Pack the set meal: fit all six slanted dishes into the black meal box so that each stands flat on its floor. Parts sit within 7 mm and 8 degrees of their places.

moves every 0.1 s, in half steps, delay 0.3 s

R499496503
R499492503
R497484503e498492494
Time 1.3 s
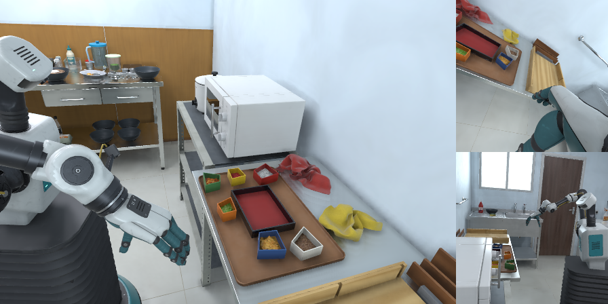C530 R469611346500600500600500501096t515488623i521606624m504606625r487607622l472604602e368535331

R497474503499500498500e496482495
R494462502e496470495
R494456502e497460499
R492436501501500496500e487450500
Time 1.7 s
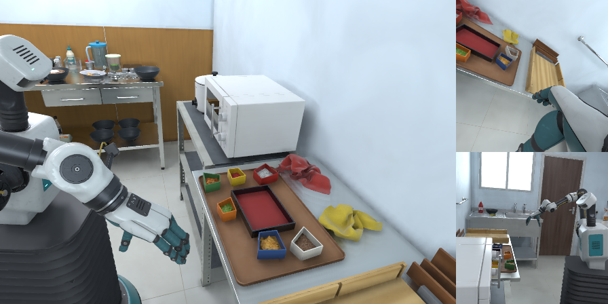C530 R469609346500600500600500501096t515488623i521606624m504606625r487607622l472604602e368534331

R486420503500500494500e473448503
R484416503500500494500e468452498
R486424503500500494500e475452496
R488428502501500496500e477456493
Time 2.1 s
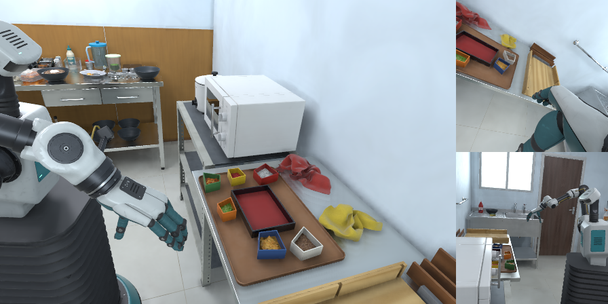C530 R468599346502600500600498501096t515488623i521606624m504606625r487607622l472604602e366526332

R488428502501500496500e476456491
R488428502499500496500e476454491
R488430502499500496500e478454493
R489432504499500496500e480454492
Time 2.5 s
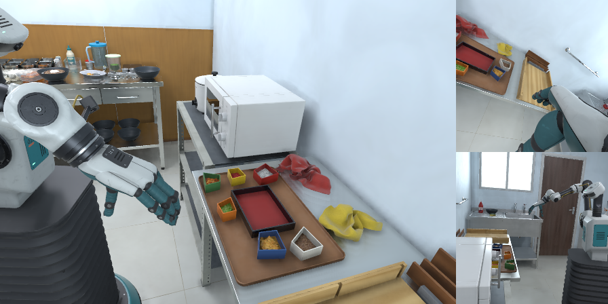C530 R465584346506600500600494501096t515488623i521606624m504606625r487607622l472604602e361515333

R489430504501500496500e480454492
R489432504e480456492
R491434503499500498500e482456491
R492436503499500498500e487456492
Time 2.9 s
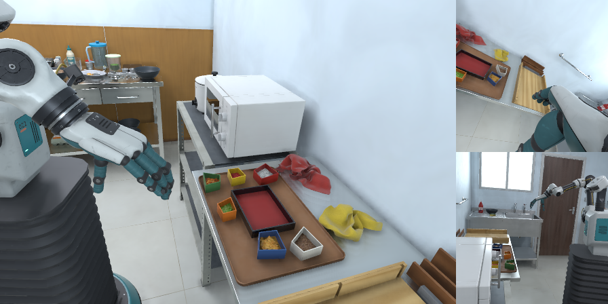C530 R463570345509600499600491501096t515488623i521606624m504606625r487607622l472604602e356505333

R493432504499500498500e484456491
R495434504499500498500e487454492
R495436504499500498500e489456491
R495440504e490456491
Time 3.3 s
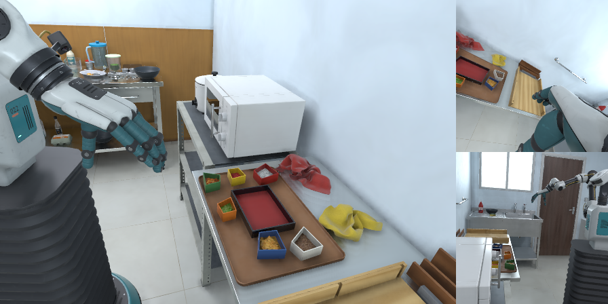C530 R461557345511599500599489501096t515488623i521606624m504606625r487607622l472604602e353494333

R497438503499500498500e490456491
R497442503e492456490
R498442505e493456492
R498446505e497456491
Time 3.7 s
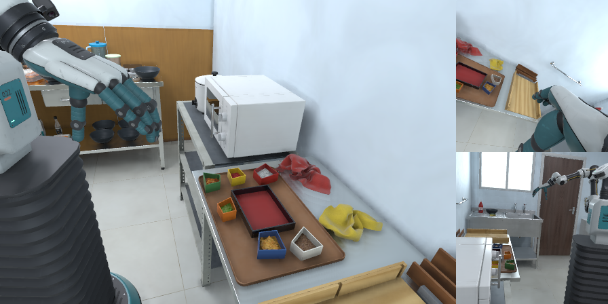C530 R460545345513599500599487501096t515488623i521606624m504606625r487607622l472604602e351484333

R499454504500500500500e499460485
R501466504e504472480
R501478504e502486482
hold
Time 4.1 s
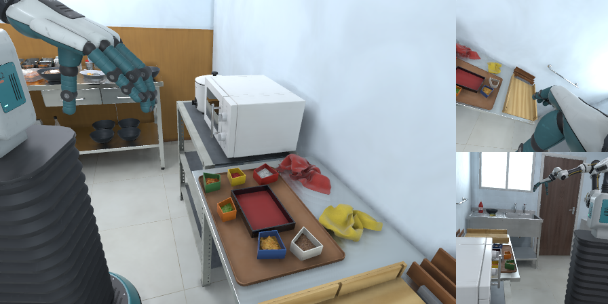C530 R459535345514599499599486501096t515488623i521606624m504606625r487607622l472604602e349474333

hold
hold
hold
hold
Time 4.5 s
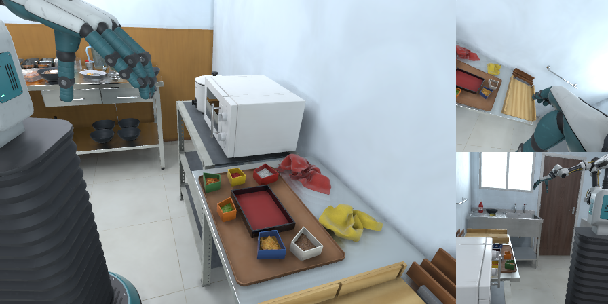C530 R459531346514599500599486501096t515488623i521606624m504606625r487607622l472604602e350469331

R501494502
B501501502
B506505508
B515511519
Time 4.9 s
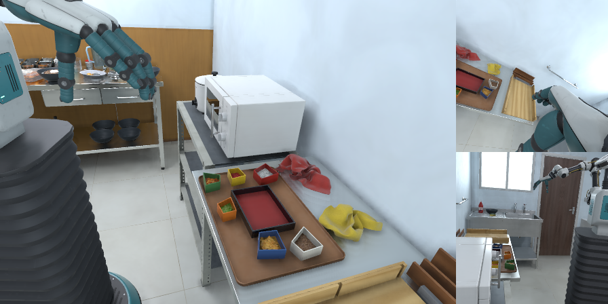C530 R459531346514599500599486501096t515488623i521606624m504606625r487607622l472604602e349469332

B523517530
B530523539
B537529548
B540532554
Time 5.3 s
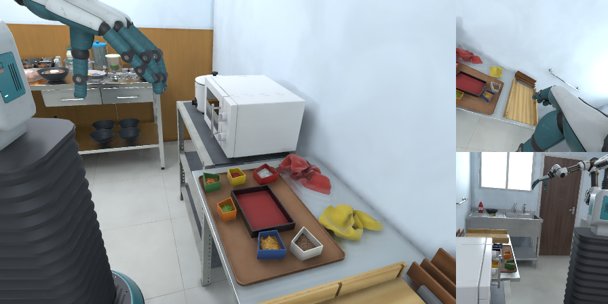C530 R465530352515599501599485505096t515488623i521606624m504606625r487607622l472604602e355469335

B542535558
B544536559
B544535558
B541533555
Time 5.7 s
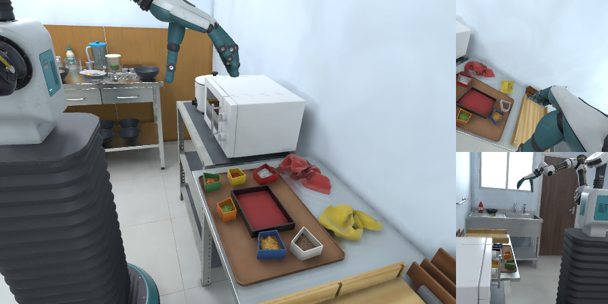C530 R492531386514599502597486520096t515488623i521606624m504606625r487607622l472604602e383468351

B537530550
B532526544
B526520535
B519514525
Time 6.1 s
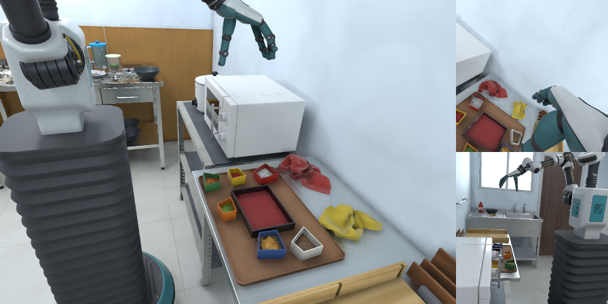C530 R514531428513599504592486536096t515488623i521606624m504606625r487607622l472604602e413469373

B511508514
hold
hold
hold
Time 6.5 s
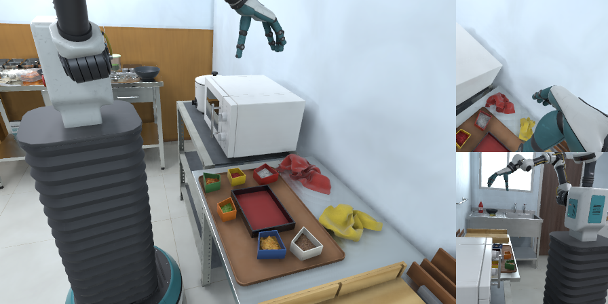C530 R523531453513599506588486545096t515488623i521606624m504606625r487607622l472604602e429470388

hold
hold
hold
hold
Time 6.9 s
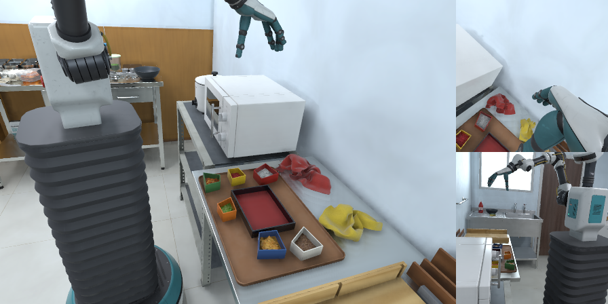C530 R522530451513599506588486545096t515488623i521606624m504606625r487607622l472604602e431469390

hold
hold
hold
hold
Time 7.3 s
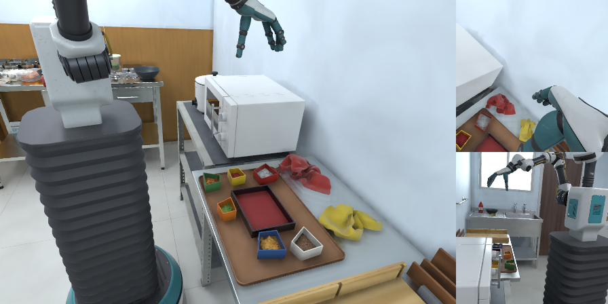C530 R523531453513599506588486545096t515488623i521606624m504606625r487607622l472604602e431469391

hold
Ri501500500r500494501l500499500
Ri502500500m501500500r500467498l502482507
Rm502500500r502439474l505451500
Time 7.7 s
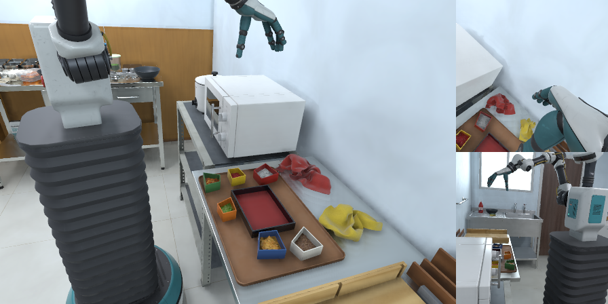C530 R523531452513599506588486545096t515488623i521606624m504606625r487607622l472604602e431469391

Ri502500500r502447453l507439474
Rr504473453l505459452
Rl503487463
Rr500499492l500500483
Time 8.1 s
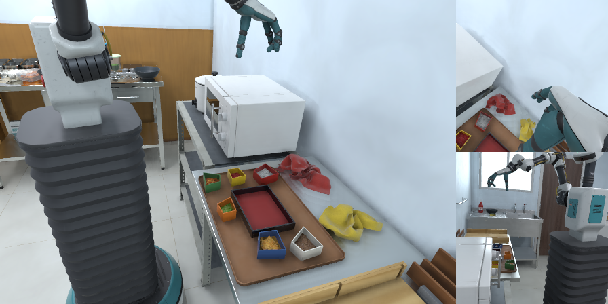C530 R523531452513599506588486545096t515488623i523605624m505606625r486566616l473579609e431469391

Rr500500498
Rr500500498l500501497
R501500502r500500498l501501499
R501502497498498501500r500500498l501501499
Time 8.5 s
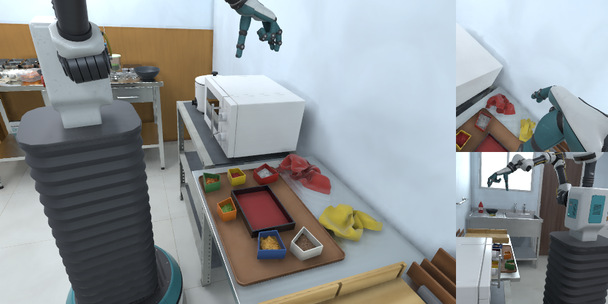C530 R523531452513599506588486545096t515488623i524605624m506606625r490539570l478538562e431469391

R501508491494494502500
R504510486492492501500
R505516484492492501500r500501499
R505520479490490501500
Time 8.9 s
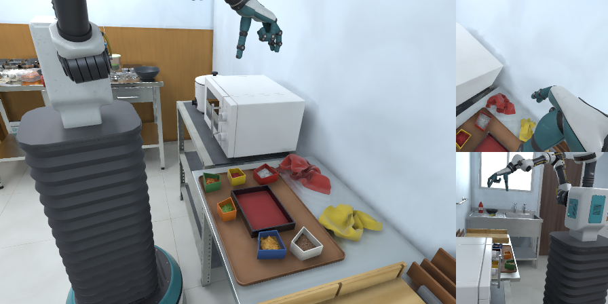C530 R523531452512599505588486546096t515488623i524605624m506606625r490540567l479539560e431469390

R506526475489486504500
R507530470487484505500
R508536468486482503500
R507542466484480503500
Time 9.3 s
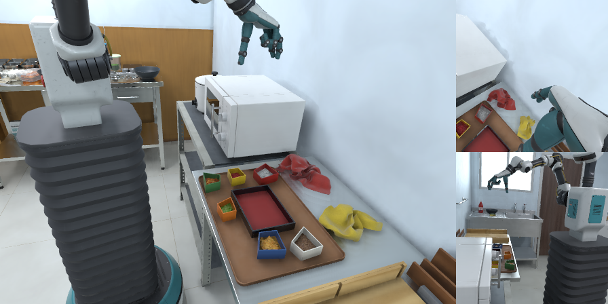C530 R524535447511599500584491553096t515488623i524605624m506606625r490540566l479539560e434474385

R507548464483476506500
R505554465483474506500
R503560465483472506500
R501564466484470508500
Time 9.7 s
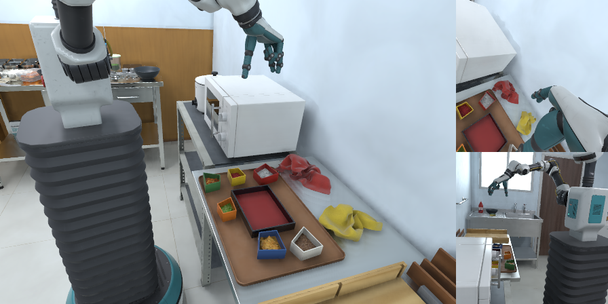C530 R525544439509599492577499564096t515488623i524605624m506606625r490540566l479539560e440483376

R498570465484468508500
R497574467486464509500
R494578470486462509500
R492582475486460509500
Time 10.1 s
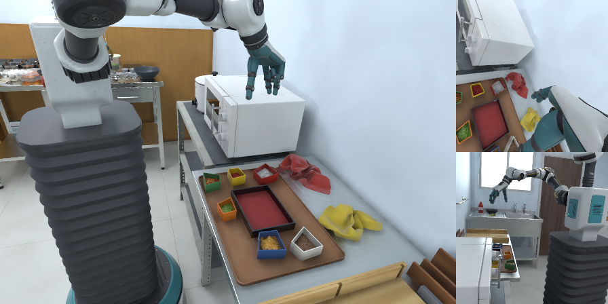C530 R526557431506598482562510578096t515488623i524605624m506606625r490540566l479539560e447498368

R487584481488458508500
R486584484491458510500e520610491
R482584489493456511500e513606495
R478586493495456510500e513602506
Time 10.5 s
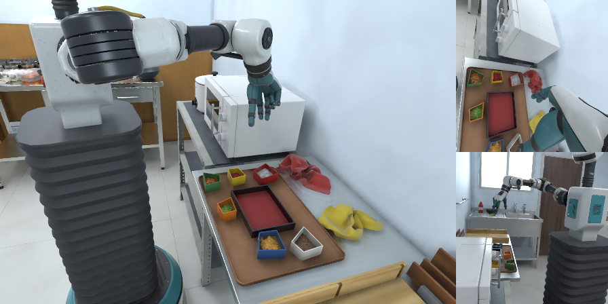C530 R524574424506597475538521590096t515488623i524605624m506606625r490540566l479539560e453518362

R475584500497456510500
R472582505499456509500
R469576509501456510500
R470574512503456509500
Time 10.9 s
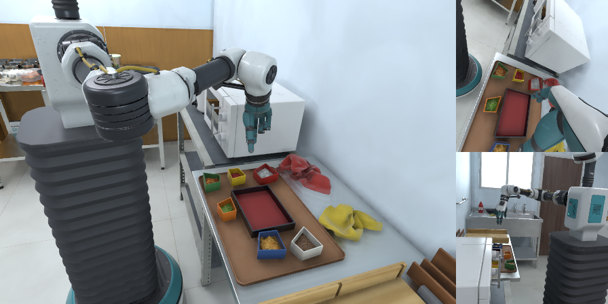C530 R521591421507596474508526596096t515488623i524605624m506606625r490540566l479539560e457540361

R469568515505458509500
R469562519505462509500
R469556519506464506500
R469550521506468506500
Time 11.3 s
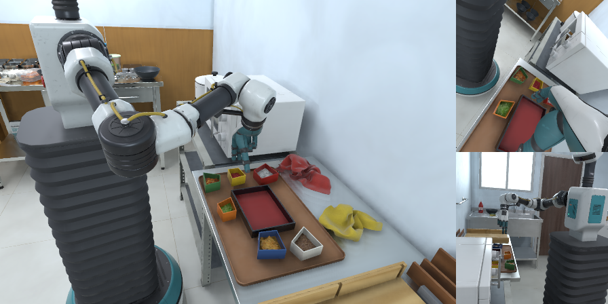C530 R515608423509597478476524594096t515488623i524605624m506606625r490540566l479539560e457560365

R470542519506472506500
R475536519508474506500
R479530518508478504500
R480524515506482504500
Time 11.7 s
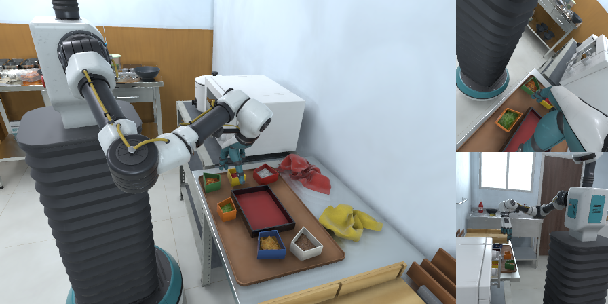C530 R509619426509598485453518586096t515488623i524605624m506606625r490540566l479539560e456575370

R483516512503486503500
R489510510503490501500
R494504506503494501500
hold
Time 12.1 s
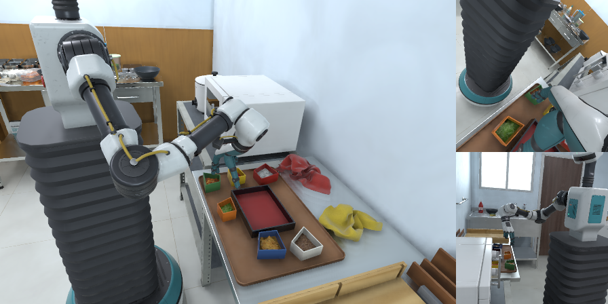C530 R505625430507599491440512579096t515488623i524605624m506606625r490540566l479539560e454584375

R499498503
hold
hold
hold
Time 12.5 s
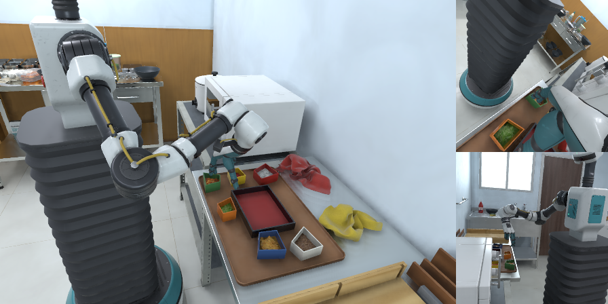C530 R504627431507599492437510577096t515488623i524605624m506606625r490540566l479539560e453586376

hold
hold
R499494503
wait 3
R499504503t500506501i500491501m500493500
R499514504t500512501i500485501m500488500
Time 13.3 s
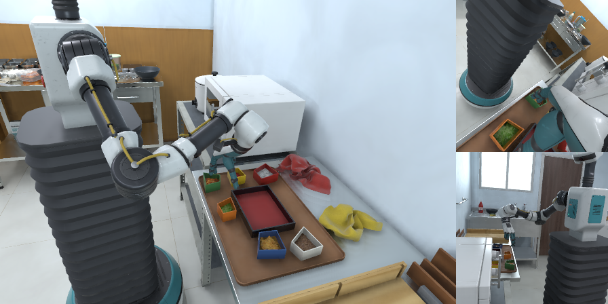C530 R504626431507599492437510577096t515488623i524605624m506606625r490540566l479539560e454586376

R498534507t500513501i500487500m500488500
R501552508499500498500t500512500i500489500m500488500
R500564506t500512500i500488500m500488500
R500564506t500513500i500488500m500488500
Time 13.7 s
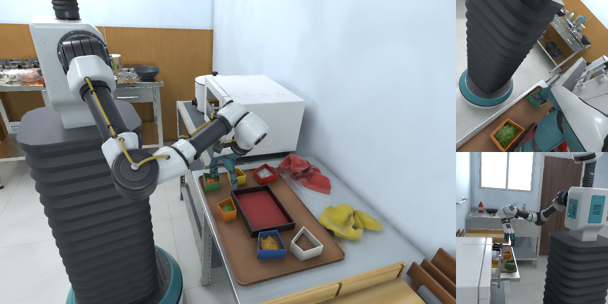C530 R504629431507599492437510577083t515497624i524593626m506597625r490540566l479539560e453587377

R499544504t500512500i500488500m500488500
R499524503t500511500i500488500m500488500
R498508501t500509500i500488500m501488500
Rt500509500i500494500m501488500
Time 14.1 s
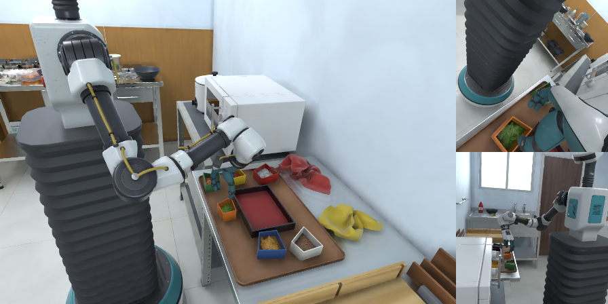C530 R504641432507599492437510577052t515513624i524578625m506581625r490540566l479539560e450596384

Rt500510500i500495500m500495500
Rt500504500m500496500
Rt500504500
Rt500503499i499497499m500497499r500500499
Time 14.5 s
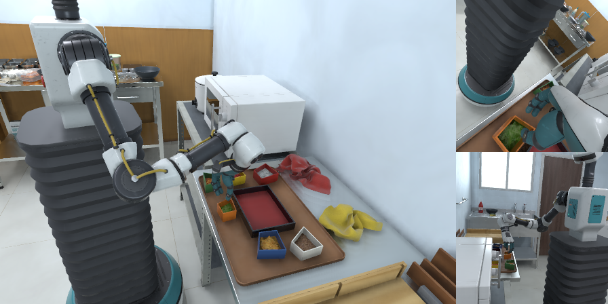C530 R504644432508599492437511577027t515525625i524566626m507566626r490540566l479539560e449598386

R500502500t500502500i499500500m500499500r500500499
R500510500i500501500r500499500
R500520500r500500501
R500528500
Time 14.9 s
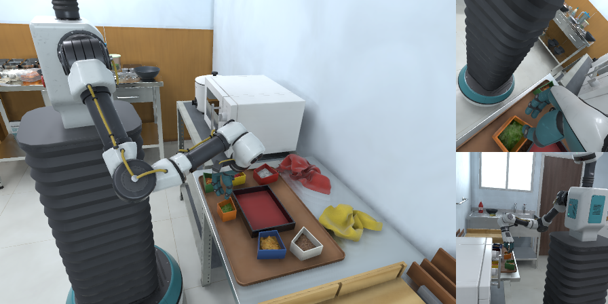C530 R504644432508599492437511577018t515530624i523562625m507563625r490540566l479539560e449598386

R500530500
R501524502
R499514503r500500499
hold
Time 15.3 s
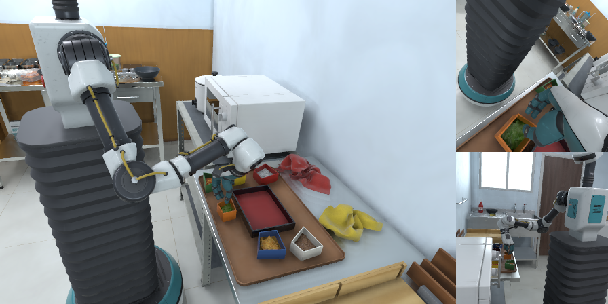C530 R504648431508599492437511577019t515530625i524564625m507563626r490540567l479539560e448600388

hold
hold
Rt500506500i500495500m500494500
hold
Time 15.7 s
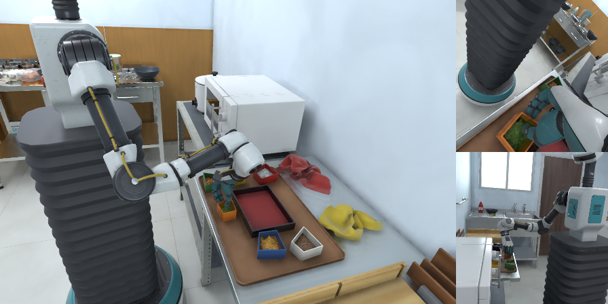C530 R504651431508599492437511577019t515530625i524564625m507563626r490540566l479539560e447602390

Rt500506500i500495500m500494500
Rt500505500i500495500m500494500
Rt500505500i500495500m500494500
Rt500505500i500494500m500495500
R499496503t500502499i500497500m500498499
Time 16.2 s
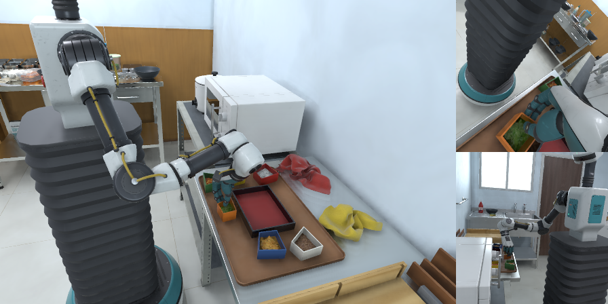C530 R504651431508599492437511577006t515536625i524558625m507557626r490540566l479539560e447602390

R499490503t501509496i499497498m499495497r500500499l500500499
R500482500t501516494i498494497m499492496r500500497l500500497
R500466500t502521492i498492496m499491495
R500452500t502519492r500500497l501500497
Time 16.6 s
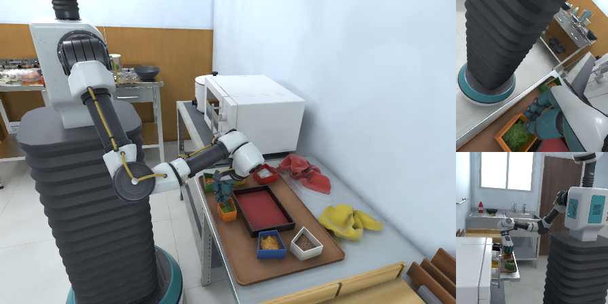C530 R504651432508599492437511577000t515538625i524554626m507553626r490540566l479539560e447602390

R499442503t502518493m499491495r500500497
R496440501r500500497l501501498
R496452501r500500497l500500498
R499466503
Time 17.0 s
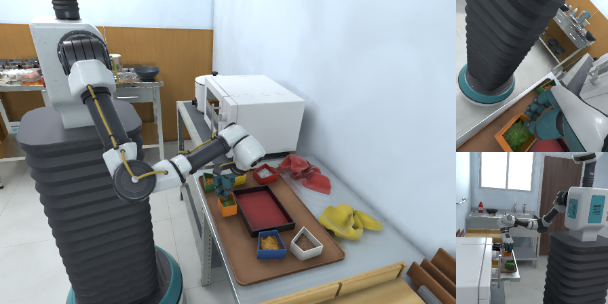C530 R504644431508599492437511577000t515540624i524554625m507553625r490540562l479540556e448599387

R499482503r500501497l500500498
hold
hold
Rr499501499l500501499
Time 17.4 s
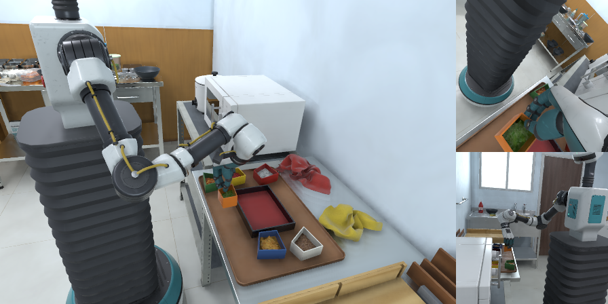C530 R504637431508599492437511577000t515540624i524554625m507553625r490540559l479540554e451594382

hold
R501496502500502500500
R501496504500504500500t501518493r500501499l500501499
R506498504500512500500
R510498505500522500500
R515498506500536500500
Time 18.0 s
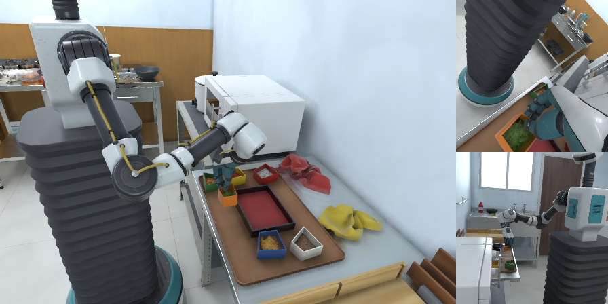C530 R504636431508599492438511578000t515540624i524554625m507553625r490541557l478541552e451593381

R520496508500548500500
R525496510500556500500
R527496512500560500500
R529496509500562500500
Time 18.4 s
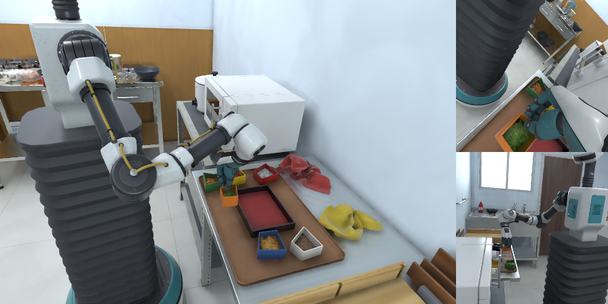C530 R507636432506599491453511588000t515540624i524554625m507553625r490542556l478542551e451592380

R529496509502562499500
R527496512502562499500
R527498512502562499500
R527498512502562499500
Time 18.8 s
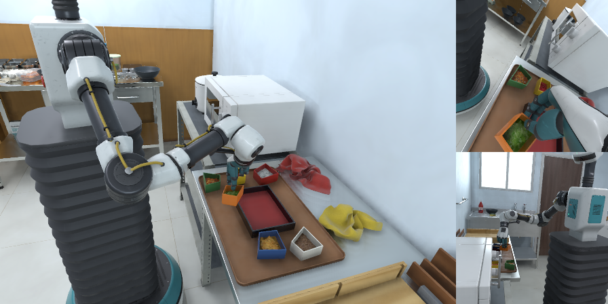C530 R512636434501599490488511599000t515540624i524554625m507553625r490542556l478542551e449589376

R529498511501562497500
R529496511499562498500
R527496512499562498500
R527496510500562500500
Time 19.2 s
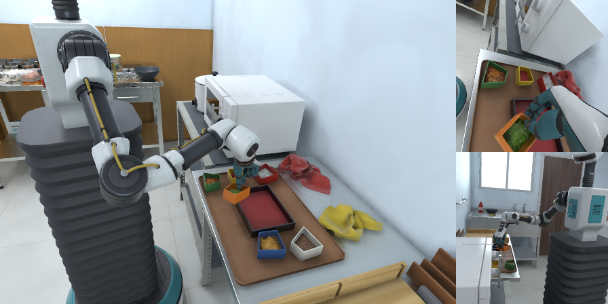C530 R518636436497600492536509593000t515540624i524554625m507553625r490542556l478542551e446590375

R527498510500562500500
R527498512499562498500
R527498512499562498500
R527498512499562498500
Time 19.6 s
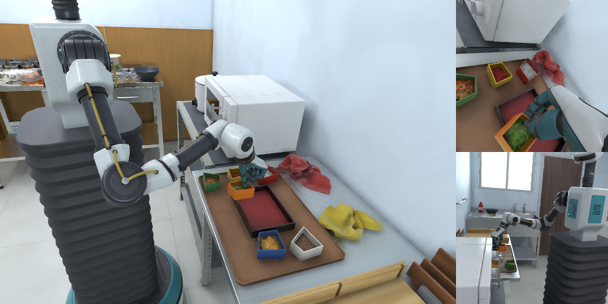C530 R524636438494600494572509569000t515540624i524553625m507553625r490542556l478542551e444598382

R527498510499562498500
R527498510499562498500
R527498510500562500500
R527498510498562501500
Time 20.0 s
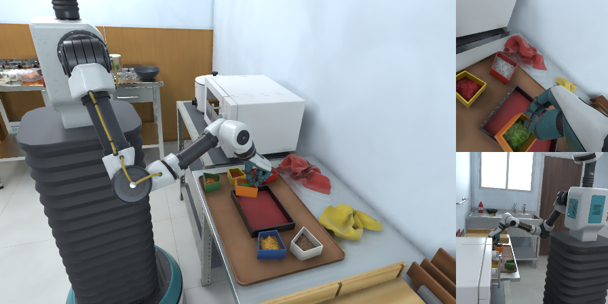C530 R530636440493600498594508533000t515540624i524553625m507553625r490542556l478542551e442608396

R527498510497562499500
R527498512497562499500
R525498512497562499500
R525498510498564501500
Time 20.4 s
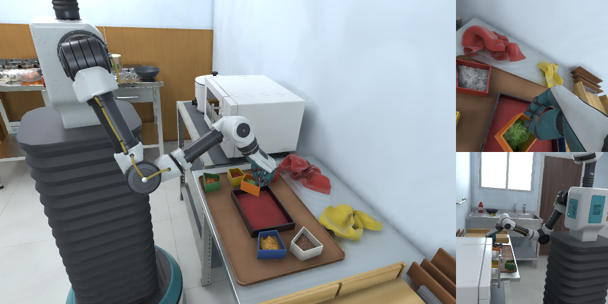C530 R536636441493600501599507490000t515540624i524553625m507553625r490542556l478542551e444614414

R525498510500562500500
R524496509499558498500
R522496507497552499500
R517498507497542499500
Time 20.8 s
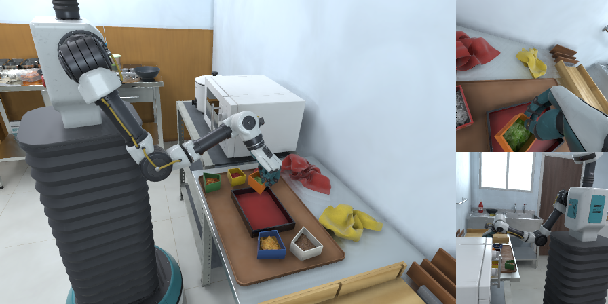C530 R542636443494600504586507449000t515540624i524553625m507553625r490542556l478542551e449613431

R510504505500530500500
R503512503500516500500
R499524503
R496526501500502500500
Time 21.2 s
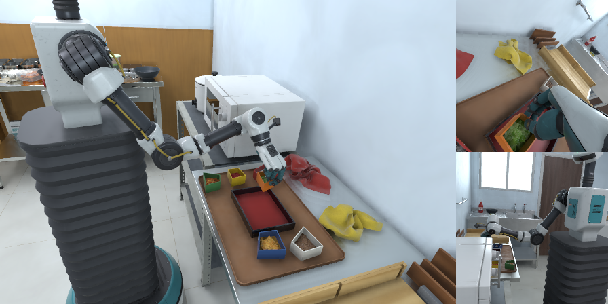C530 R547636444497600505564506423000t515540624i524553625m507553625r490542556l478542551e456609441

R496520501
R498508501
hold
hold
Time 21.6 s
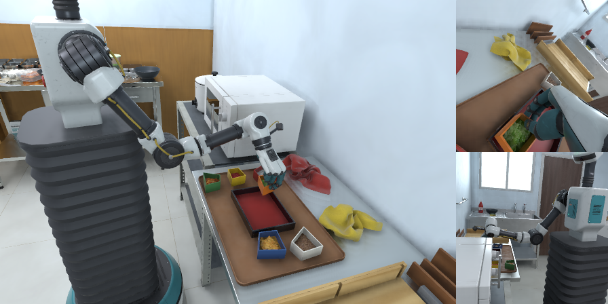C530 R547641445496600505560506420000t515540624i524553625m507553625r490542556l478542551e457608442

hold
hold
hold
R496496499
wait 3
R494496500497500499500
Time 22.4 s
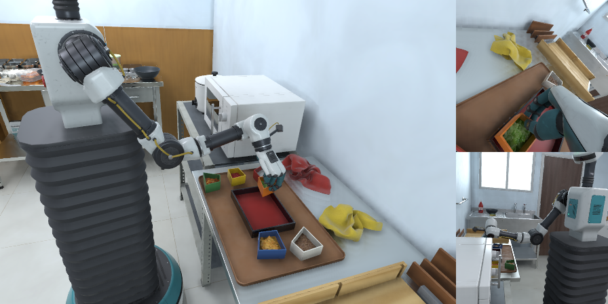C530 R547642445496600505560506420000t515540624i524553625m507553625r490542556l478542551e456608442

R491496499
R489500499
R489502499498500501500
R492508501
R496512499
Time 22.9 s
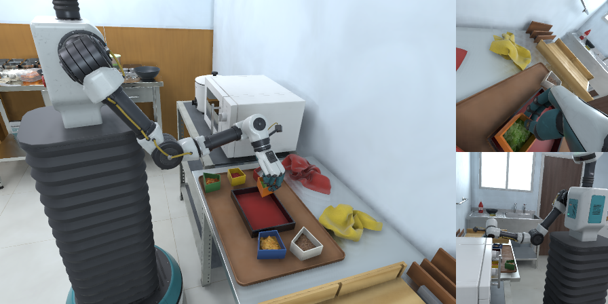C530 R547642444497600504560505420000t515540624i524553625m507553625r490542556l478542551e456609442

R498518501
R498520501
R497520503
R499516503
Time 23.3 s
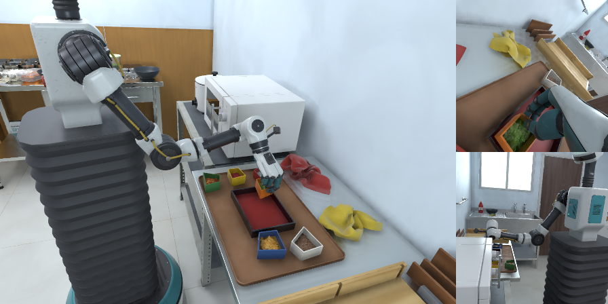C530 R546645444496600503560505420000t515540624i524553625m507553625r490542556l478542551e455610442

R499510504
R499504504
R499500503
R498498501
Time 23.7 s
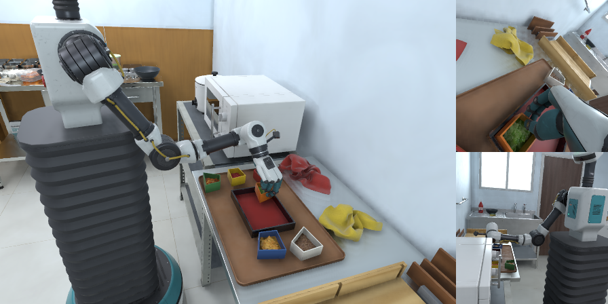C530 R546649444496600503560505420000t515540624i524553625m507553625r490542556l478542551e454610442

hold
hold
Rt501509497i499496499m499495498
Rt500501500i500499500m500499500
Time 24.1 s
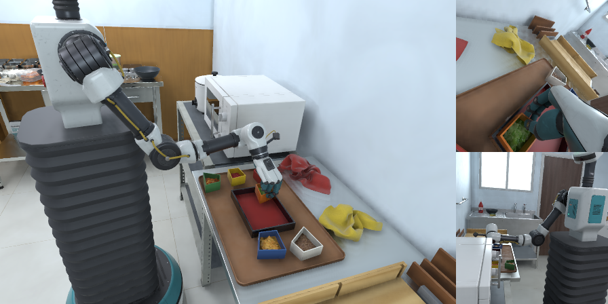C530 R546650445496600503560505420000t515540624i524553625m507553625r490542556l478542551e454610442

Rt500498500i500502500m500502500
Rt500496500i500504500m500504500
Rt500492499i501511500m500511499r500499502l500499501
Rt500492500i500508500r500497503l500500503
Rt500495500i499504500m500505500r500499506l500499503
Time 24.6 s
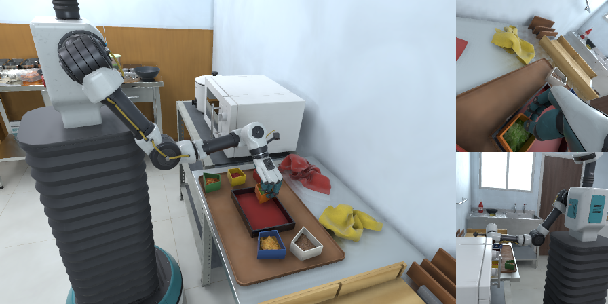C530 R546650445496600503560505420002t515538625i524555625m507554626r490542556l478542551e454610442

Rt500499500i499500500r500500504l501498506
R496494501r500500503
R496488501r500500502l500500503
R496474501r500500502l500500502
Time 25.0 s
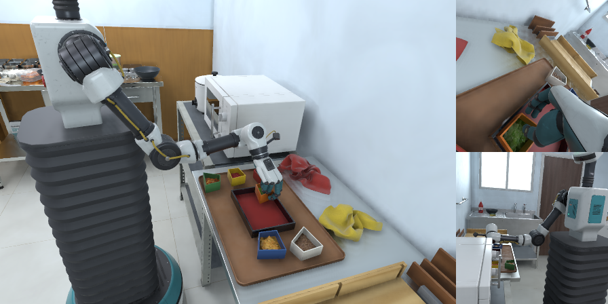C530 R546650445496600503560505420018t515530624i524563625m507564625r490540561l478541554e454610442

R498456501r500500502
R497448503499496498500r500500502
R493452504500492500500r500500502
R481466511500478500500
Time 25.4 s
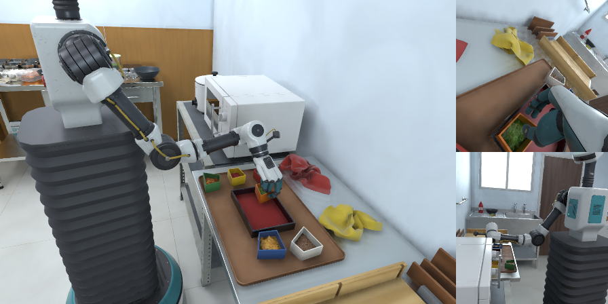C530 R546648445496600503560505420018t515531624i524563625m507563625r490540564l478540559e454610442

R468478517500460500500
R453492525501442502500
R441494531503426501500
R432496536503414501500
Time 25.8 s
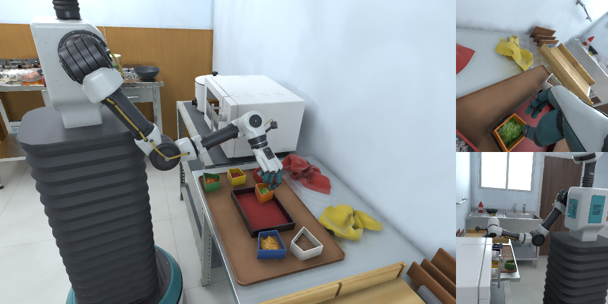C530 R544640446497600503568504427018t515531624i524563625m507563625r490540566l478539559e454610442

R429496539501410502500
R429498539501408504500
R430498541501408504500
R429498539501408504500
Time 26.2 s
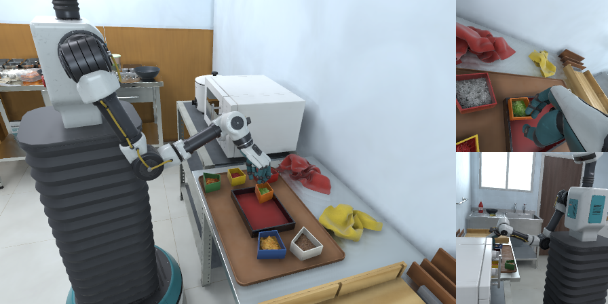C530 R532639452495600501595506471018t515531624i524563625m507563625r490540566l478539559e441617437

R429496539499408503500
R429498539499408503500
R430498541499408504500
R431498539499410504500
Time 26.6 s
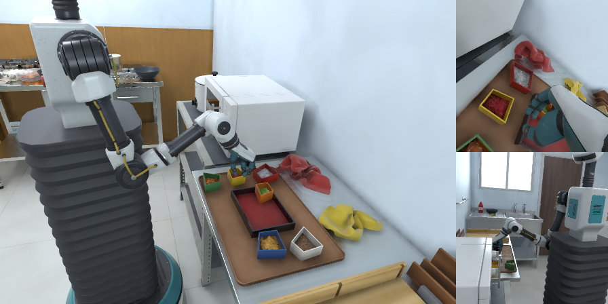C530 R518639460493600496594507533018t515531624i524563625m507563625r490540566l478539559e431620429

R431498539499412503500
R438500534499422503500
R450502528499436504500
R467508520499456503500
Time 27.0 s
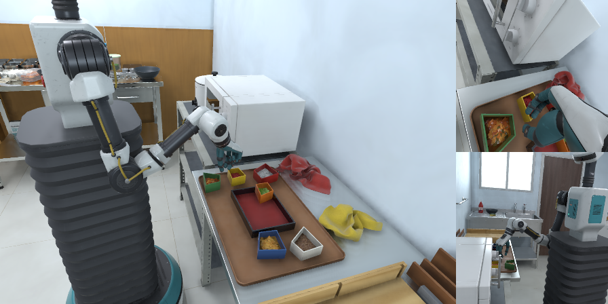C530 R503639467496600491556509582018t515531624i524563625m507563625r490540566l478539559e428620424

R481518513501476502500
R492520507501490502500
R497514503
R498508501
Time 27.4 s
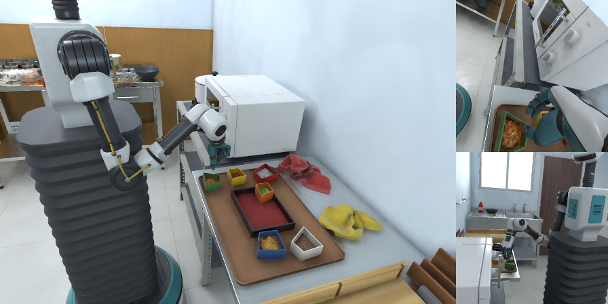C530 R495640472499599489520511597018t515531624i524563625m507563625r490540566l478539559e427621427

hold
hold
hold
hold
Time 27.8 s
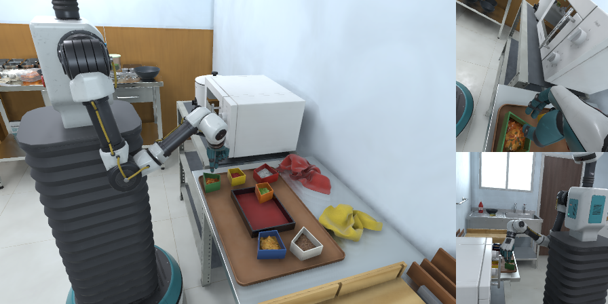C530 R494643472499599490517510598018t515531624i524563625m507563625r490540566l478539559e426621427

hold
R501498504
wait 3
R499506503
R499516503
R499528503
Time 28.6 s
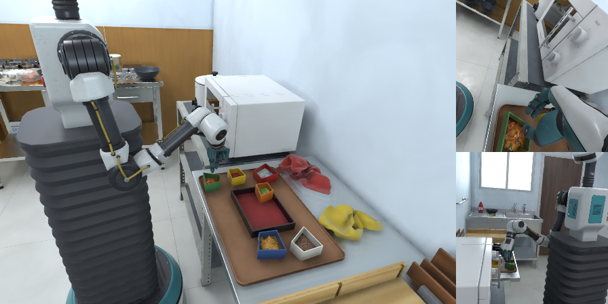C530 R494644472499599490517510598018t515531624i524563625m507563625r490540566l478539559e426621427

R501532502
R501528502499498498500
R499520503
R499510503
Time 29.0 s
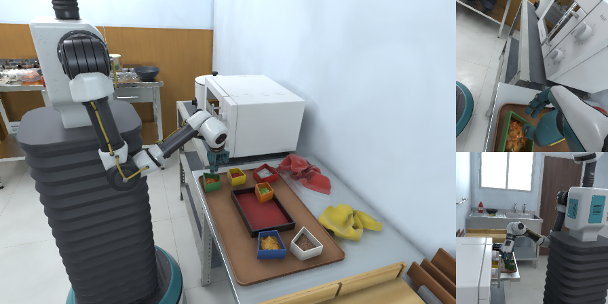C530 R494648473499599490517511598018t515531624i524563625m507563625r490540566l478539559e425621428

hold
hold
hold
Rt500504500i500496500m500495500
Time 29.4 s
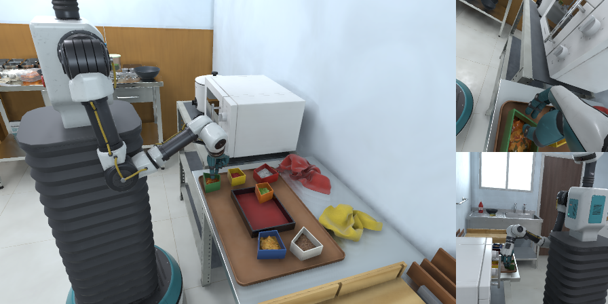C530 R494652473499599489516511598018t515531624i524563625m507563625r490540566l478539559e423621428

hold
Rt500504500i500495500m500494500
Rt500504500i500495500m500494500
Rt500504500i500495500m500494500
Rt500504500i500495500m500494500
Rt500504500i500495500m500499500
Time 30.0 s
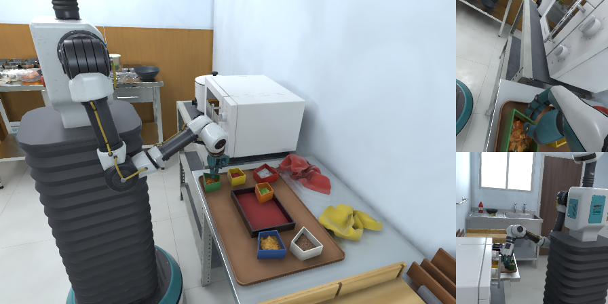C530 R494652473500599489516511598009t515534624i524559625m507558625r490540566l478539559e423621428

Rt500503499i499499499m499497498
Rt501510496i499496498m499494497r500501498l501500498
Rt502517493i498493496m499491495r500500497
R498494501t502517493r500500497l501500497
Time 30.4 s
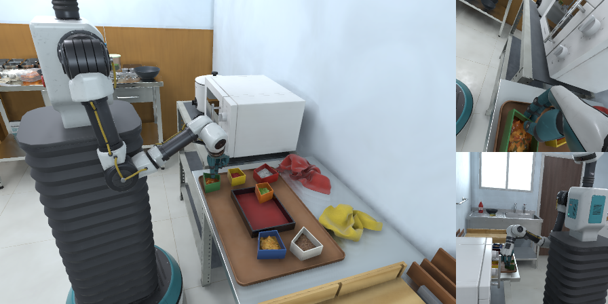C530 R494652473500599489516511598001t515537625i524553626m507553626r490540566l478539559e423621428

R499486503t501517494i498492497m499491496r500500497
R499472503r500500497l500500498
R499458503r500500497l500500498
R499446503t501517493r500500497l500500498
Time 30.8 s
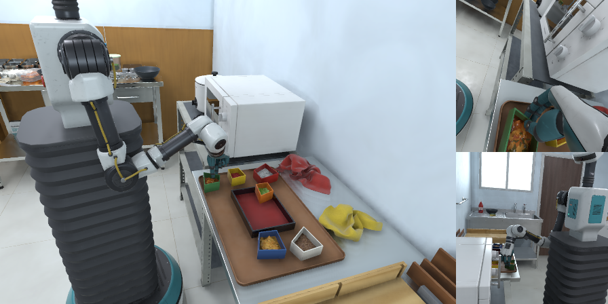C530 R494652473500599489516511598000t516539624i524553625m506552625r490540563l479540557e423621428

R499440503
R499446503r500501497l500501498
R501458502
R501474502
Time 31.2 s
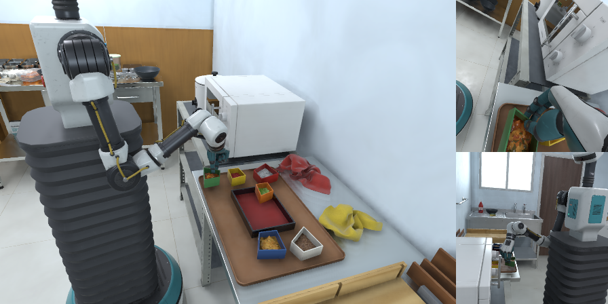C530 R494645473500599489517510598000t515539624i523553625m506551626r490540560l479540554e425621428

Rr499501499l500501499
hold
hold
R498498501498502501500r500502499
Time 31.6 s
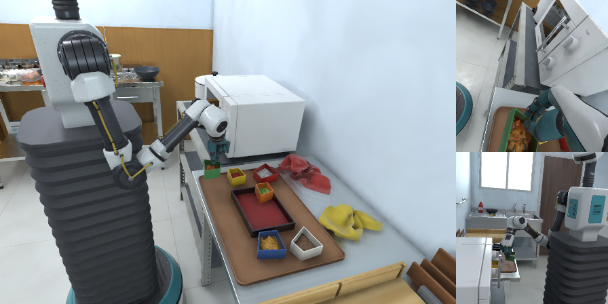C530 R495636473500599489517510598000t515539624i523553625m506551626r490541557l479541552e429620429

R502498499498506501500
R508496493500516500500
R516496486500528500500
R524496479500542500500
R531498474500554500500
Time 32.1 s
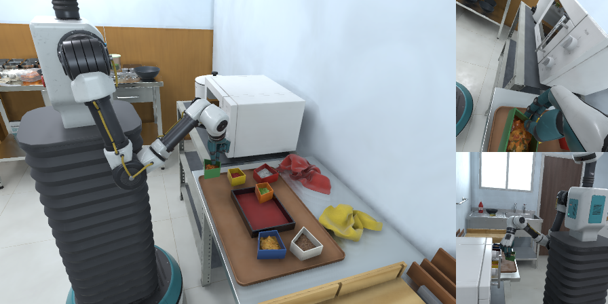C530 R495636473499599489518511598000t515539624i523553625m506551626r490543556l478542551e429620429

R536498469500560500500
R536498469499562498500
R538496468499562498500
R538498468498562501500
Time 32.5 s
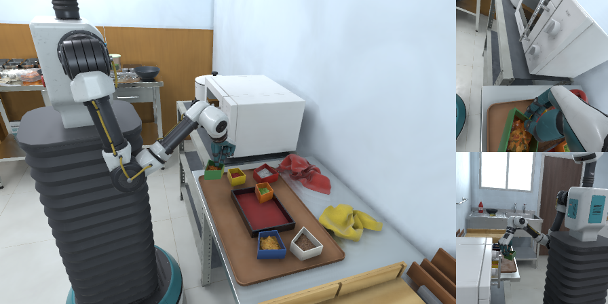C530 R499636469496599490539511592000t515539624i523553625m506551626r490543556l478542551e429620425

R538498468498562501500
R538496468499562498500
R536496469499562498500
R536496469497562499500
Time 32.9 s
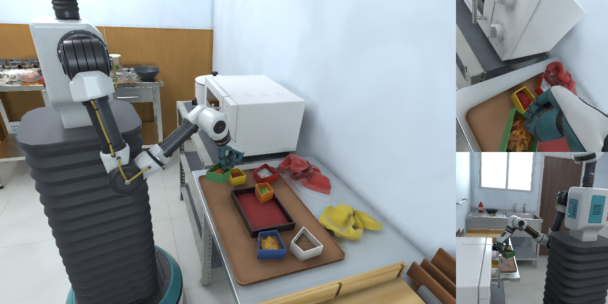C530 R507636462492599493577511563000t515539624i523553625m506551626r490543556l478542551e429620422

R536496471498562501500
R536496469498562501500
R536496469499562498500
R535498467499562498500
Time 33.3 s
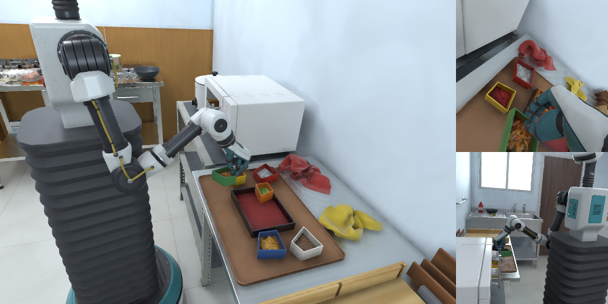C530 R515636455490599497596511525000t515539624i523553625m506551626r490543556l478542551e430620424

R535496467499562498500
R535496467498562501500
R535496467498562501500
R535496467498562501500
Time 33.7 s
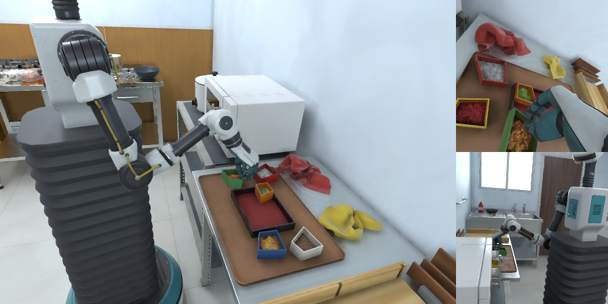C530 R523636449489599502598511482000t515539624i523553625m506551626r490543556l478542551e435619427

R535496467499562498500
R536496469499562498500
R536496469499562498500
R535494467500562500500t500517493m499491495l500500499
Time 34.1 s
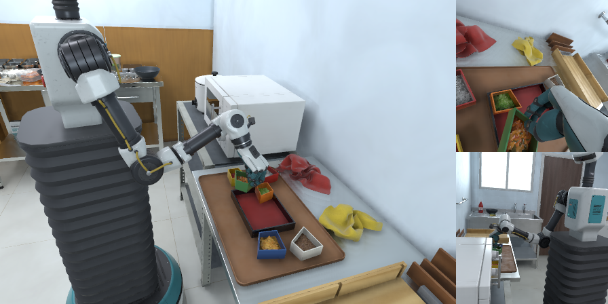C530 R531636441490599506581511442000t515539624i523553625m506552626r490543556l478542551e444616430

R533496467500562500500
R533496467500562500500
R530496471497556499500
R525494474497548499500
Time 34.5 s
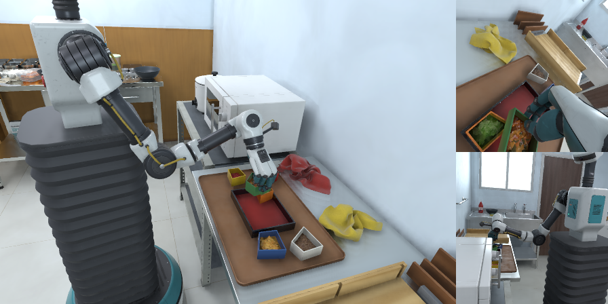C530 R538636434494599509549511414000t515539624i523553625m506551626r490543556l478542551e454611432

R518496483500536500500
R509498490500522500500
R502504495500510500500
R499508498
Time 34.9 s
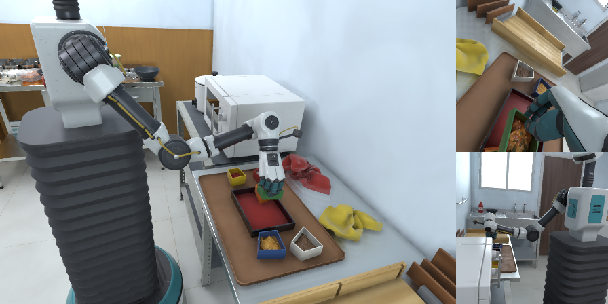C530 R545636428498600510512510401000t515539624i523553625m505551625r490543556l478542551e464604435

R498508501
R496506501
R496502501
hold
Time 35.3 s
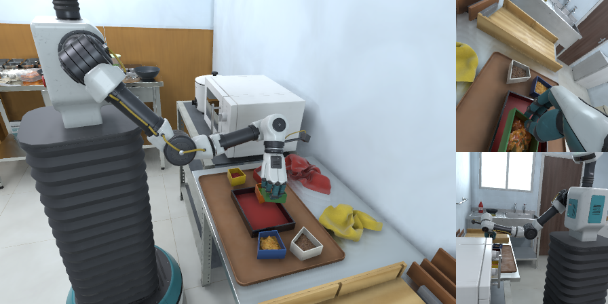C530 R547638426499599510502510401000t515539624i523553625m505551625r490543556l478542551e467601435

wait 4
R496494501
hold
hold
hold
R498498501499500498500
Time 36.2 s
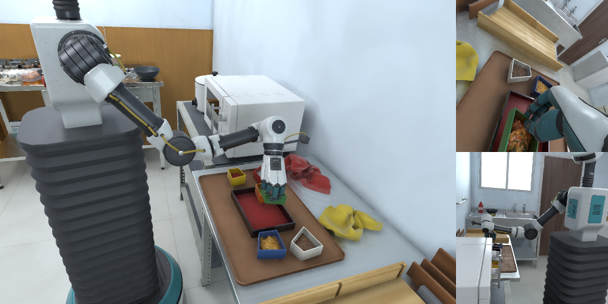C530 R547639426499599510502510401000t515539624i523553625m505551625r490543556l478542551e467601435

R498502501499500496500
R498508501t499517493
R498514501
R498518501
R498522501
R498524501
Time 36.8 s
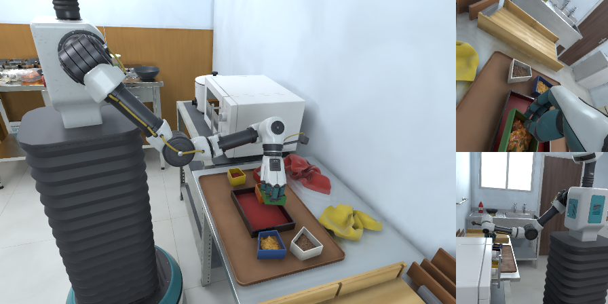C530 R547640426500600509502509400000t515539624i523553625m505551625r490543556l478542551e466602435

R496526501
R497524503
R499518503
R499512503
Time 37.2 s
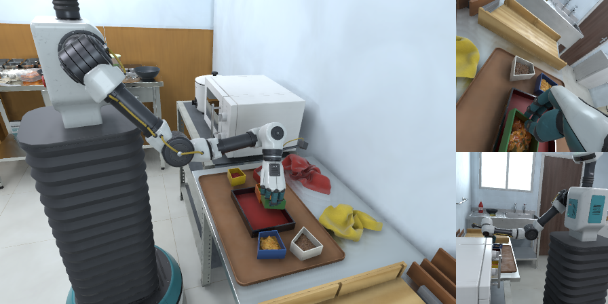C530 R547645426500600509502509400000t514539624i523552625m505551625r490543556l478542551e466602436

R499506503
R499502503
hold
hold
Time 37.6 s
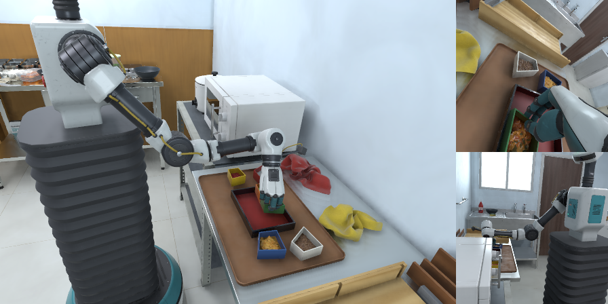C530 R547650427500600509502509400000t514539624i523552625m505551625r490543556l478542551e465603436

Rt500513495i499494497m500493496
Rt500504499i500498499m500498499
Rt500499500i500501500m500501500
Rt500497500i500503500m500503500
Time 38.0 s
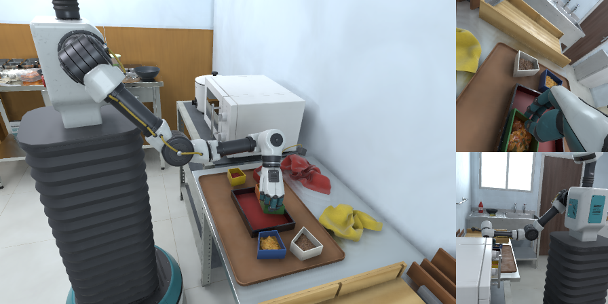C530 R547651427501600509502509400000t514539624i523552625m505551625r490543556l478542551e465603437

Rt500496500i500505500m500505500
Rt500492500i500510500m500512500r500498504l501499503
Rt501495500i500508500m501509500r500499503l500499503
Rr500498506l501498506
Rr500499504l500499503
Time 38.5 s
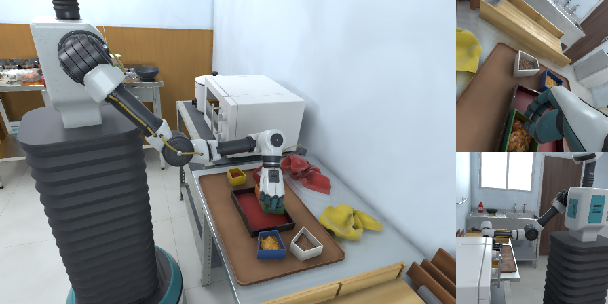C530 R547651427500600509502509400005t514535624i524555625m505554625r490543556l478542551e465603437

R496490501r500500504
R496480501r500500502l500500502
R498462501r500500502
R499446498500498500500r500500502
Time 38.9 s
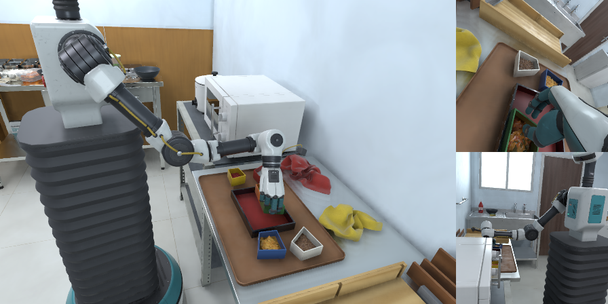C530 R547651427500600509502509400018t515530624i524563625m506563625r490541562l478539556e465603437

R503446490496492499500r500500502l501500502
R507456478491482499500r500499501
R517474456482464498500r500499501
R528486433473444495500
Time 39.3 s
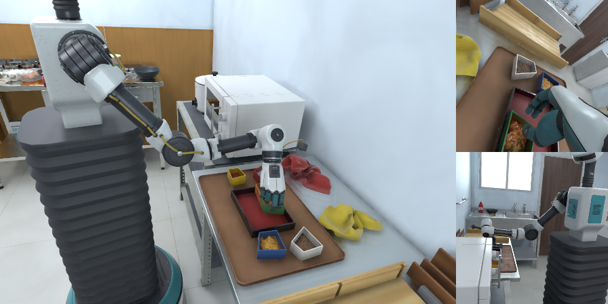C530 R547645427501600509503509400018t515530624i524563625m506563625r490541565l478539558e466602436

R535498412464428489500
R536500401463418483500
R530500409468424479500
R524500428476438479500
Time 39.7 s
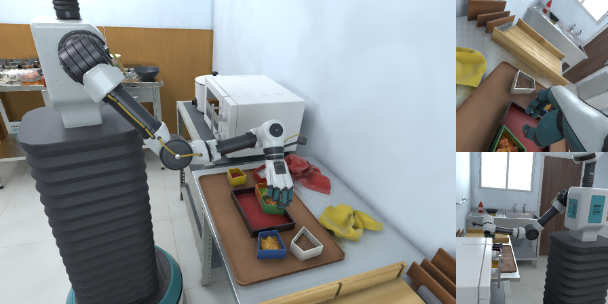C530 R551639418501600498526498403018t515530624i524563625m506563625r490540566l479539559e464604430

R515508457484460484500
R507516478493478492500
R502516493
R500510500499496498500
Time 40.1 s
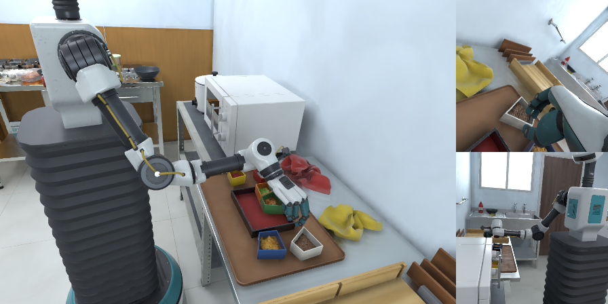C530 R559640400518596480567473431018t515530624i524563625m506563625r490540566l479539560e453608410

R499504503
R498500501
hold
hold
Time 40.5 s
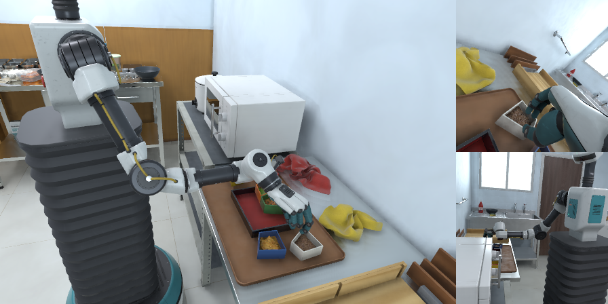C530 R560643397523595479573469439018t515530624i524563625m506563625r490540566l479539560e450608406

hold
R501504502
R501514502499502498500
R501526502
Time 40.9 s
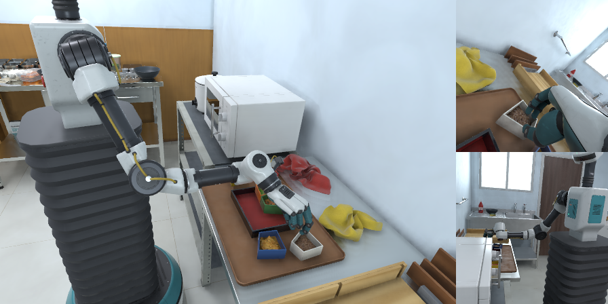C530 R560643397524595479573469439018t515530624i524563625m506563625r490540566l479539560e450609406

R500530500
R500526500
R498518501
R496508501
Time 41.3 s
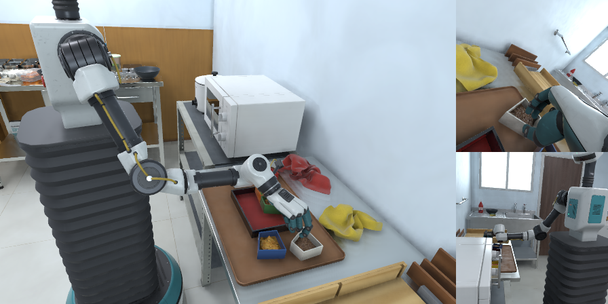C530 R561647397524595479572468439018t515530624i524563625m506563625r490540566l479539560e450609407

hold
hold
hold
Rt500504500i500497500m501495500
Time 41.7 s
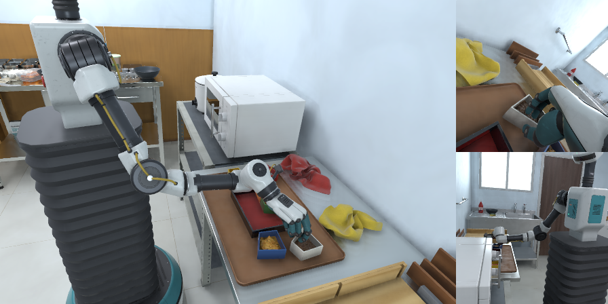C530 R561651396524595479572468439018t515530624i524563625m506563625r490540566l479539560e450609409

hold
Rt500504500i500497501m500495500
Rt500504500i500497500m500495500
Ri500496500m500495500
Rt500504500i500495500m500495500
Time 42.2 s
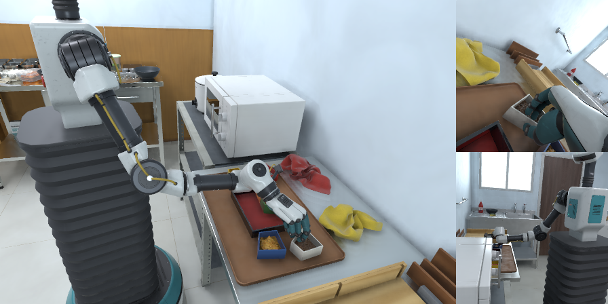C530 R561651396524595479572468439012t515534624i524561625m507559625r490540566l479539560e450610409

Rt500504500i500496500m500495500
Rt500502500i500495500m500499500
R499494503t500499500i500495500
R499486503t500507498i499498499m499495498r500500499l500500499
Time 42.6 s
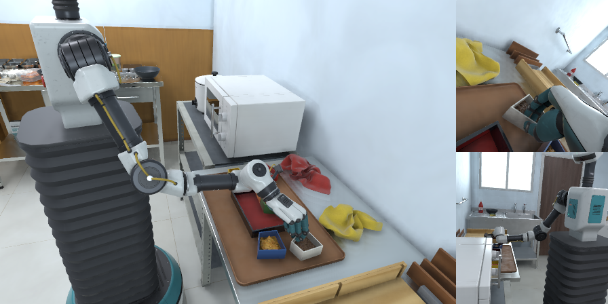C530 R561651396524595479572468439003t515537624i524556625m507554626r490540566l479539560e450610409

R501472502t501514495i498496497m499491496r500500497l500500497
R500456500t502520492i498494496m499490495
R498444501r500500497l501501497
R496438501i499492497r500500497
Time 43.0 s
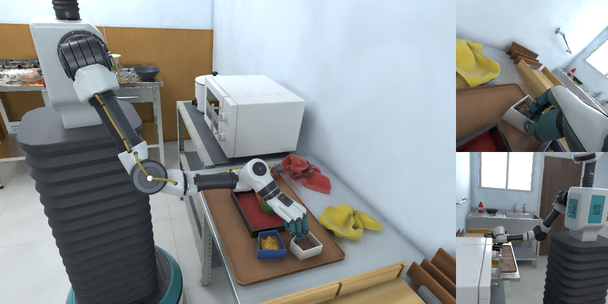C530 R561650397524595479572468439000t515538625i523553625m506553626r490540566l479539559e450609409

R498444501t501517494i498491497r500500497l501501498
R498456501r500500497l500500498
R498472501
Rt501517493r500501497l500500498
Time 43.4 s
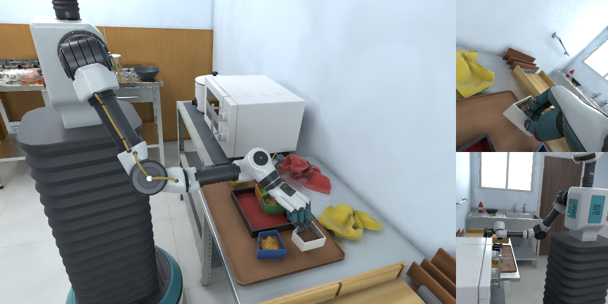C530 R561640396524595479572468439000t516540624i524554625m506552626r490540561l479540555e451608406

hold
hold
R496496506r500501499l500501499
R491496511
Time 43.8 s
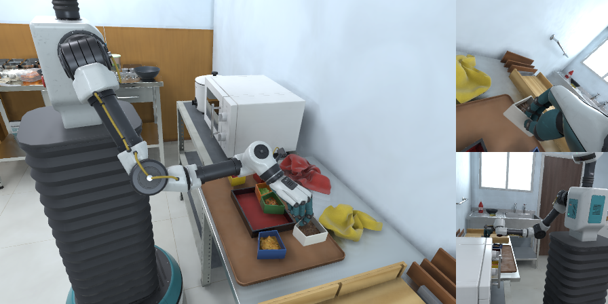C530 R561635396524595479572468439000t515540624i523554625m506552626r490541558l479540553e452607404

R479496524498502501500
R465496540496504501500r499501499l500501499
R448496558496508501500
R436498573496510501500
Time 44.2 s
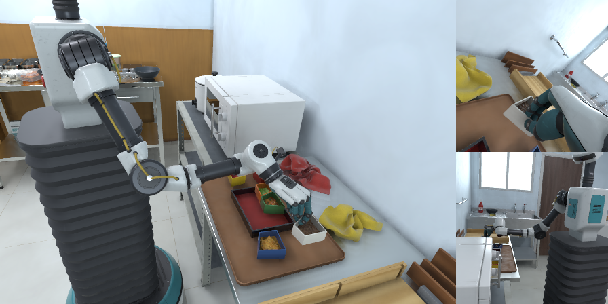C530 R560635398524595479572468439000t515540624i523554625m506552626r490542557l478541552e451607405

R429500582496510501500
R426500585496510501500
R428498584496510501500
R429498584497512503500
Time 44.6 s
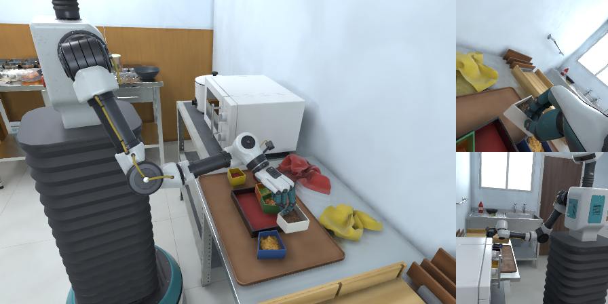C530 R550636410522594475569467435000t515540624i523554625m506552626r490542556l478542551e446612412

R433498576499510503500
R442496564498508501500
R459498546498506501500
R474498530
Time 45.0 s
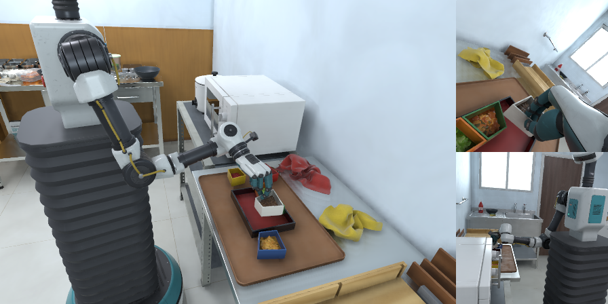C530 R535636426519594472564466431000t515540624i523554625m506552626r490542556l478542551e437618429

R488504515t500516494r500501500
R494510506
R496510501
R498506501
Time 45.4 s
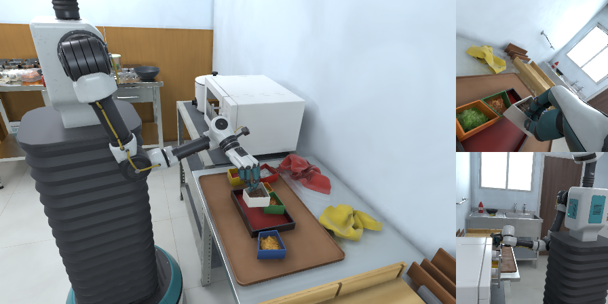C530 R528636434518594470562466429000t515540624i523554625m506552626r490542556l478542551e430620439

hold
R499498503
hold
hold
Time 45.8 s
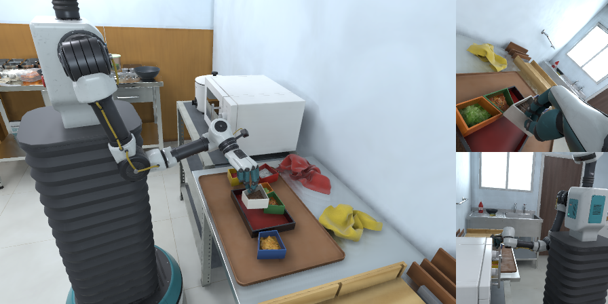C530 R528638435517594470562466429000t515540624i523554625m506552626r490543556l478542551e429620440

hold
R498500501500502500500
R497502499503504501500
R497508499
R497512499
R498520501
R498522501
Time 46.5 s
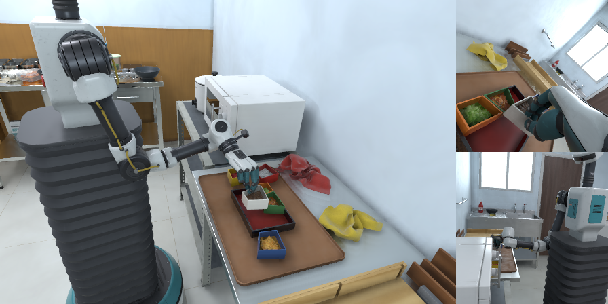C530 R527639434517594471561467428000t515540624i523554625m506552626r490543556l478542551e430620440

R498524501
R498524501
R497524499499502498500
R499520498499504498500
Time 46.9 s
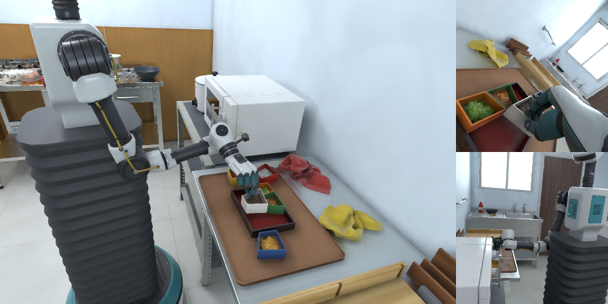C530 R527643434516594471561468428000t515540624i523554625m506552626r490543556l478542551e429620439

R501514496500506500500
R501506497t499516494i499492497
hold
R498498501
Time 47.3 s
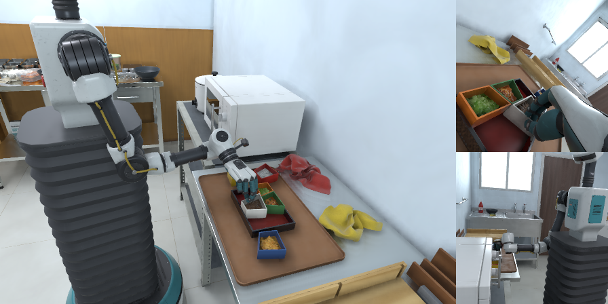C530 R527649434517594471560467427000t515540624i523554625m506552626r490543556l478542551e428620438

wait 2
Rt500508497i499496498m500495497
Rt500499500i499500500m500499500
Rt500498500i500502500m500502500
Rt500496500i500504500m500504500
Rt500492500i501510500m500512500r500499502l500499501
Rt500491500i500507500m500510499r500500504l501498505
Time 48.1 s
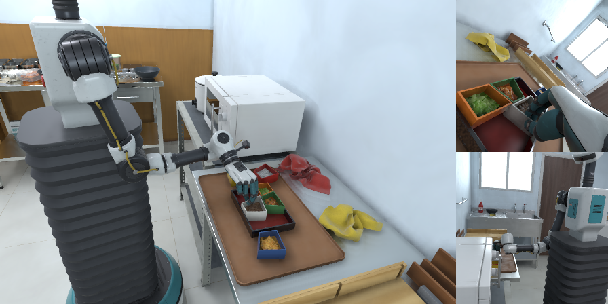C530 R528650433516594471559467426000t515539624i523554625m507552626r490543556l478542551e429620438

Rt500496500i500504500m500506499r500499504l500499503
Rm500501500l501499505
R499494503r500497504
R499488503r500498504l501499504
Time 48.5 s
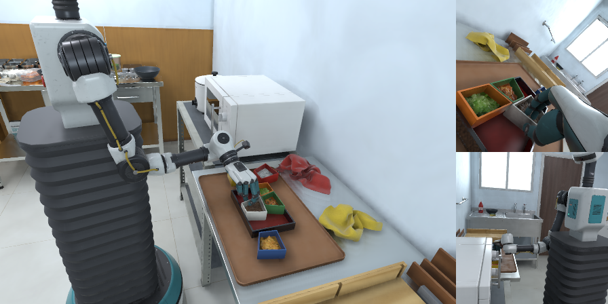C530 R528650433516594471559467426017t515531624i524562625m507563626r490542558l478541553e429620438

R498474501
R498458501r500500502
R501450504r500500502
R506452513503502501500
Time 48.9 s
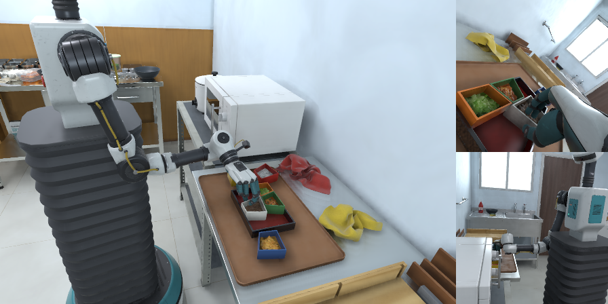C530 R528649433516594471559467426018t515530624i524563625m507564625r490540563l479540558e429620438

R519464531508502506500
R533480554514504510500
R550492578519508512500
R562498601527510516500
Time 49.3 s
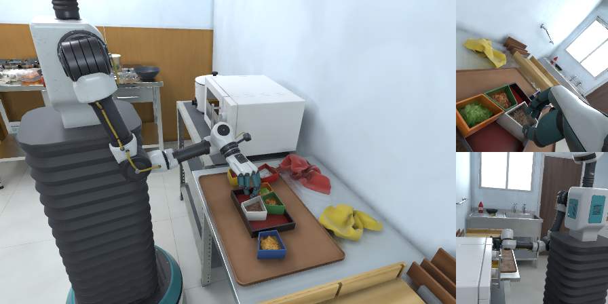C530 R528641434515595471559468426018t515530624i524563625m507564626r490540566l479539559e431619440

R570496611531510517500
R571494613533510516500
R564496599530510513500
R548498579523508511500
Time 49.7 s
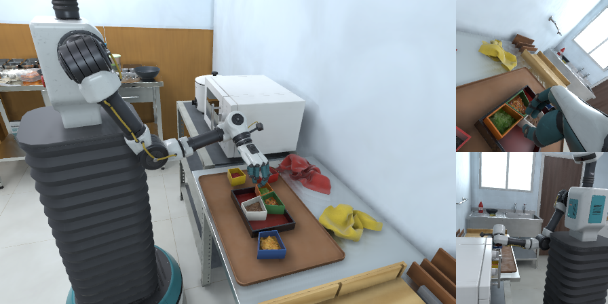C530 R537639449506598484557483420018t515530624i524563625m507564626r490540566l479539559e445613451

R533504554518506509500
R517514530
R506518513506500500500
R499514504
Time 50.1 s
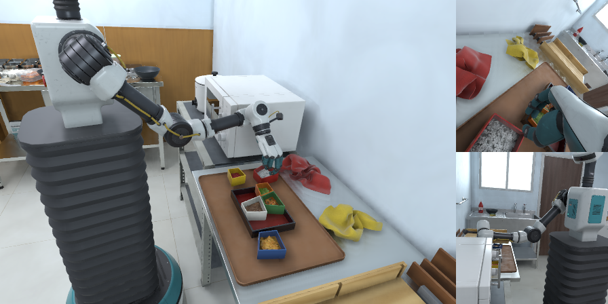C530 R549640468496600502552503415018t515530624i524563625m507564626r490540566l479539559e462597462

R498506501
hold
hold
R498496501
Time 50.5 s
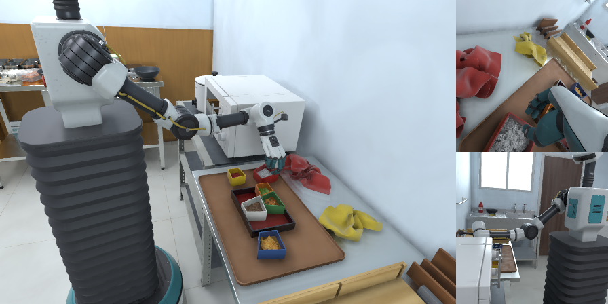C530 R553643474494599509551511415018t515530624i524563625m507564626r490540566l479539559e466593464

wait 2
R497504499
R497512499
R497524499500502500500
R497528499
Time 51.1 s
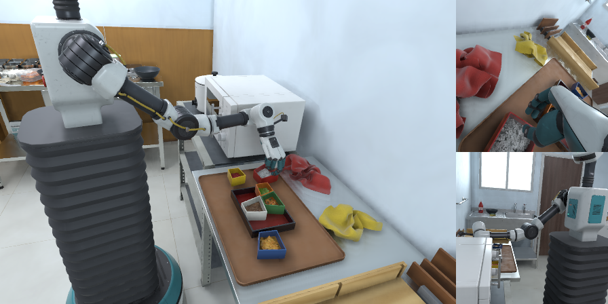C530 R553644474494599509551511415018t515530624i524563625m507564626r490540566l479539559e466593464

R497526499
R497516499
R498508501
hold
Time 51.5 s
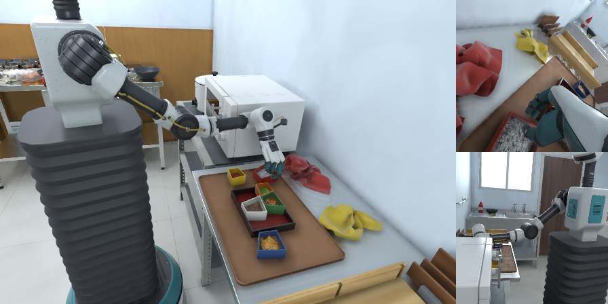C530 R553649473494599509550511414018t515530624i524563625m507564626r490540566l479539559e466593464

R496496501
hold
hold
Rt500504500i500496500m500494500
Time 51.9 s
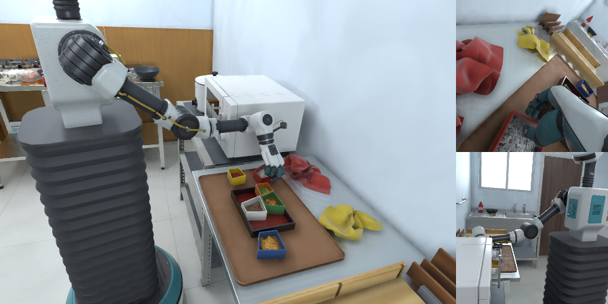C530 R553652473494599509550511414018t515530624i524563625m507564626r490540566l479539559e466593464

hold
Rt500504500i500495500m500494500
Rt500504500i500495500m500494500
Rt500504500i500495500m500494500
Rt500504500i500495500m500494499
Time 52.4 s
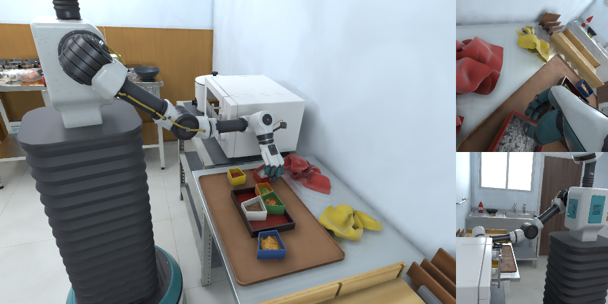C530 R553651473494599509550511414011t515534624i524559625m507558626r490540566l479539559e466593464

Rt500504500i500495500m500499499
Rt500503499i500499499m499497498
Rt501510496i499497498m499494497r500501498l500500499
Rt502516494i498494497m499491496r500500497l500500497
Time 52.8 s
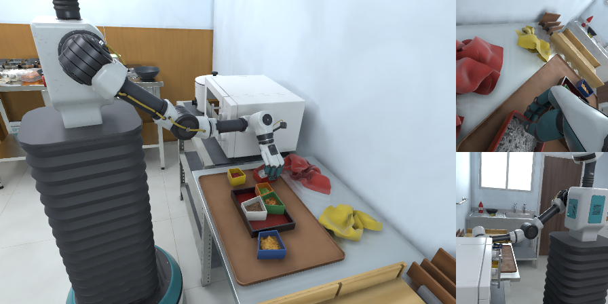C530 R553651473494599509550511414001t515537625i524554626m507553626r490540566l479539559e466593464

R498492501t502517493i498493497m499491496r500500497
R498484501i498492497m499491496r500500497l501501497
R498470501r500500497
R498456501t501517494r500500497l501501498
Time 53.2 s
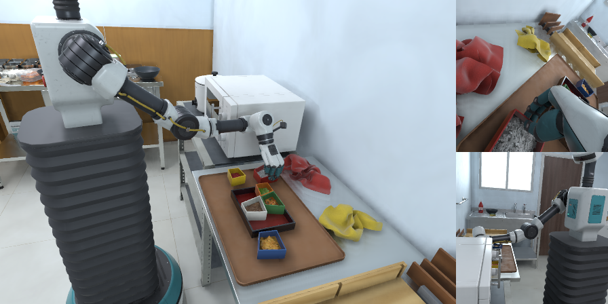C530 R553652473494599509550511414000t516539624i523553625m506552625r490540564l479539557e466593464

R498446501r500500497l500500498
R498438501
R496444501r500501497l500500498
R496456501
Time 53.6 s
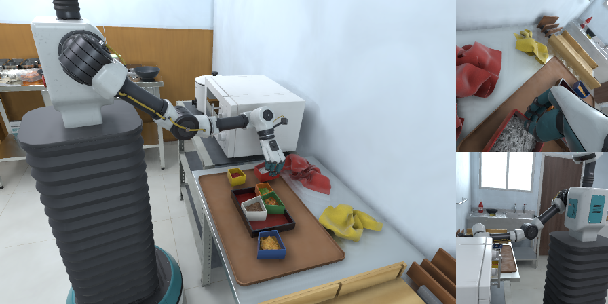C530 R553646473494599509550511414000t516538624i523553625m506551625r490540560l479541554e466593464

R496474501
Rt501517493r500501499l500501499
R498494501
hold
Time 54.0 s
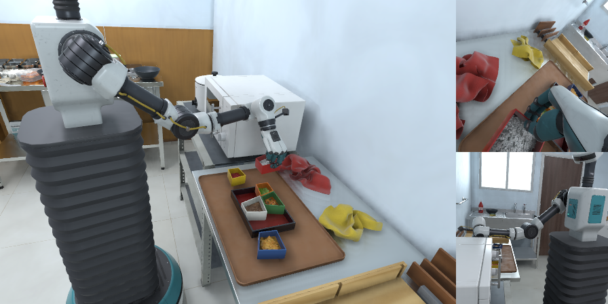C530 R553637473494599509550511414000t516539624i523553625m506551625r490541557l479540552e466593464

Rr499502499
hold
R496496499500498500500
R496496499500494500500
R492496496500482500500
R487494494500470500500
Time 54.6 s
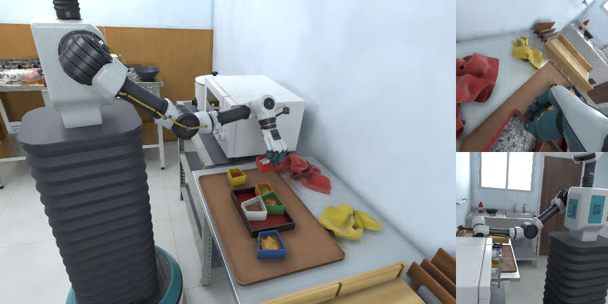C530 R553636473494599509550511414000t516539624i523553625m506551625r490543556l478542551e466592464

R482496489501458502500
R481496488503448501500
R478496486503440501500
R476496487502438499500
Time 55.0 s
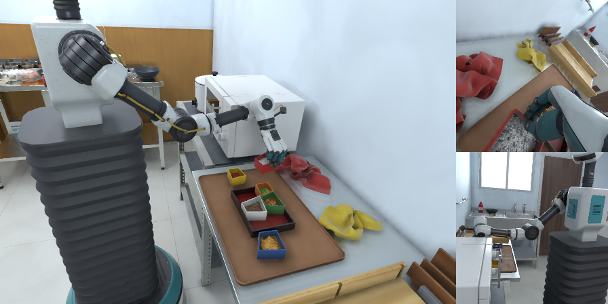C530 R552636473493599508560511421000t516539624i523553625m506551625r490543556l478542551e464596462

R477496489500436500500
R477496489501436502500
R477494489501436502500
R476494487501438502500
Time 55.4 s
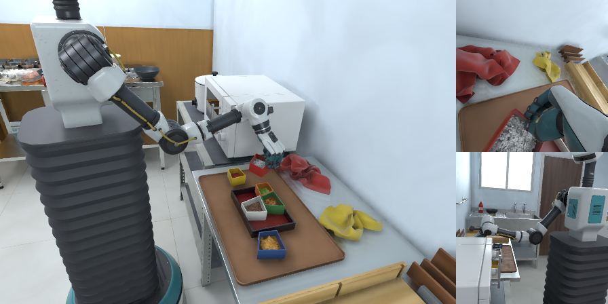C530 R549636470489599506583512445000t516539624i523553625m506551625r490543556l478542551e457604456

R476496487501438502500t500517493m499492496
R476496485501436502500
R475496488501436502500
R475496488501438502500
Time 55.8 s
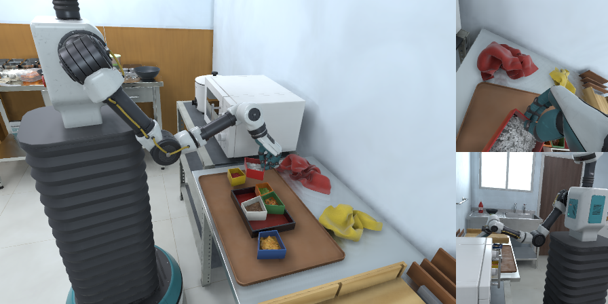C530 R544636468487599500599513491000t516539624i523553625m506551625r490543556l478542551e453610447

R475496488501438502500
R476496487501438502500
R476496485501436502500
R476496487501436502500
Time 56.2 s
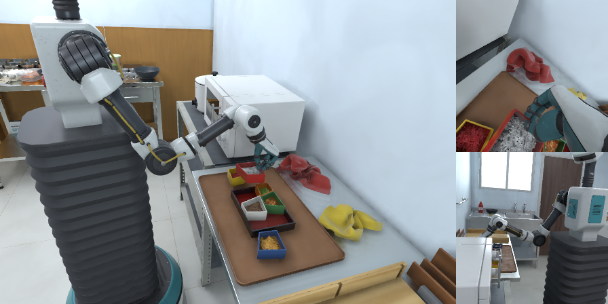C530 R539636465487599494593514534000t515539624i523553625m506551625r490543556l478542551e452612436

R476496487501436502500
R476496487501438502500
R476496485501438502500
R475496488501438502500
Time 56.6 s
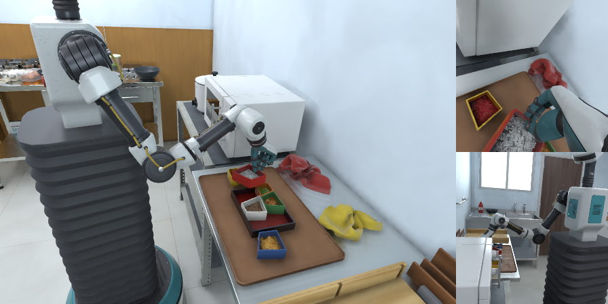C530 R534636461490599489569515571000t515539624i523553625m506551625r490543556l478542551e453611425

R475496488498438501500
R476496487498438501500
R476494487500438500500
R476494487500438500500
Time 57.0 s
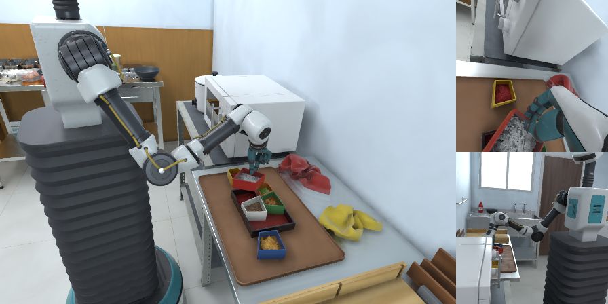C530 R530636458495599486532515594000t515539624i523553625m506551625r490543556l478542551e456608418

R476496487498444501500
R480496490498450501500
R485496493500464500500
R488498496500476500500
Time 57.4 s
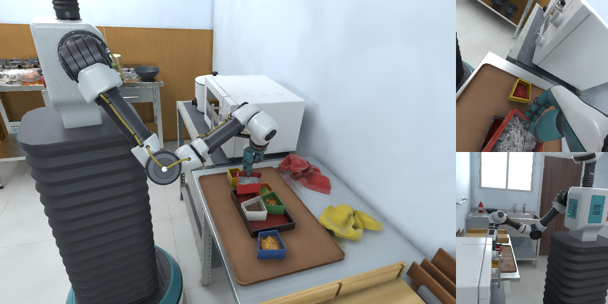C530 R525636455502599485489515598000t515539624i523553625m506551625r490543556l478542551e459606416

R492504496499488503500t499518493i499493497m499493496
R496508499
R496508501
R496504501
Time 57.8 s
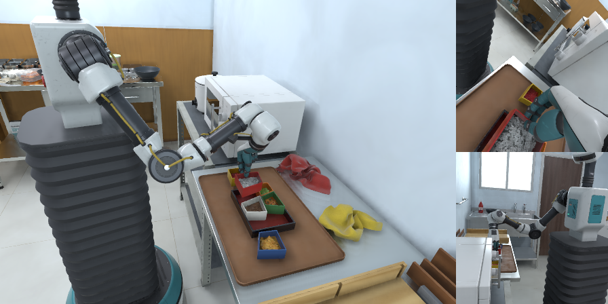C530 R523636453506599485465516592000t515539624i523553625m506551625r490543556l478542551e461605417

R496500501
hold
R498496501499500498500
hold
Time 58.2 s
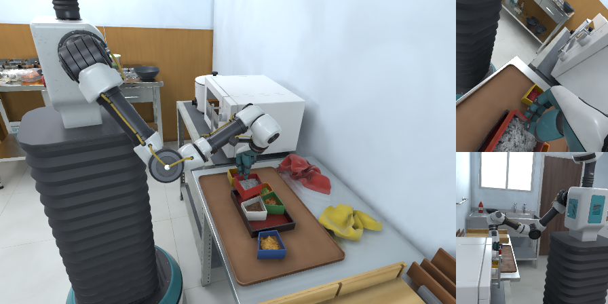C530 R522638453505599485461516591000t514539624i524552625m505552625r490543556l478542551e460605417

hold
R496496501499504496500
R496498501498508494500
R496498501498510494500
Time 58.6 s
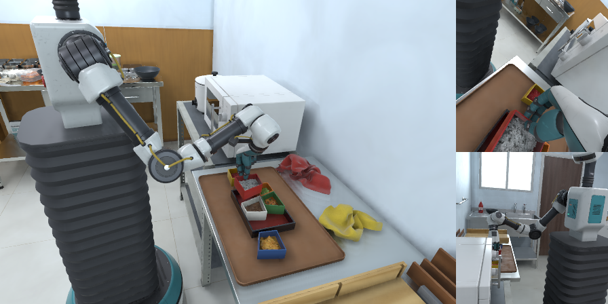C530 R522638453506599485461516591000t514539624i524552625m505552625r490543556l478542551e460605417

R496500501501508496500
R496506501
R496514501499502498500
R498520501
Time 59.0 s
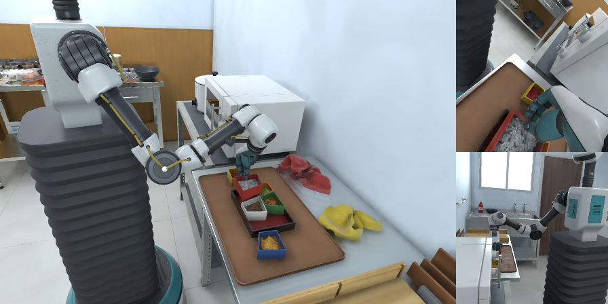C530 R522639453508598484466517592000t514539624i524552625m505552625r490543556l478542551e459606417

R498526501
R498528501
R496528501
R496524501
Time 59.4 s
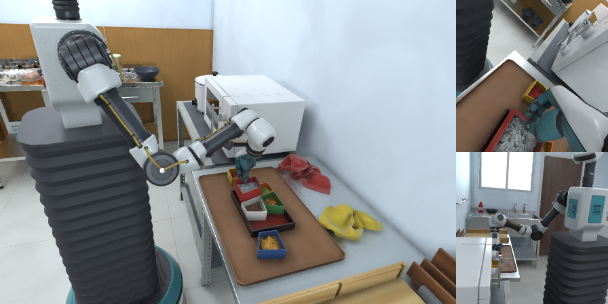C530 R522642453509598484468518593000t514539624i524552625m505552625r490543556l478542551e457607416

R499520503
R498512501
R498506501
R498502501
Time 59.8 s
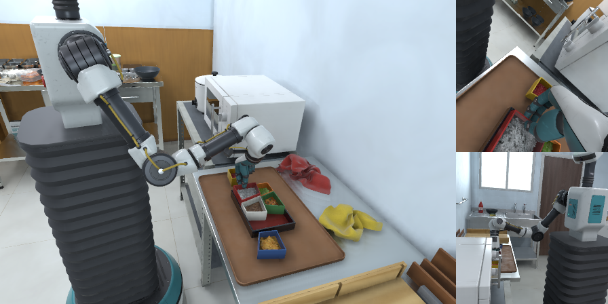C530 R522649453508598484468518593000t514539624i524552625m505552625r490543556l478542551e456608418

hold
hold
Rt500509497i499497499m500496499
Rt500501500i500501500m500499500
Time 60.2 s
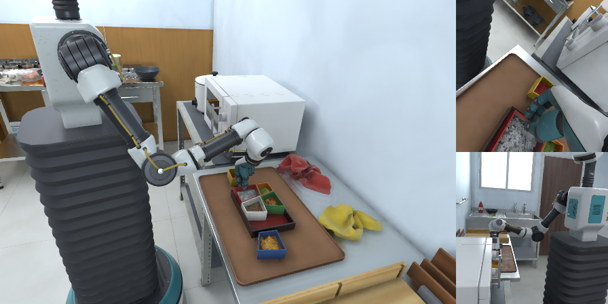C530 R522650453509598484468518593000t514538624i524552624m505552625r490543556l478542551e455609418

Rt500498500i500502500m500502500
Rt500497500i500504500m500504500
Rt500493500i501510501m500511500r500499502l500499502
Rt500493500i501512501m500512500r501497503l500499504
Rt501497500i500512501m501512500r500499505l500499503
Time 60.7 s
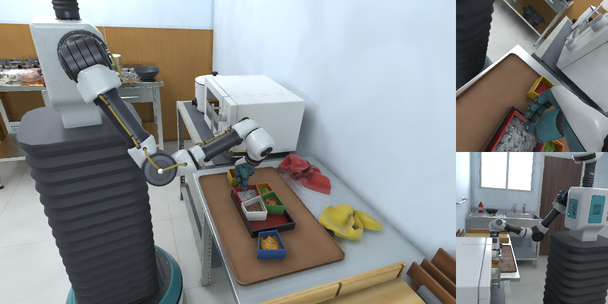C530 R522650453509598484468518593002t514536624i523553624m505553625r490543556l478542551e455609418

Ri500506501m501505500r500499503l501499505
R496494501i500500501m501499500r500500502
R496488501i500497500r500500502l501499503
R498474501r500500502l500500502
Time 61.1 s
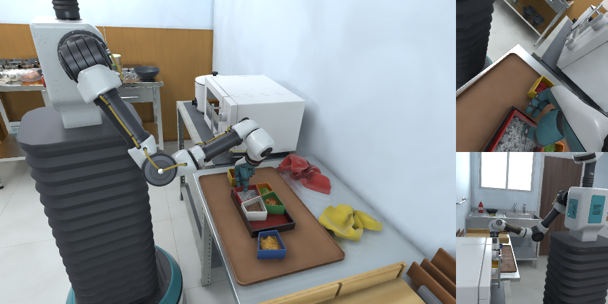C530 R522651453509598484468518593021t515530624i524565625m506566625r490541560l478540555e455609418

R498454501m500499500r500500502
R498442505r500500502
R494440513503498501500r500500502
R486454532508496504500r500500502
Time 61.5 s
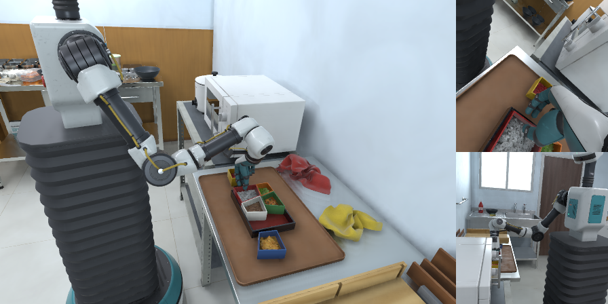C530 R522648453509598484468518593018t515531624i524563625m507564625r490541563l478539559e455609418

R478472558513492506500
R469488583518488509500
R463494602523486511500
R461496602523486511500
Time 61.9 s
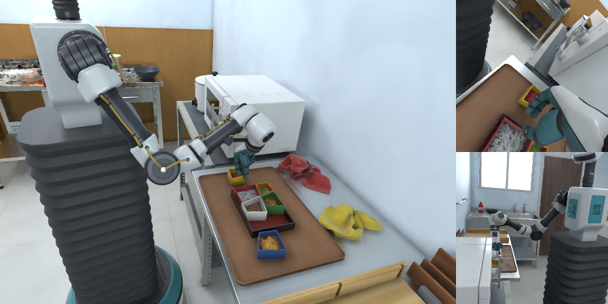C530 R521638457508599487466515593018t515531624i524563625m506564625r490541565l478540559e458607417

R466496590518488511500
R475498564513490508500
R485498537508494504500
R493498515504498501500
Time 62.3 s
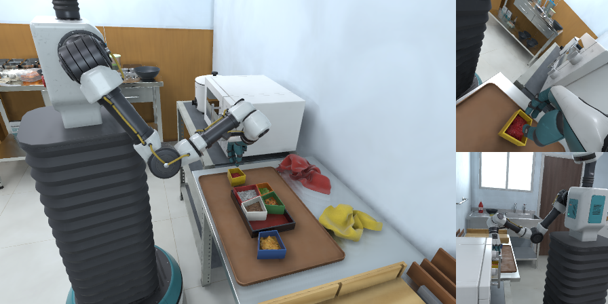C530 R514637477501600502457499590018t515531624i524563625m506564625r490541566l478540559e457609429

R496496506
hold
hold
hold
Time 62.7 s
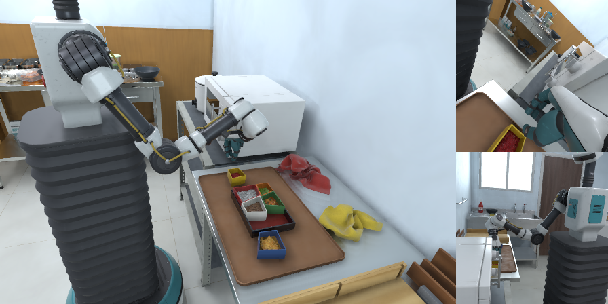C530 R511637484498600507454493588018t515531624i524563625m506564625r490541566l478540559e456610435

B500497497
B501488489
B503475479
B504464470
B504457465
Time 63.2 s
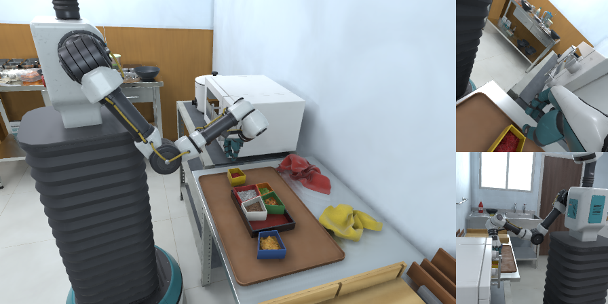C530 R511637484498600507454493589018t515531624i524563625m506564625r490541566l478540559e456610435

B504455463
B503459465
B503467471
B502479481
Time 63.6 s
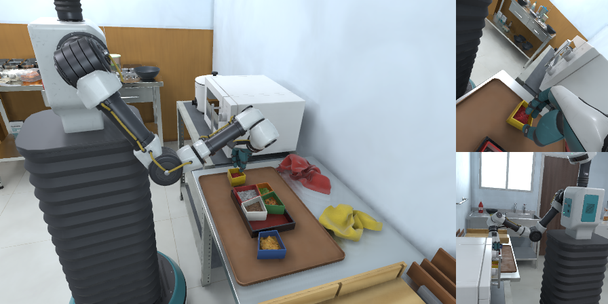C530 R520637461499600507462493592018t515531624i524563625m506564625r490541566l478540559e460609416

B501491492
R495496510
hold
hold
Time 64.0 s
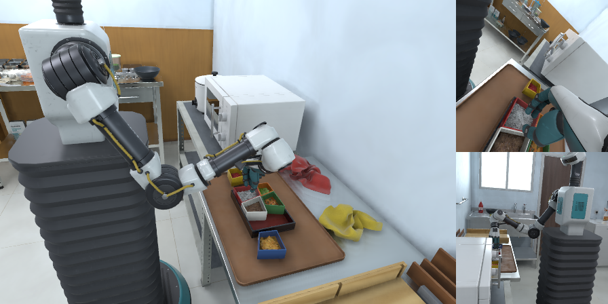C530 R527637436500600508470492595018t515531624i524563625m506564625r490541566l478540559e463610399

hold
hold
hold
hold
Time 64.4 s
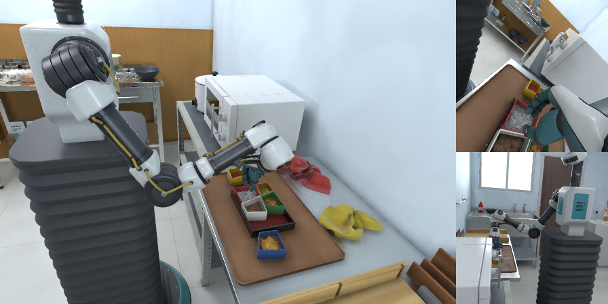C530 R526637437500600507470493595018t515531624i524563625m506564625r490541566l478540559e463610398

hold
hold
hold
R498498505
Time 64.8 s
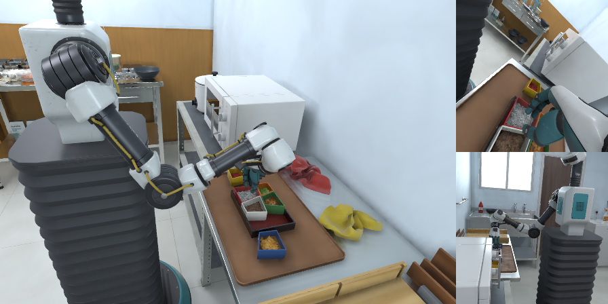C530 R527637436500600508470493595018t515531624i524563625m506564625r490541566l478540559e463610398

R495498516503498501500
R490496544510494503500
R482496572515490506500
R476498597520486508500
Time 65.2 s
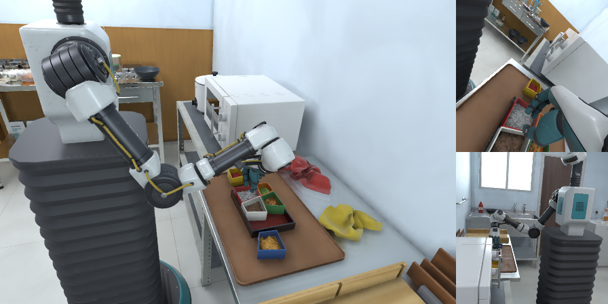C530 R526637436500600507470493595018t515531624i524563625m506564625r490541566l478540559e463610398

R475498612523484511500
R476500608523486511500
R480504589520488508500
R486516558513492506500
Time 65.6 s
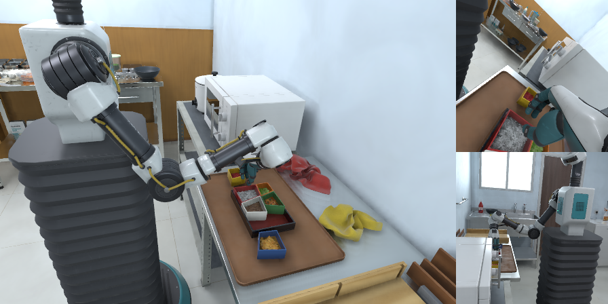C530 R524637446496599514466485593018t515531624i524563625m506564625r490541566l478540559e463610406

R491526530
R496524512503498501500
R497514503
R498506501
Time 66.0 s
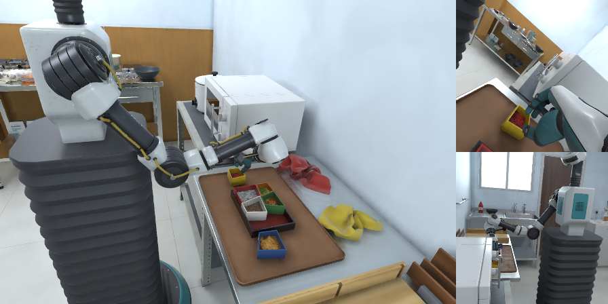C530 R520639468487595528459469586018t515531624i524563625m506564625r490541566l478540559e464607417

hold
hold
hold
R498506501
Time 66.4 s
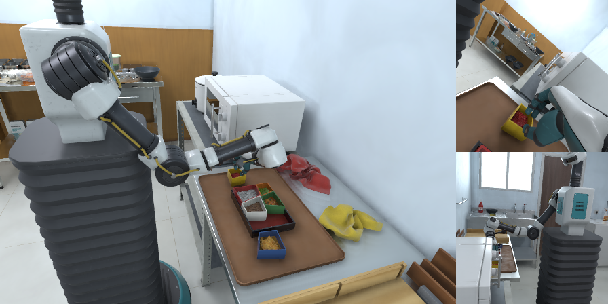C530 R519643469486595529458467585018t515531624i524563625m506564625r490541566l478540559e464607418

R500516500499500498500
R500526500
R501530502
R499528503
R499518503
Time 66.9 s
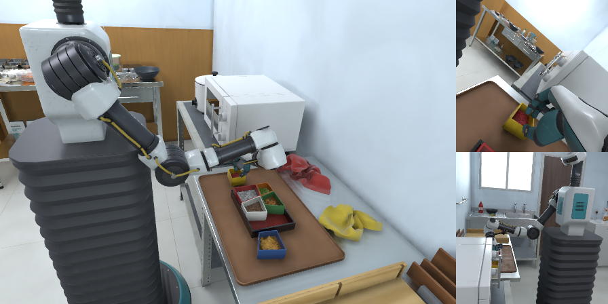C530 R520645469486595529458468585018t515531624i524563625m506564625r490541566l478540559e464607418

R496508501
hold
hold
R498498501
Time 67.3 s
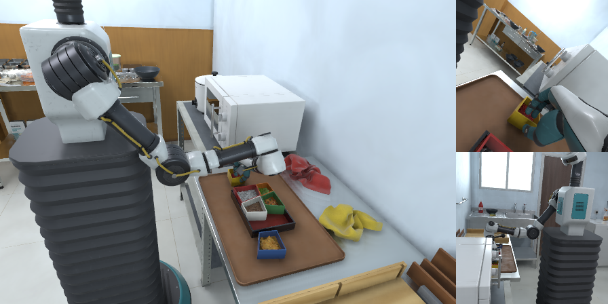C530 R520651469486595529458468585018t515531624i524563625m506564625r490541566l478540559e465607418

hold
Rt500505500i500496500m500495500
hold
Rt500505500i500495500m500495500
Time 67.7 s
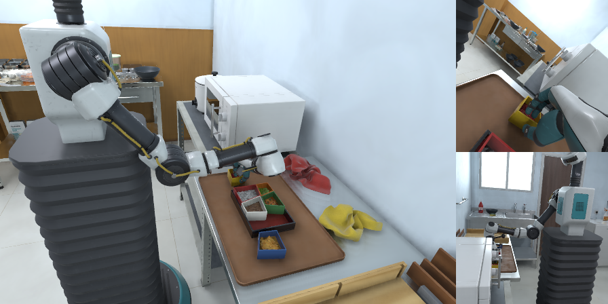C530 R520651469487595529458468585018t515531624i524563625m506564625r490541566l478540559e464607418

Rt500505500i500495500m500495500
Rt500505500i500495500m500495500
Rt500505500i500495500m500495500
Rt500502500i500495500m500497500
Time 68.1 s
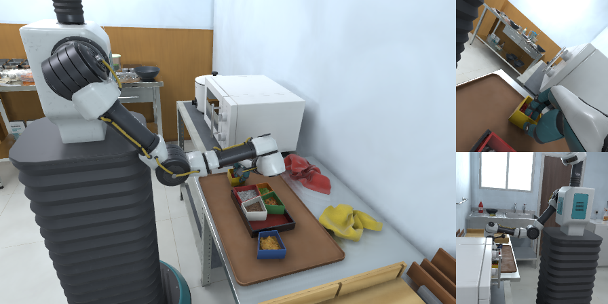C530 R520651469487595529458468585010t515535625i524559625m506559625r490541566l478540559e465607418

Rt500507497i499497498m499497498
Rt501514494i498495497m499495496r500500497l501500498
Rt502520491i498493496m499492495
R498492501t502518493i498492497r500500497l501500497
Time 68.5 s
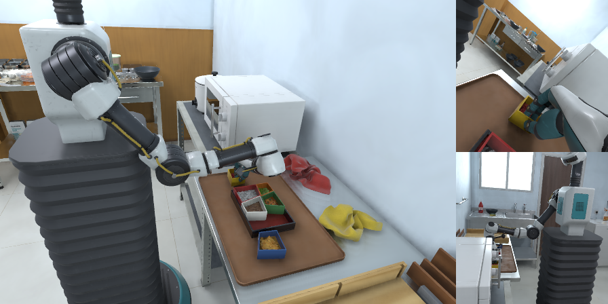C530 R520651469487595529458468585001t515538625i524554626m507554626r490541566l478540559e465607418

R498486501t502516494r500500497
R496472501l500500498
R496458501r500500497l500500498
R497446503
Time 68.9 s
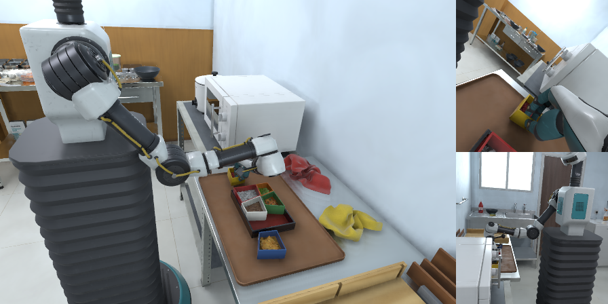C530 R520651469487595529458468585000t515541624i524554625m506554625r490541563l479540557e465607418

R497440503r500501497l500501498
R496446501
R496458501r500501498l500501498
R498474501
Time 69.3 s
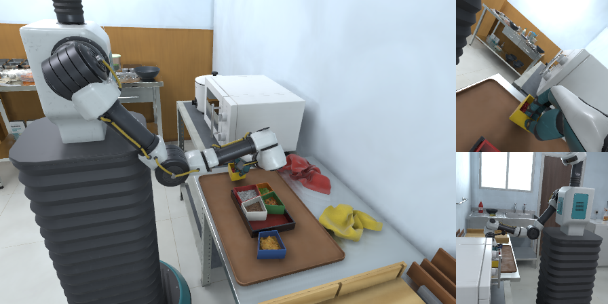C530 R520644469487595529458468585000t515541624i523554625m506554625r490540559l479540554e464607418

R498486501
Rr499501499l500501499
hold
hold
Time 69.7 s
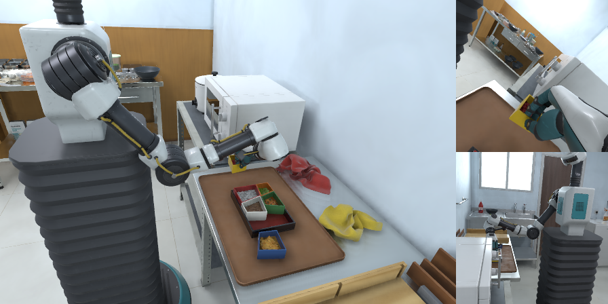C530 R520636469487595529458468585000t515541624i523554625m506554625r490542557l478541552e465607418

hold
hold
R498498501
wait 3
R497498499500504500500
R498498494500508500500
R499498479499518498500
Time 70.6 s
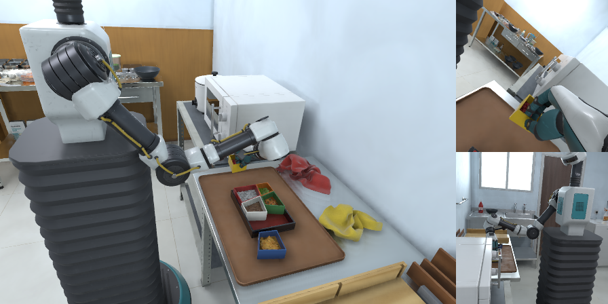C530 R520636469487595529458468585000t515541624i523554625m506554625r490542556l478542551e465607418

R501496466499530498500
R501496447500544500500
R501496434500554500500
R502496427498560501500
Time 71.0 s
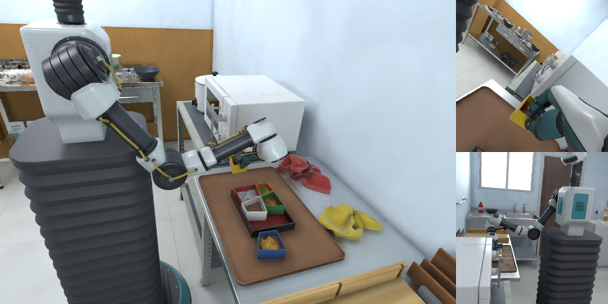C530 R520636466490595530465469588000t515541624i523554625m506554625r490542556l478542551e463608416

R502498427498562501500
R502498427498564501500
R502498427497564499500
R503496429497562499500
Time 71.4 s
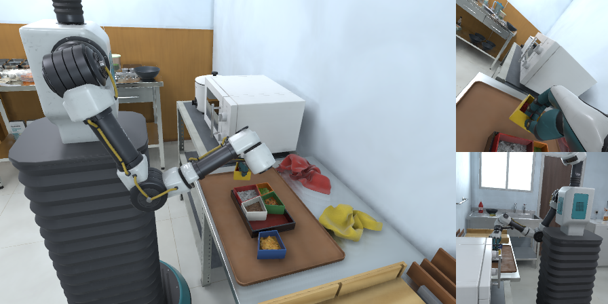C530 R522636453501595531501469595000t515541624i523554625m506554625r490542556l478542551e452615401

R504498427498562501500
R504498427500564500500
R507498428498564501500
R507498430498564501500t501516494i498491496r500501500
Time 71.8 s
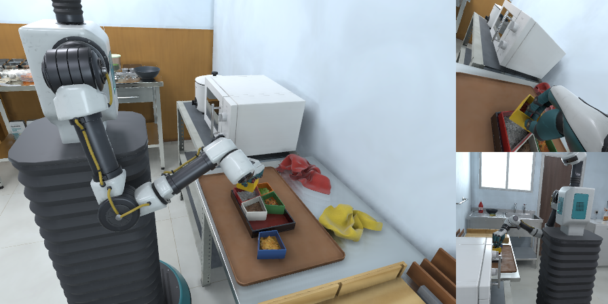C530 R523636438513596526541471586000t515541624i523554625m506554625r490542556l478542551e438618385

R508498432499564503500
R505500435499560503500
R506500443499552503500
R505502458498538501500
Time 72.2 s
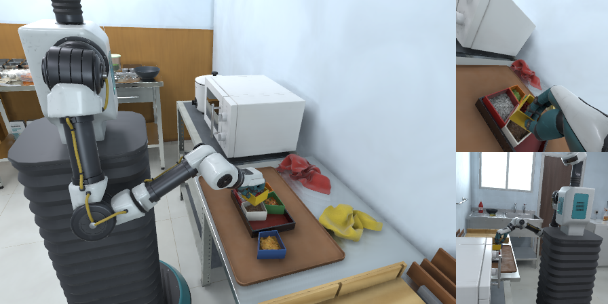C530 R525636423522596518575471560000t515541624i523554625m506554625r490543556l478542551e426618377

R504502473498526501500
R502510487496514501500
R501514496
R500512500
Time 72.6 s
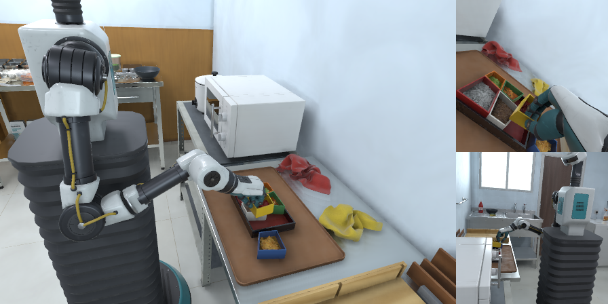C530 R527636412526596511590472533000t514541624i523553625m506554625r490543556l478542551e419618377

R501508502
hold
hold
R499498503
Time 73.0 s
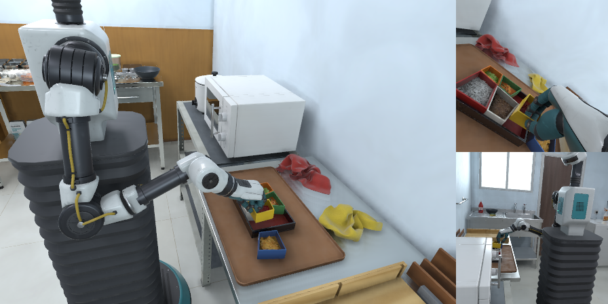C530 R527638410526596508592473530000t514541624i523553625m506554625r490543556l478542551e418619378

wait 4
R501498504
hold
hold
R501496502
hold
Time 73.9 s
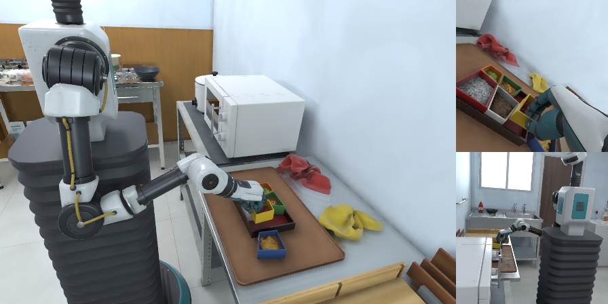C530 R527639410526596508592473530000t514541624i523553625m506554625r490543556l478542551e418619379

hold
R501498502499502503500
R500500500498504505500
R501502502496506506500
R501502502498504505500
R501508502499502503500
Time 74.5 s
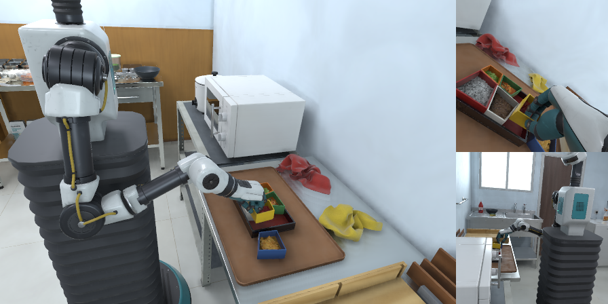C530 R527639410525596508592474529000t514541624i523553625m506554625r490543556l478542551e418619379

R501514502
R499520503
R499524503
R498526501
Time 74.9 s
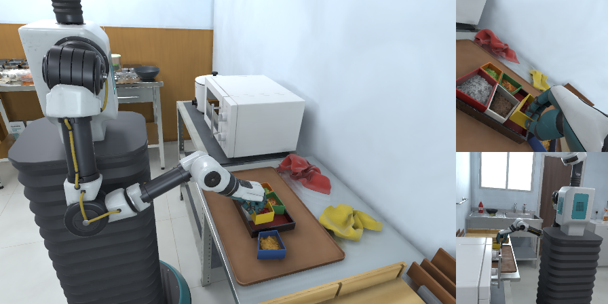C530 R527640410522597506593477527000t514541624i523553625m506554625r490543556l478542551e419620381

R498526501
R499522503
R499520503
R498514501
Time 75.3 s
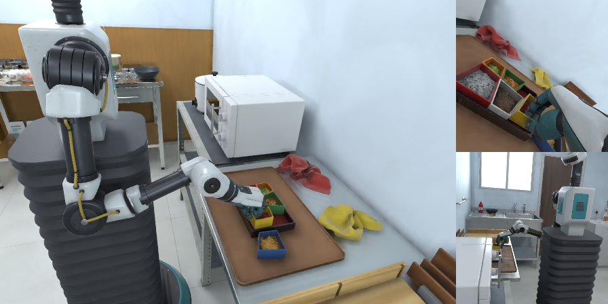C530 R527645410522597506593477527000t514541624i523553625m506554625r490543556l478542551e418620383

R498510501
R499502503500502500500
hold
hold
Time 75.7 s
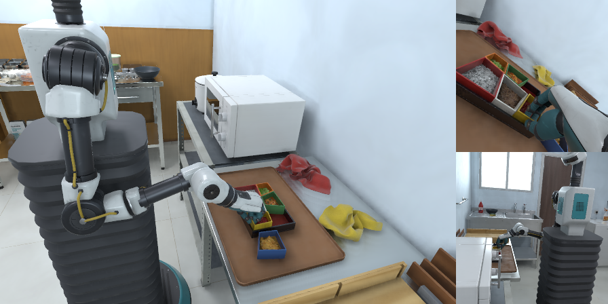C530 R527650410522597506593477527000t514541624i523553625m506554625r490543556l478542551e417620383

R501502502t502512496i499493498m500494498
Rt501504499i500498499m500498499
Rt500499500i500501500m500501500
Rt500497500i500503500m500503500
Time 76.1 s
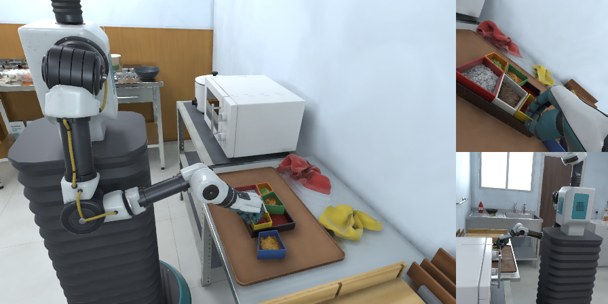C530 R527650410522597506594477526000t514541624i523554625m506554625r490543556l478542551e416620384

Rt500494500i500504500m500504500
Rt500489500i500508499m500507499r500498503l501498502
R499502503t500488501i500506500r500499503l500499503
Rt500493501m500503500r500498506l500498505
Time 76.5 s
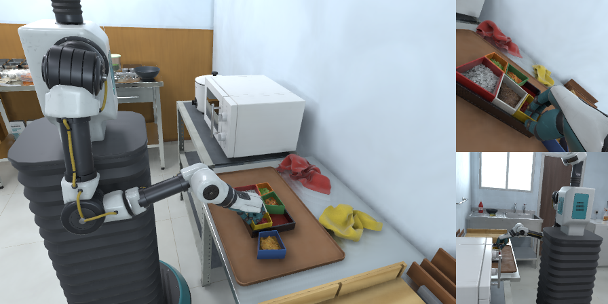C530 R527650410522597506594477526001t515540624i524556625m506557626r490543556l478542551e417620384

Rt500499501r500499505
R499492503r500500504
R499484503r500500502l501500502
R501470502r500500502
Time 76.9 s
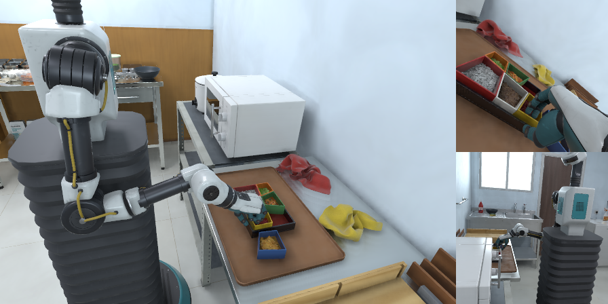C530 R527650410522597506594477526019t515529624i524563625m506563625r490541560l478540555e416620384

R503456501l501500502
R508452497499500503500r500500502
R514456493498500505500l500500501
R533472480494502515500
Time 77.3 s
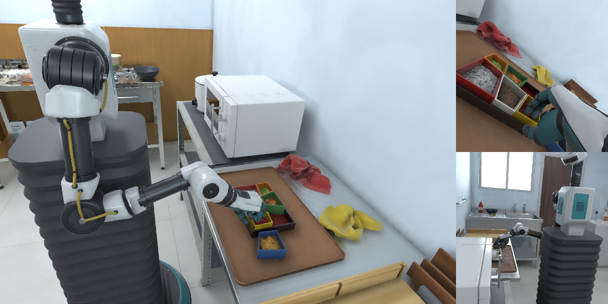C530 R527648410522597506594477526018t515530625i524563625m506563625r490541564l479539558e417620383

R553488463493504523500
R573496447491508530500
R581498440490508533500
R573498447491508530500
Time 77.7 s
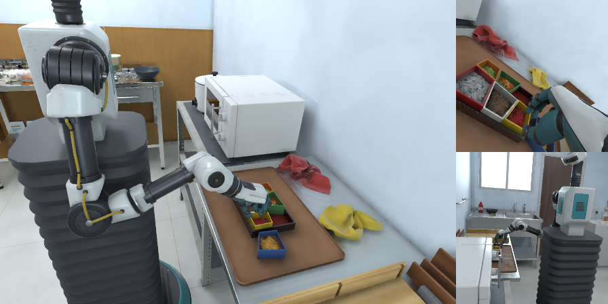C530 R529640409520598505594480527018t515530625i524563625m506563625r490541566l479539559e424619380

R558500459493506523500
R534508476496504514500
R515514488498502507500
R501514497
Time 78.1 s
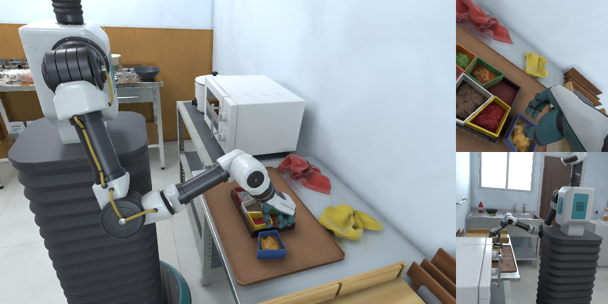C530 R544641396496600498597504522018t515530625i524563625m506563625r490541566l478539559e447613376

R500508500
R498504501
hold
hold
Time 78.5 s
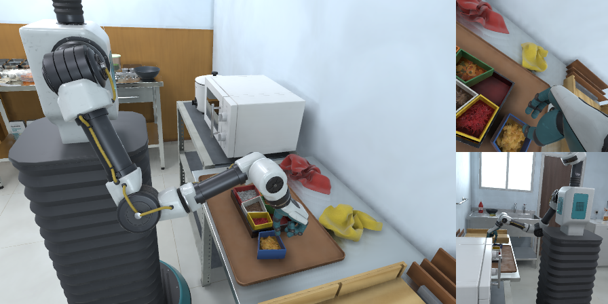C530 R548643392489599497597512520018t515530625i524563625m506563625r490541566l478539559e453611377

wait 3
R496496501
hold
hold
R498496501
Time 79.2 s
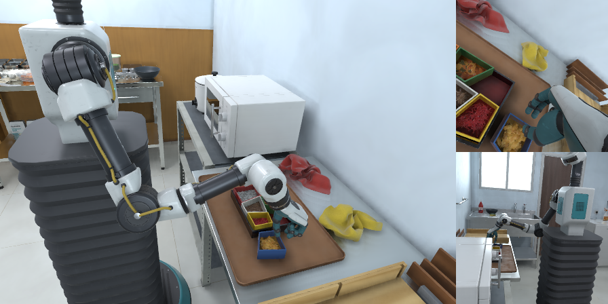C530 R548644392489599497597511520018t515530625i524563625m506563625r490541566l478539559e453611377

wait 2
R499504503
R498512501
R498522501
R498528501499500498500
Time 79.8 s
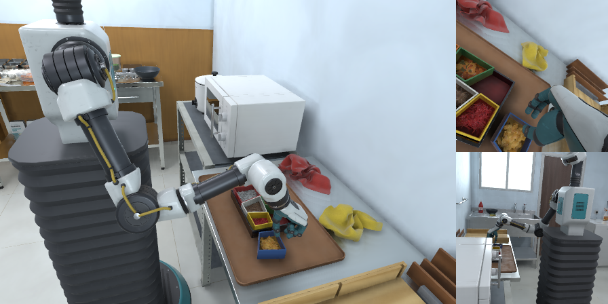C530 R548644392489599497597511520018t515530625i524563625m506563625r490541566l478539559e453611377

R498524501
R496518501
R498506501
hold
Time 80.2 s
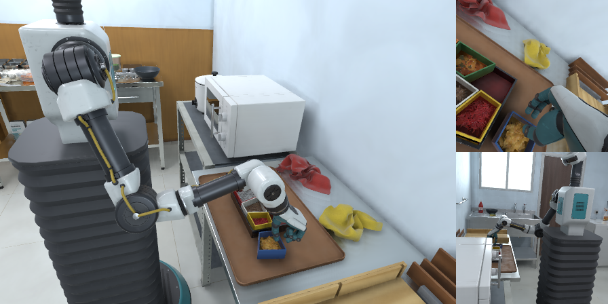C530 R548648392489599497597511520018t515530625i524563625m506563625r490541566l478539559e452612378

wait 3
Rt500507499i500495500m500496500
hold
Rt500506500i500495500m500495500
Rt500504500i500495500m500495500
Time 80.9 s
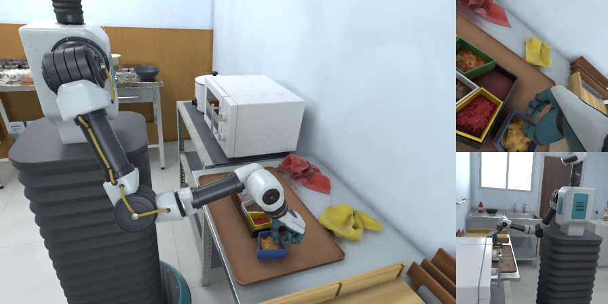C530 R548651392490599497597511520018t515530625i524563625m506563625r490541566l478539559e451612378

Rt500504500i500495500m500495500
Rt500504500i500495500m500495500
Rt500501500i500495500m500495500
Rt501504499i499498499m500499499
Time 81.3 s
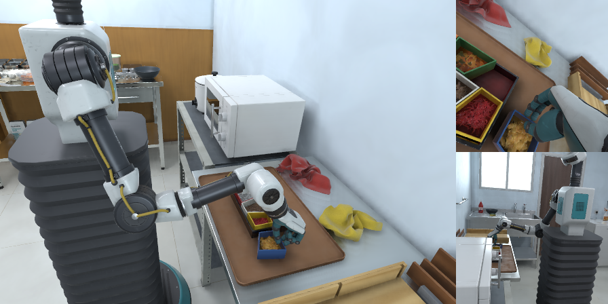C530 R548651392490599497597511520005t515537624i524557625m506557625r490541566l478539559e451612378

Rt502512495i498495497m500497497r500500497l501500498
Rt502519492i498493496m499494496
R499494503t502518492m499492496r500500497l501500497
R499486503t502517493i498491497r500500497
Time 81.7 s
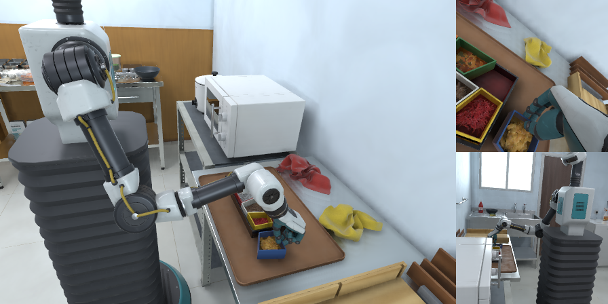C530 R548651392490599497597511520000t515538625i524553626m506554626r490541566l478539559e451612378

R499472503r500500497l500500498
R498456501r500500497l500500498
R498444501r500500497l500501498
R498440501
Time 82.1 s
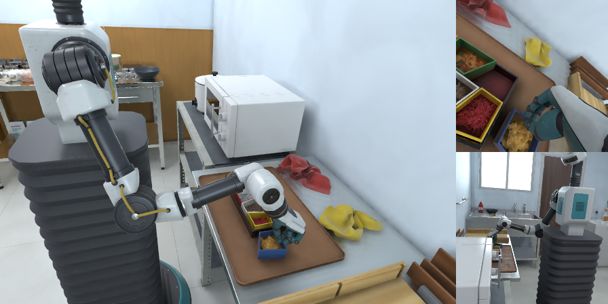C530 R548651392490599497597511520000t515541624i524554625m506554625r490541562l479539556e451612378

R499446503r500501497l500501498
R499458503
R499472503
Rr500501499l500501499
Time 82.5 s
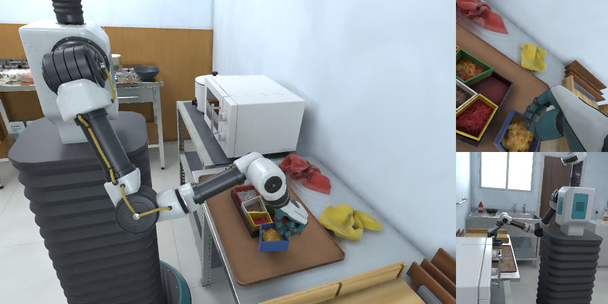C530 R548641392490599497597510520000t515540624i524553625m506554625r490540559l479540554e453611376

hold
hold
R499496503500502500500r499501499
R499496504500506500500
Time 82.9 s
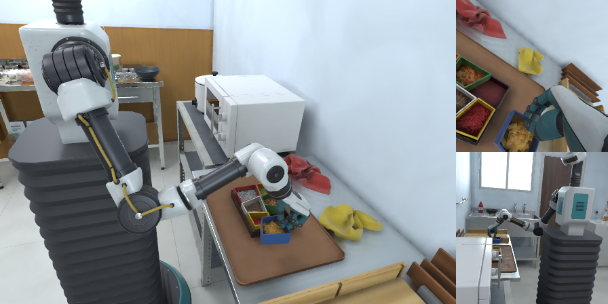C530 R548636392490599497597510520000t515540624i524553625m506554625r490542557l478541552e455610375

R501496510500518500500
R501496515500530500500
R503496520500544500500
R505496526500554500500
R503496528500562500500
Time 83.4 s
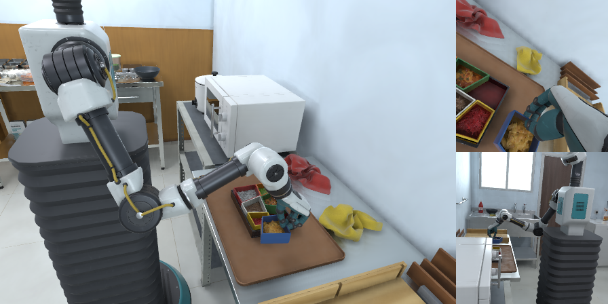C530 R548636392490599497598510515000t515540624i524553625m506554625r490543556l478542551e455610377

R504496530499564498500
R504496530499564498500
R505496528498564501500
R505496528498564501500
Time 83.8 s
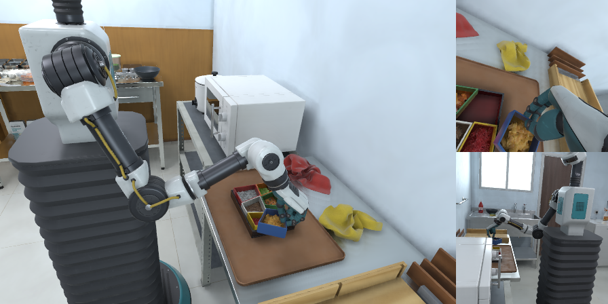C530 R549636396489599501598511485000t515540624i524553625m506554625r490543556l478542551e456613390

R503496528499564498500
R503496528499564498500
R503496528499562498500
R503496528499558498500
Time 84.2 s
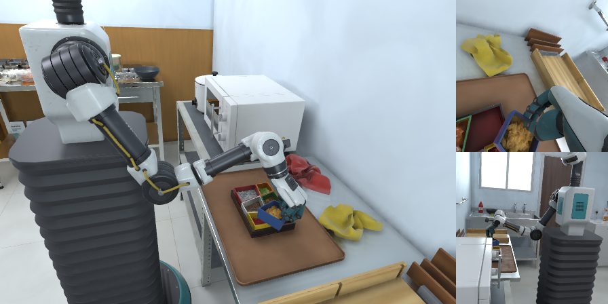C530 R551635402492599506579510439000t515540624i524553625m506554625r490543556l478542551e460612406

R502498525500552500500
R500496519500540500500
R499498511498526501500
R498504507500512500500
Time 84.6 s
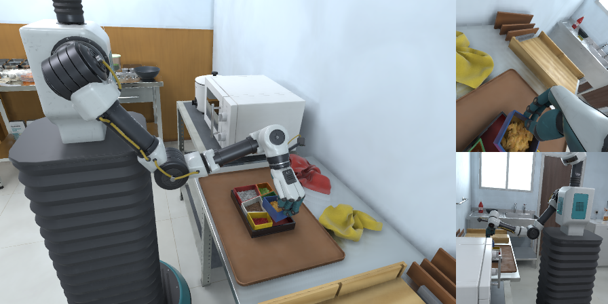C530 R553636407496600508550509414000t515540624i524553625m506554625r490543556l478542551e465607416

R497508503
R496508501
R496506501
hold
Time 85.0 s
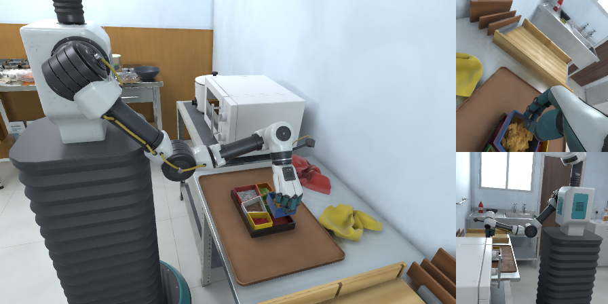C530 R553636410498600509527509404000t515541624i524553625m506554625r490543556l478542551e469603420

R498498501
hold
Rt501516494i497491496
hold
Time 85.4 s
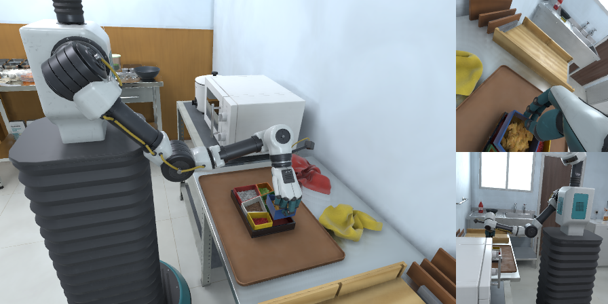C530 R553638410498600509527509404000t515540624i524553625m506554625r490543556l478542551e468604420

hold
R498500501
R498506501499498498500
R498512501
R496516501
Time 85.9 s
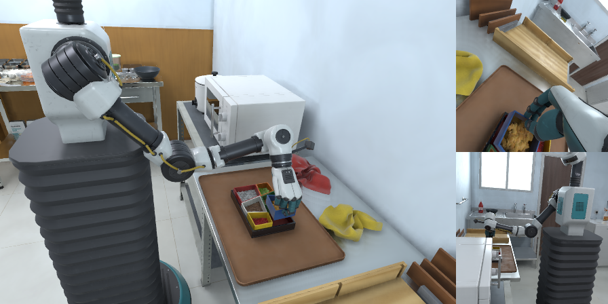C530 R553638410498600509527509404000t514540624i523553625m506554625r490543556l478542551e468604420

R496520501
R496526501
R496528501
R498524501
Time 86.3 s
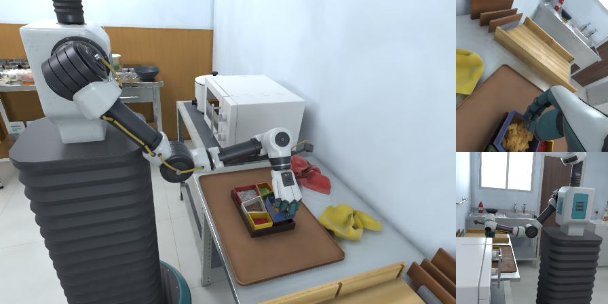C530 R553641410499600509528509404000t514540624i523553625m506554625r490543556l478542551e467605419

R498520501
R498514501
R496510501
R496504501500502500500
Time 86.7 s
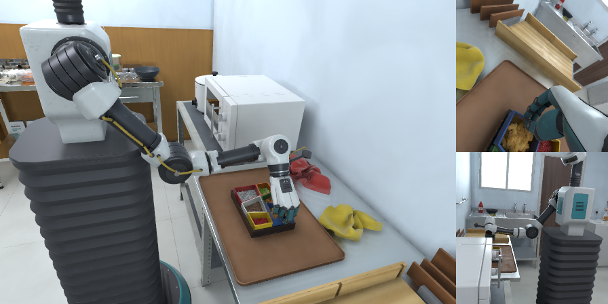C530 R553647410498600509528509404000t514540624i523553625m506554625r490543556l478542551e466605419

hold
hold
R499498503t501513496i499494498m500495498
Rt500504498i500498499m500498499
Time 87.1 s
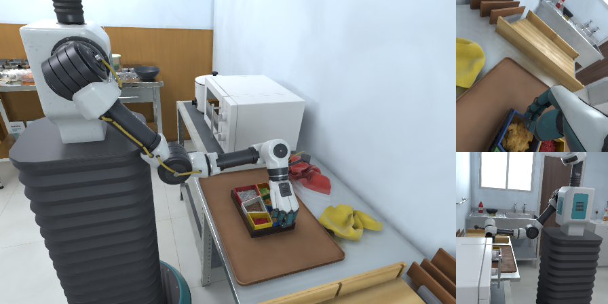C530 R553650410499600509527509404000t514540624i523553625m506553625r490543556l478542551e466606419

Rt500499500i500501500m500501500
Rt500497500i500503500m500503500
Rt500495500i500505500m500505500
Rt501490500i500511500m500510500r500500503l501498502
Rt501492500i500509500m500508500r500499504l500499503
Ri500505500r500498507l500498506
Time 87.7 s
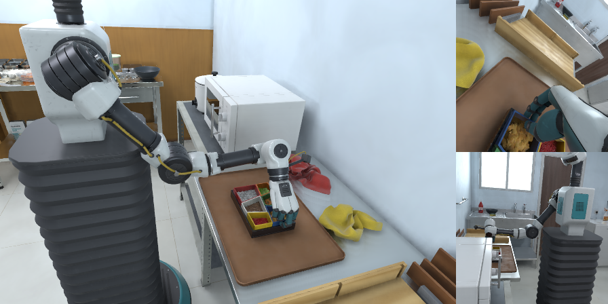C530 R553650410498600509527509404002t514538624i523554625m506555625r490543556l478542551e466605419

Rt500499500
Rr500499505l500500503
Rr500500502l501500502
R498492501r500500502
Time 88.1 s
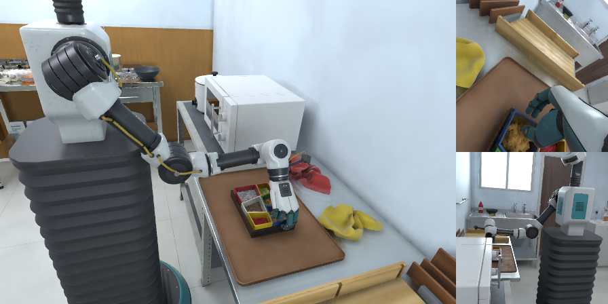C530 R553650410498600509527509404021t515529624i523564625m506565625r490541561l478540555e466605419

R498484501
R498464501
R498444501l500500501
R498420494
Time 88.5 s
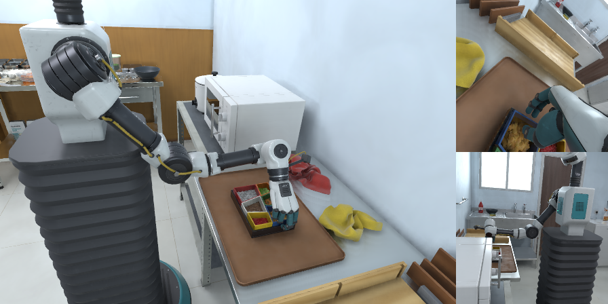C530 R553650410498600509527509404021t515529624i524564625m506565625r490540565l478539559e466605419

R497406484
R496400465501500502500
R495406449503500503500
R497426442
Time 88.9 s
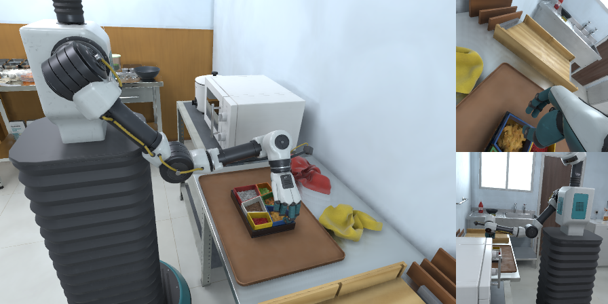C530 R553640410499600509527509404021t515529624i524564625m506565625r490540566l478539560e467604419

R496446444501500504500
R495468461
R497484480
hold
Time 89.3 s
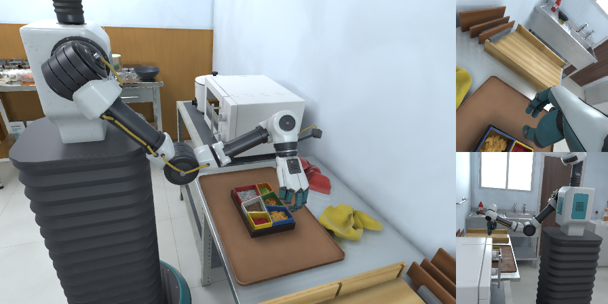C530 R553623401498599510527510404021t515529624i524564625m506565625r490540566l478539560e472602413

hold
R496496501
hold
hold
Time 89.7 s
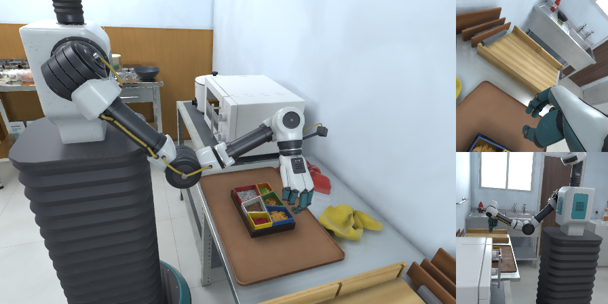C530 R553619395496599510527511404021t515529624i524564625m506565625r490540566l478539560e474601409

hold
hold
hold
hold
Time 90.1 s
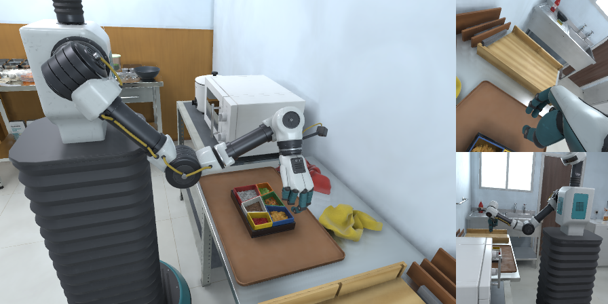C530 R553619395496599510527511404021t515529624i524564625m506565625r490540566l478539560e474601409

hold
hold
hold
hold
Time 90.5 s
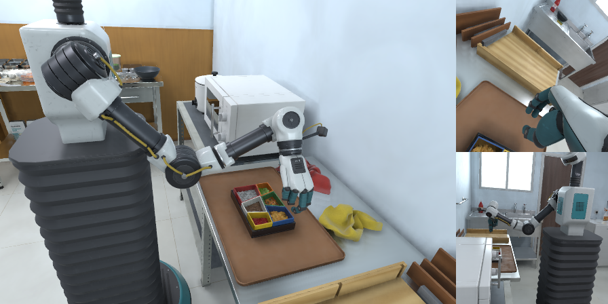C530 R553619395496599510527511404021t515529624i524564625m506565625r490540566l478539560e474601409

done
